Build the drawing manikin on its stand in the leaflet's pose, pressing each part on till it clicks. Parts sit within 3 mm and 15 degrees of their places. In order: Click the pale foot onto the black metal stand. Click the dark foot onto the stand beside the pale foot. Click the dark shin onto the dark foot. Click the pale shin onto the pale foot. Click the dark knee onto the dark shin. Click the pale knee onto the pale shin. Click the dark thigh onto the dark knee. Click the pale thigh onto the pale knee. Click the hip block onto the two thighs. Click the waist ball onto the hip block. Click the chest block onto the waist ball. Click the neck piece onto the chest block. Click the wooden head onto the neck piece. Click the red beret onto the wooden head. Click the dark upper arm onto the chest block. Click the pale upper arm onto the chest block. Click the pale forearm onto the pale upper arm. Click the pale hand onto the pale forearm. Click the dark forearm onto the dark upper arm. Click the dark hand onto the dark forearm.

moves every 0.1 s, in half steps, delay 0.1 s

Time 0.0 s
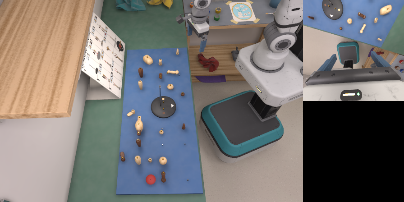C557 R538697459500600500463500593110e618592458

hold
B504500500
B514500500
B525500500
B533500500
B536500500
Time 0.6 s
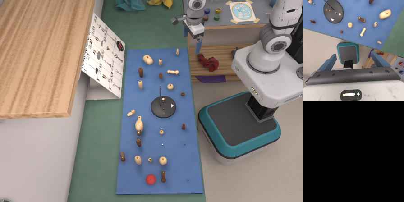C557 R530697456500600500463500593110e613592456

B533500500
B524500500
B512500500
hold
hold
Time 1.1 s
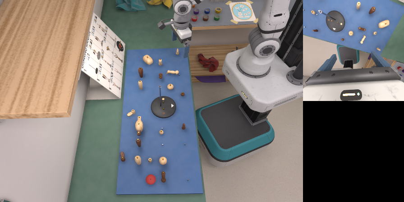C557 R519697451501600500463500593110e600592451

hold
hold
hold
hold
hold
R500498500e504506500
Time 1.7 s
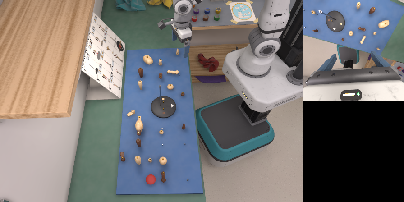C557 R519697451501600500463500593110e600592451

Re508512501
Re510516499
Re512520499
Re512524499
Re514528500
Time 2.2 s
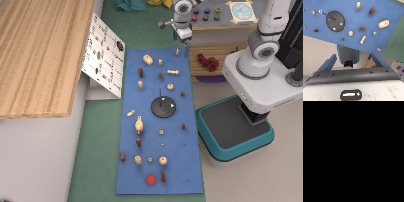C557 R519697451500600500463500593110e602595451

Re516532500
Re516536500
R500498500e516538500
Re516540500
Re514542500
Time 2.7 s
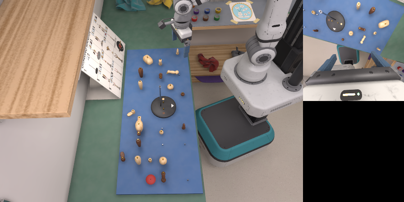C557 R519697451500600500463500593110e606604451

Re514542500
Re512542499
Re512542499
Re510542499
Re510542499
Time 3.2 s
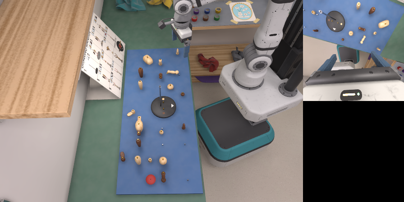C557 R519697451500600500463500593110e610615451

R500500500e508542501
Re506542501
Re504538500
Re504534500
Re502528500
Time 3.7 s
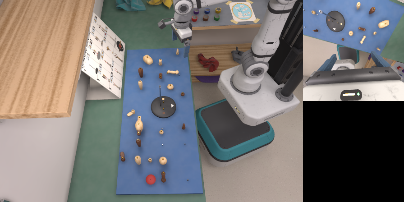C557 R519697451500600500463500593110e612626451

R500502500e502524500
Re502520500
hold
Re500510500
hold
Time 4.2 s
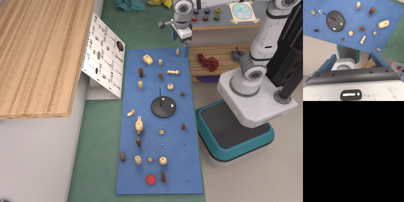C557 R519697451500600500463500593110e612632451

hold
hold
hold
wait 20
R483500494500502500500
R463502486500506502500
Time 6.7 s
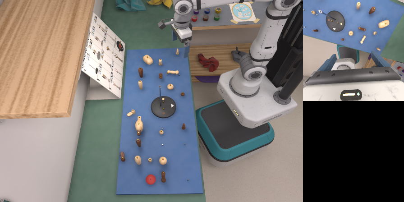C557 R519697451501600500463500593110e612633451

R450502479500516502500
R448500476498526504500
R452502477497532506500
R458506477499534506496
R462504480499536508500
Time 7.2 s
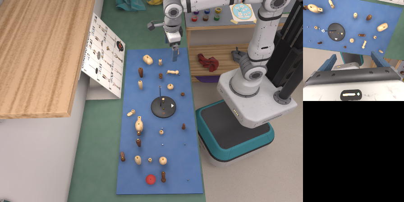C557 R507698446498600499480500598110e602634450

R464504484499536508492
R467504484499536506500
R470506483499534506496
R470508481501534506500
R470508479501534506494
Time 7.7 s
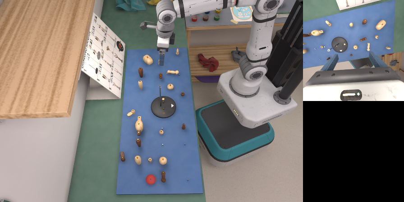C557 R498699441492600501514500599098e596635449

R470510477501534506500
R470510477501536506494
R470510477503536506500
R470512477503536506494
R472514477503536506500
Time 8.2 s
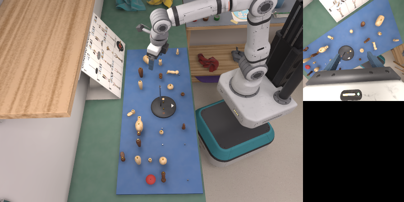C557 R490702435488599506546500589086e589636447

R472514477503534506494
R474514477504534504500
R474516479504534504493
R474518479504534504500
R476520477504534504494
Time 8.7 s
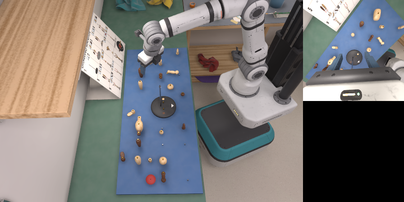C557 R483705429487598513570500571070e581639443

R479522476504536504500
R480524478506536503494
R480524478506534503500
R480524478506534503494
R482524478506536503500
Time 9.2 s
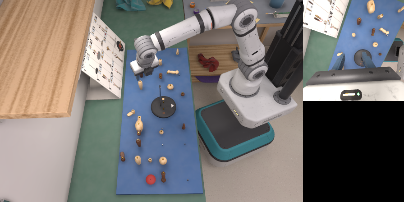C557 R476712423490597523591500541055e571643437

R482528478506536503495
R482528480506536503500
R484528482506534501496
R484530484506534501500
R486532484506534501497
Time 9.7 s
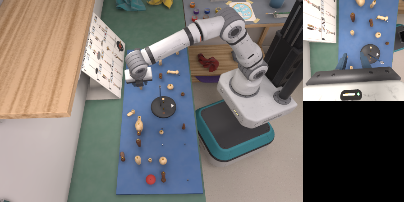C557 R472719417497595530600500509039e560651431

R490532485504536500500
R490532485504536498500
R489530487506534499500
R489532487506534499500
R489534489506536499500
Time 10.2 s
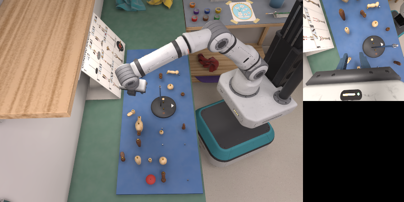C557 R469728413508593535597500476036e549660426

R487538489506536497503
R487538491504534496500
R489536493504534498500
R489536493504536496495
R487542491504534496500
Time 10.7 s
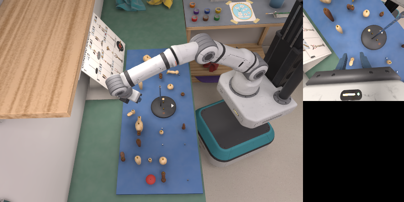C557 R465737410522591534584500445039e538672422

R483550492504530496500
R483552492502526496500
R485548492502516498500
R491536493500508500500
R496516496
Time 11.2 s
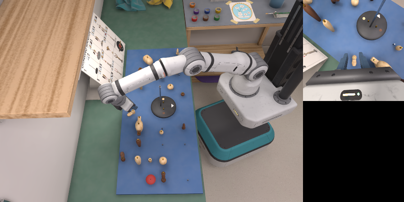C557 R461750408533589530567500426034e528688421

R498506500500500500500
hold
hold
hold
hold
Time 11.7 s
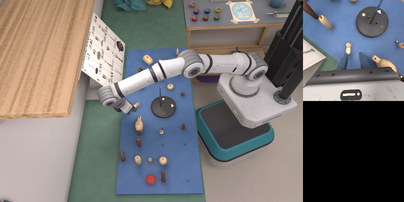C557 R461753407534589530566500425034e528690420

hold
hold
R508496515
R515494532
R521496547500502500500
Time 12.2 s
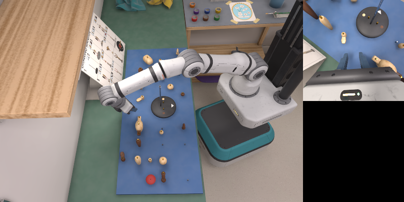C557 R461752408534589530566500425034e528689421

R524504555
R526510557500502500500
R525516551
R518522538
R512522523
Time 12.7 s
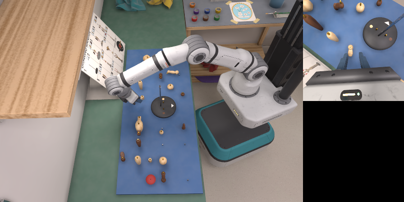C557 R467754422534589529565500424034e533677428

R505512511
R502504502
R500500500
hold
R502500502
R506508505
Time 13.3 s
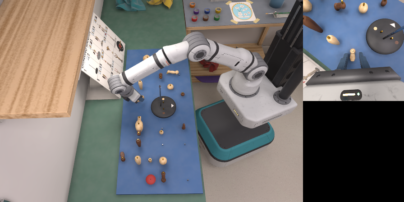C557 R469757425534589529565500424034e534676430

R509516509
R507520511
R505518509
R502512504
hold
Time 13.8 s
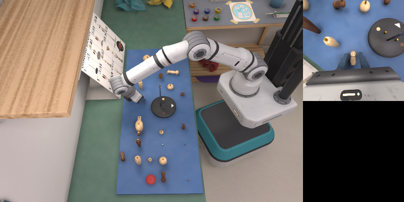C557 R471762427534589529565500424034e534675431

hold
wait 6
R502500500502500500495
R504500502502500500466
hold
hold
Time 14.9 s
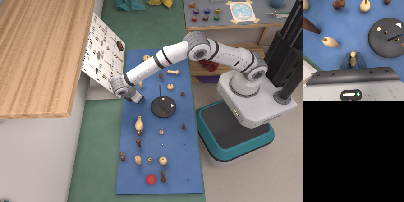C557 R471762427534589530565501424023e534675431

hold
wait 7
R500480500
R500460502
R501444508
R500438516500496500500
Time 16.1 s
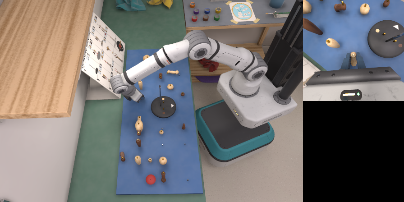C557 R471758428534589530565501424019e535673431

R504436523500484500500
R507438525500472500500
R509450525500466500500
R510464523500464500500
R510470523500464500500
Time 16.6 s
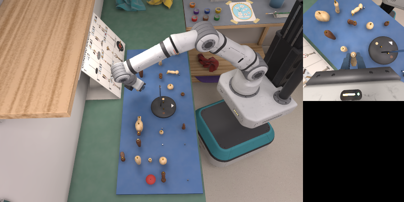C557 R472742433528589535578501437019e542665433

R510470521500464500500
R512470521500464500500
R516472522500464500500
R518474524500464500500
R519476526500464498500
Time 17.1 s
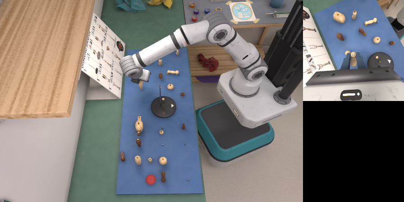C557 R475734440514589542594501467019e553655436

R521482526500464498500
R521484526500464500500
R524484523500464500500
R526484523500466500500
R528488523500466500500
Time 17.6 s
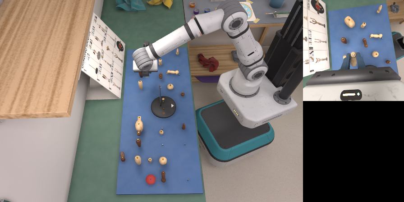C557 R480729446500589545600500501019e566646440

R530490521500464500500
R534490518500464500500
R537490514502464500500
R535494512500464500500
R535498510500466500500
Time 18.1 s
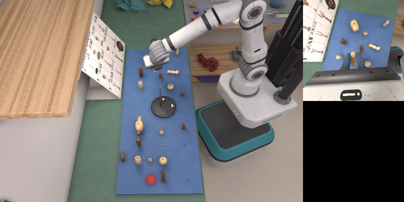C557 R489727452484589543594500534019e582638444

R537502508500466500500
R538504500500464500500
R535506492500464498500
R532506487500466498500
R528508481500466500500
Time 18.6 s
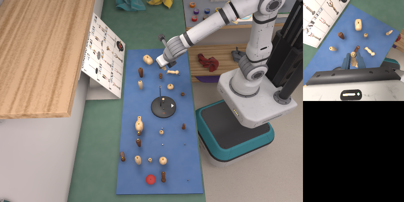C557 R498727453472589536579500561019e597634448

R527510477500464500500
R523512472500464500500
R520514468500464500500
R518514468500464500500
R513514469500464500500
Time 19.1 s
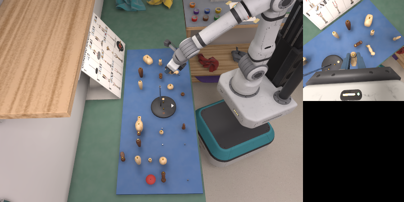C557 R505730446461589524552499585019e608633449

R511516469500464498500
R509516469500464498500
R505518468500466500500
R500522466500464500500
R495530455500464500500
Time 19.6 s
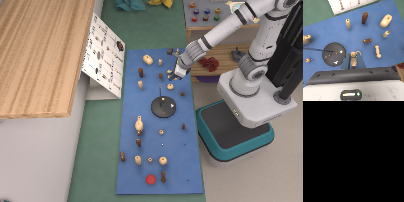C557 R508734438456589512524499597019e611633450

R490538447498468500500
R480548442498478500500
R472556445500488500500
R471556453
R474550465
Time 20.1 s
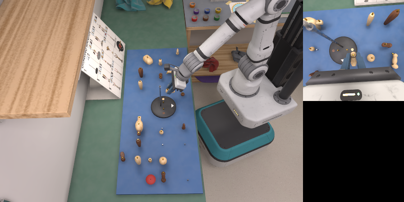C557 R504746423455589500497498600019e598634446

R478542478
R483532488
R492516495
R498504500
hold
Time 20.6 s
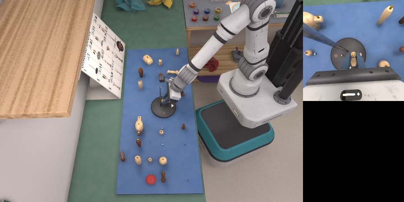C557 R499756417455589500496499600019e586637441

hold
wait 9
R500502500
R500504498
R502508500
R502508502
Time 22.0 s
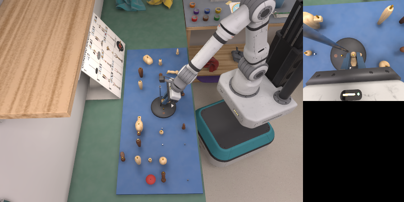C557 R499757417454589500497499600019e586637440

hold
R500504500
hold
R500500500
hold
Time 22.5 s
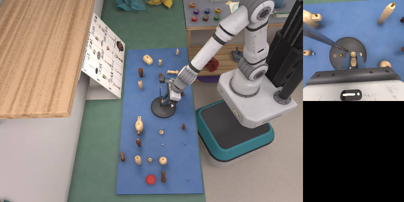C557 R499758417454589500496499600019e585638440

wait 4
R500502500
R502504498
R502506498
R500506498
hold
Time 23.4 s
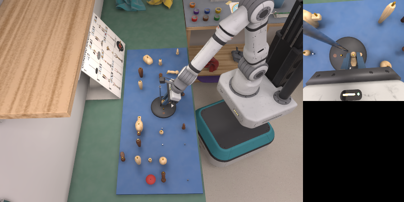C557 R499758417454589500496499600019e585638440

hold
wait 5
R500506498
R502508500
hold
hold
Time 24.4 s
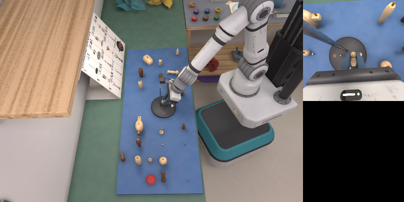C557 R499759417454589500497499600019e584638440

hold
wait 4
R502512500
R502514500
hold
hold
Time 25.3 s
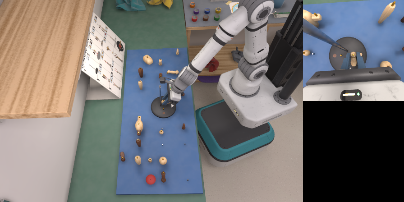C557 R499759417453588499496499600019e584638440

hold
hold
hold
hold
hold
hold
hold
R502512500
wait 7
R502506500
R502500500
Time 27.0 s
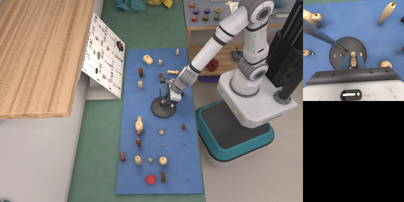C557 R499759417453588499496499600019e584638440

R500496500
R500492500
R500490500
hold
hold
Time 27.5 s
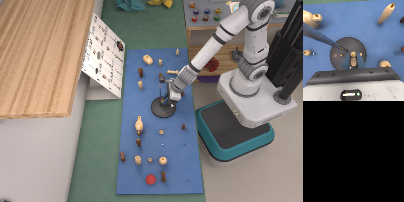C557 R499757417454589500496499600019e585638440

hold
hold
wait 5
R500494500
R500488500
hold
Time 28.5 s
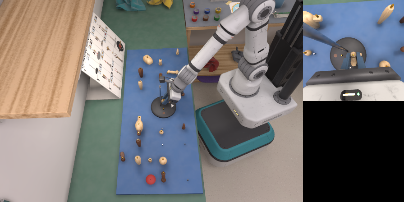C557 R499757417455589500496499600019e586637440

hold
R498504500
R498508498
R498510500
R498510500
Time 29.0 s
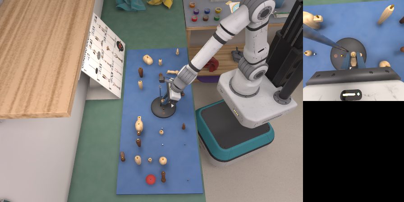C557 R499757417455589500497499600019e586637440

R498512500
R498514500
R498512500
R500512498
R500516498
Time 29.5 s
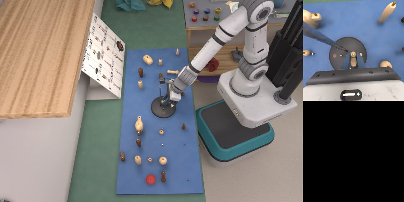C557 R499759417454589500497499600019e584638440

R498518498
R498522498
R498524500
R498526500
hold
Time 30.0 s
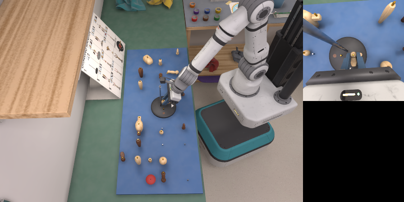C557 R499759417453588499497499600019e584638440

hold
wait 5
R498520500
R498516500
R498512498
R498510498
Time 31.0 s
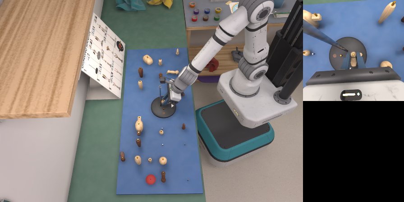C557 R499759417453588499497499600019e584638440

R498508498
R498506500
hold
hold
hold
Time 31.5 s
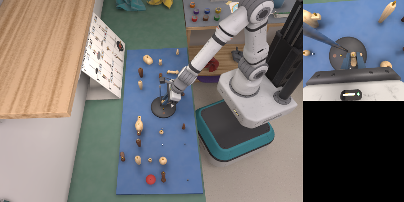C557 R499759417454589499497499600019e584638440

hold
hold
hold
hold
R498504500
R498502498
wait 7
R498500500
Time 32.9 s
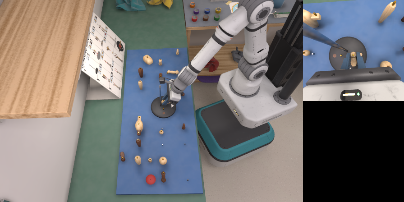C557 R499759417454589500497499600019e584638440

R500498500
hold
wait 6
R500496500
R500494500
hold
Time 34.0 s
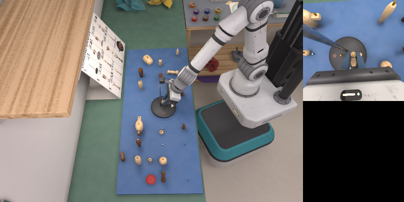C557 R499759417455589499496499600019e584638440

hold
hold
hold
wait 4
R500494500
R500488500
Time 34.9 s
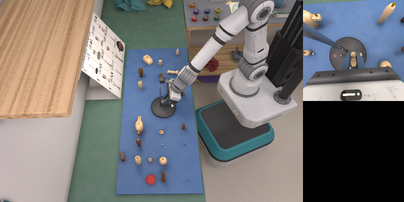C557 R499758417454589500496499600019e585638440

R500490500
hold
R500504500
R502508500
R500508500
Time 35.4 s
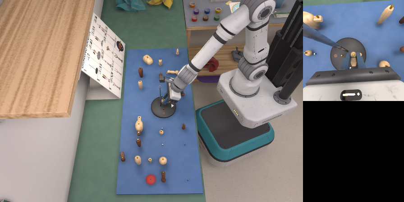C557 R499757417455589500496499600019e586637440

R500508500
R500508500
R500508500
R500508500
R498510498
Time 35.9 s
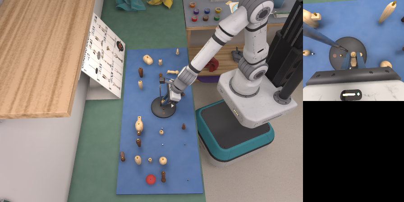C557 R499759417454589500496499600019e584638440

hold
hold
hold
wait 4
R498508498500500498509
R498506500
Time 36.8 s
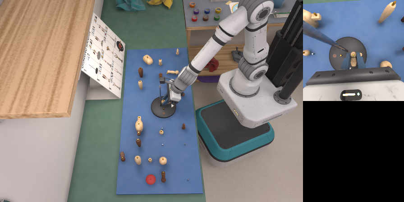C557 R499759417454589500497499600019e584638440

R498504500
hold
R498502500500500500509
hold
R498502500500500500509
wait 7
R498500500
R498496500
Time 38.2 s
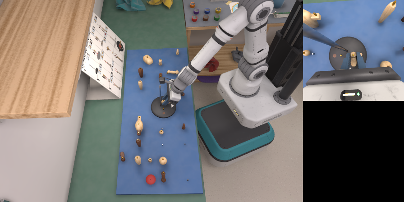C557 R499759417455589499497499600020e584638440

R498494500
R500492498500500500509
hold
hold
hold
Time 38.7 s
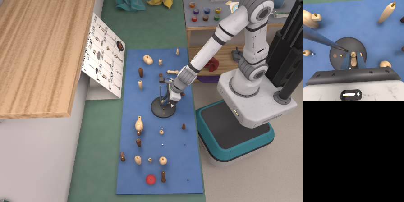C557 R499758417455589500497498600020e585638440

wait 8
R500498500500500502514
R500498500500500502507
hold
hold
hold
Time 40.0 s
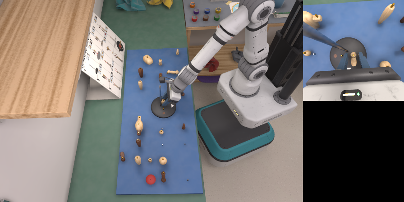C557 R499758417454589500497499600031e585638440

hold
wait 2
R508486499
R516470498
R527456493
R536450488
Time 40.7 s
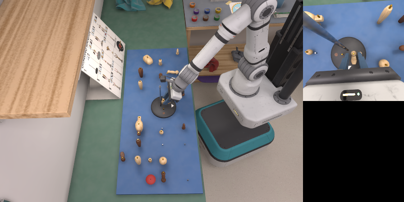C557 R500755417454589500497499600027e589637441

R545442479
R548438467500496498500
R544442448500488498500
R534450431498480500500
R522458424498472500500
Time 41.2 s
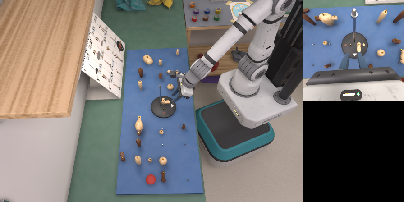C557 R512739409454589498493498600027e605633447

R514464425500466500500
R508468426500464500500
R504470430500464500504
R498474429498464500500
R492478427498464500500
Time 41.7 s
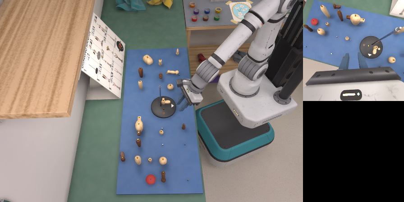C557 R516729390457589485464498593027e608633447

R482480428500466500500
R474482429500466500500
R467484434498464500500
R458486441498464500500
R452488444500464500500
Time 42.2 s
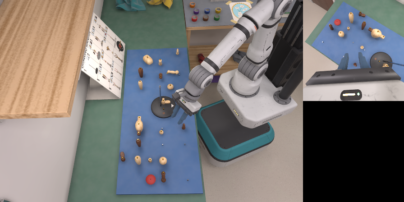C557 R511724370464589471435499576031e599635440

R450492444500464500505
R445496452500464500500
R440500461498466500503
R435504467498466500500
R433506471500464502500
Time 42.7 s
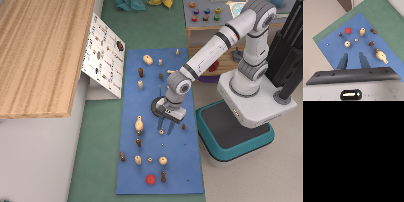C557 R498722358475589462416499553036e583640430

R431508472500464502500
R430510474500466500500
R432514477500466500500
R434516481498466500500
R433522485498466500500
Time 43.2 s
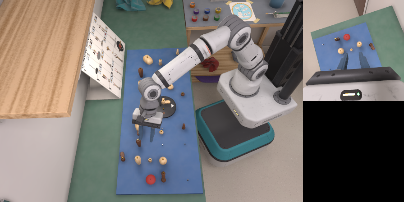C557 R478725349490589456402499520034e562652421

R429530486500466500500
R429544486500466500500
R433556489500470502500
R441564492500482502500
R452568493498492500500
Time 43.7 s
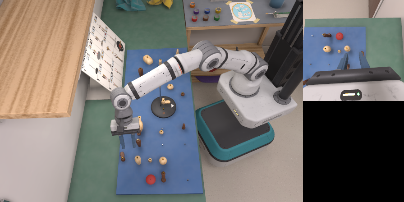C557 R460735345505589455401500488034e540676414

R466566494498496500500
R480558498
R490544499
R494534499
R496518500
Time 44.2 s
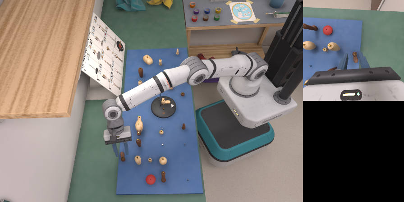C557 R451751344507589455401500484034e531692411

R500506500
hold
hold
hold
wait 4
R500516498502502500500
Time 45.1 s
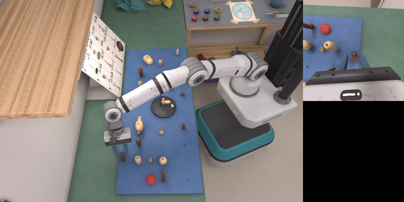C557 R451754344507589455401499484034e530692411

R500532496502502498500
R500538498
R500532500
R502520500
hold
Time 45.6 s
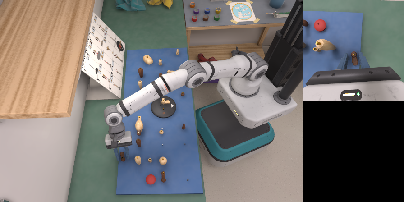C557 R451762343507589456401501485034e529695410

hold
R500498502500500500466
hold
hold
hold
hold
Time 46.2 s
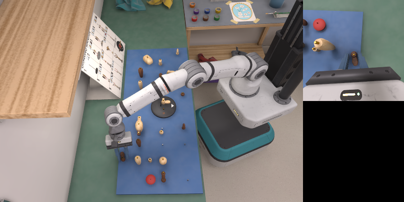C557 R451762344507589456401501485024e529695410

hold
hold
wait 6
R504480500
R506460501
R508442499
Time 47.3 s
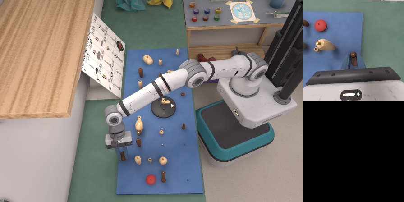C557 R451759344507589456401500485019e530694410

R510432499500502500500
R522422502500508500500
R536416506500516500500
R543426509500526500500
R545440509500534500500
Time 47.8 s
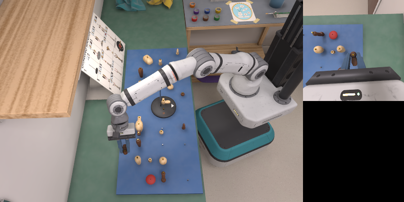C557 R456742344504589455400500491019e537681412

R551450512502536498500
R555456512502536498500
R557462516500536500500
R558468518500536500500
R558474522500536500500
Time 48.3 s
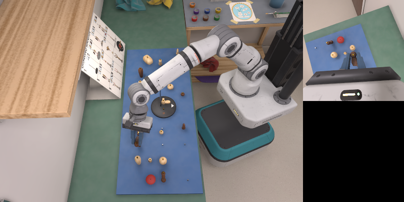C557 R471728348488589457404500528019e556658418

R558482524500536500500
R560488525500536498500
R559492527502536498500
R557496528502536500500
R557498530500536500500
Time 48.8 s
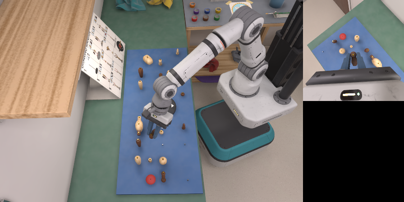C557 R487724355474589464419501559019e574644425

R559498535500536498500
R558500538500536498500
R556502538500536500500
R552506540500536500500
R550508544500536498500
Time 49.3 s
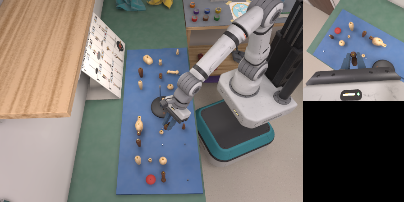C557 R502724365463589474443501582019e590637433

R547508547500536498500
R541510551502536500500
R534512556502538500500
R530516558500538498500
R524520559500536498500
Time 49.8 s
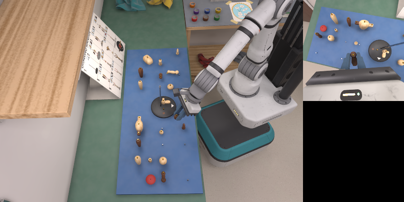C557 R513727379457589488474501597019e601634440

R513526562500536500500
R501532564500536500500
R483542569500530500500
R466554569500520500500
R453560561500510500500
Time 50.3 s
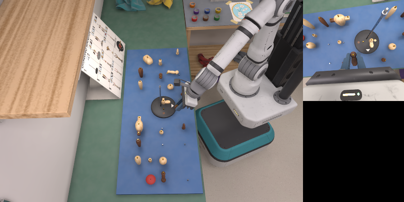C557 R513737396455590501504501600019e603634443

R448560549
R452558535
R459552524
R470542513
R481530504
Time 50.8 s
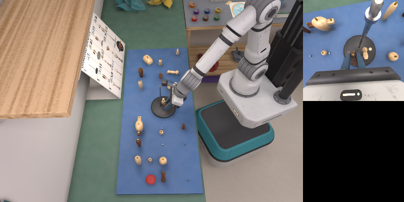C557 R501752407456590502507501600019e590637438

R492514501
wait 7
R500500500
hold
hold
R498502502
R498506502
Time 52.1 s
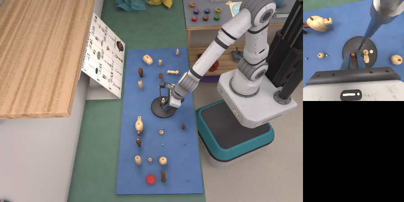C557 R499755407455590502507501600019e585638436

R498506502
R500506500
R500506500
R502506500
R502504502
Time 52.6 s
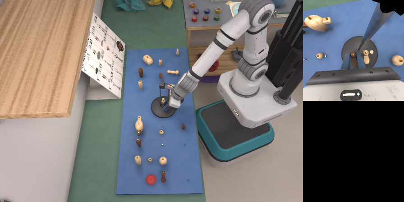C557 R499757407455590502507501600019e584639436

R502504502
R500504502
hold
hold
hold
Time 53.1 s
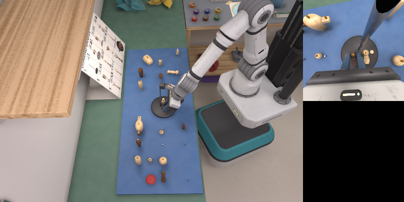C557 R499758407455590502507502600019e584639436

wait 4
R502504500
R502506500
R500508500
R502508500
R502510500
R502512500
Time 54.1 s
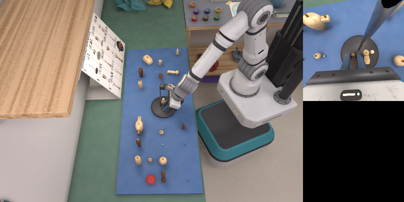C557 R499758407455589502507501600019e583639435

hold
hold
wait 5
R502510500
R502506500
R502504500
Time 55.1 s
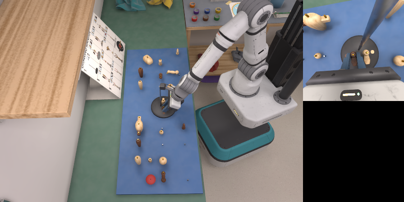C557 R499759407454589502507501600019e583639435

R502502498
hold
hold
R502502498500500498509
hold
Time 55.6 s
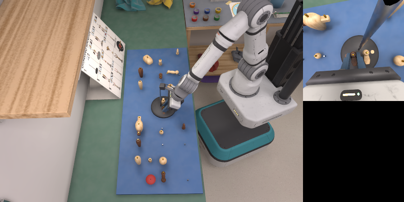C557 R499759407455589502507501600019e583639435

hold
R502502500500500500509
R500500500500500500509
R500496500
R500494500500500500509
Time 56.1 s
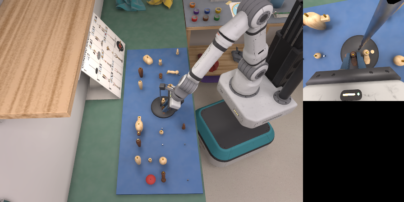C557 R499759407455590502507501600020e583639435

R500492502
R500494502500500500509
hold
hold
hold
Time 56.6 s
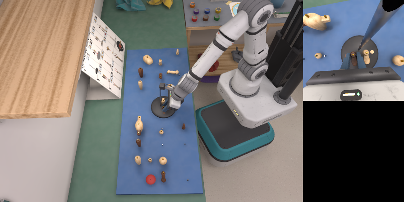C557 R499758407456590502507501600020e583639436

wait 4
R500498500500500500515
R500498500500500500506
hold
hold
hold
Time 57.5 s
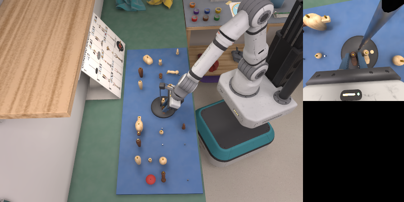C557 R499758407456590502507501600026e583639436

hold
R508484499
R517466494
R526452485
R529444473500502500500
R527436457500510500500
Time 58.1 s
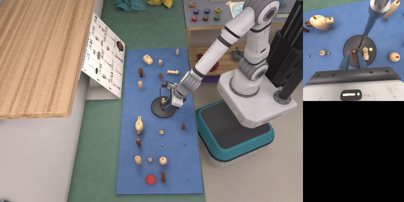C557 R502751406456590502507501600026e589637438

R520432446500520500505
R505438436500528498500
R491444433500534498500
R475454429500536498500
R466462428498538498500
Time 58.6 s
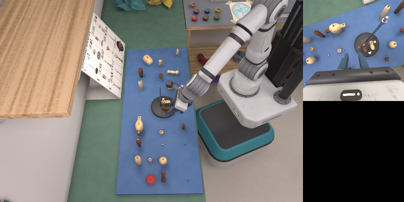C557 R506734391457590511527501596031e594636435

R455474431498536498500
R444482438500536500504
R436490445500536500500
R431498448500536500500
R429510454500536500500
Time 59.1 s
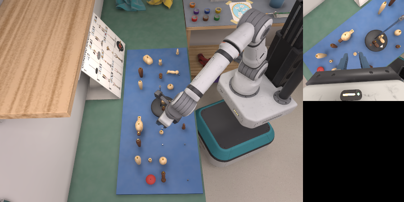C557 R493727373465590525558500581035e578645419

R426520460498534500500
R427532466498530500500
R433542473500522500500
R446550480500512500500
R461552488
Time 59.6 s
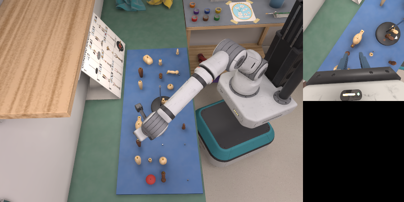C557 R474734363475591533579500561035e558664403

R479544494
R490536497500500502500
R498518500
R500506500
hold
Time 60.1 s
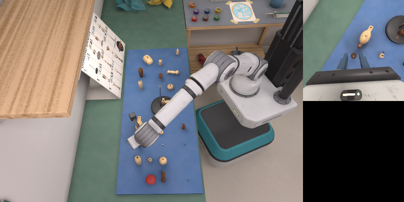C557 R468745361475591534581500559035e552672399

hold
hold
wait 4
R500508500
R500520500
R500530500
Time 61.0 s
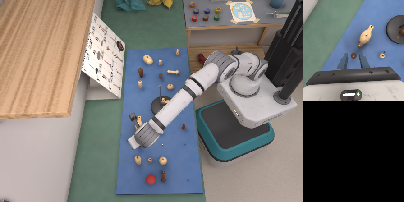C557 R468746361475591534581500559035e552672399

R498532500
R500530502
R502524502
R502512502
R500502500
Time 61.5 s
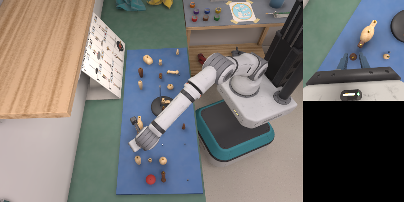C557 R468754361475591534581500559035e551674398

hold
hold
R500500500500500500465
hold
hold
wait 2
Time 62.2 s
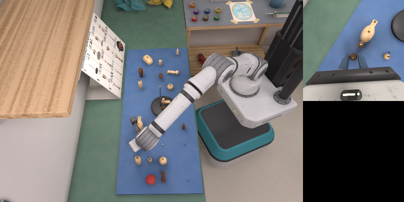C557 R468754361475591534581500559027e551674398

hold
hold
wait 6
R500488500
R500474502
R504458502
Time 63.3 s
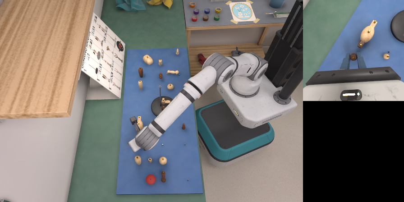C557 R468753361475591534581500559021e551674398

R510450505
R525444509500496500500
R540440516500494500500
R556440524500490500500
R565448531500488498500
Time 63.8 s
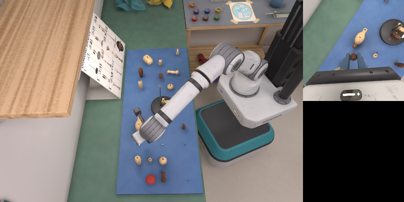C557 R475738364474591533578501562021e557665403

R575456536502486498500
R576464542502486498500
R575476550500488498500
R572486560500488498500
R565492569500486498500
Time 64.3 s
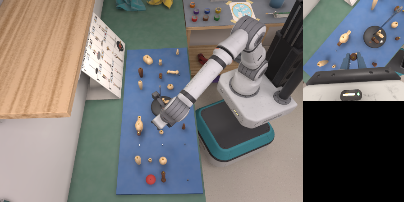C557 R494728376470591529570500572021e575647416

R554498578502486498500
R537508584502488498500
R523518587502488500500
R503526581500492500500
R487532567500496500500
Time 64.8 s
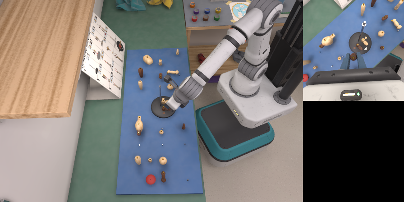C557 R505731398467591526560499580021e590638432

R475538550
R470540535
R476538521
R483530510
R494516503
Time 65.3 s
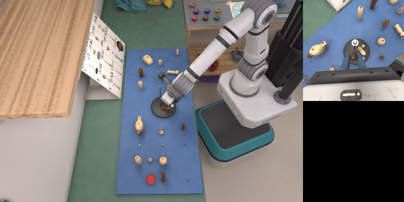C557 R498741408467591526560499580021e586638434

hold
hold
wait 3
R498498500
hold
hold
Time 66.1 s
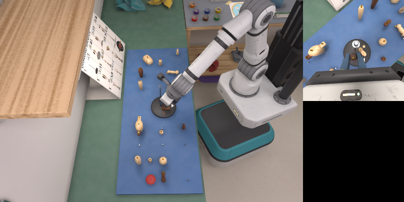C557 R498742408467591526560499580021e584639433

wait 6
R500502500
R500504500
R500506500
R500506500
R500506500
R500506500
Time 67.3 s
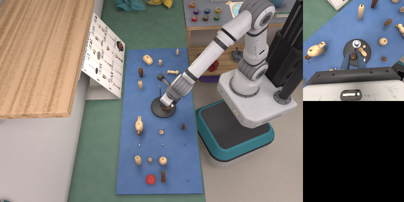C557 R498743408467591526560499580021e584639433

R502506500
R502506502
hold
R500502502
hold
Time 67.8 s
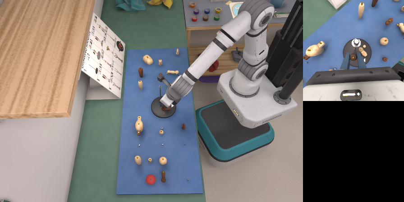C557 R498745408467591526560499580021e583639433

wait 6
R500504500
R500506500
R502508500
R502506500
R502510502
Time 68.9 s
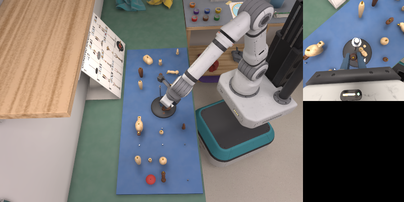C557 R498746408467591526560499580021e583639432

R500512502500500498500
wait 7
R500510502
R500508500
R500506500
R500504500
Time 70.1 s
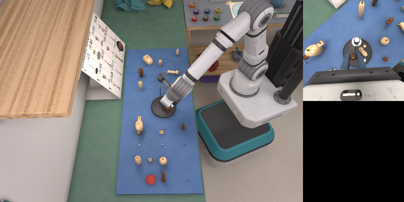C557 R498746408467591526560499580021e583640432

hold
hold
R500504500500500500509
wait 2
R500502500500500498509
R500500500500500498509
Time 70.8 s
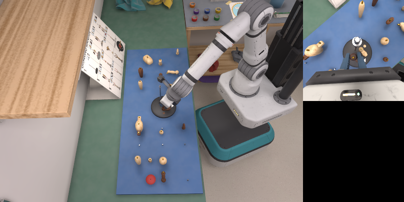C557 R498746408467591526560499580022e583640432

R502498500
R502496500498500500509
R502494502
R502494502500500500509
R500496500502500500509
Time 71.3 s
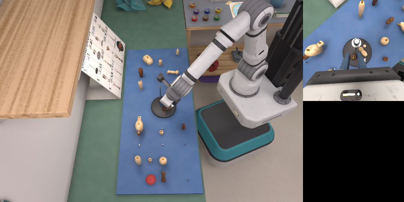C557 R498745408467591525559499580023e583639433

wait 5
R502498502
hold
R502498502500500500514
R502498500500500500508
hold
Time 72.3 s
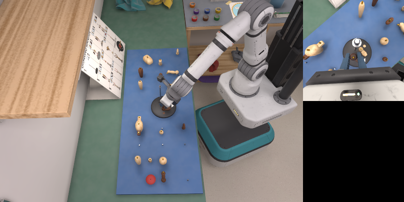C557 R498745408467591526559499580025e583639433

R500500500
hold
hold
hold
R508484499
R517466496
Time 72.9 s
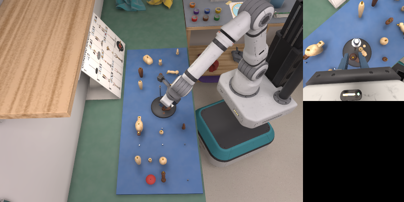C557 R498745408467591526559498580031e583639433

R528452499
R538448506500498500500
R546448519500490500500
R549452533500478500500
R538460542500470500500
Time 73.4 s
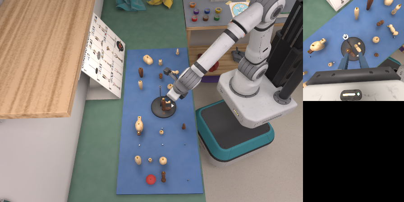C557 R506733410466591525557499582031e595635439

R519466546500466500500
R501474548500466500500
R488482551500466500504
R479486550500464500500
R471490545500464500503
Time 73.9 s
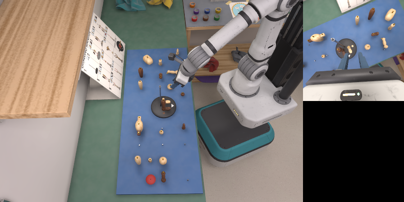C557 R510725422460591513529499596031e611633450

R465496543500466500500
R459502540500466500500
R454506537500464500500
R450508533502464500500
R449510529502464500504
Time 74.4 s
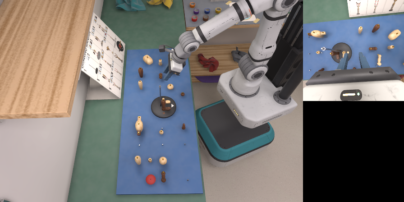C557 R500724433458591498496500600034e609633450

R445512524500464502500
R446516520500464502500
R448520518500464500500
R448520515500464500500
R446522514500464500500
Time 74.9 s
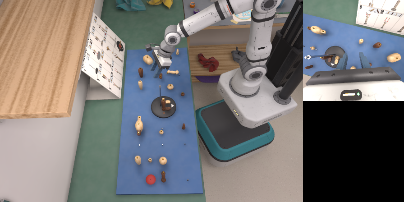C557 R486728440461591484463500593038e593635450

R443530510500468500500
R441538510500474500503
R449546507500484502500
R463548506
R479542504500500500494
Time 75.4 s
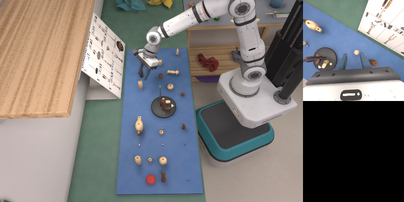C557 R471737442467591475440501580041e573641453

R490534501
R496518502
R500506500
hold
hold
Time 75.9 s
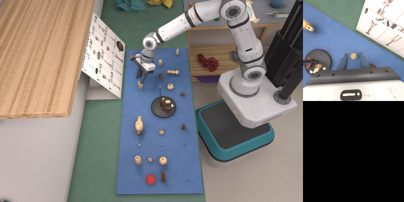C557 R468745443467591475440501580035e567644453

hold
hold
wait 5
R500510500
R500522498
R500528500
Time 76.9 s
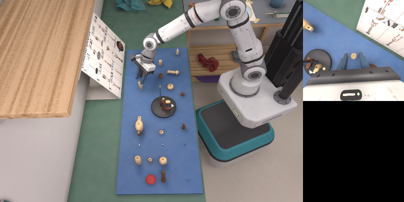C557 R468746443467591475440501580035e567644453

R500530502500500502500
R500528502
R500522498
R498512498
hold
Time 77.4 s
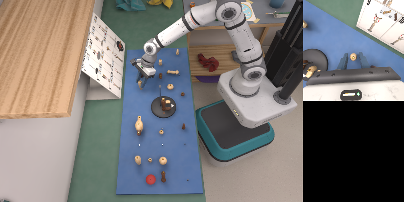C557 R468753443466591475440500580035e564646454

hold
R502498500500500500466
hold
hold
hold
hold
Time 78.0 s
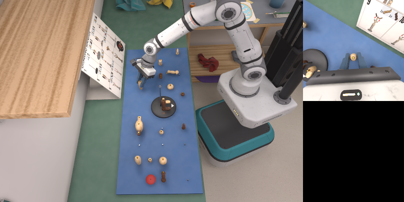C557 R467753443466591475440500580022e563646454

hold
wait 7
R498488500
R498474502
R506462501
R517456496500498500500
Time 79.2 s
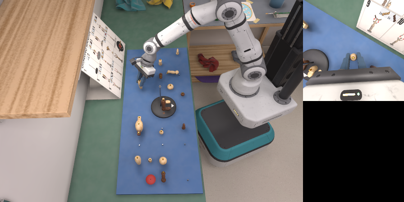C557 R467751443466591475440500580021e564646454

R534452488500490500500
R548452481500482500500
R567458473500474500500
R578466466500470498500
R579474456500470498500
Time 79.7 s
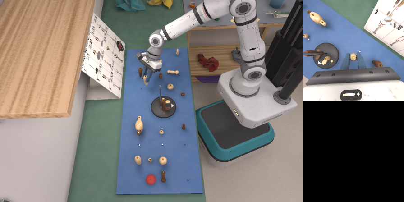C557 R478739439469591471431500572021e577640452

R574482446500470498500
R563494436500472500500
R551506435498478500500
R533518441498488498500
R517526452
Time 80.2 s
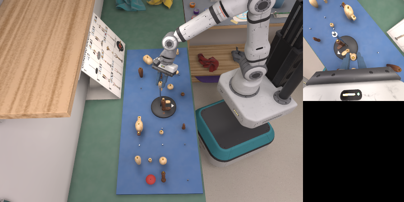C557 R496736424478591464415500553021e590636450

R506528464500498500500
R500522478
R497512492
R498504498
hold
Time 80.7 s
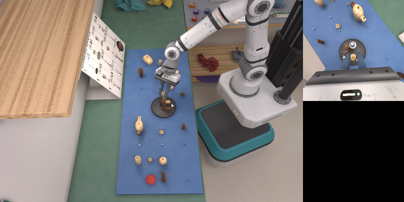C557 R499741416479591464414500551021e587636447

hold
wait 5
R500502502498500500500
R498504502498500502500
R498506502498500502500
R498508500
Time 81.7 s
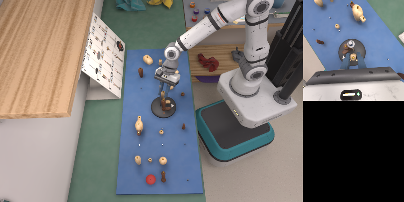C557 R498742416478590463414500551021e587637448

R500508502
R502506502
R502506500
R500506498
hold
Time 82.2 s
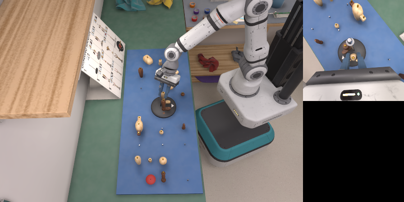C557 R498744416478590462414500551021e586637448

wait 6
R500500500
R500502500
R500504500
R500506500
R500508502
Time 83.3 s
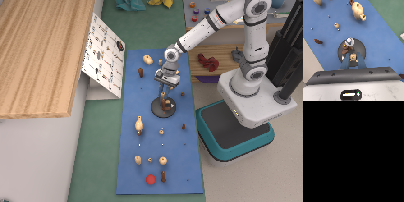C557 R498745416478590462414500551021e585637447

R500508502
R500510500
R500512500
hold
hold
hold
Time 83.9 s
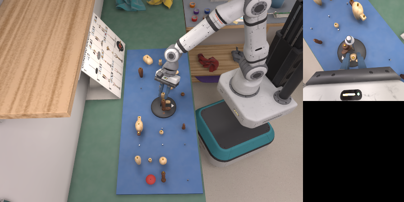C557 R498745416478590462414500551021e585637448

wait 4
R500510500
R500506502
R498504500
R498502500
hold
hold
R500502500500500500509
hold
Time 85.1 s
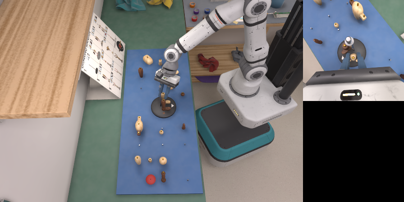C557 R498745416478590462414501551021e585637447

R500502500500500500509
R500502500500500500509
R498500502
R498498502500500500509
R498494502
hold
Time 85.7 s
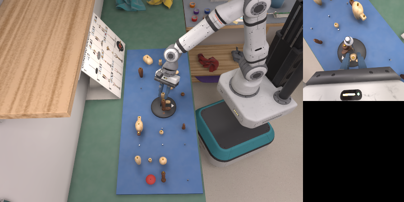C557 R498745416479590462414501551022e585637448

R498494500502500500509
hold
hold
R500496502
hold
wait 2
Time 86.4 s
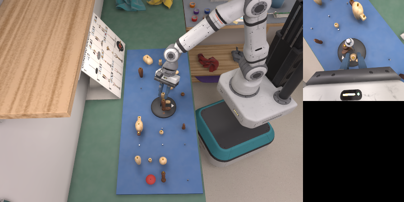C557 R498745416479590463414501551022e585637447

hold
hold
R498498502500500502515
R498498502500500502507
hold
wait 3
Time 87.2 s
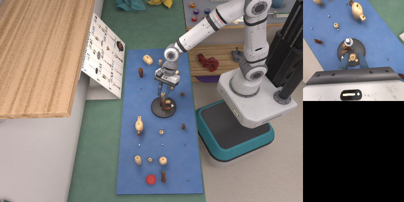C557 R498744416478590462414500551029e585637448

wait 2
R507486507
R514474516500502500500
R522470522500510500500
R523474527500518498500
R522480522500526498500
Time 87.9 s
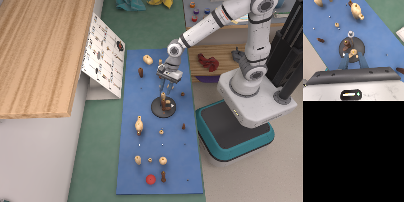C557 R500740419477590463415500553029e591636449

R518486520502532500500
R516492516502536498500
R515494514500536498500
R515496512500534498500
R517498514502534500500
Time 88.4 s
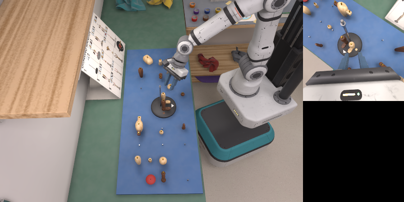C557 R506736425468591473437501578029e602634450

R517500514502534500500
R515500512500534498504
R515502510500534498500
R519502508500536498500
R519502508500536498500
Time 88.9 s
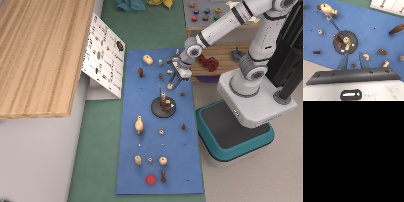C557 R510737428462591485465500594033e610633450

R517504510500534498500
R517508508500534498500
R519508508500536498503
R519508508500536498500
R517510506500536498500
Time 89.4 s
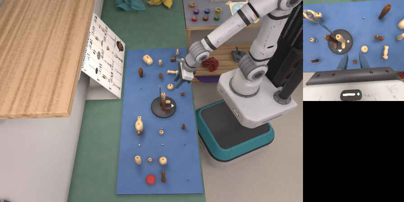C557 R515738431460592499497500600036e614633451

R516512504500534498497
R516514502500534498500
R514516502500536500500
R514516502500536500500
R514516502498534498500
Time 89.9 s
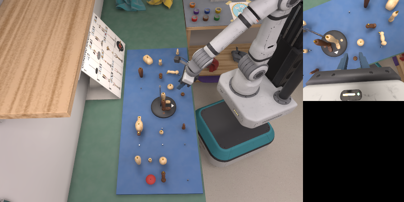C557 R519742432463592512530500595033e612633451

R512518501498534498500
R512520499500536498500
R512522499500534498500
R512532501498528498500
R512540501498524500500
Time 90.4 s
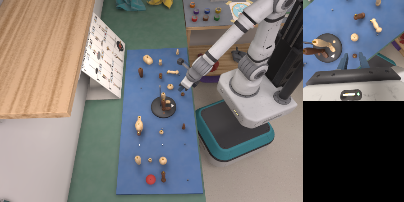C557 R522747432470593522558500581033e607633448

R508540503500514500500
R504532502
R502518502
R502506500
hold
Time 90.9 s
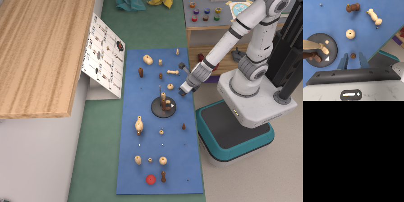C557 R524756432472593524565500576033e600634445

hold
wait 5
R498508498
R498516498
R498522498
R498522498
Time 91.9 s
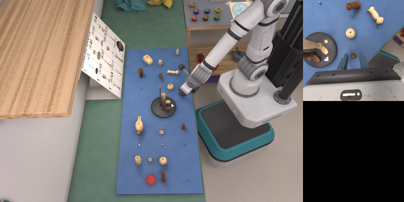C557 R524758432472593524565500576033e598635444

R498522498
R498518500
R500510500
hold
hold
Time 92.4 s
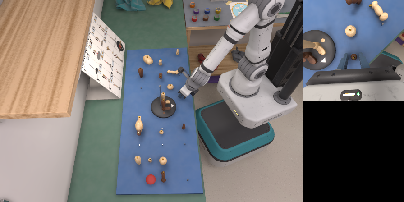C557 R523762432472593524565500576033e593636442

R500500500500500500467
hold
hold
hold
hold
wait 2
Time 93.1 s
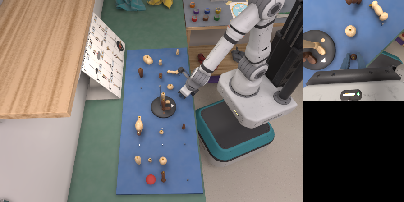C557 R524762432472593524565500576020e593636442

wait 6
R500486500
R500472500
R500460498
R499454494
R498446486500502500500
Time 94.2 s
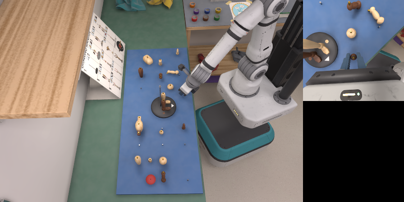C557 R523756431472593524565500576020e598635444

R494438477500504500500
R488434462500508500500
R481432452500508500500
R472436443500508500500
R465440436500510500500
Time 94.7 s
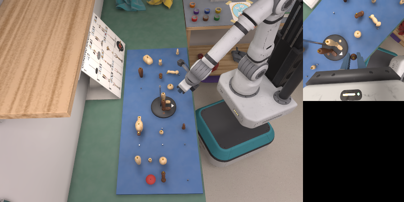C557 R520738422473593525569500573020e604634446

R459450431500510500500
R453462435500508500500
R443478454500506500500
R434496475500504500500
R440512496
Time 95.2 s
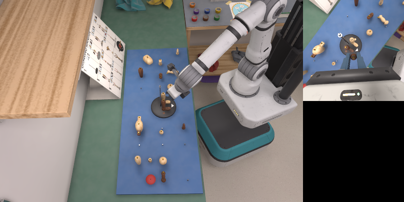C557 R507728407475593528574500567020e594636438

R453524509
R468528513
R481526512
R491514507
hold
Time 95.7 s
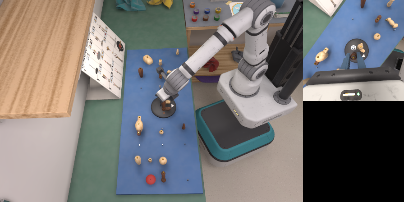C557 R498734408475593528575500567020e585639434

hold
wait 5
R500502500502500500500
R502506502
R502508502
R502506500
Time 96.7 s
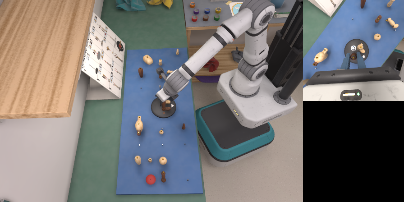C557 R498735409475593529575499567020e584639434

R502506500
R502508500
R500508502
R498508502
hold
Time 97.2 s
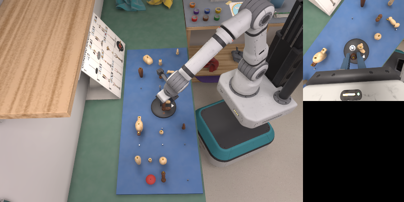C557 R498737409475593528575500567020e584639433

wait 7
R500502500
R500504500
R500506500
R500506500
R500508500
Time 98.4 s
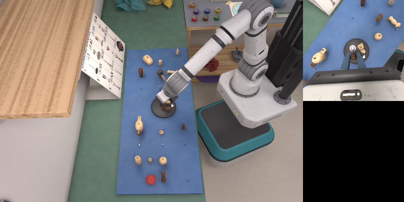C557 R498738409475593528575500567020e583639433

R500510500
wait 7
R500508500
R502506500
R502504500
R502502500
hold
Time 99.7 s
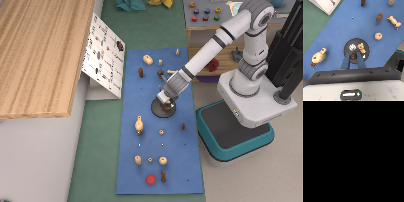C557 R498738409475592529575500567020e583639433

hold
R502502500500502500509
hold
hold
hold
R500498500500500498509
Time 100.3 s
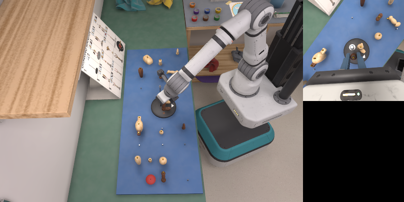C557 R498738409475592529575500566020e583639433

R500496500
R500494500500500500509
R500490500
R500492500500500500509
hold
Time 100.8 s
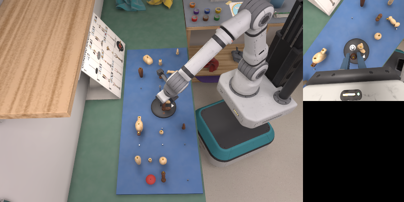C557 R498738409475593529575499566021e583639433

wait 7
R502498500500500500515
R502498500500500500507
hold
hold
R500500500
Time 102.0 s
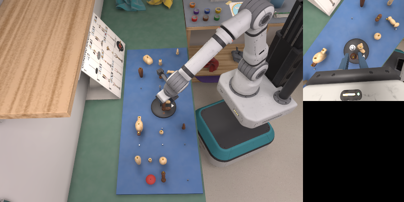C557 R498737409475593529575499566028e583639433

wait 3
R507486493
R512470483
R516462465
R515466451500496500500
R512478449500484500500
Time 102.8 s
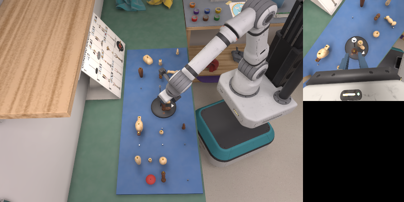C557 R501731403475593529575500566028e586639433

R507490452500472500504
R502498462500466500500
R499502468500464500500
R499506472498462500500
R497508470498462500500
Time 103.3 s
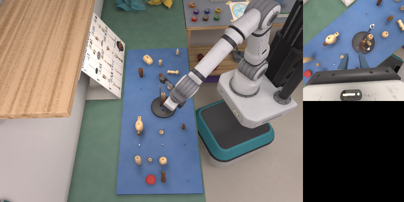C557 R502729392468592521554499584032e588638432

R495510471500464500500
R495512473500464500500
R493512475500464500500
R490512477498466500500
R488518479498466500500
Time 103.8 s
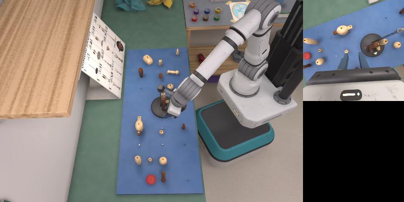C557 R500732385463592510525499597032e588638431

R488520481500464500500
R488522481500464500500
R490524483500464500500
R490524485500464500500
R491522487498464500500
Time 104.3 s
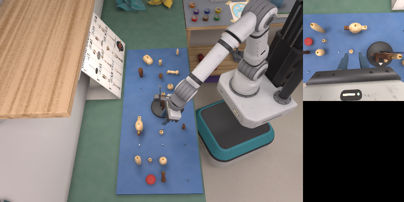C557 R497738379463593496488500599032e585639430

R491524489498464500500
R491526491500464500500
R493526489500464500500
R495526489500464500500
R495532491500466500500
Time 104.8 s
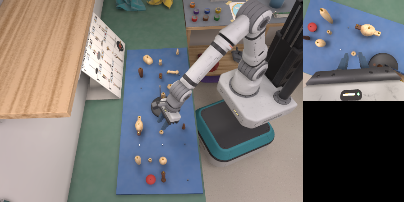C557 R495745376466593483456500590032e581641429

R493536493500470500500
R494538497500482500500
R498534500
R500520500500498500500
hold
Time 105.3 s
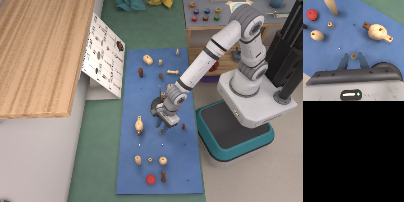C557 R494755375470593478441500580032e575644427

hold
R500500500
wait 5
R500508500
R502516500
R502524502500500498500
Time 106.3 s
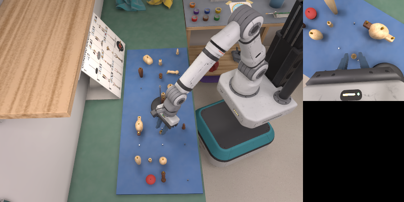C557 R494756375470593478440500580032e574644427

R500526502
R500524502
R500518500
hold
R500504500
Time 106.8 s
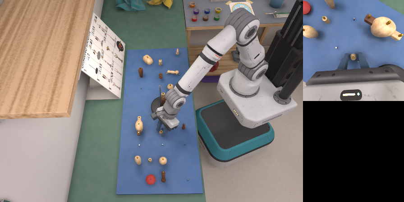C557 R494762375471593478440500580032e571646425

R500500500500500500468
hold
hold
hold
hold
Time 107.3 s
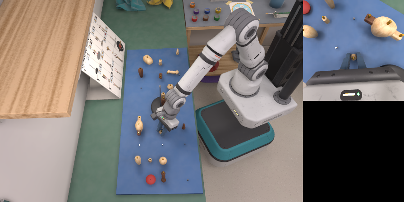C557 R494762375471593478440500580021e571646425

hold
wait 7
R500488500
R500474500
R502460500
R504450500
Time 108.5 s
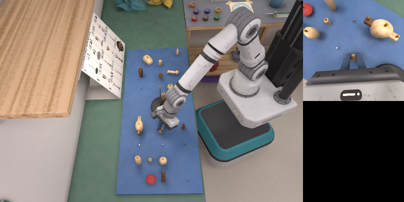C557 R494758375471593478440500580020e572645426

R508442505500498500500
R511434507500496500500
R519426512500492500500
R526420519500488500500
R537422532500486500500
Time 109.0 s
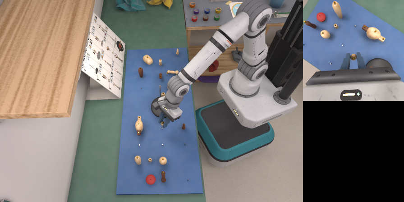C557 R497741377472593476437500578020e582640432

R548432543500486500500
R555446552500486498500
R554458560500486498500
R549468572500486500500
R541476583500486500500
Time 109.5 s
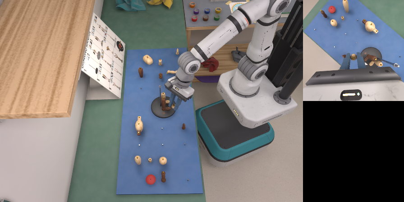C557 R510725391475593472427501568020e600634444

R527486589500486498500
R510496592500486498500
R486508589500488500500
R465514579502490500500
R446522554502492500500
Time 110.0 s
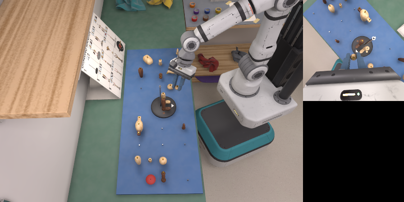C557 R514723412478592469420501559020e611633450

R439528528
R443534504
R453536489
R470532483
R483528486
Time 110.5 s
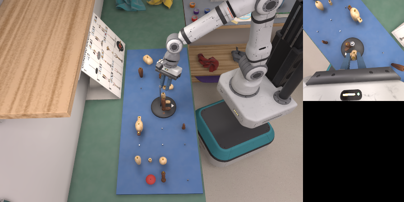C557 R499732418480593469417501556020e595635448

R493516493
hold
hold
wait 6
R502504496
R503506494
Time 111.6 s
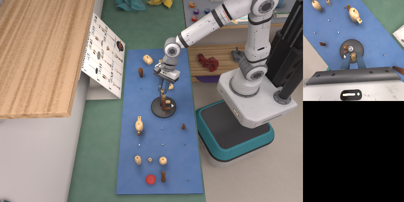C557 R498735416479593469418501557020e591636447

R500508496
R500508500498500498500
R500508502
R500508502500500500500
R500508502
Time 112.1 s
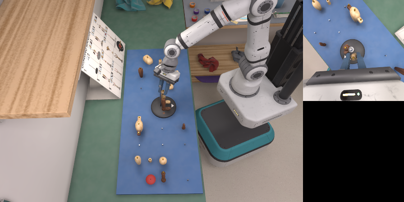C557 R498736416480593468418502557020e590636447

R500502500
hold
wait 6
R500502500
R502506500
R502508500
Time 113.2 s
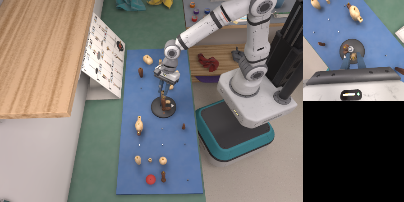C557 R498737416480593468418502557020e589636447

R502508500
R502510498
R502512498
hold
hold
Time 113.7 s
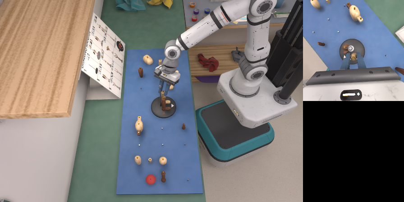C557 R498738416479592468418501557020e589636447

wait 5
R500510500
R500508500
R502506498
R502504498
hold
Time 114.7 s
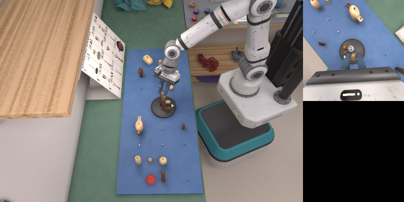C557 R498738416479593468418501557020e589636447

hold
R502504498500500498509
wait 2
R502502500500500500509
R500498500500500500509
R500496498
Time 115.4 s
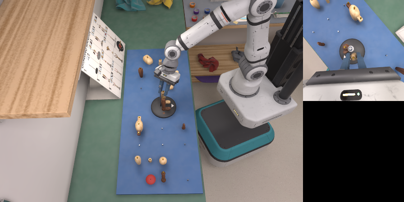C557 R498738416479593468418501557021e589636447

R502494498
R502492498
R502492500500500500509
hold
hold
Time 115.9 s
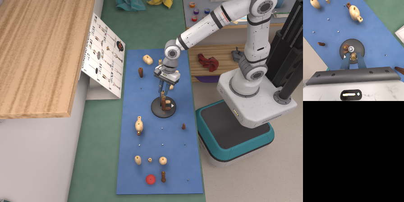C557 R498737416480593469418501557021e590636447

hold
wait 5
R502498498498500500514
R502498498498500500507
hold
hold
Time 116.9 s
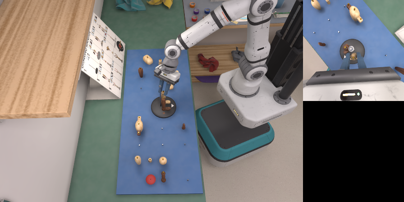C557 R498737416480593468418501557025e590636447

R500500500
hold
hold
R501486510
R502472520
R502464534
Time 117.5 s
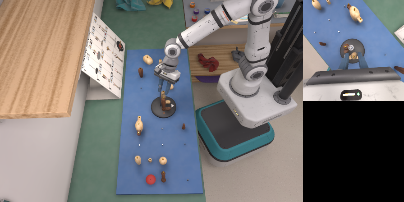C557 R498736416480593468418502557028e591636447

R499464548500502500500
R487470561502510498500
R476476570502518498504
R464486577502524498500
R453494583502528498509
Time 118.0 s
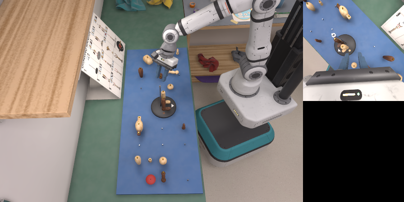C557 R496727430478593470422502562028e594635450

R445502581504530498500
R441508576504530500500
R440516570502530500500
R438526568502530498500
R439534560502526498500
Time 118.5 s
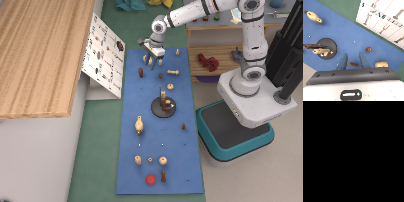C557 R481728451472594478442501581037e583638454

R446538551502520500505
R460542538502514500500
R473544527
R486542515
R495534508500500502497
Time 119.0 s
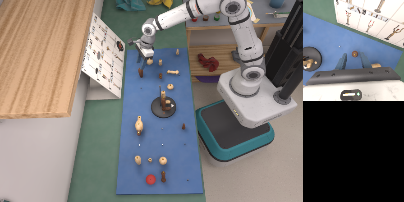C557 R468740464471594484455501590042e569644459

R500518502
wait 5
R500500500
hold
hold
hold
hold
R500512500
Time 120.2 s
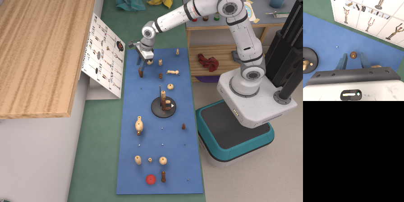C557 R468744465470594484455501590039e567645459

R502524500502500498500
R500530498
R500530496
R500528498
R500524500
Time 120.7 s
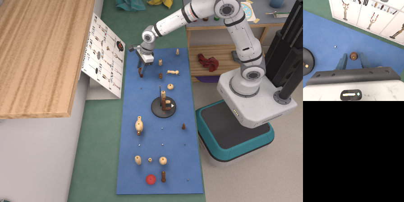C557 R468750464471594485455500590039e564646459

hold
hold
R500498500
R500500500500500500461
hold
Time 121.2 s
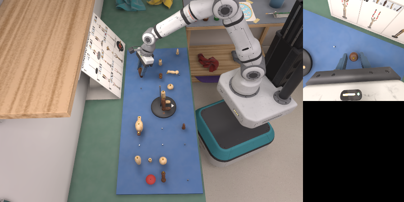C557 R468753464471594485455500590039e563647460

hold
hold
hold
hold
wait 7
R500486500
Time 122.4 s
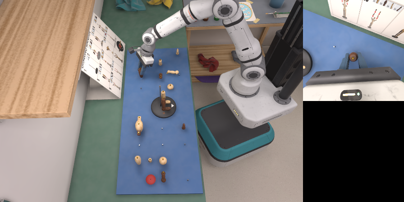C557 R468753464471594485455500589025e563647460

R498472500
R500456500
R506448497
R521436492
R534426488500504500500
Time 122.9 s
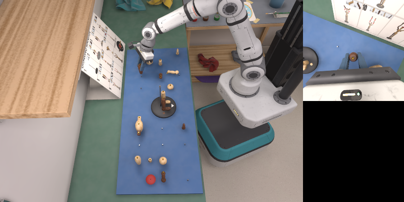C557 R469743464470594485455500590025e567645459

R548426481500514500500
R559432474498524500500
R562442468498530500500
R562452468500534498500
R558462466500536498500
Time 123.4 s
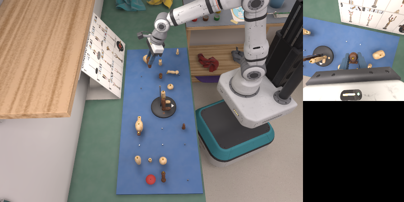C557 R483725457468594491474501596025e587637454

R556468462498538500500
R555470458498538500500
R555470454500536498500
R558472450498536498500
R558474446498536500500
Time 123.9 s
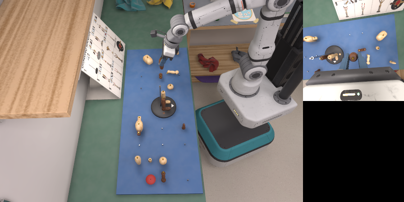C557 R498716446467594502508501600025e606633450

R554478446498536500500
R548482443498536500500
R547486441498536500500
R543486436498538500500
R532490431498538500500
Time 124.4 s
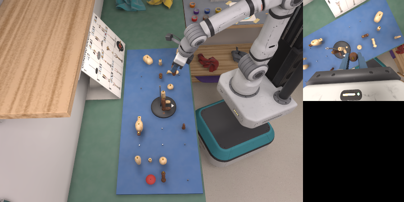C557 R513711431469594512541502591025e617633452

R516496425498536500500
R502500422498536498500
R488506422498534500500
R462522438500526500500
R444536458500518500500
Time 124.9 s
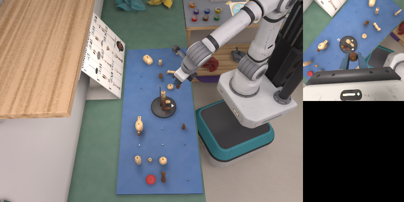C557 R514711411474594521568502573025e608633448

R439540483
R445536502
R459528510
R469524509
R483514504
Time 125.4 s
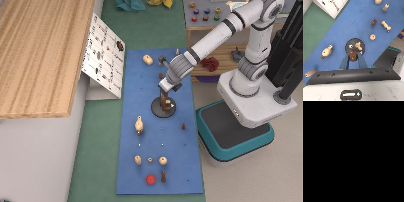C557 R500720409476594523572502569025e593636439

hold
hold
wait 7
R498500498
R496502496
R496502496
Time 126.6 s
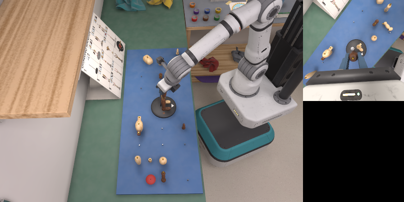C557 R499721409475594523572502569025e591636438

hold
hold
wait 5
R500504500
R498506500
R496506500
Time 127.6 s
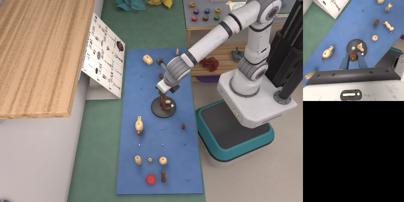C557 R498722408475594523572502569025e590637438

R498506500
R500508500
R500508500
hold
hold
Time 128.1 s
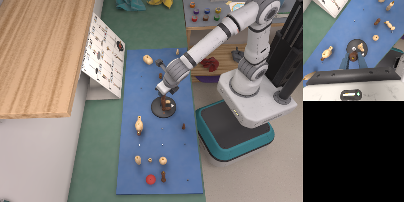C557 R498724408475594523572502569025e589637437

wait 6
R498502500
R498506500
R498506498
R498508498
hold
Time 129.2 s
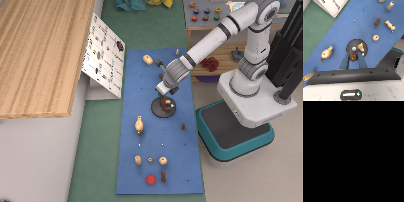C557 R498725408476594523572502569025e588637437

R498510498
hold
hold
R496510500
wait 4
R498508498
R498506498
R498502498
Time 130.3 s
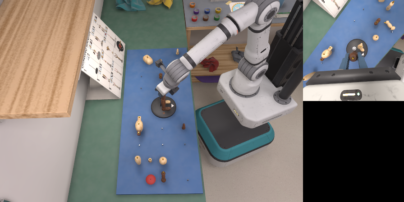C557 R498725408476594523572502569025e588637437

hold
R498500498
hold
hold
R498500498498500502509
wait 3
R498498498
R498496498
R500492500498500500509
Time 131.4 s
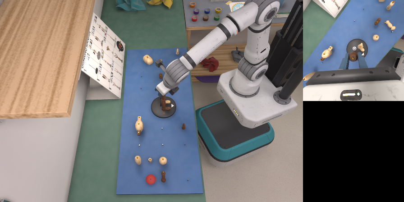C557 R498725408476594523572502569026e588637437

R500490500500500500509
R500492500500500502509
R500496498500500502509
hold
hold
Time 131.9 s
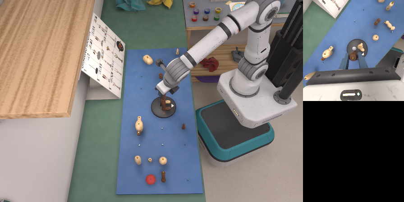C557 R498724408475594522573503569027e589637437

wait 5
R500498500500500500515
R500498500500500500507
hold
hold
hold
hold
R503486492
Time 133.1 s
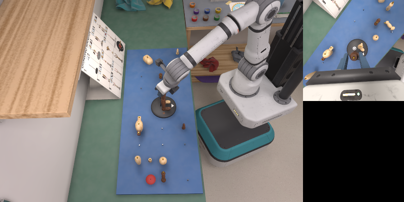C557 R498723408475594523572503569034e589637437

R504472480
R506466462
R502468446500498500500
R494474429500492500500
R485482416500484500500
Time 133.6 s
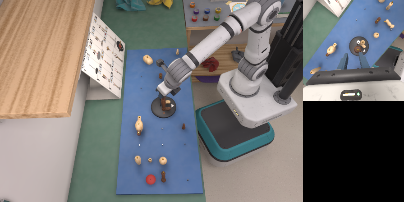C557 R499718402475594523572503569034e589637435

R481492415500476498500
R478500421500468498505
R476504427500466500500
R472508427500466500503
R467514430500464500500
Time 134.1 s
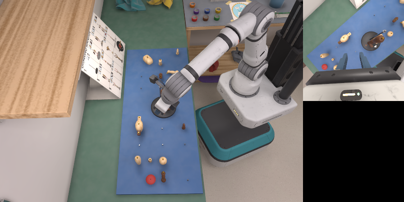C557 R494715378471594517554501584039e582641426

R465516434500464500500
R463516436500466502500
R459520435500466502500
R457526437500466500500
R456530441500466500500
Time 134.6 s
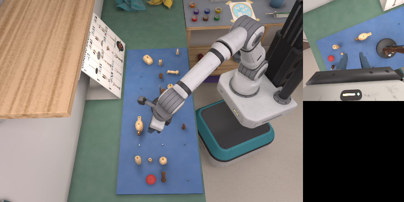C557 R485718362467594508527501596037e573648416

R460536445500466500505
R462540446500466500500
R461546448498472502500
R463552454498480502497
R470552465500488500500
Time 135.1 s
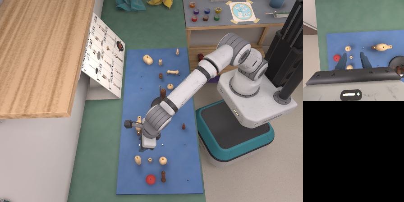C557 R473730344467594498494500600042e562659406

R479552474500496500500
R490544483
R497532494
R500518500
hold
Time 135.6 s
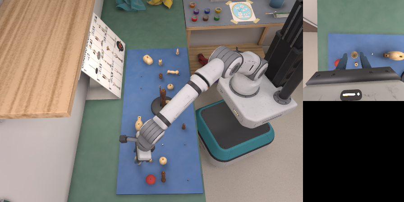C557 R468742338467594496489500599039e556668401

hold
hold
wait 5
R498512502
R498524502
R500534502
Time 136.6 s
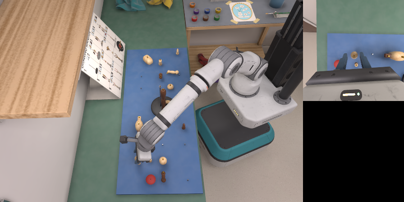C557 R468744338467594496489501599039e556668401

R502534500
R500530500
R498522500
R500512502
hold
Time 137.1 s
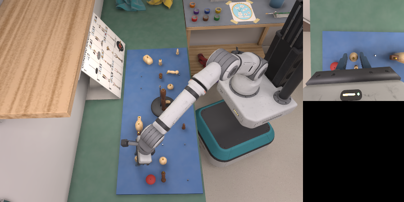C557 R467752338467594496489500599039e555670400

R500498500
R500498498500498500461
hold
hold
hold
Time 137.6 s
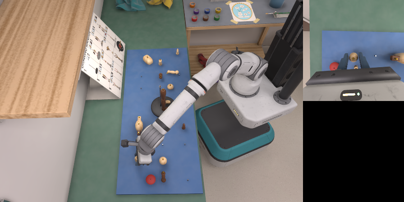C557 R467753338467594496488500599028e554670400

hold
hold
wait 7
R500486500
R498470502
R498454504
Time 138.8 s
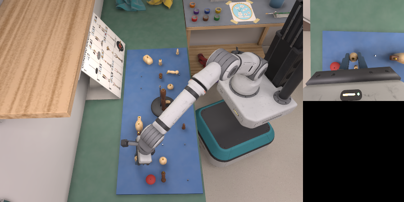C557 R467751338467594496488500599025e555670400

R499446508
R504434519
R507424529
R509422545500494500500
R509428561500486500500
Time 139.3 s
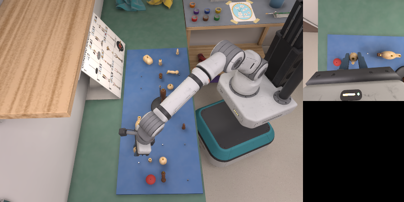C557 R468734343467594495487501599025e558664404

R512436576500478500500
R513446582500472500500
R513454586500468500500
R510460590502466500500
R512464592502466500500
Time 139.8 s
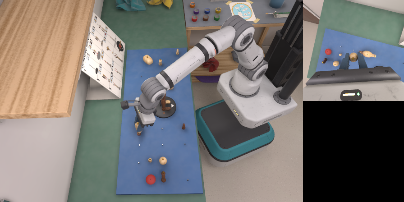C557 R471718364468594487464501593025e567650420

R512468594500468500500
R508472591500468498500
R507476587500466498500
R508480589500466500500
R512480594500468500500
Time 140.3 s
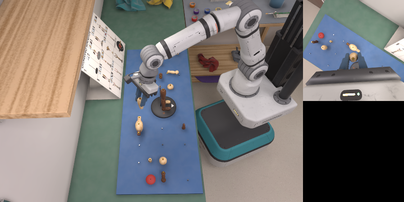C557 R473711389474594477436501577025e574642435

R514484596500468500500
R516492596502466500500
R526494595502466500500
R538494591500466500500
R553500582500468500500
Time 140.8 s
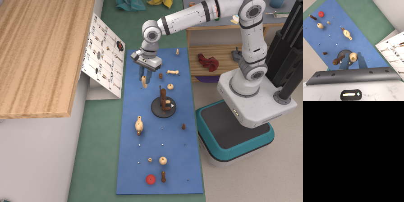C557 R478708412481594471418501557025e580639445

R565512565502474498500
R571528528502482498500
R567540491500490498500
R550542467
R529540459
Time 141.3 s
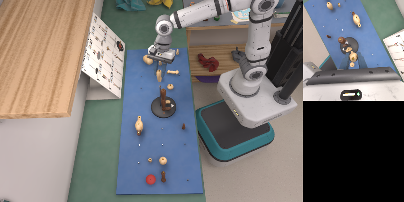C557 R496714423488594468408501538025e592635449

R512534461500500500500
R503524470
R502512486
R500504496
hold
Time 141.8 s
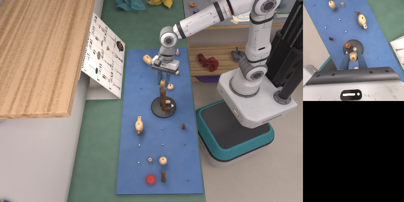C557 R499721416488594468408501538025e593635448

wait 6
R500502502
R498504502
R498506502
R498506500
R500506500
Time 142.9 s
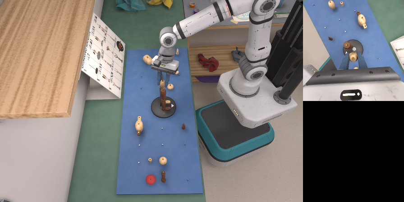C557 R498722416488594468408501538025e592635448

R500506500
R500506500
R500508500
hold
R498502500
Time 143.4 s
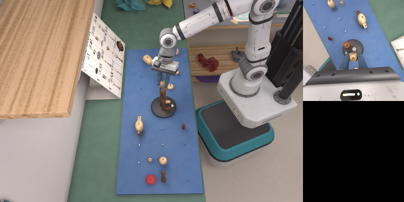C557 R498723416488594467408502538025e591636448

hold
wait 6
R498502500
R498506500
R498508500
R498508500
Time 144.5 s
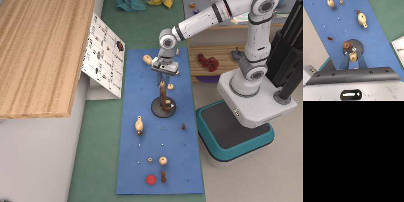C557 R498724416489594468408502538025e591636448

R500510500
R500512500
hold
hold
R498512500
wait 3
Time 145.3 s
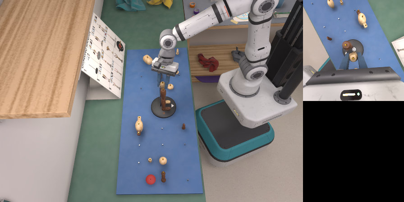C557 R498724416488594467408502538025e591636448

hold
R498510502
R498506502
hold
R500504502
hold
hold
R498504502502500500509
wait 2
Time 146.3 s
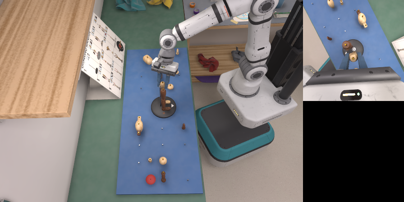C557 R498724416488594467408502538025e591636448

hold
R500500500502500500509
R500498500
R500496500500500500509
R500494500
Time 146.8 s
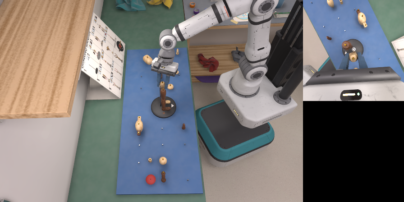C557 R498725416488594468407501538026e591636448

R500494502500500502509
R500494502500500502509
hold
R500498500500500500509
hold
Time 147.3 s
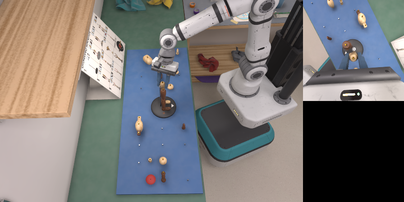C557 R498724416488594468407501538027e591636448

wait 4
R500500500500500500515
R500500500500500500507
hold
hold
hold
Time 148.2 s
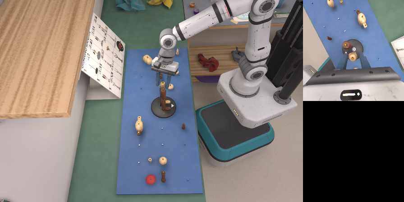C557 R498724416488594468407501538034e591636448

hold
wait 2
R501482510
R502466522
R504460539
R502462555
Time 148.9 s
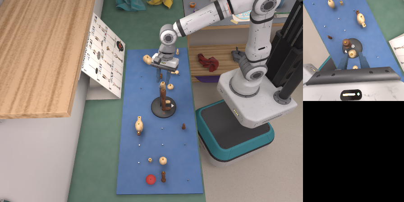C557 R498719420488594468407501538033e593635448

R498466572500506500500
R495472580500512500500
R492484574502522498500
R491492563502530498500
R492496553502534500500
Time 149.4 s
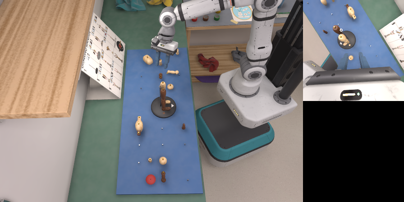C557 R497712437485594469411501546033e596634452

R493498548502536500503
R491498543502536498500
R491500543502536498506
R489502543502536498500
R490502541502536498509
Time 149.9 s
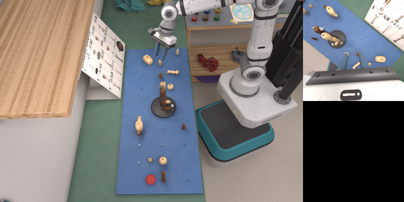C557 R495712450477595477431501573033e598634453

R488504541502536500500
R488506539502536500509
R486508539502534498500
R484510538500534498503
R486510541500536498500
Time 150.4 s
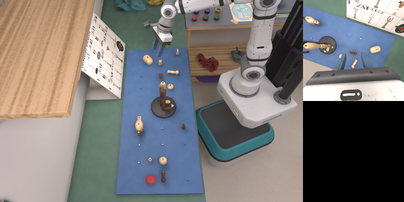C557 R491713462472595488462501593050e597634454

R486510541502536498503
R484514538502536498500
R486516539500536500500
R488518539500536500500
R488520539500536498504
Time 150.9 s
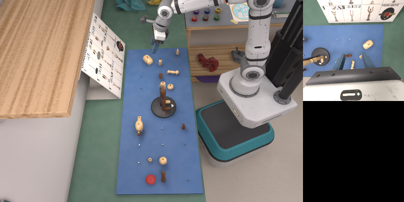C557 R487717473470595498496501600053e593635455

R486520537500534498500
R488522533500534498500
R489524531502536498500
R487526531502536498500
R485528529500534500500
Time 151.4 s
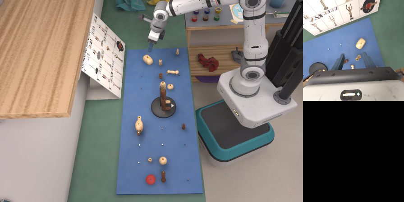C557 R483723483473596508529500596057e586637457

R485530527500534500500
R487532527500536498500
R489534525498536498500
R491536523498536500500
R492540521500536500500
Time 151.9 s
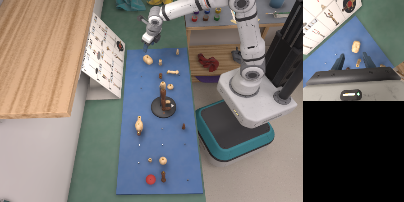C557 R480732490478597515559501581057e577640460

R490546519500534498500
R488552517500532498500
R492560515500524500500
R495562512500512500500
R497552508
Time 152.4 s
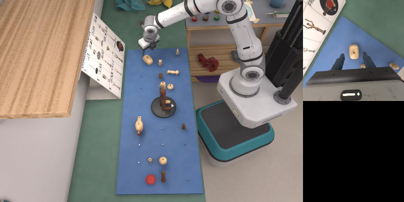C557 R477744494484597520578500563057e567645462

R498536504
R500518502
hold
hold
hold
hold
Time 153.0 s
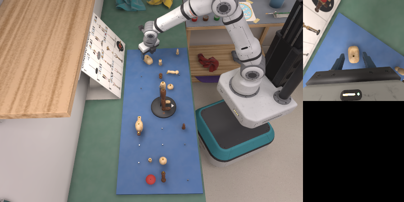C557 R477753496484597520579500562057e563647464

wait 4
R500510498
R502522496500502500500
R502530496
R502532496
R502528498
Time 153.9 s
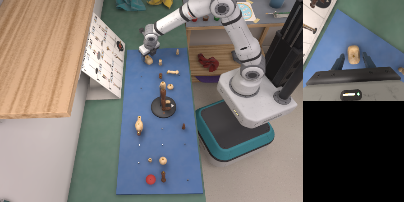C557 R477758495485597520579500561057e561648464

R500522498
hold
R500504500
hold
R500500500500500500460
R500500500500500500460
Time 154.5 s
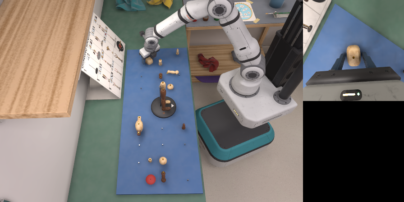C557 R477762495484597520579500561057e559650464

R500500500500500500460
hold
R500500500500500500460
R500498500500500500460
hold
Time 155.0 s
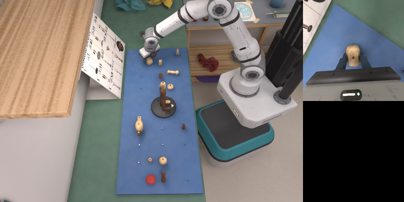C557 R477762495485597520579500561039e559650464

hold
hold
hold
R502500500
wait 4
R498486500
R498472500
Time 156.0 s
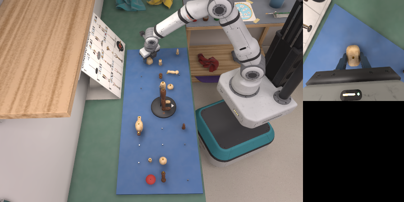C557 R477762495485597520579500561039e559650464

R500458496
R501450492
R503438486
R508432481
R513422471502502500500
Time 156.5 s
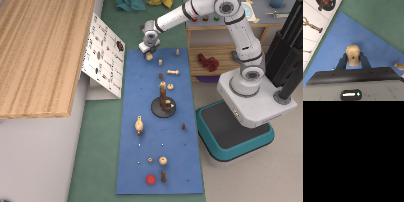C557 R478748492484597520579500561039e565646462

R516416462506504499500
R521416454515508496500
R523420450521510492500
R524424448525512491500
R524428446525514491500
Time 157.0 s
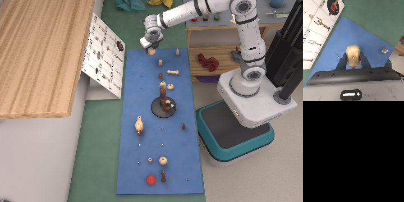C557 R483726481489594533583490555039e576640455

R527430441525514493500
R527434437525512493500
R529436437527512491500
R531440437525514491500
R531448435525514491500
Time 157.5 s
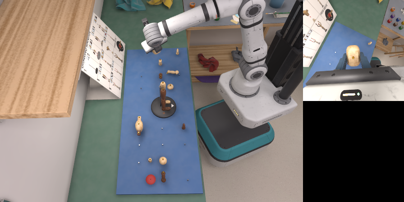C557 R491708464501583555587472540039e580639446

R529456437523512492500
R522468442517508494500
R520476448513506495500
R517484458
R511488469502502498500
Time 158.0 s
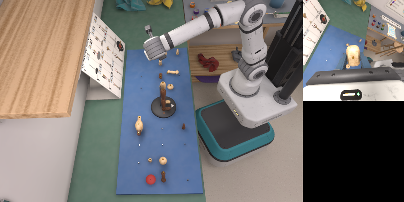C557 R498698449510573568589462527039e579640439

R508492485
hold
hold
hold
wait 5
R502504482498504502500
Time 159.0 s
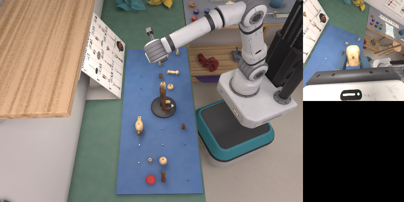C557 R499697446511573568589462527039e579640438

R502508462491508507500
R499510452485512512500
R499508454478516516500
R497510451474520517500
R497512449474520517500
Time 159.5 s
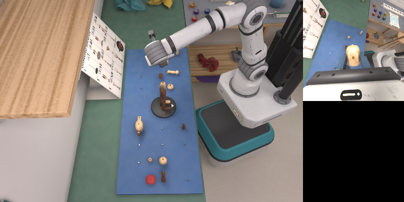C557 R499699437510580559593472522039e579640437

R501516450474518517500
R501518452474518517500
R501520454474520517500
R497524453476520518500
R497530453480514514500
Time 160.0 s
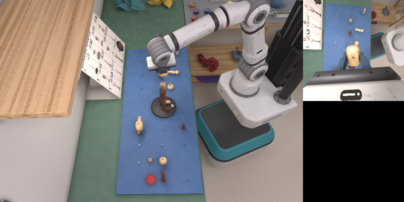C557 R499703423505593537599491509039e581639437

R497536455487508509500
R496536465493504505500
R498530480
R501516492
hold
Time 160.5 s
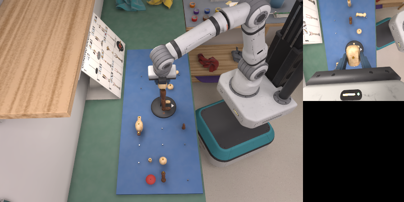C557 R498712414500596527600500501039e581639436

hold
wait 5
R502502500498502500500
R502506498
R500508498
R498508498
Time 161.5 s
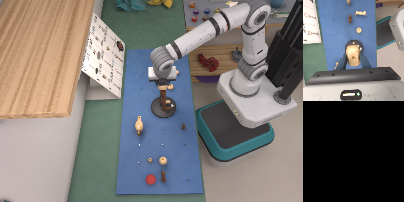C557 R498713413500597526600500500039e581639436

R498508500
R500508500
hold
hold
hold
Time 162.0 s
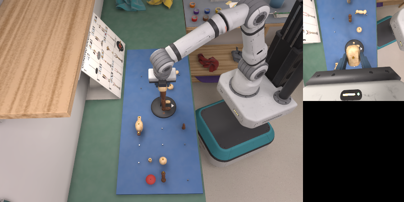C557 R498716413500597526600500500039e581640436

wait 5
R500502500
R500504500
R500506500
R500508500
R500508500
R500510500
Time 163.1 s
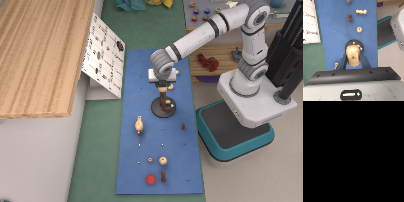C557 R498716413500597526600500500039e581640436

R498514500
R498516500
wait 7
R498512500
R498508500
R498506500
R498502500
hold
hold
R498502500498500500509
hold
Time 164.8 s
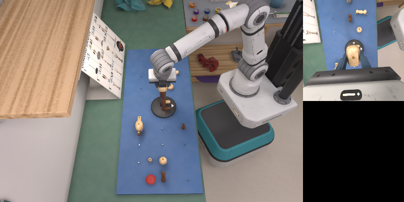C557 R498716413500597526600500500039e580640436

hold
hold
R498500500500500500509
R498498500
R498494500500500500509
R498492500
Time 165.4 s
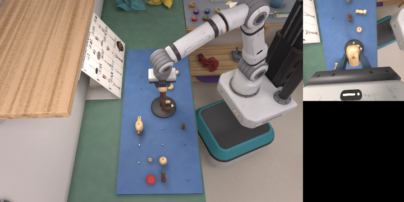C557 R498716413500597525600499500040e580640436

R498492500500500500509
hold
hold
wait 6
R498498500500500502515
R498498500500500502510
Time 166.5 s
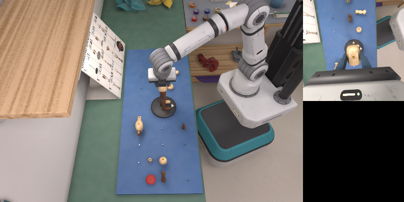C557 R498715413501597525600499500040e580640436

R500500500
hold
hold
hold
R500482498
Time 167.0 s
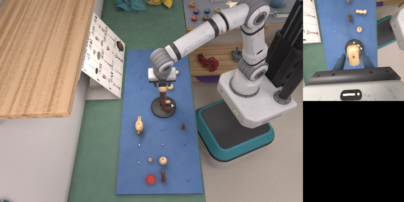C557 R498715413500597525600500500050e581640436

R502466496
R510452501
R519448514500498500500
R530452537502494500500
R538466556502486500500
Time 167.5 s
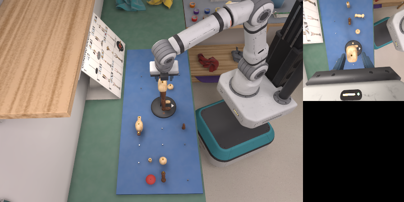C557 R501705415500597525600500502050e584638437

R537486564502478498500
R529506566504470498500
R522522561504466500500
R518532554504466502503
R513542548504468500500
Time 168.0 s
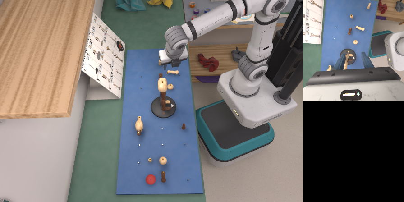C557 R509705431493596527596500526050e598634445

R508552541504466500500
R504560537504466502497
R503564530504466502500
R498568522504466502500
R494570515502466502500
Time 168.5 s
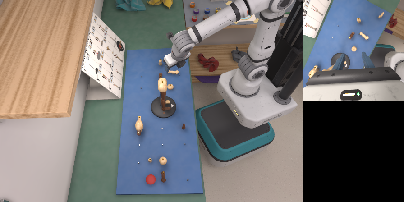C557 R510720441483595526583500555048e605633448

R495570512502468502500
R495570510502468502500
R493572505502476502500
R491572505502488502500
R494568501
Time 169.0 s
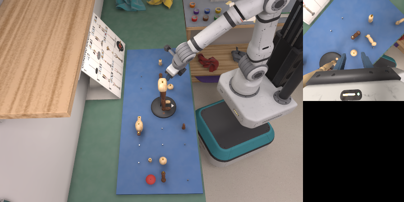C557 R509738444475594522567500575047e600634448

R498560500
R500546498
R500534500
R500520500
hold
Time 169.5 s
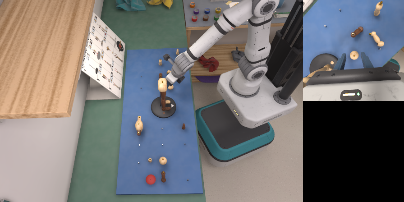C557 R508753444474594523565500576047e591636446

hold
hold
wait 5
R502510500498498500500
R504522500
R504530502
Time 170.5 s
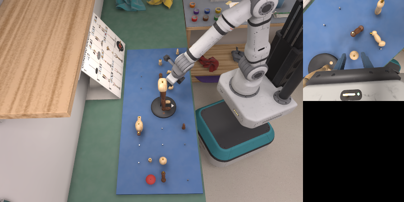C557 R508755444474594521565500576047e590636445

R502530502
R502528502
R502522500
hold
R500502500
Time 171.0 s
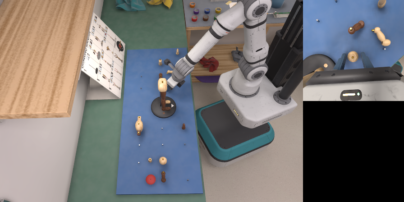C557 R508762444474594521565500576047e584638444

R500500500
R500500500500498500460
R500500500500498500460
R500500500500500500460
R500500500500500500462
hold
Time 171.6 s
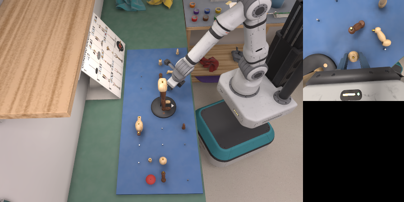C557 R508762444474594521564500577034e584638444

hold
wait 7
R502488500
R502472502
R502458502
R502448500
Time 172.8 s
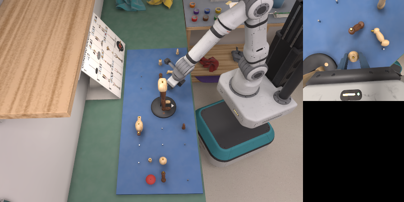C557 R509760444474594521564501577033e587637445

R502432498
R502416498
R502406496
R505404494500502498500
R505402494500512498500
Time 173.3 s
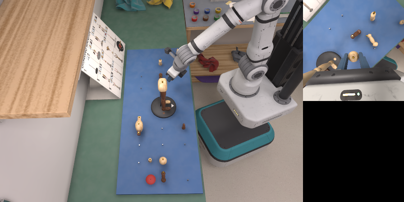C557 R509740444474594521564501577033e601634448

R503402492500520500500
R497406488500528500500
R494410483500534500500
R489416469500536498500
R487420454500538498500
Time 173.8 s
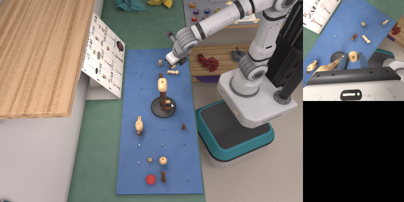C557 R509714441479594526578501562033e609633450

R480434442500538500500
R475450435500536500500
R468472428500534500500
R464494426500532500500
R469518436500524500500
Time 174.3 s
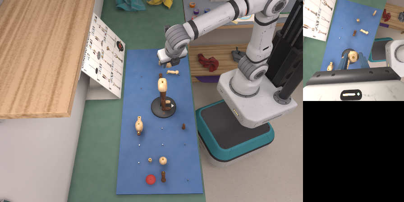C557 R504698426489594531595500533033e596635443

R477536451500514500500
R485538470
R488532481
R493518491
hold
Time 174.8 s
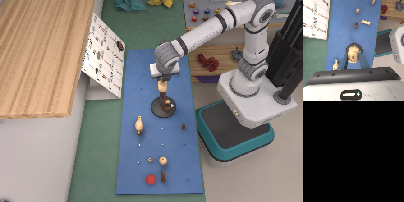C557 R498705414493594533598500521033e585638436

hold
hold
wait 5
R502504500
R502508500
R502508500
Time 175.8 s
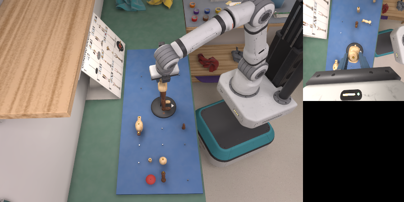C557 R498706413493594532598500521033e584638436

R500508500
R500508500
R500510500
hold
hold
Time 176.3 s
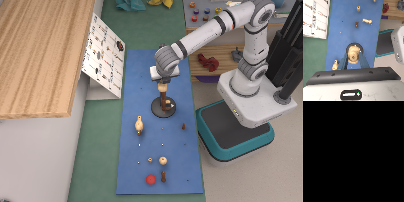C557 R498708413493594532598500521033e584638436

hold
R502500500
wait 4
R502502502
R502504502
R502506500
R502508500
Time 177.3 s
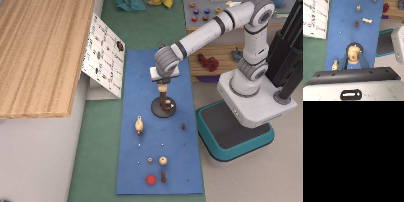C557 R498709414493594532598500521033e584638436

R502510500
R504512500
hold
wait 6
R504510500
R502508500
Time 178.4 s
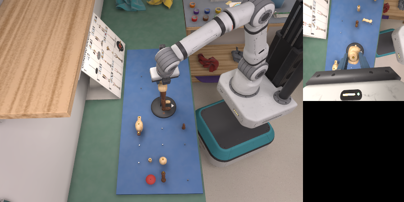C557 R498709414492594532598501521033e584638436

R502506500
R502504500500500498500
hold
R502502500
hold
hold
R502502500500500498509
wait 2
R500502500500500498509
R500500500500500500509
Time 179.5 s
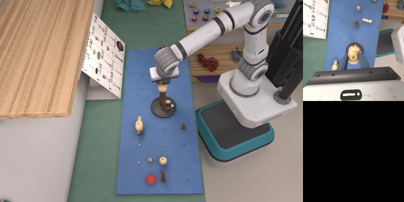C557 R498709414493594533598500521034e584639436

R500498500500500500500
R500494500500500500509
R500492500
R502492502500500500509
hold
hold
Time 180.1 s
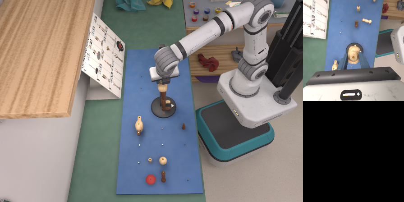C557 R498709414493594533598500521034e584639436

R500498500
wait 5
R502498500500500500515
R502498500500500500507
hold
hold
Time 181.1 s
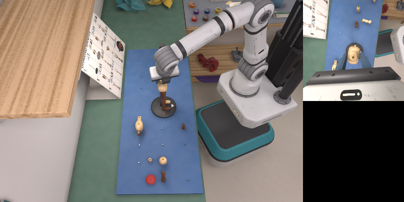C557 R498708414493594533598500521041e584639436

hold
hold
R497484492
R496468479
R492462465
R485464452
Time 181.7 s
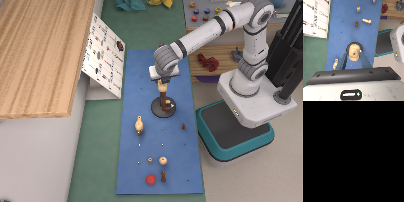C557 R498704411493594533598500521041e583639435

R473470437500502500500
R462480425498506500503
R452494420496508500500
R448508422496510500505
R445530432494510499500
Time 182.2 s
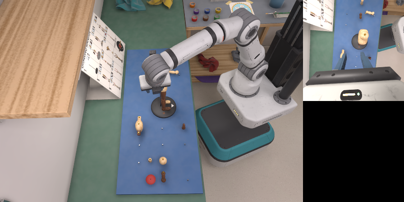C557 R488698392495595531599500516048e572646425

R442552443494510499504
R442570464494512499500
R446582478496512502500
R458592493496510502500
R472596503494510501500
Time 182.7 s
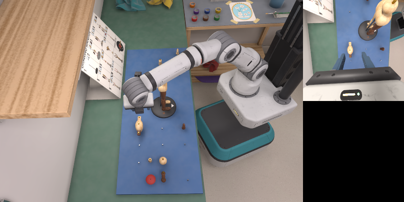C557 R475713381498596528600500506052e554661414

R479594508496508500500
R485586508498504500504
R489578505
R496564504
R498550500498500502497
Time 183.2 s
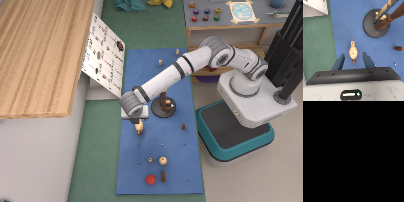C557 R469737382500597526600500501056e548667413

R500534498
R500516500500500500500
R500506500
hold
hold
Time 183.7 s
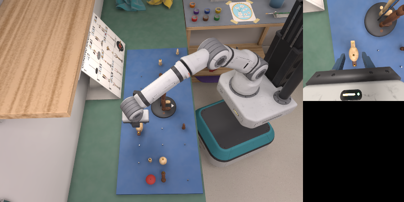C557 R469745382500597525600500501053e547668412

hold
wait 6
R500510500
R498524500
R498534500500502500500
R498536502
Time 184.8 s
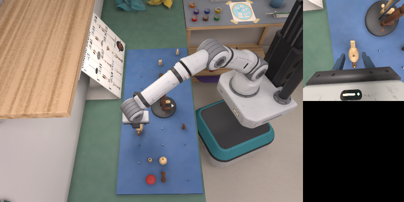C557 R469749382500597525600500501053e547669412

R500532500
R502526498
R502514498
R502504500
hold
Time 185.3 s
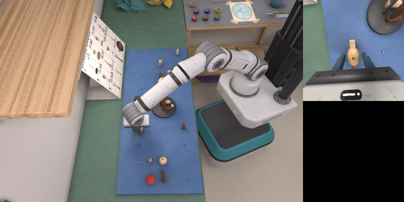C557 R469755382500597525600500500053e545671411

R500500500500500500460
R500500500500500500460
R500500500500500500460
R500498500500500500460
R500498500500500500460
hold
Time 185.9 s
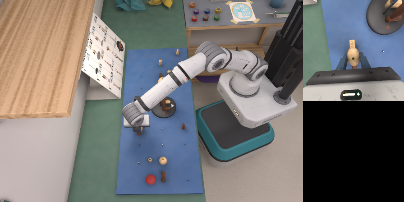C557 R469755382500597525600500500036e545671411

hold
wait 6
R500486500
R500472500
R500456502
R500446504
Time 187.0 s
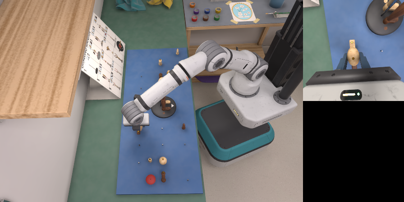C557 R469753382500597525600500500036e546670411

R502432504
R504422504
R506412505
R509404507
R515402510
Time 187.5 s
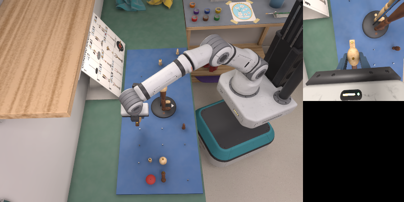C557 R469731383500597525600500500036e549665414

R519402512
R520404518
R523406525
R527410527
R531412528
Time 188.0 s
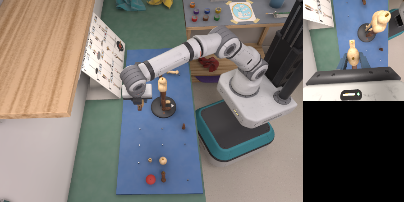C557 R474708387500597525600500500036e555659418

R533418532
R536422538
R545436549
R556452558
R562478563
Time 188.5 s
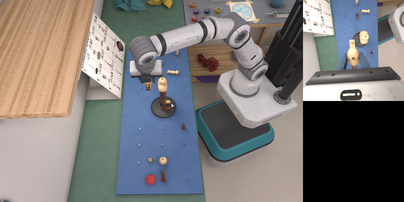C557 R485685399500597525600500500036e564650425

R560504561
R549526550
R536538538
R521540524
R511534513
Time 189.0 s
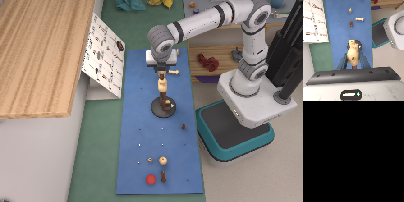C557 R498690412500597525600500500036e582639436

R504518504
hold
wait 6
R498502500
R496502500
R494502499
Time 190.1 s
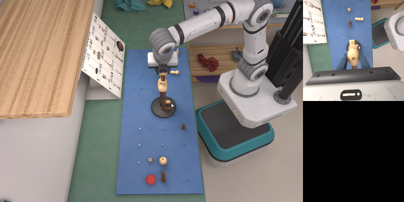C557 R499693413500597525600500500036e583639437

R496500500
R498500500
hold
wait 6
R500502500
R502506502
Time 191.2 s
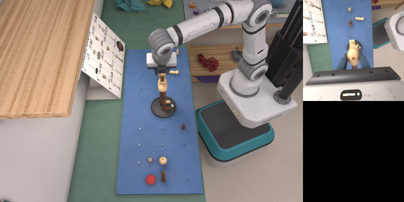C557 R498694413500597525600500500036e582639437

R502506502
R502504500
R502504500
R500506500
hold
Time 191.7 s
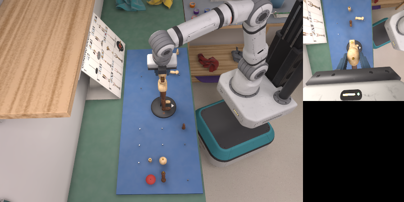C557 R498696413500597525600500500036e583639437

hold
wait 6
R502502500
R500504498
R500504498
R500504500
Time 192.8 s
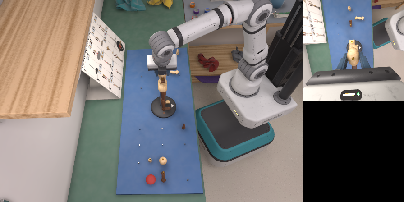C557 R498696413500597525600500500036e583639437

R500506500
R500508500
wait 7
R500504500
R500502500
R500500500
hold
R500498500
hold
hold
R500498500498500500509
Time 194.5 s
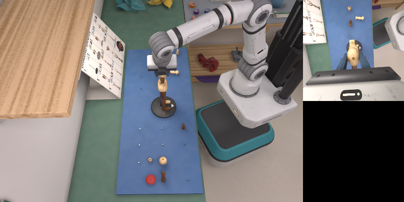C557 R498697413500597525600500500036e583639437

hold
R500498500500500500509
R500498500500500500509
R500496500
R500494500500500500509
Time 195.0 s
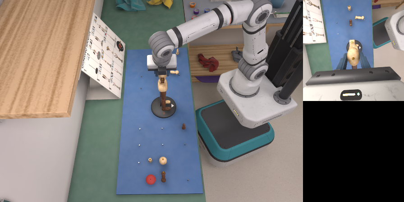C557 R498697413500597524600500500037e583639437

R500492500500500500509
R500492500500500500509
hold
hold
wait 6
R500498500500500500515
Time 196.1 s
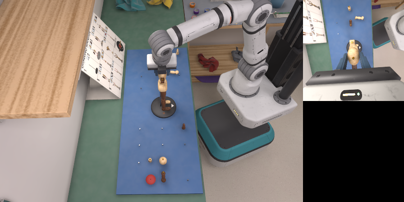C557 R498696413501597524600500500037e583639437

hold
hold
hold
hold
hold
R501484494
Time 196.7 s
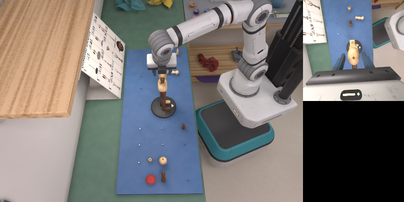C557 R498695413501597524600500500052e582639437

R500466486
R497456472
R495456457
R491470433502496500500
R487488414502492500500
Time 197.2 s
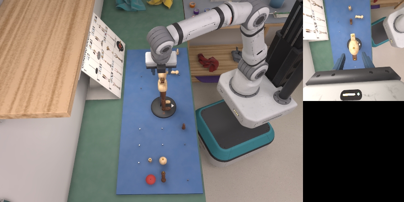C557 R497686406500597524600500500052e580640434

R488508406500482500500
R488524408500472500497
R490532410500466500507
R487540412498464500490
R485548418498464502495
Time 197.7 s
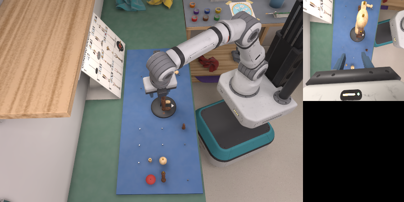C557 R494691381495597525597499523049e572647421

R480556423500464502491
R478566427500464500500
R477572431498464500492
R481572438498466500500
R484576442500464500500
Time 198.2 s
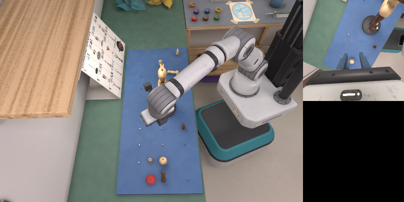C557 R489706362487597522586500551037e567654410

R482582446500464502500
R481584450498464502500
R485584456498466500500
R486586462500468500500
R485586468500478502500
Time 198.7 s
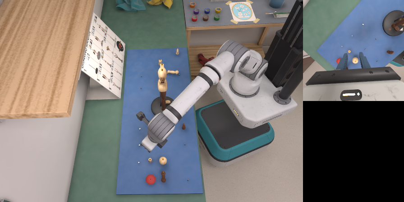C557 R484730347481597516562500578037e563662402

R485584474500488502500
R490574483498494500500
R497562492
R500548496
R502536496
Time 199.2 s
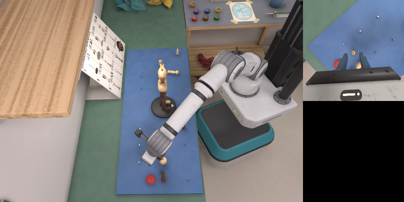C557 R482750342479597514555500584037e558669397

R502518498
hold
hold
R500500500
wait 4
R498510504
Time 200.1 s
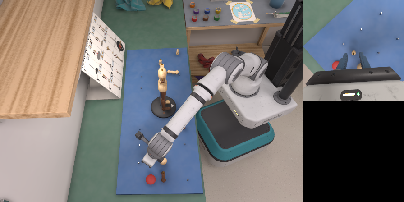C557 R482754341479597513555500584037e558670396

R495520506
R495528506
R496528504
R496524504
R498520502
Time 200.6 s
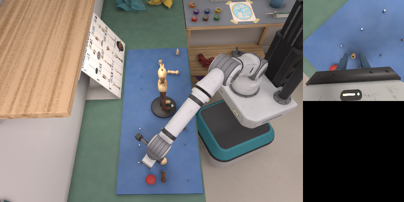C557 R481759342479597514555500584037e556672395

R500512500
hold
hold
R500498500502500500463
hold
R500500500
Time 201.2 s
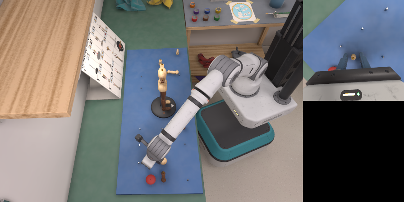C557 R480762342479597514555500584037e556673395

hold
hold
hold
hold
hold
hold
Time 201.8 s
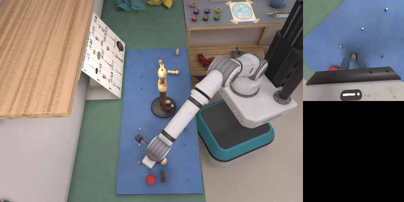C557 R480762342479597514555500584018e556673394

hold
hold
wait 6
R500488500
R502474500
R502460500
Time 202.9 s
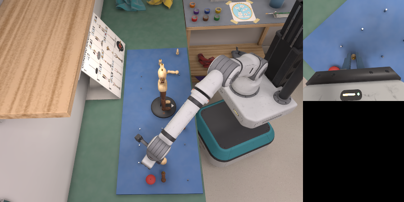C557 R480761342479597514555500584015e556673395

R504450502
R504436504
R505424509500502500500
R506414515
R508408521500502500500
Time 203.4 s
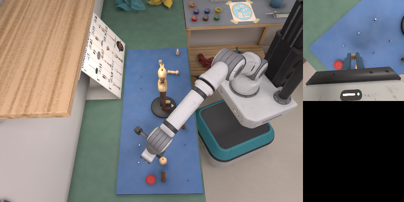C557 R481746343479597514555500583015e559668398

R507404525500502500500
R509406529500504500500
R510408533
R512410538
R514414540502502498500
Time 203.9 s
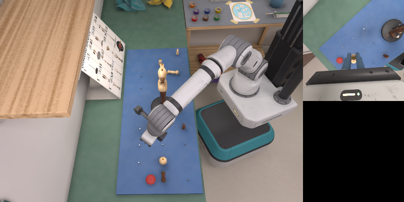C557 R484719351479597514557501582015e564659405

R516416542502504498500
R517418546500504500500
R518420554500504500500
R518424558
R518428558502502500500
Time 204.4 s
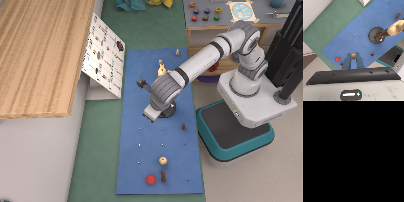C557 R488696364480597515560500580015e570650414

R517432564502504500500
R516436572
R515444580500502498500
R517452586500504498500
R516466590
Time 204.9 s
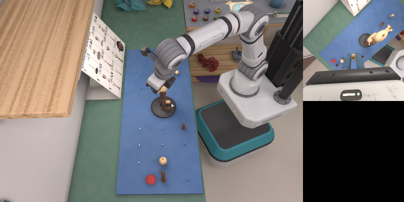C557 R492679384480597516561500579015e578643425

R516482590
R515500588
R513516582
R511528564
R509534545
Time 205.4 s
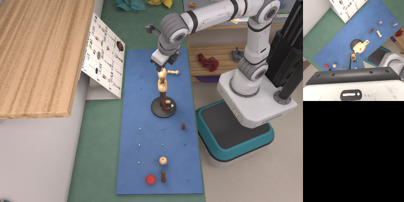C557 R496679407481597516562499578015e589637438

R507532531
R506526523
R503514512
R502504504
hold
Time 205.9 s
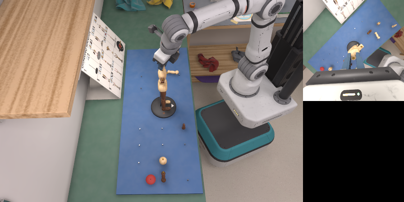C557 R498685413481597516562499578015e594635442

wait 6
R498502500
hold
R498502500
R498502500
hold
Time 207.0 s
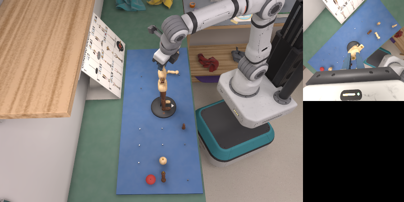C557 R497686413481597516562499578015e594635442

hold
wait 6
R500502500500500502500
R498504502
R498504502
R498506502
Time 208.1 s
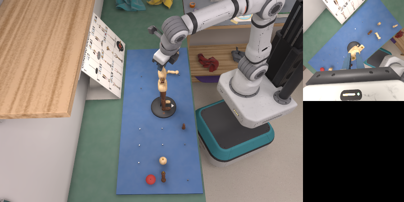C557 R497686413480597516562500578015e594635442

R500506500
hold
R500502500
hold
hold
hold
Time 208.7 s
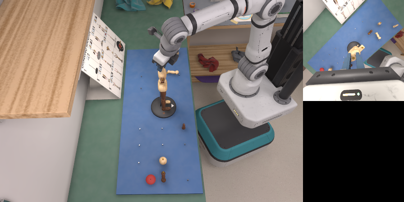C557 R497688413480597516562500578015e594635442

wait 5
R500502500
R500506500
R500506500
R500506500
R500508498
R498508498
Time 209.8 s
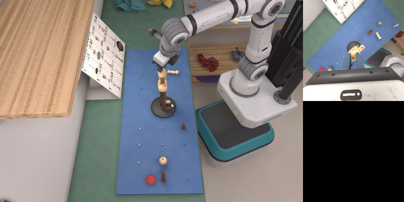C557 R497688413480597516562500578015e594635442

hold
hold
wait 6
R498504498
hold
R496502498
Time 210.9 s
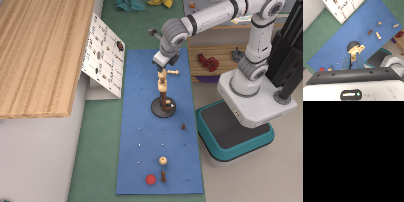C557 R497688413480597517562499578015e594635442

hold
hold
R498502500
hold
R498502498500500500509
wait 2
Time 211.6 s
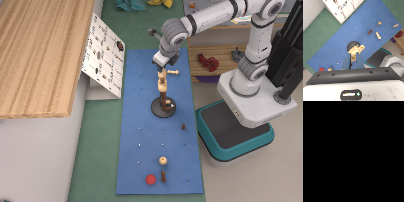C557 R497688413481597517562499578015e593635442

R498502500500500502509
R498502500500500502509
R498500498
R498496498498500500509
R498494498
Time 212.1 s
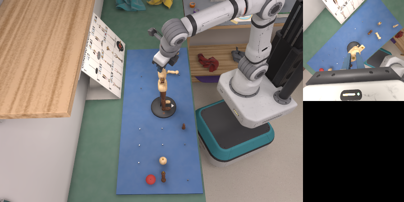C557 R497688413480596517562499578016e593635442

R500494500500500500509
hold
hold
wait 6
R500498498500500500515
hold
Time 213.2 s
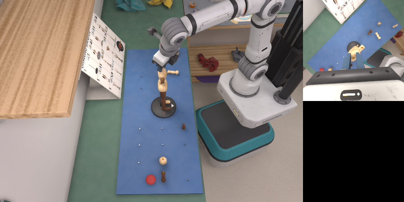C557 R497688413480597517562499578015e593635442

hold
hold
hold
hold
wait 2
R503484494
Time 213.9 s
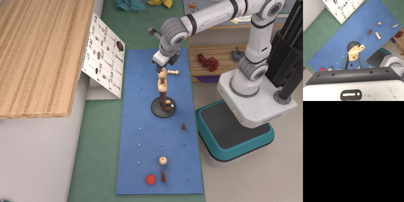C557 R497687413480597517562499578030e593635442

R505468487
R508462467
R506464446
R504480426
R505498412
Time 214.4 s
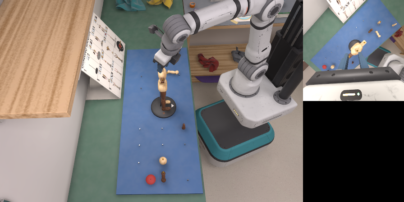C557 R498680406480597517562499578030e592636439

R502514404498504500500
R499524401498506502504
R498536405500508500500
R504546410500508500510
R501554414498506500500
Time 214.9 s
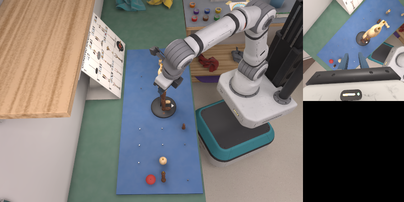C557 R499684381481597518566499575034e583641427

R499556415498506502506
R498558423498508502500
R500560430500508500505
R499564434500506500500
R499572434498506500500
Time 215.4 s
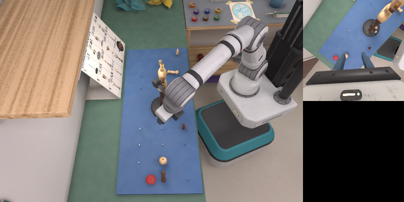C557 R499699359482597519571500570051e576648413

R498578441498508500500
R495582451498508500500
R493590455500506502500
R492592459500506502500
R494590465
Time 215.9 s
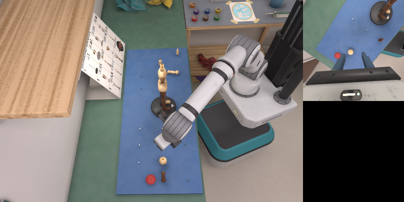C557 R498721344483597520575500566051e570657402

R492584477498502500500
R494576485
R497566490
R501552492
R503536494
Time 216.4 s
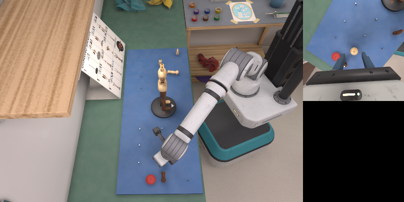C557 R496744338483597520577500564051e565665395

R502520498
R502506500
hold
hold
hold
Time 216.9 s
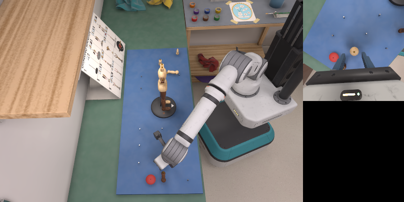C557 R497749337483597519577501564051e565667393

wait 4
R498508504
R497516506
R497524508500502500500
R497528510
R495530510
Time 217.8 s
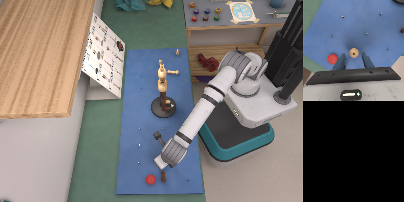C557 R496753338483597519577501563051e564667393

R495528506
R498524502
R498520500
R498512500
hold
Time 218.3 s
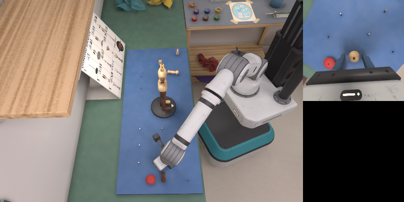C557 R495759339483597519577501563051e563669393

hold
R500498500500500500460
R500498500500500498460
R500500500500500498460
R500500500500500500460
R500500500500500502463
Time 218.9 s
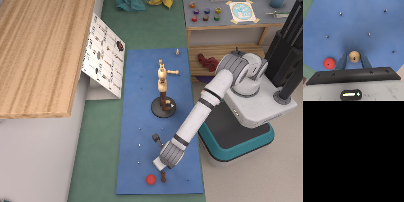C557 R495759339484597520577500563037e562670392

hold
hold
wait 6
R498486498
R500472498
R500454500
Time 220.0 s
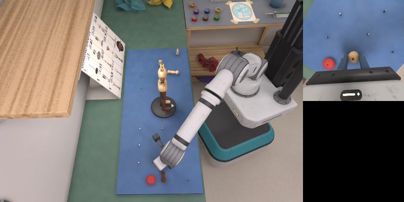C557 R495759339484597520577500563032e562669393

R500444502
R502434504
R503422506
R503412512
R500404518500498500500
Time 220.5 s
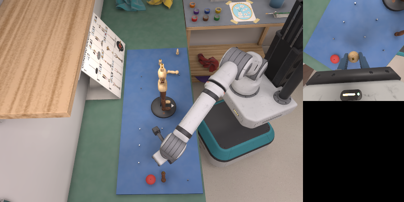C557 R496743340483597519577501563032e565664396

R503402525
R505400531
R504404537500500500500
R501408542
R501410548500498500500
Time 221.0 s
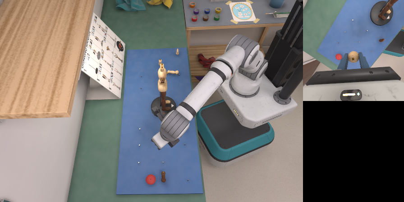C557 R496716347483597519577501564032e570656404

R501412550
R502416553
R502420555500500500500
R500422554
R500424558500498502500
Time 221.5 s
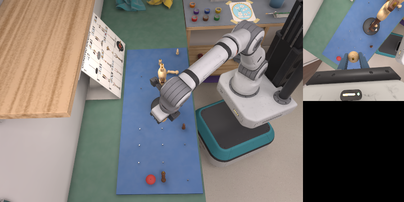C557 R497693361483597518576502565032e574649414

R499428566
R500430578
R499440584
R499450586500500500500
R502464593
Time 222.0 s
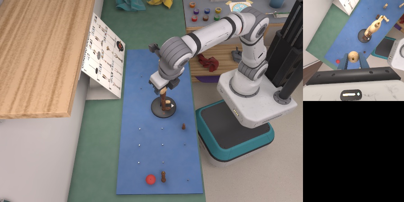C557 R496674380481597517575503566032e579643424

R506480597
R506498593
R505514583
R503526565
R503532549
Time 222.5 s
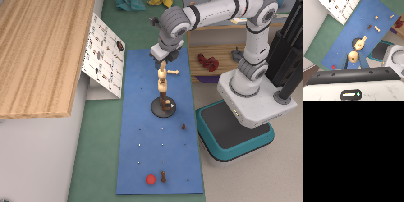C557 R497671405481597517575503566032e588637437

R503532532
R502528520
R501516510
hold
hold
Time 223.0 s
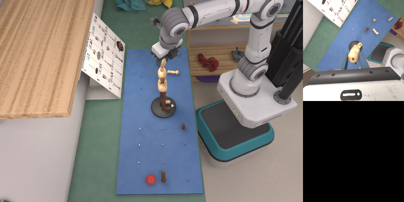C557 R498678413481597517575503566032e592636441

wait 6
R500502500
R500506502498498500500
R500508502
R502506502
R500508500
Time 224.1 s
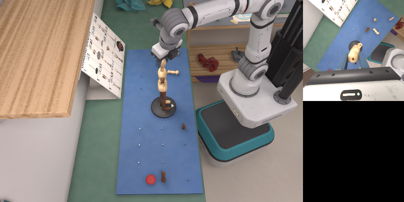C557 R498680413481597516575503566032e593636441

R500508500
hold
hold
hold
R500500500
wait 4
R500502502
R500504502
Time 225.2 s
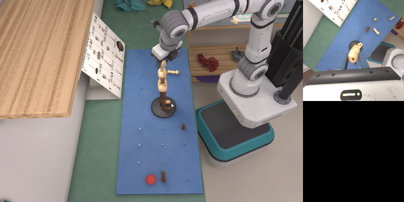C557 R498681413481597516575503566032e593636442

R500506500
R498506500
R498508500
R498510502
hold
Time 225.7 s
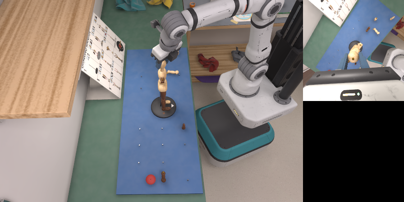C557 R498682413481597516575503566032e593636442

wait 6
R498506500
R498502500
R498500500
R500498502
hold
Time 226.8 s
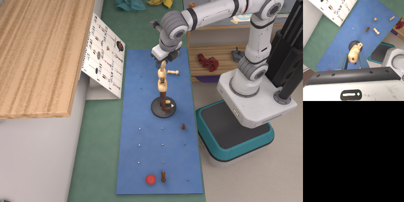C557 R497682413482597516575503566032e593636441

hold
hold
R500498500500500502509
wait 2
R500498500500500500509
R500496500500500500509
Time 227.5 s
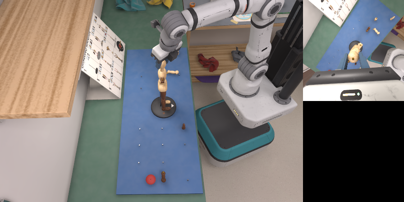C557 R497682413481597516575504566033e593636442

R500494500
R500490500500500500509
R500490500500500500509
R500494500500500500509
R500496500
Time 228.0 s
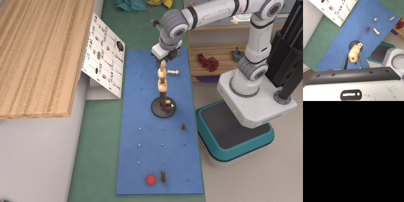C557 R497680413481597516575503566034e593636442

hold
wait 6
R500500500500500502517
hold
hold
hold
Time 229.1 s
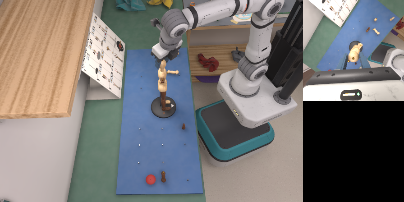C557 R497680413481597516575504566037e593636442

hold
hold
R502480496
R505462488
R505456470
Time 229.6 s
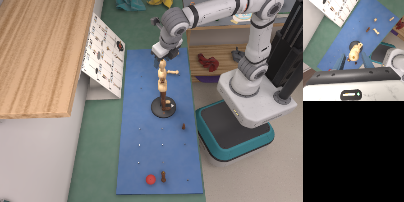C557 R498677413481597516575504566050e593636442

R501460452
R494476429
R488494410500500498500
R482514402500494498500
R482526404498490498500
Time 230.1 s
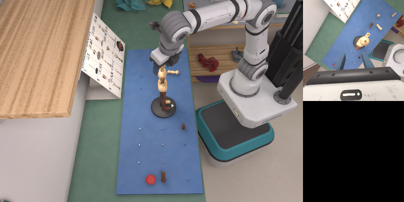C557 R497670398481597516575504566050e585638434

R484532408498488498500
R484538408498484498505
R482542408496482498500
R484544410496484496500
R484548410498484496500
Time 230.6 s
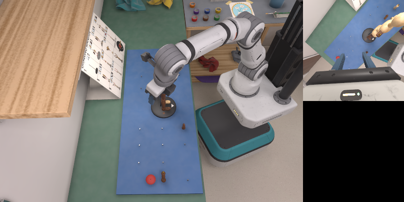C557 R492680370482598512565503576055e574646420

R486554410498482498503
R487558416498484498500
R487564418498484498503
R486572424498484496500
R487574430498484496500
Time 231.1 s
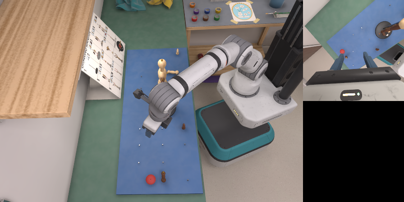C557 R488695348483598509554501584061e565658405

R489576438498482498500
R491580439498482498500
R492582445498484496500
R489586449498484496500
R489590457498486498500
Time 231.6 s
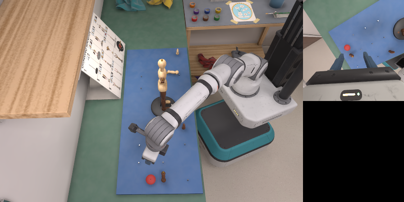C557 R485719330486599506538500592061e558672394

R490592463498488498500
R493594469
R497596474500496500500
R500584482
R499570492
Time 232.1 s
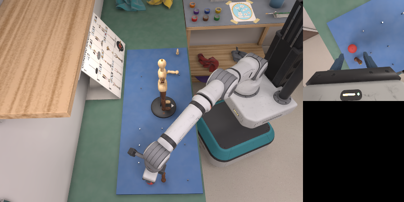C557 R484744320487599505531500595061e555683387

R498552498
R498538500
R498518500
hold
R500498500
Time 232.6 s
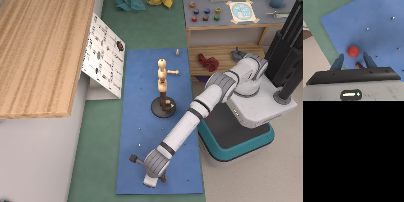C557 R483755320487599504531500595061e554686385

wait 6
R498510502
R496520502
R496526502
R498526500498502500500
R498524500
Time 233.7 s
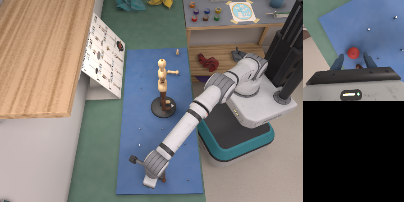C557 R482757320487599504531500595061e553687385

R500520500
R500510500
R500502500
hold
R500500500500500500460
R500498500500500500460
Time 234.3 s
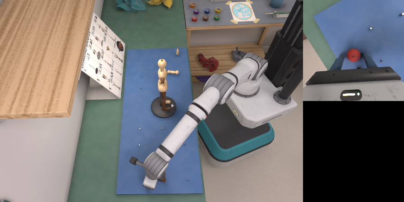C557 R482763320487599503532501595061e552688385

R500498500500500500460
R500500500500500500460
R502500500500500500460
R502500500500500500490
R500500500500500500490
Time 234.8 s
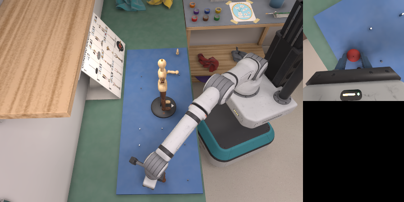C557 R482762320487599503532501595042e552688385

R500500500500500500490
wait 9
R500486500
R500472498
R500456498
R502446500
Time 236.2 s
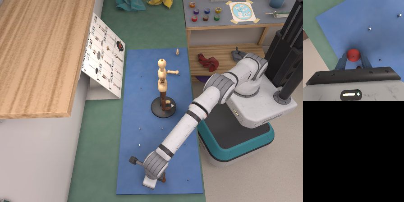C557 R482760320487599503532501595042e553687385

R504432504
R505420509
R508410517
R510406523
R509404527
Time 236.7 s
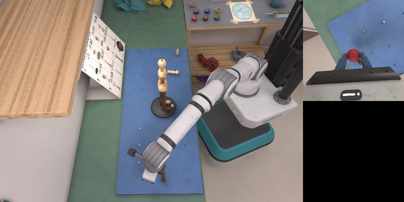C557 R483741321487599503532501595042e555682388

R509404531
R508406537502502498500
R505408543
R505412549
R508414555
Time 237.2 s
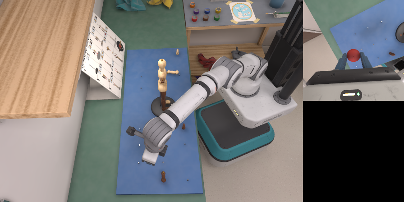C557 R485715330487599504533500595042e557673394

R510416557500502500500
R510420557
R509424561
R513426564
R515426568
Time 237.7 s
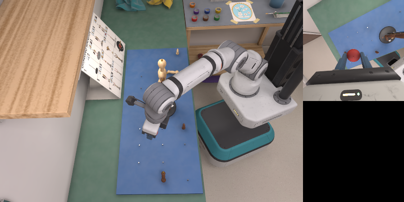C557 R487693346487599504533501594042e561662404

R514426572502502500500
R514432574
R512438574
R510440577
R509442581
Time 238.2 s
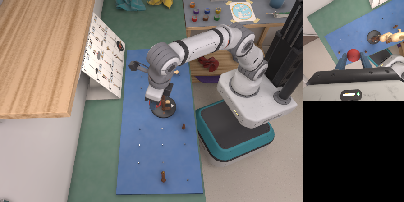C557 R491674365487599505534500594042e567652415

R513448586500502500500
R516458590
R516470592
R514482594
R514502592
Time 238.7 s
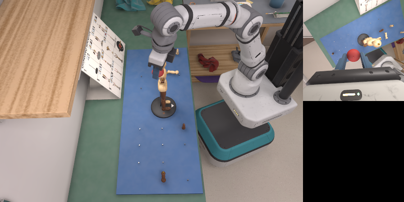C557 R494661389487599504535501594042e575643429

R515518586
R513532570
R508536553
R506534535
R504526521
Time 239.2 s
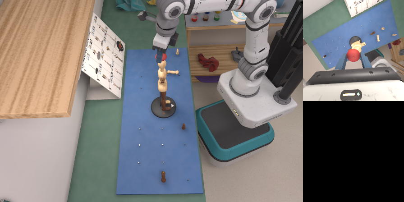C557 R497667410487599504535500594042e588637440

R501514508
R502504502
R502500500
hold
hold
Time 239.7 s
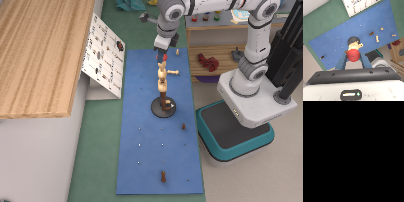C557 R498671413487599505535500594042e590636442

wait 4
R500502500500500498500
R498506500
R498508500
R502506500
R502506500
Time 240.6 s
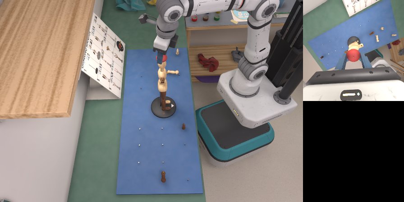C557 R498672413488599505535500594042e589636442

R502506500
R500506500
R500506500
hold
hold
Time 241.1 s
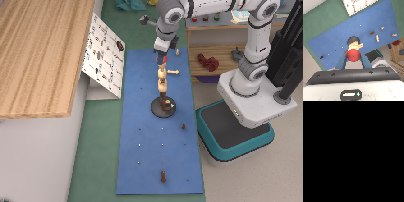C557 R498673413488599505535500594042e590636442

hold
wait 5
R502502500
R502504500
R500504500
R500504500
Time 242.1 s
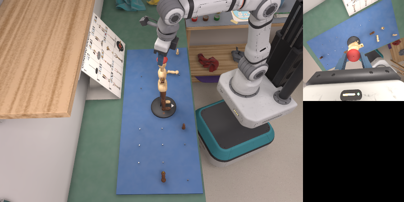C557 R498674413488599505535500594042e591636442

hold
hold
R500504498
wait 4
R500502500
hold
R498500500
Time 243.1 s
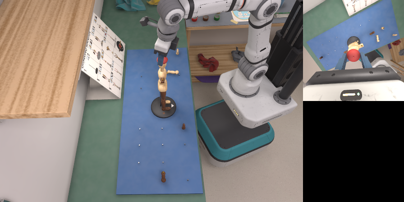C557 R498674413488599505535500594042e591636442

hold
R500498500
hold
hold
R500498500500500500509
hold
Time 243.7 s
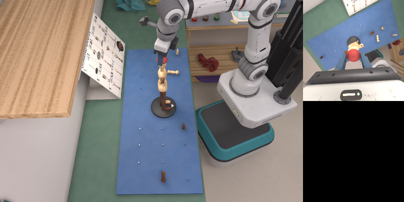C557 R498674413488599505535500594042e590636442

hold
R500498500500500500509
R500496502500500500509
R500494502
R502492500500500500509
R502492498500500500509
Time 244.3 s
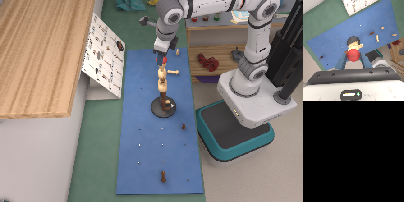C557 R498674413489599505535499594044e590636442

R500496498500500500497
R500500500500500500496
R500500500500500500509
R500500500500500500497
hold
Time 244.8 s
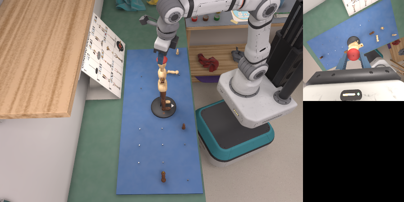C557 R498673413489599505535499594039e590636442

R500500500500500500497
R500502500500500500497
hold
hold
hold
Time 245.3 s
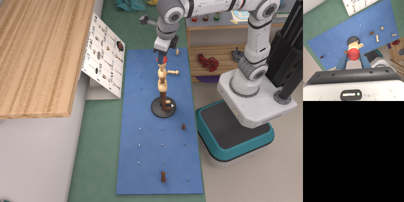C557 R498673412488599505535499594039e590636442

hold
hold
hold
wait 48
R500506502
R500508502
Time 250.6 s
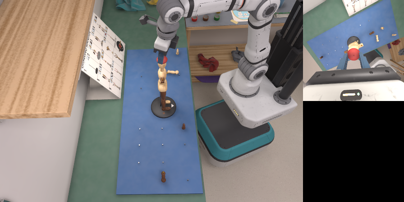C557 R498672413488599505535499594035e590636442

R498510502
R498512500
hold
R498512500
hold
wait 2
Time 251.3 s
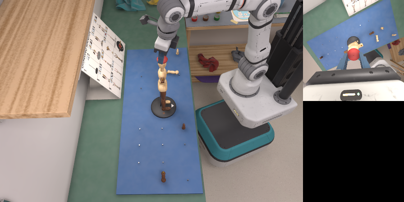C557 R498673413488599505535499594035e590636442

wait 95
R496504502500500500504
R496496502
R498496502
hold
hold
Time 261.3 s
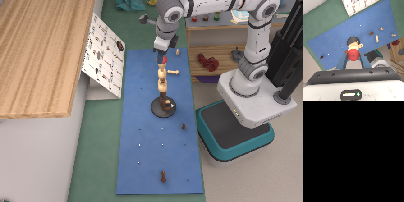C557 R498672413488599505535499594039e590636442

hold
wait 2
R502480504
R503462512
R503460530
R499468550500498498500
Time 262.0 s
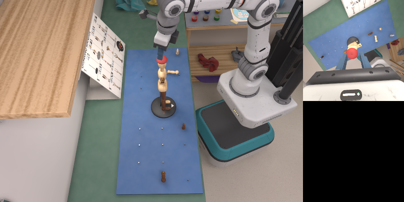C557 R498667415488599505535499594039e589636442

R494478570498488498500
R493492580498478496500
R496502574499472494500
R496512560499468494500
R496518552501464494500
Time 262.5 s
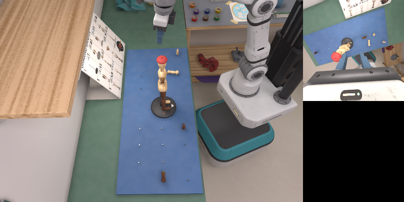C557 R497664433491600502518500598039e589636446

R499520550501464494500
R501524548501466494500
R501526546501466494500
R501528544503464494500
R501532542503464494500
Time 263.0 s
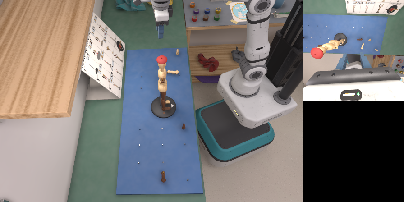C557 R497670446497600500485500599039e589636450

R502536538503466494500
R500538534503466494500
R499540532503464494500
R501542532503464494500
R499544530503466494500
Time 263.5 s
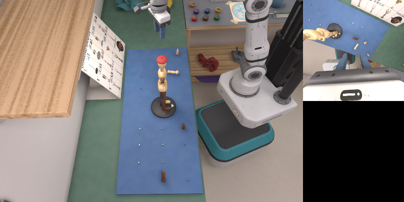C557 R496680456502600501453500588039e588636452

R497544526505466494500
R498548520504466496500
R502548516504466496500
R502550516504466496500
R498552514504466496500
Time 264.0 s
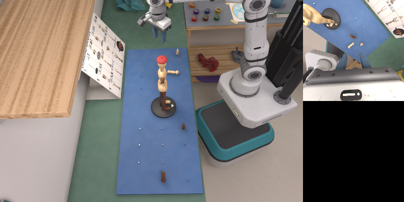C557 R497693462505600506427500568039e587637452

R499554512504466496500
R499552512506464497500
R499552510506464497500
R501550508506464497503
R502550504506466499500
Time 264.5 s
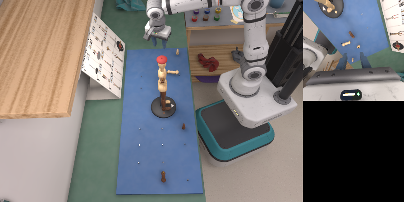C557 R496708465506599513409500541039e585637452

R502550502506466499500
R500550502506466499496
R498554502506466499500
R498568500506470501500
R496584498504474500506
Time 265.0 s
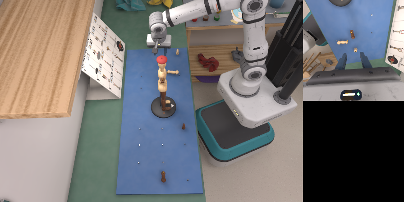C557 R496723465502598520400500509039e584637452

R498590496502484500500
R501588494
R501578492
R499568490
R501554492
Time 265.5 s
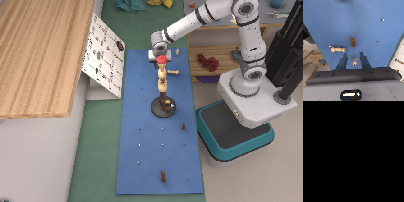C557 R496746464500598521400500500038e577640451

R500536496
R500518498
R500506498
hold
hold
hold
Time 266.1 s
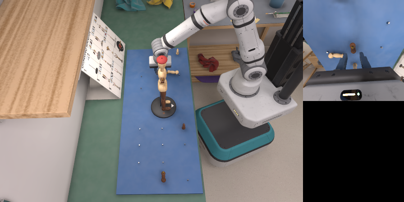C557 R496753463500598521400500500038e572642451

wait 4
R500510502
R500524504
R499534506
R499534506
R502532504
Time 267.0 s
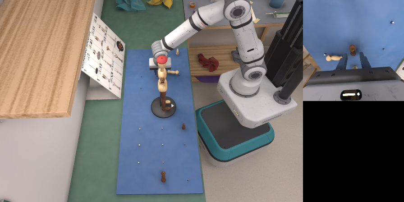C557 R496758464500598521400500500038e570643451

R504528504
hold
R500504502
R500500500
R500500500500500500462
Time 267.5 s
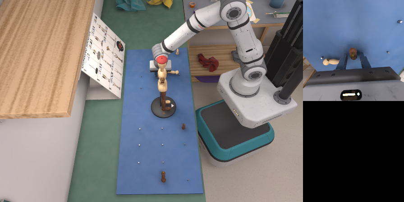C557 R496763464500598521400500500038e567644452

hold
hold
hold
hold
hold
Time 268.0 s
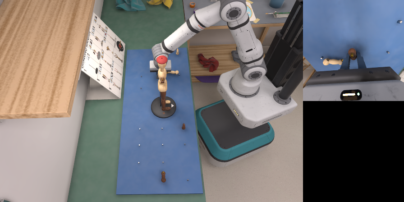C557 R496763464500598521400500500020e567644452

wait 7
R500486500
R500472502
R502456502
R502446504
R504432502
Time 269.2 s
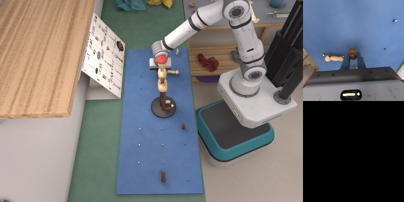C557 R496757465500598521400500500020e570643452

R506420503
R506410503
R508406503
R508400501
R508396499
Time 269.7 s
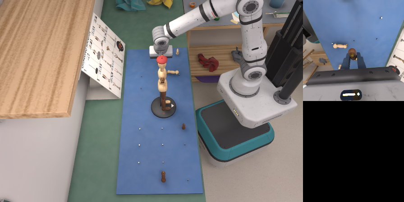C557 R498735465500598521400500500020e582638452

R510396499
R512398497500500498500
R515398492
R516400482
R519400476
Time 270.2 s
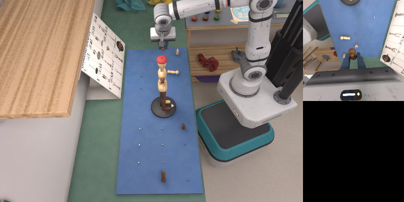C557 R501707464500598521400500500020e593635451

R519402472
R522408464
R525414456
R526420444
R525428432
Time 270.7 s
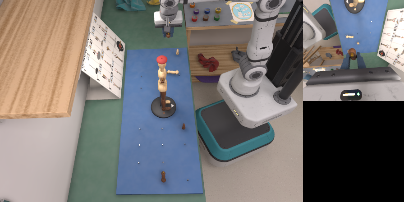C557 R506683457500598521400500500020e599634450

R523438422
R521446416
R518458407
R515470401
R507486398
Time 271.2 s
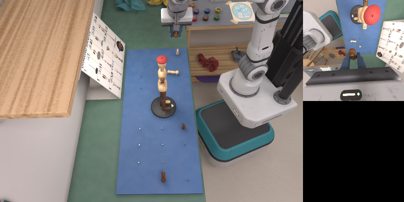C557 R513665434500598522400500500020e599634447

R501498400
R489510400
R478522403498502500500
R465538416
R455550431
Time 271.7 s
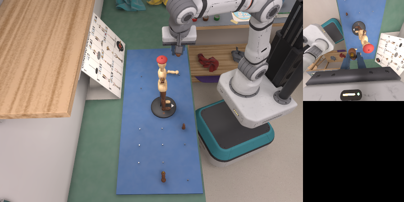C557 R512664407500598522400500501020e589637438

R451564452
R452572475
R462568502
R472558519
R483546524
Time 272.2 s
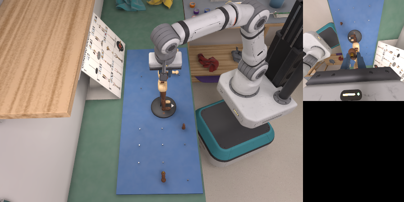C557 R501681397501598521400501501020e579641431

R492532521
R499516512
hold
hold
hold
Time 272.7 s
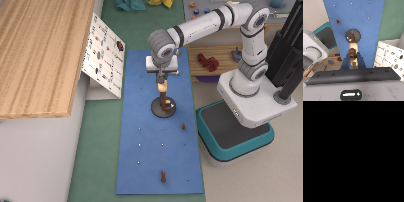C557 R498689401500598521400500501020e580640433

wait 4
R502502502
R502504504500498500500
R500506504
R500508502
R500508500
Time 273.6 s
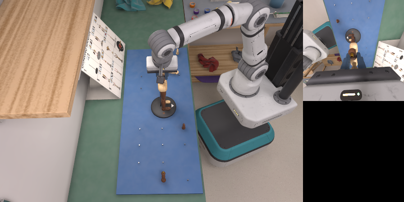C557 R498690402500598521400500500020e580640433

R500506500
R500506500
R500508502
hold
hold
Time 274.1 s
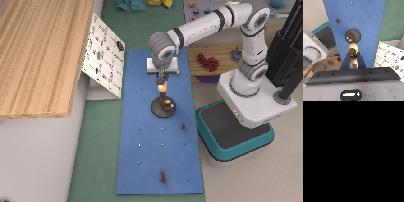C557 R498692401500598521400500500020e580640433

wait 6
R500502500
R500504500
R500506500
R500508502
hold
hold
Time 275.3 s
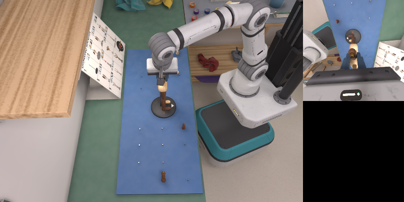C557 R499692401500598521400500500020e580640433

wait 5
R500504502
R500504500
R500502500
R500500502
hold
hold
R500500500
hold
R500500500500500500509
hold
hold
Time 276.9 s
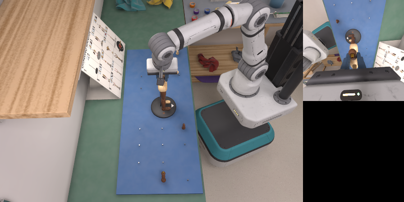C557 R499692401500598521400500500020e580640433

hold
R500500500500500500509
R500498500
R500498500500500500509
R500496500
R500494500
R500494500500500500509
hold
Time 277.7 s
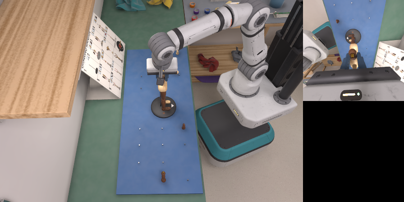C557 R498692401500598521400500500021e580640433

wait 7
R500498500500500500514
R500498500500500500513
hold
hold
hold
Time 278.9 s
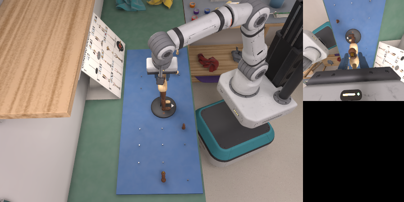C557 R498691401501598521400501500034e580640433

hold
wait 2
R500480498
R501458494
R505442492
R509432495
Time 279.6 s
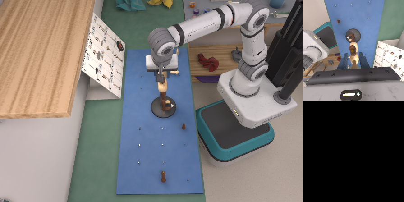C557 R499685401500598521400500500034e580640433

R516420504
R520414516
R528424539500502500500
R532442560500504500500
R534466578502514500500
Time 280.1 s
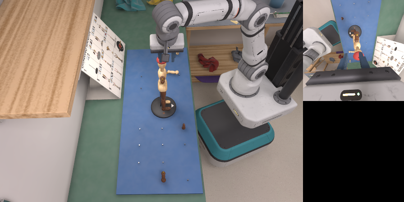C557 R504665406500598521400500501034e580640434

R531488582504526498500
R524504573506534499500
R517514562506536499500
R512520556506536499500
R508522553504536498500
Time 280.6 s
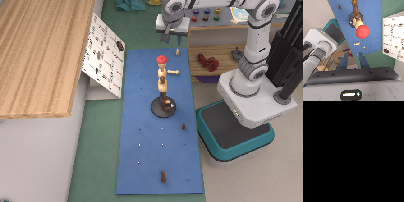C557 R510664425507597523404500527034e589636442

R509528551504536498500
R507534549504536498500
R505536547504536496500
R503536545504536496500
R503540543504536498500
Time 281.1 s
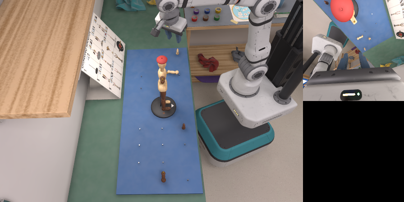C557 R512673439517596523419501558034e591636446

R502542540504536498500
R498544538504536496500
R496546540504536496500
R498548538502536496500
R500546536502536496500
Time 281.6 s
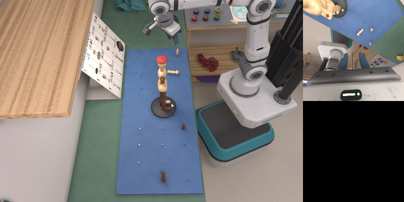C557 R512684449526595519440500580034e589636448

R499546532502536496500
R497546532502534496500
R499548532502534496500
R501550530500536496500
R501550526500536496500
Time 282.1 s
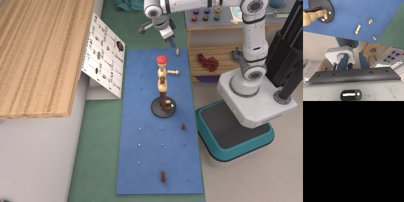C557 R511698459536593510474500596034e584637451

R501552524500534496500
R498552522500536496500
R498552518500536496500
R498560516500536496500
R500568516500534496500
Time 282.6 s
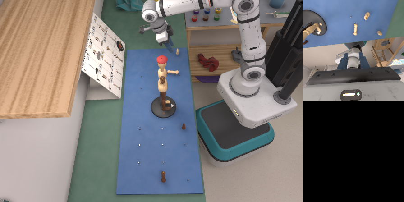C557 R511713465540591497507500600034e579639455

R498580516500526496500
R495590513500518498500
R495594513
R495592513
R497582510
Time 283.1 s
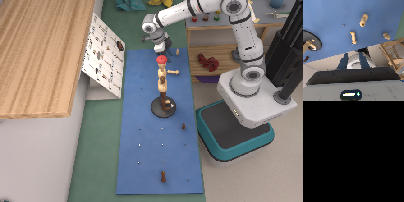C557 R510736469542590489525500597034e570643459

R497568506
R500550504
R500536502
R502520502
hold
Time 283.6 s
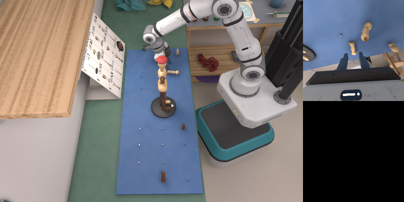C557 R509751471542590490525500597034e563647461

hold
hold
hold
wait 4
R502510498
R506520497
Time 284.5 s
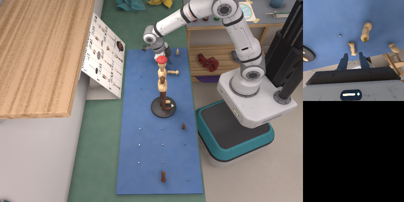C557 R510752471541591490525500597034e563647461

R510526497
R512528497498500500500
R512530497
R510528497
R509524495
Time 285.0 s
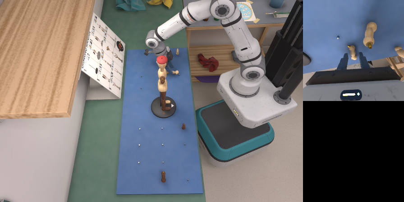C557 R512758470541590489525500597034e561648461

R507520495
hold
R502504500
hold
R500500500500500500466
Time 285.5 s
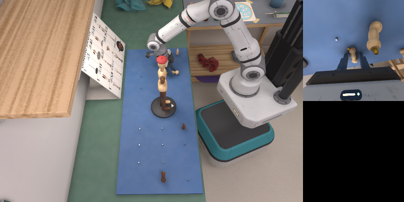C557 R514763469541590489525500597034e560649461

hold
hold
hold
hold
hold
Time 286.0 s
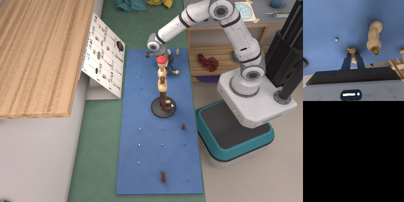C557 R514763469541590489525500597016e560649461

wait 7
R500486500
R500472498
R502460498
R502454498
R500446496
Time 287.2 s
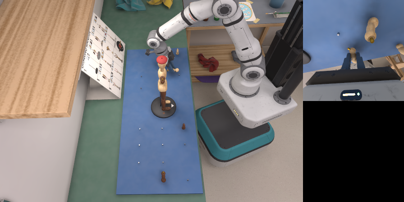C557 R514756469541590489525500597016e563647461

R501438494500500502500
R499430492495504512500
R499428494492506521500
R501438494489508527500
R501450492487510529500
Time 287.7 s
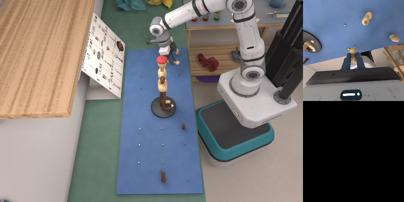C557 R513739467530594484527507596016e575641459

R501454492487510531500
R501452492486510533500
R501452492486510533500
R501454494486508533500
R497456492487508531500
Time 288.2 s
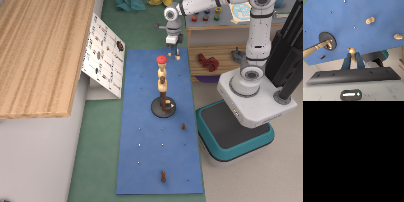C557 R514726465500596470531528591016e595635456

R497458490489510531500
R495460487489510531500
R498458486486508533500
R498456486486508533500
R500454486486510533500
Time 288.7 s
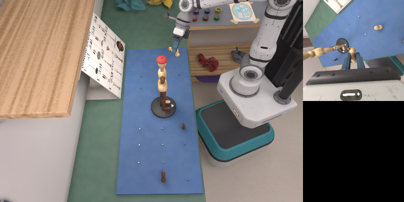C557 R513714462470587460526548584016e611633451

R500454486487510531500
R498456486487510531500
R496456481486508533500
R496456479486508533500
R494458479486510533500
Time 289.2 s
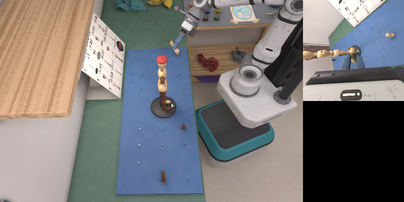C557 R513702458442568454516564575016e625634445

R492462479486510533500
R492462479487510531500
R490464479487508531500
R492470481491506525500
R496478483492506519500
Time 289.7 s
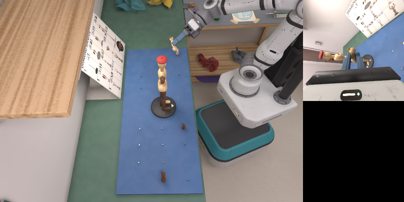C557 R511692452422542453502576565016e635636440

R496482485492504517500
R495482487494504515500
R493484487494504515500
R496482485494504515500
R494482485492504515500
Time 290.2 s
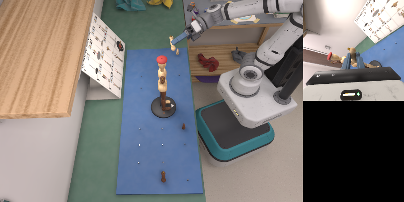C557 R510687449415528455494579561016e638637439

R492482483492504515500
R488480479495504513500
R485478474497504512500
R483478470495504512500
R484480464495504512500
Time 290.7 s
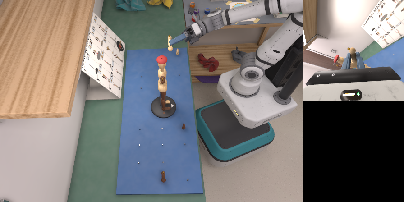C557 R506681443411514457485581557016e641637442

R477484455
R467490448
R467504452
R472518461
R481522472
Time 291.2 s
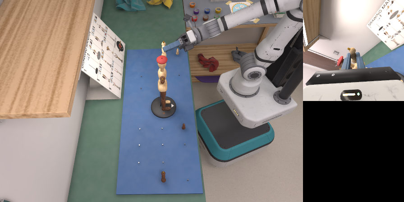C557 R499680430410509458483581556016e638636449

R488520483
R497510492
hold
R500500500
hold
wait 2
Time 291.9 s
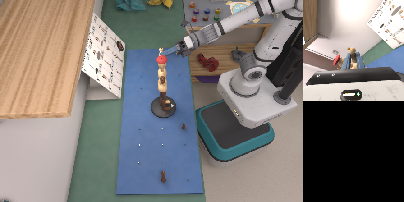C557 R497683427410509458483581556016e633635451

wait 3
R500502500
R500506500
R502506498
R502504498
hold
R500502500
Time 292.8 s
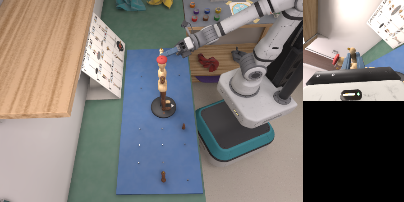C557 R497684427410509458483581556016e632635451

hold
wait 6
R500502502
R502506502
R502506502
R500504502
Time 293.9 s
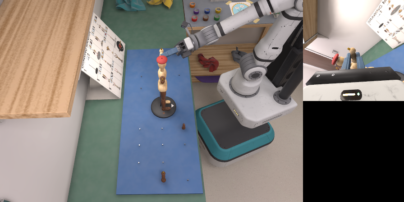C557 R497685427410509458483581556016e632635451

R500504500
R500506498500500498500
hold
R500500500
hold
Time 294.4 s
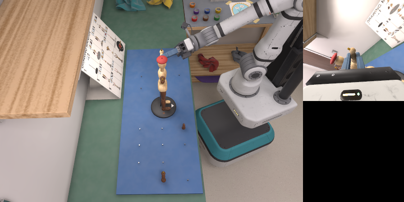C557 R497686427410510458483581556016e631635451

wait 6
R502504500
R502506500
R500508500
R500508500
hold
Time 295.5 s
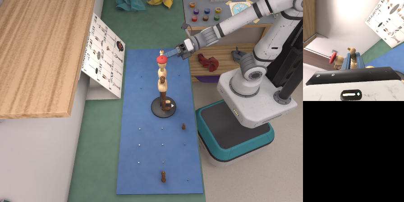C557 R497687427410509458483582555016e631635451

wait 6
R502504500
hold
R502502500
hold
hold
R502502500500500498509
hold
hold
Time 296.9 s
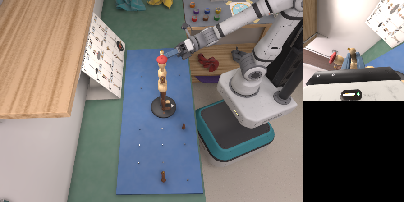C557 R498687427410509458483581555016e631635451

R502500500500500500509
R500500500500500500509
hold
R500498500500500500509
R500496500
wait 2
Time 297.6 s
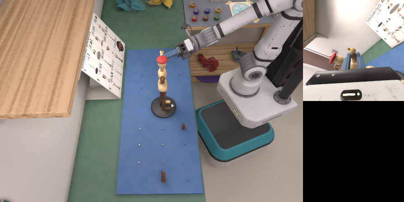C557 R497687427410510458483581555017e631635451

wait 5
R502498500500500500515
hold
hold
hold
hold
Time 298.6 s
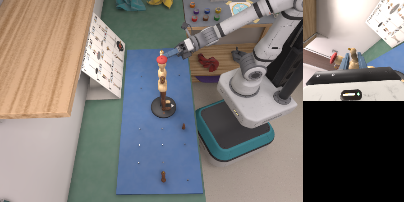C557 R498687427410510458483581555030e631635451

hold
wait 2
R506500505
R515498510
R523496513
R527498515500502500500
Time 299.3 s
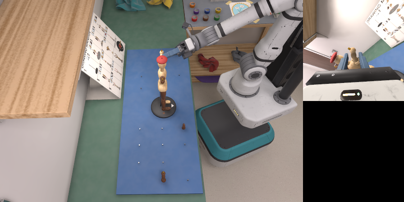C557 R498687428410510458483581555033e633635450

R519506528502504500500
R511514543504504498500
R500524556514504500500
R496526560526502501500
R492524553532496501500
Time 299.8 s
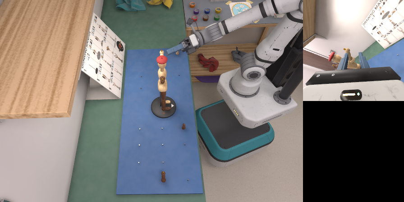C557 R503688436409511460485580558033e636636447

R491520545534492500500
R492520539536490500500
R494520536534490500500
R494520536532488499500
R492518537532486499500
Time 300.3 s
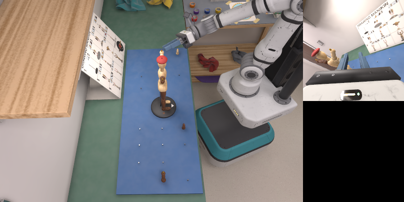C557 R501694449411522460479558579033e629635445

R490520537532484499500
R492520535532484497500
R494518534530484497500
R497518532531482495504
R497520532529480495500
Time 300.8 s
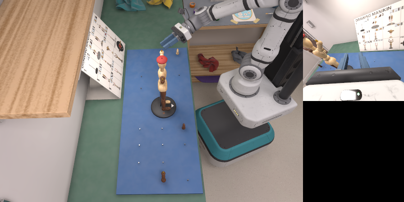C557 R499700459418537456466530589033e620633447

R497520532529480495500
R497520530529480495500
R497518530529478495500
R497520530527476495500
R499524530525476495500
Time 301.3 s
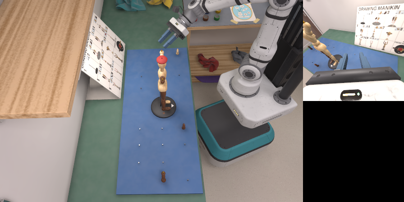C557 R498705467429553454450508586037e611633452

R499524528525476495500
R497524526525476493500
R495524526525476493500
R495524524525474493504
R495522524523474492500
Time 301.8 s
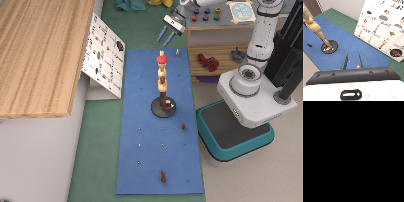C557 R498712475443568453431492572037e602634457

R495522524523474492500
R497522524523474492500
R498524522521474490497
R498524520521474490500
R498524518521472490500
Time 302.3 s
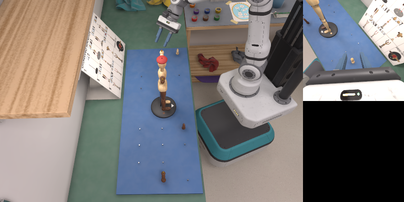C557 R497718481460581457415485550041e594636462

R500526516519472490500
R500528518519472490500
R500526518519472490500
R498526516519472488500
R498530516518472486500
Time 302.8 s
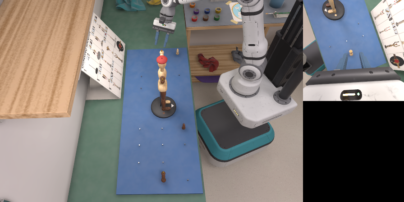C557 R497726486479591465404486523038e585638466

R498536516516474486500
R500552518512478485500
R500566516508482485500
R497568510
R498560498502498496500
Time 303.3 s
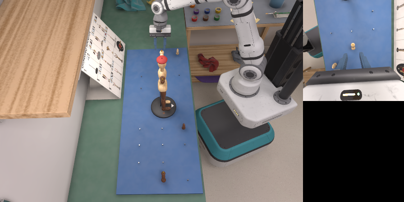C557 R497736490497596473400497501038e573643470

R501548492
R503538492
R503520494
hold
hold
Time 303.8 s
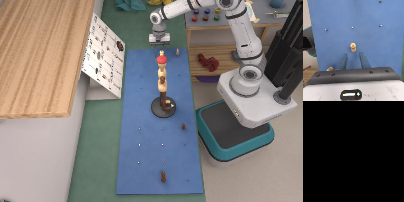C557 R496750489501597475400500498038e568646471

hold
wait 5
R500510496
R499520492
R499528490
R501532488500502500500
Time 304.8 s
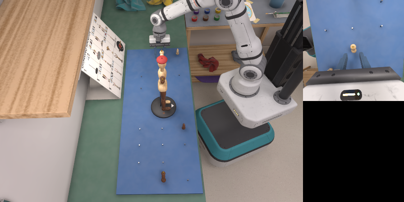C557 R496752488501597475400500498038e568646471

R503534488
R501534488
R499528492
R501520494
R500510496
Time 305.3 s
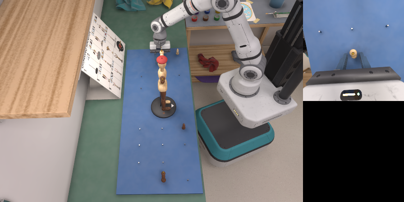C557 R497761485501597475400500499038e564648472

hold
hold
R502500502500500500463
hold
hold
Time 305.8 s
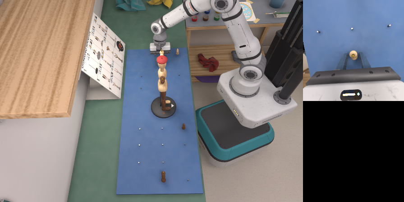C557 R497762485501597475400500499038e564649472

hold
hold
hold
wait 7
R502486500
R502472500
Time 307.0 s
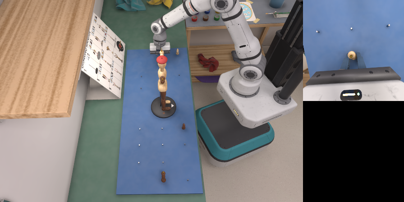C557 R496762485500597475400500499020e564648472

R502456500
R498448500
R496434500
R496424500498500500500
R498414496
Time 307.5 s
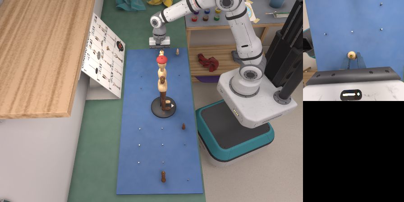C557 R496750485501597475400500499020e569645469

R499406490
R500404482498502498500
R500410478
R501410474
R501408470
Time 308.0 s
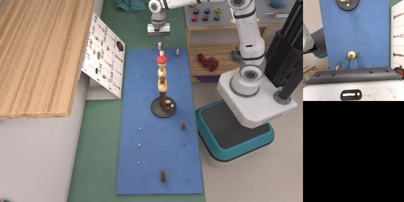C557 R496725482501596474400501500020e578641465

R502408466498500498500
R502410462
R505408458498502500500
R509408455498502500500
R507412451
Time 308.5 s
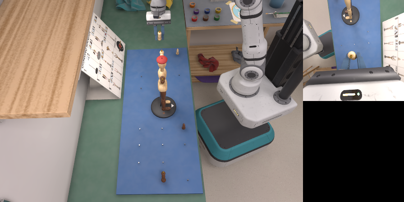C557 R497700472501596473400502501020e584638460

R504418446498500498500
R504420442496502498500
R505424438
R503432432
R502442424
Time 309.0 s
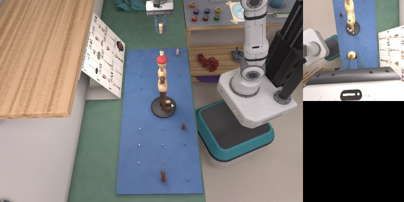C557 R498680459502596472400503502020e587637456

R503460418
R501482418
R499512432
R497532449
R499536468
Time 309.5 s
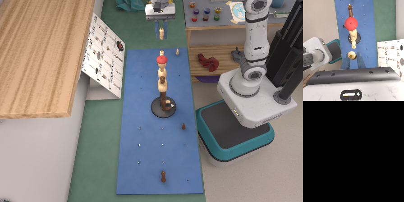C557 R499670436502596472400503502020e588636451

R500532480
R501518490
hold
hold
hold
hold
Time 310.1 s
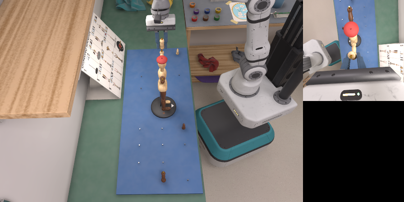C557 R499676431502596471400503502020e589636450

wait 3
R498504500502500498500
R496506498504500498500
R494506497502500498500
R498506498
R500506500
R502506500
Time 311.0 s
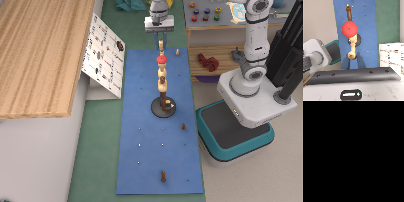C557 R498678431503596473400504502020e588636450

R500508500
R500510498
hold
hold
R498508498
hold
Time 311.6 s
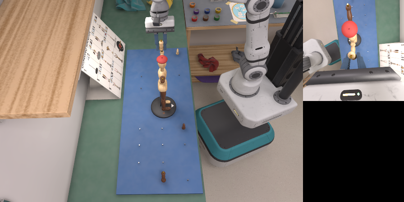C557 R498678431503596473400504502020e588636450

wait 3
R500504498
R502500498
R502498498
R502496498
hold
hold
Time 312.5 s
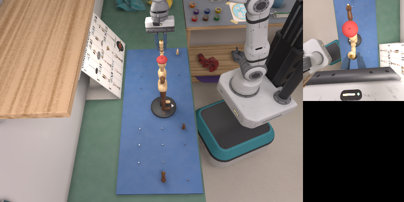C557 R498678431503596473400504502020e588636450

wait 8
R500504500
R500506500
R500506502
R500506502
hold
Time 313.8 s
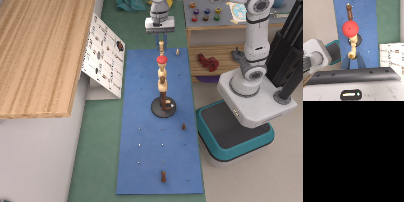C557 R498679431503596473400504502020e588636450

hold
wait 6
R500502500
R502504500
R500506500
R500506500
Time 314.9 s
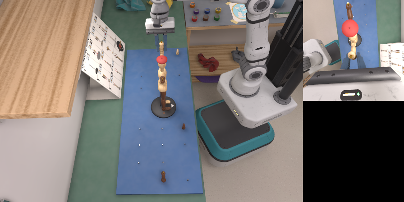C557 R499680431503596473400504502020e589636450

R500508500
R500508498
R498508498
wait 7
R498506498
R500504498
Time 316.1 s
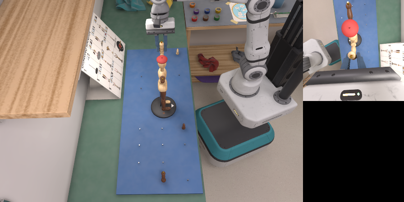C557 R499680431503596473400504502020e589636450

R500502498
R500500498
hold
hold
R500502500500500500509
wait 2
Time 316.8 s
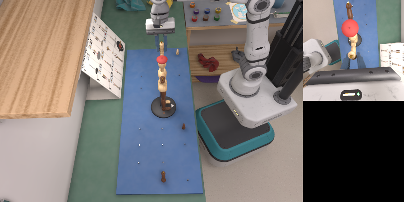C557 R499680431503596473400504502020e589636450

R500500500500500500509
R500498500
R500496500500500500509
R500494500
R500494500
R500494500500500500509
hold
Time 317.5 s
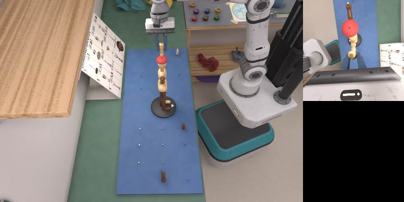C557 R499680431503596473400504502021e589636450

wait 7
R502500500500500500514
R502500500500500500513
hold
hold
hold
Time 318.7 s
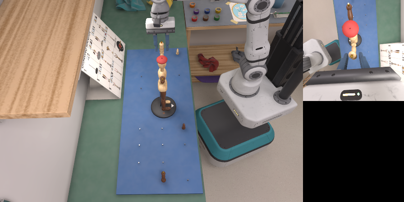C557 R499679431503596473400504502034e589636450

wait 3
R497484510
R498470522
R501472544
R507484563
R513502580
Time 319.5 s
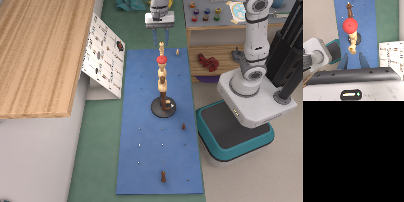C557 R499675436503596473400504502034e588636451

R519518589
R522532593
R522542593502500500500
R525552587502498502500
R527556583502498502503
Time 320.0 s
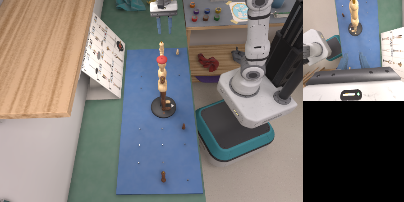C557 R503681459503596473400504502034e591636456

R528560579
R528562579502500500497
R530566578502498500500
R530568576502498502500
R526572571
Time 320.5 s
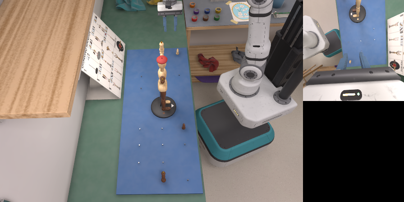C557 R511697481502596473400503501032e594635459

R525572567
R524572561504498500500
R524574557
R525580551502500502500
R523584547
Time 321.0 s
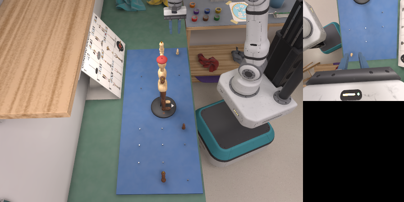C557 R517715497502597474400501500031e591637465

R518586536
R512584523502498500500
R507576511
R504566502
R502552500
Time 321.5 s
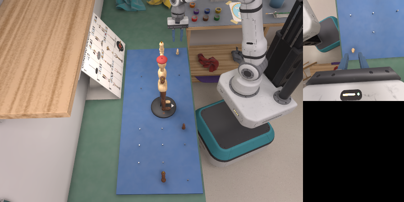C557 R522740507501597474400500499031e586639472

R500538500
R500520500
hold
hold
hold
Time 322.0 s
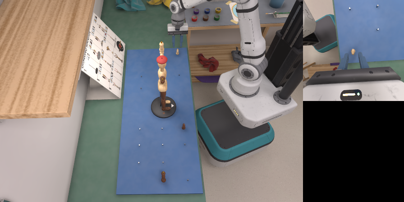C557 R522749507501597475400500499031e582641475

hold
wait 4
R500514498
R502526496
R501534494
R501536494
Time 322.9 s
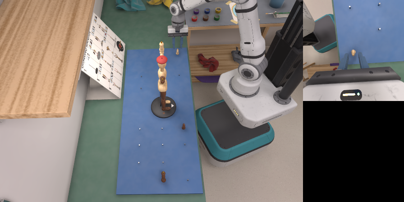C557 R522752507501597475400500499031e581641476

R501536492
R503528492
R501514494
R500504498
hold
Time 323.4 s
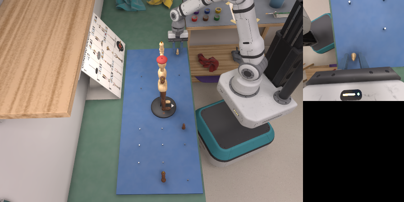C557 R522759505501597475400500499031e579643477

R500500500500500500469
R500500500
hold
hold
hold
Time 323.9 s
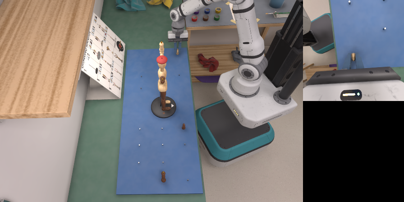C557 R522759505501597475400500499012e578643477

hold
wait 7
R502486500
R502470502
R502454502
R500442502
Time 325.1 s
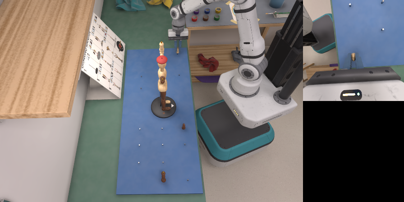C557 R523756505501597475400500499011e580642476

R498430500
R499420494
R497408490
R496400485498500500500
R494400481
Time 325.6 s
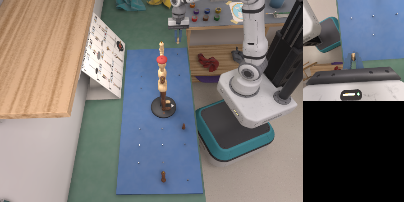C557 R522734504500597475400500499011e588638470

R491404475
R485406468
R482406464
R482408460
R483410456498500502500
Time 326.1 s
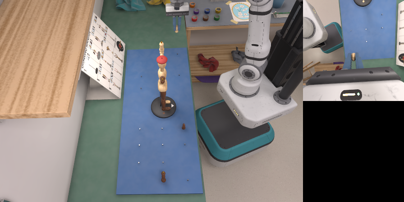C557 R519707496501597475400500499011e595635463

R481412450
R480414446
R482418444
R482418444
R482418442
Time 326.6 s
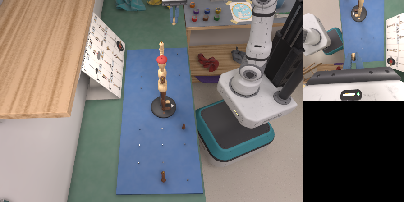C557 R514684482500597474400500499011e598635458

R478422439498502500500
R477426433
R477428429498500502500
R478434427
R476440425
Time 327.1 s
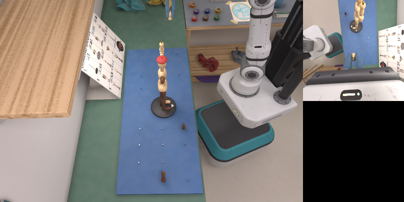C557 R508663464499597474400499500011e595635456

R471454416
R470466406
R470480404
R472494408
R478512425
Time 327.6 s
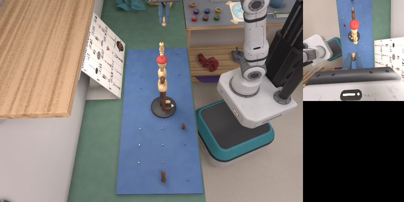C557 R502653442499597474400499500011e586637453

R486522442
R492526461
R495526475
R497516490
hold
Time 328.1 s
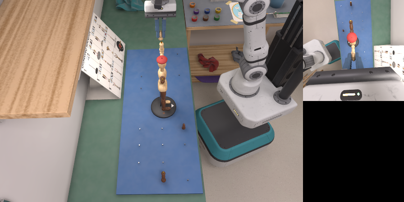C557 R498659428499596473400499500011e585637449

R500500500
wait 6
R504500498
R506500497
R506500497
R502502498
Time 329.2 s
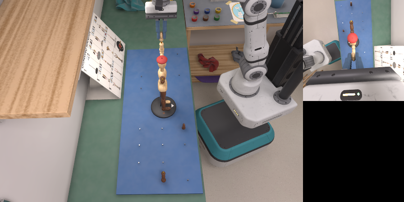C557 R499659427499596473400499500011e586637449

R500502500
hold
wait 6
R500502500
R498504502
R500506502
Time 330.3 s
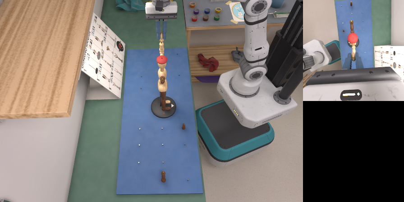C557 R499660427499596473400499500011e586637449

R500506502
R502506500
R500506500
hold
hold
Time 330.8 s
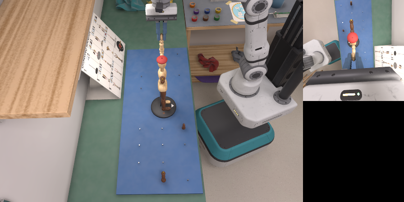C557 R499662427499596473400499500011e587637449

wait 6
R500502500
R500504500
R500504500
R502506502
hold
hold
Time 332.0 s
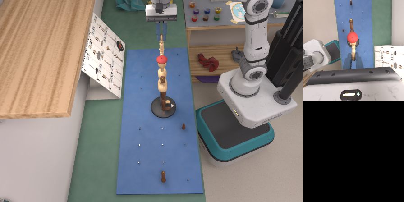C557 R499662428499596473400499500011e587636449

hold
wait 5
R500502498
R500500498
hold
R500500498
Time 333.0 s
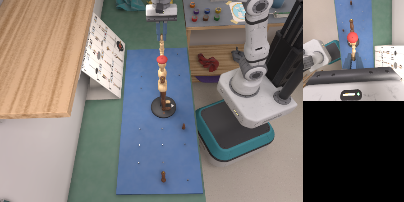C557 R499662427499596474400499500011e587637449

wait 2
R500500500
hold
R500500500500500500509
hold
R500500500500500500509
R500500500500500500509
R500498500
R500496500500500500509
R502494500
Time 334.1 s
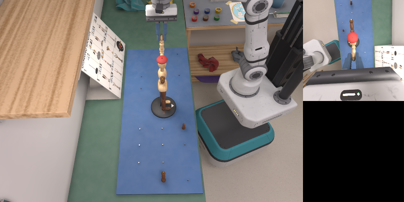C557 R499662427499596474400499500012e587637449

R502492500
R500492500500500500509
hold
R502496500500500500509
R502498500
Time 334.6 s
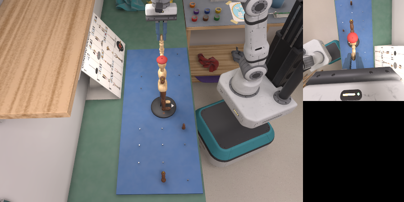C557 R499661427499596474400499500013e586637449

hold
hold
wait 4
R500498500500500500516
hold
hold
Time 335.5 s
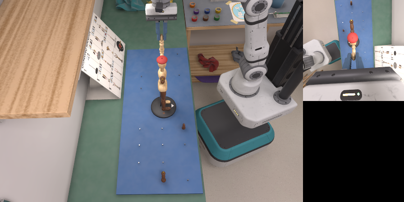C557 R499661427499596474400499500017e586637449

hold
hold
hold
R502490504
R501478506
R501466510
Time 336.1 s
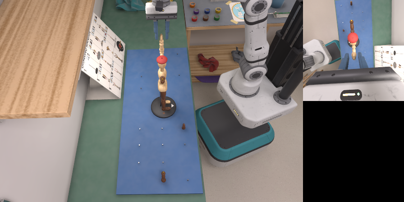C557 R499659428499596474400499500028e586637449

R505460513
R523464511
R546474505500502500500
R569488491500508500500
R579504476500514500500
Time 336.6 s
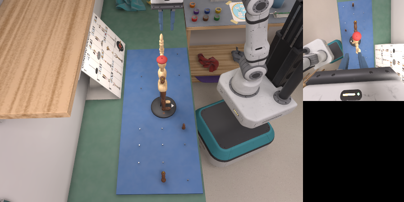C557 R506651430499596474400499501028e588636450

R574512464500524500500
R561516456502532500500
R543516452502536498500
R529514451500536498500
R519514454500536500500
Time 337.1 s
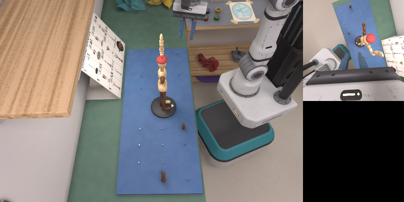C557 R522655419492597476404499528028e610633450

R517516456500536500500
R515516455502536498500
R511518453502536498500
R505518452500536500500
R503518454500536500500
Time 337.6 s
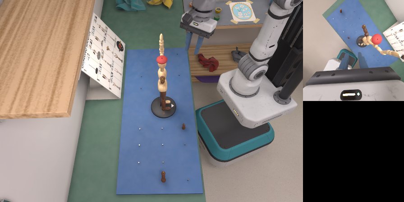C557 R526660406485597482419499558028e616633452

R501520454500536498500
R499522454500536498500
R499524454500536498500
R501526454500536498504
R499530454500536498500
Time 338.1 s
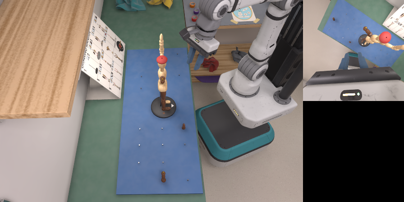C557 R526666394481598488443499582028e613633451

R497530453500536500500
R495530455498536500500
R496528459498536498500
R494528461500536498500
R493528457500536498500
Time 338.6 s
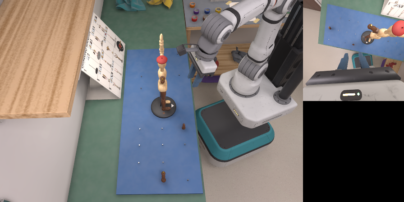C557 R525673383479598494471499596032e607633446

R493528457500536498500
R492526461498534498500
R495518475498522500500
R497506492
R500500500500500500500
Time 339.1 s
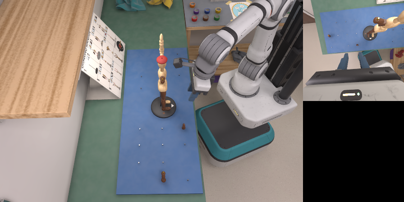C557 R523680373480598501501500600032e601635438

hold
R498502498500502500504
R496512483500514500500
R492526467500528498500
R490532459500536498500
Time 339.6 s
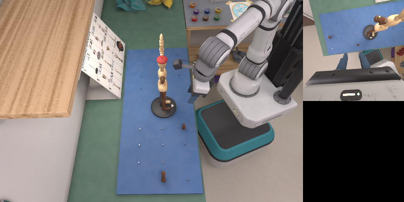C557 R522682371480598502508500600036e599635437

R492530461500536500500
R492528463498534500500
R488532462498536498500
R486532462498536498500
R486532462498536498500
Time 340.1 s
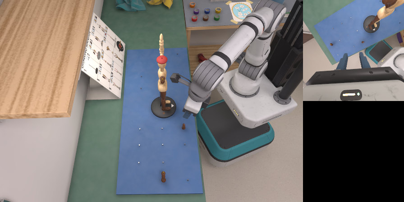C557 R520690360484598508541500591036e592638426

R484530462498536500500
R482530460500538500504
R482532460500536498500
R484532464498534500500
R484530466498534500500
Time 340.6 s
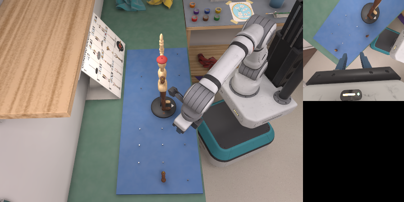C557 R515699350489599512570499572040e583645415

R484530464498536500500
R482534464498536500500
R484532466498536500500
R484532466498536500503
R482534462498534500500
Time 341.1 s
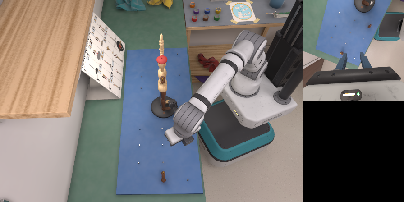C557 R511708340493599514590500544040e575653404

R482536464498534500494
R482538464498536500500
R478546459498536500500
R475556455498534500500
R473570451498526500500
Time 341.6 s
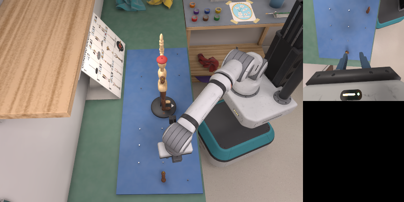C557 R506719330498599514599500512037e566665394

R471578451498518500500
R472584457
R475584467500502502500
R484574480
R489562489
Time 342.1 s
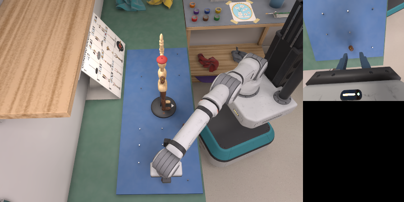C557 R499741319500599514600500501037e558685383

R490546495
R490536497
R494518497
hold
hold
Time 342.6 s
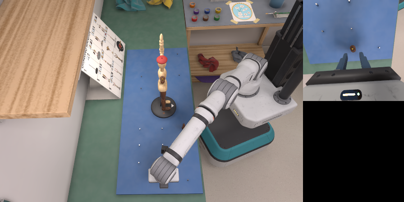C557 R497750317500599514600500501037e556690381

hold
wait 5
R502510504
R501522506500502500500
R499528508
R499532508
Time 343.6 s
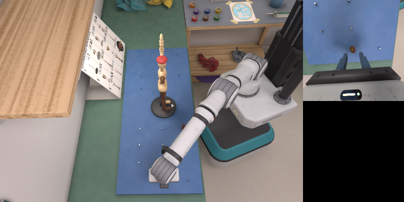C557 R497752318500599513600500501037e556689381

R499532508
R499532506
R499528506
R499522506
R500510504
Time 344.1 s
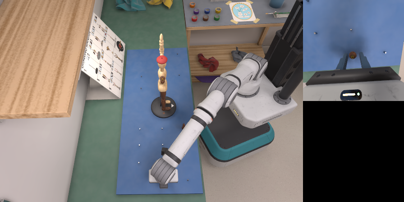C557 R496761320500599514600500500037e555689382

hold
hold
R500498500500500500463
hold
hold
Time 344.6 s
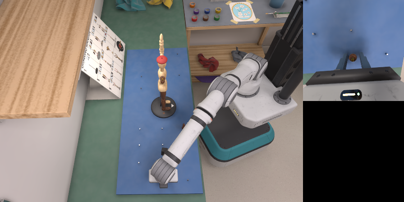C557 R496763320500599514600500500037e555689382

hold
hold
hold
hold
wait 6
R500488498
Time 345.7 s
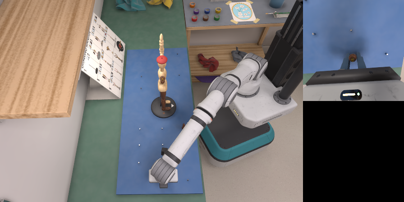C557 R496763320500599514600500500020e555689382

R502474498
R502456500
R502444504
R503430510
R508418519
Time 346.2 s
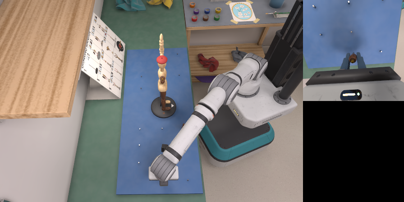C557 R497752321500599513600500500020e556686383

R511410529
R512410538
R513412546
R518416554502500498500
R522418561
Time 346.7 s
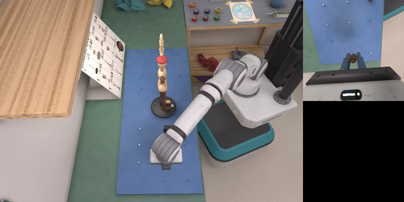C557 R499731329499599513600501500020e561673390

R523422563502500500500
R519422566
R515422570504500500500
R511422570
R511420566
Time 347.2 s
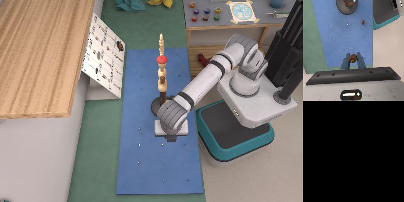C557 R505708348499599515600501500020e569656404

R509420567
R507422569502500498500
R504426571
R502428571502500500500
R500432574
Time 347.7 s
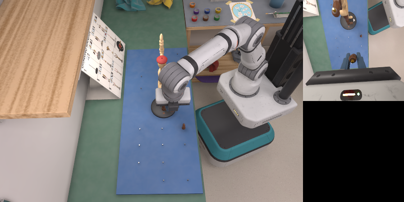C557 R506687367500599516600500500020e574648416

R496436578502500500500
R485446581
R477460580
R472486571
R471510559
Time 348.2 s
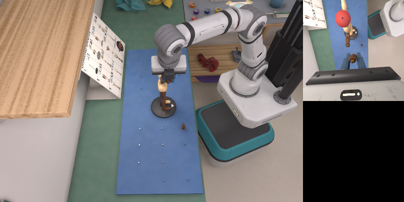C557 R503672388500599516600500500020e577643426

R478524540
R485526523
R493516509
hold
hold
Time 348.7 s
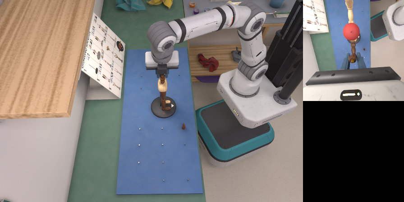C557 R498678396500599517600500500020e577642430

hold
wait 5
R500502496
R501502492498500500500
R499502494
hold
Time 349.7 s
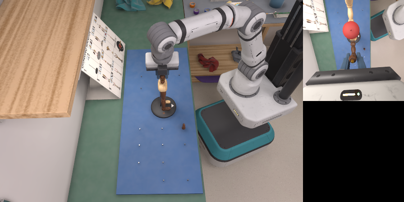C557 R498678395500599516600500500020e577642430

hold
hold
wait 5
R502502500
R502504500
R502504498
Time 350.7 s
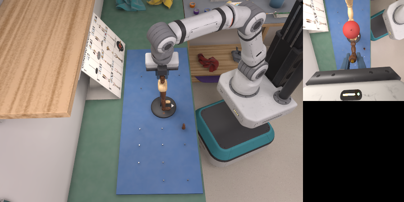C557 R498678395500599516600500500020e577642430

R500506498
R500506498
R500504500
hold
hold
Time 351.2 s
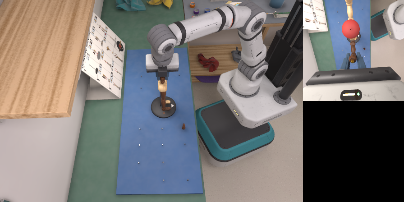C557 R498680394500599516600500500020e577642430

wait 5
R500502500
R500506500
R500506500
R502506498
R500508498
R500508500
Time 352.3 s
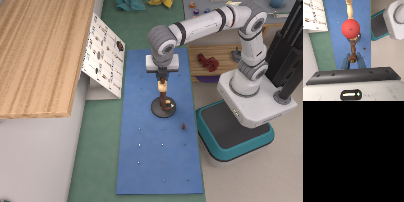C557 R498681394500599516600500500020e577642430

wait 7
R500504500
R500502500
R502500500
R502498500
hold
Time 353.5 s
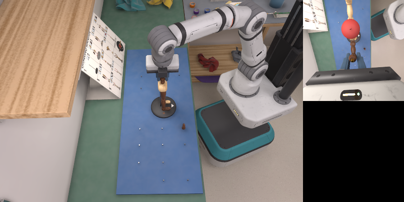C557 R498681394499599516600501500020e577642430

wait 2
R502498498500500500509
hold
R500498498500500498509
R500498498500500498509
R500496500500500500509
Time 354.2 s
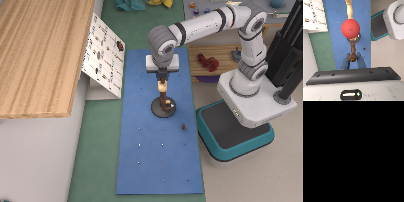C557 R498681394500599516600500500021e577642430

R500494500
R500492500498500500509
hold
R500494500
hold
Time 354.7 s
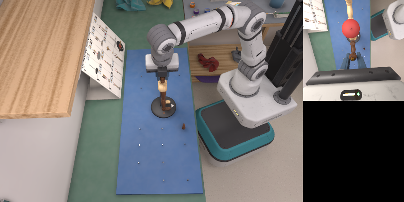C557 R498680394500599516600500500021e577642430

hold
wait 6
R500498500500500500515
R500498500500500500513
hold
hold
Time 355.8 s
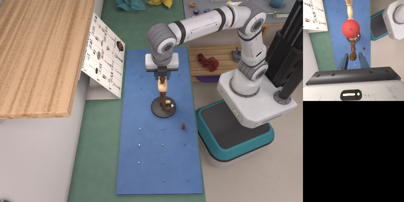C557 R498679394500599516600500500036e577642430

hold
hold
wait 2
R502496482
R506492462
R512496447
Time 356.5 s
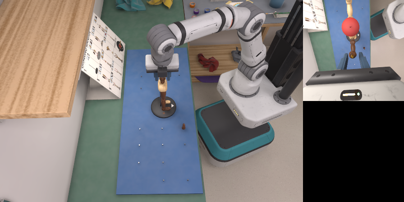C557 R499679392500599516600500500034e576643429

R522508444
R538534448
R553558457
R558572470496500502500
R555582478492500501503
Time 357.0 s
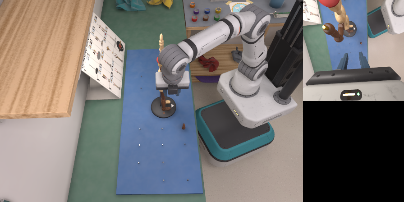C557 R508687379500599516600500500034e579643425

R548590487488502501500
R541592492486502500496
R532592501484500498500
R525594511484500498500
R521596514484502500500
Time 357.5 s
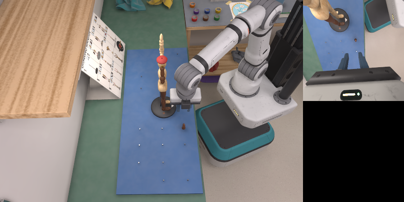C557 R519712377500600504600500500030e589638431

R519598514486500500500
R510596515488500501500
R504592517490500501500
R502580514
R503568512498500500500
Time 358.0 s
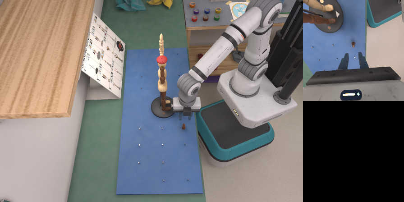C557 R523738381500600493600500499030e590637433

R499552508
R497536506
R500520504
hold
hold
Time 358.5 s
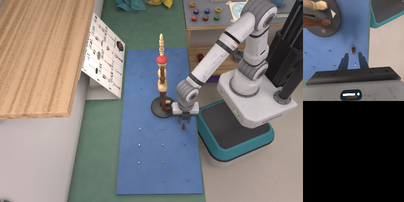C557 R522749382500600493600500499030e585639431

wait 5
R500500500
R500502500
R500512498
R500524496
R498532496500502500500
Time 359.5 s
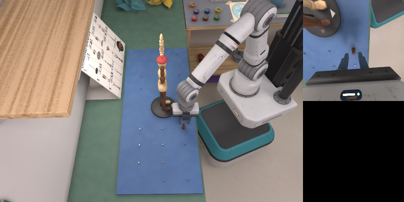C557 R522750382500600493600500499030e585639431

R498534496
R498532496
R501528494
R500516496
hold
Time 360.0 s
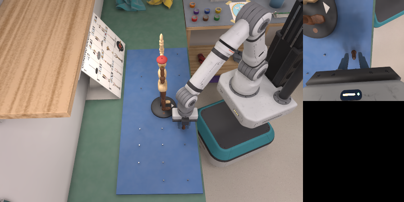C557 R522759381500600493600500498030e580642427

R502500502
R500500500500500500470
R500500500
hold
hold
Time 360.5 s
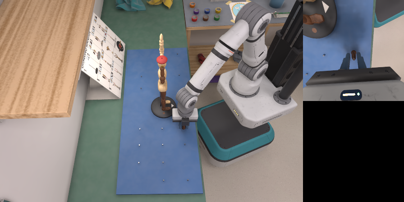C557 R522759381500600493600500498017e580642427

hold
hold
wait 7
R500486500
R500472500
R498458500
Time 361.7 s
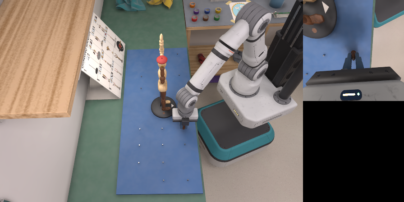C557 R522758381500600493600500498011e581641427

R498448498
R502434498
R506422499
R506412497
R506406497
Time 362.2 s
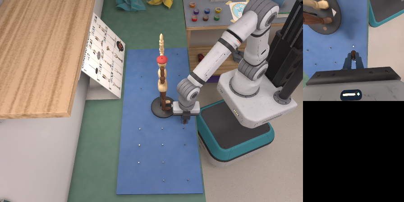C557 R522745381500600493600500498011e588638432

R506402499498498500500
R506400503
R506402505
R504404502
R504404504
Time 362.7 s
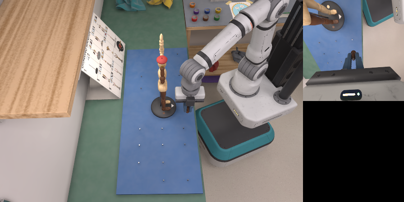C557 R524716381499600492600501499011e597635439

R503404508
R501404512
R497404514500498500500
R492404517
R488404521
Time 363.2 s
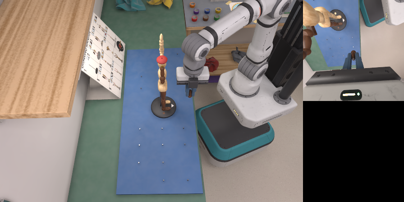C557 R525690383499600491600501500011e600634442

R484404520500500500500
R480406520
R467414523
R455424527
R440442530
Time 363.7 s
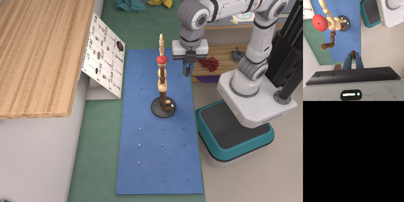C557 R521666388499600491600501500011e595635440

R433462529
R431492523
R438514517
R453522511500500502500
R467520507
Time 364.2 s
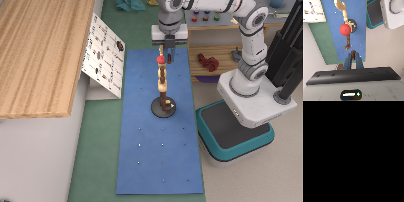C557 R503656396500600491600500500011e578641435

R483512504
hold
hold
hold
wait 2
R500500500
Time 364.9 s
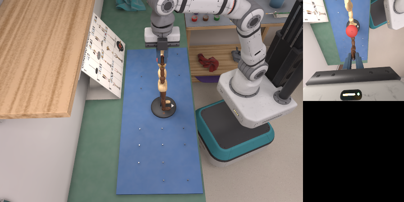C557 R499659397499600491600501500011e576642434

hold
hold
R500502498
R498504498
hold
R500502502
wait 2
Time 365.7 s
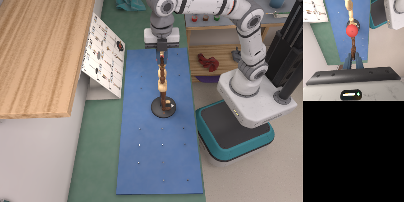C557 R498660396499600491600501500011e576642434

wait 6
R500502498
hold
R500504498
R500504500
R500504500
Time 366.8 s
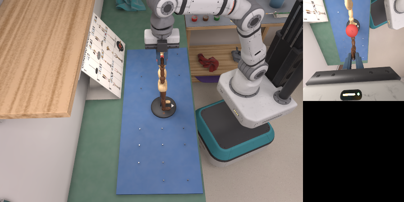C557 R498661396499600491600501500011e576642435

R500504500
hold
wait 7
R500502500
R500504500
R500506502
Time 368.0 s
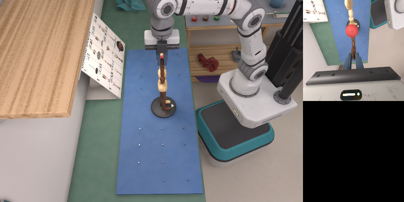C557 R498662396499600491600501500011e577641435

R498506502
R498508500
R500510500
hold
hold
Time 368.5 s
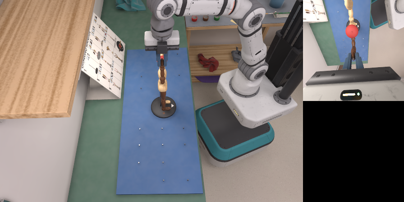C557 R498662396499600491600501500011e577641435

hold
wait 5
R498506500
R498504500
R498502500
hold
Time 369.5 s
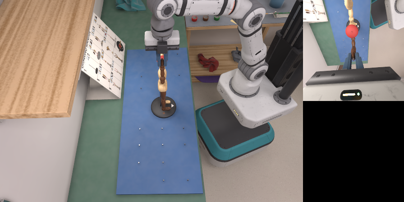C557 R498662396499600491600501500011e577641435

R500500500
hold
hold
R500500500500500500509
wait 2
R500500500500500500509
R500498500500500500509
R500496498
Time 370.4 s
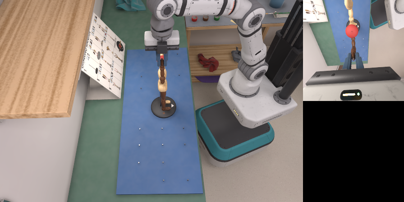C557 R498662396499600491600501500012e577641435

R500494498500500500509
R500492498
R502494500500500500509
R502496500
hold
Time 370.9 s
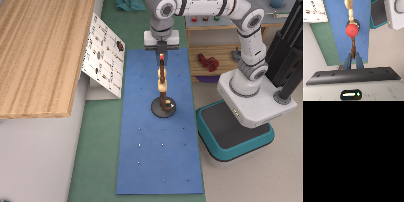C557 R498662396499600491600501500013e576641434

hold
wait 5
R500498500500500500522
hold
hold
hold
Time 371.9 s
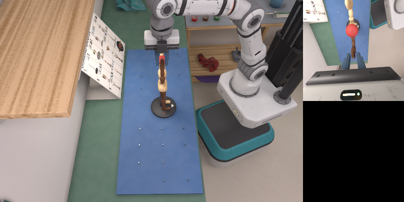C557 R498661396499600491600501500024e576642434

hold
hold
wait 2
R506494485
R514490467
R529490459
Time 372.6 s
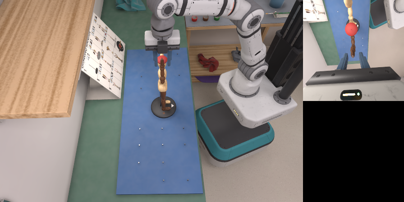C557 R499660394499600491600501500034e576642434

R547492459
R569496461
R582500463498500500514
R590506467500500500500
R592510470502500500540
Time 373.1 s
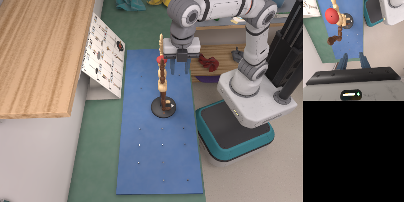C557 R516660383499600491600501500041e586638434

R594514468504500498533
R594516468506500499540
R588518467506500499539
R582520467506500499537
R571522472
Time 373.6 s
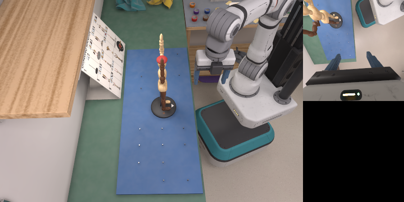C557 R538664375499600496600501500082e601634439

R559520474504500498500
R544514481
R532510485
R517504494
R506500499
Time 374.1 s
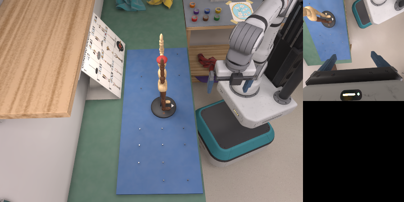C557 R553668369499600499600501500110e606634442

R500500498
hold
hold
hold
hold
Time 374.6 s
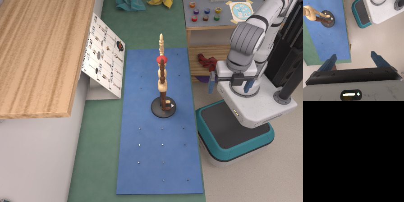C557 R554668369499600499600501500110e606634442

hold
hold
hold
hold
hold
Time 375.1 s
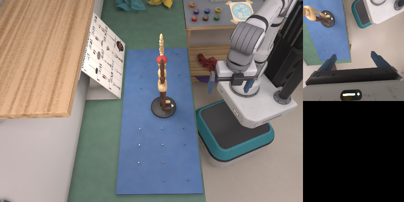C557 R554668369499600499600501500110e606634442

done
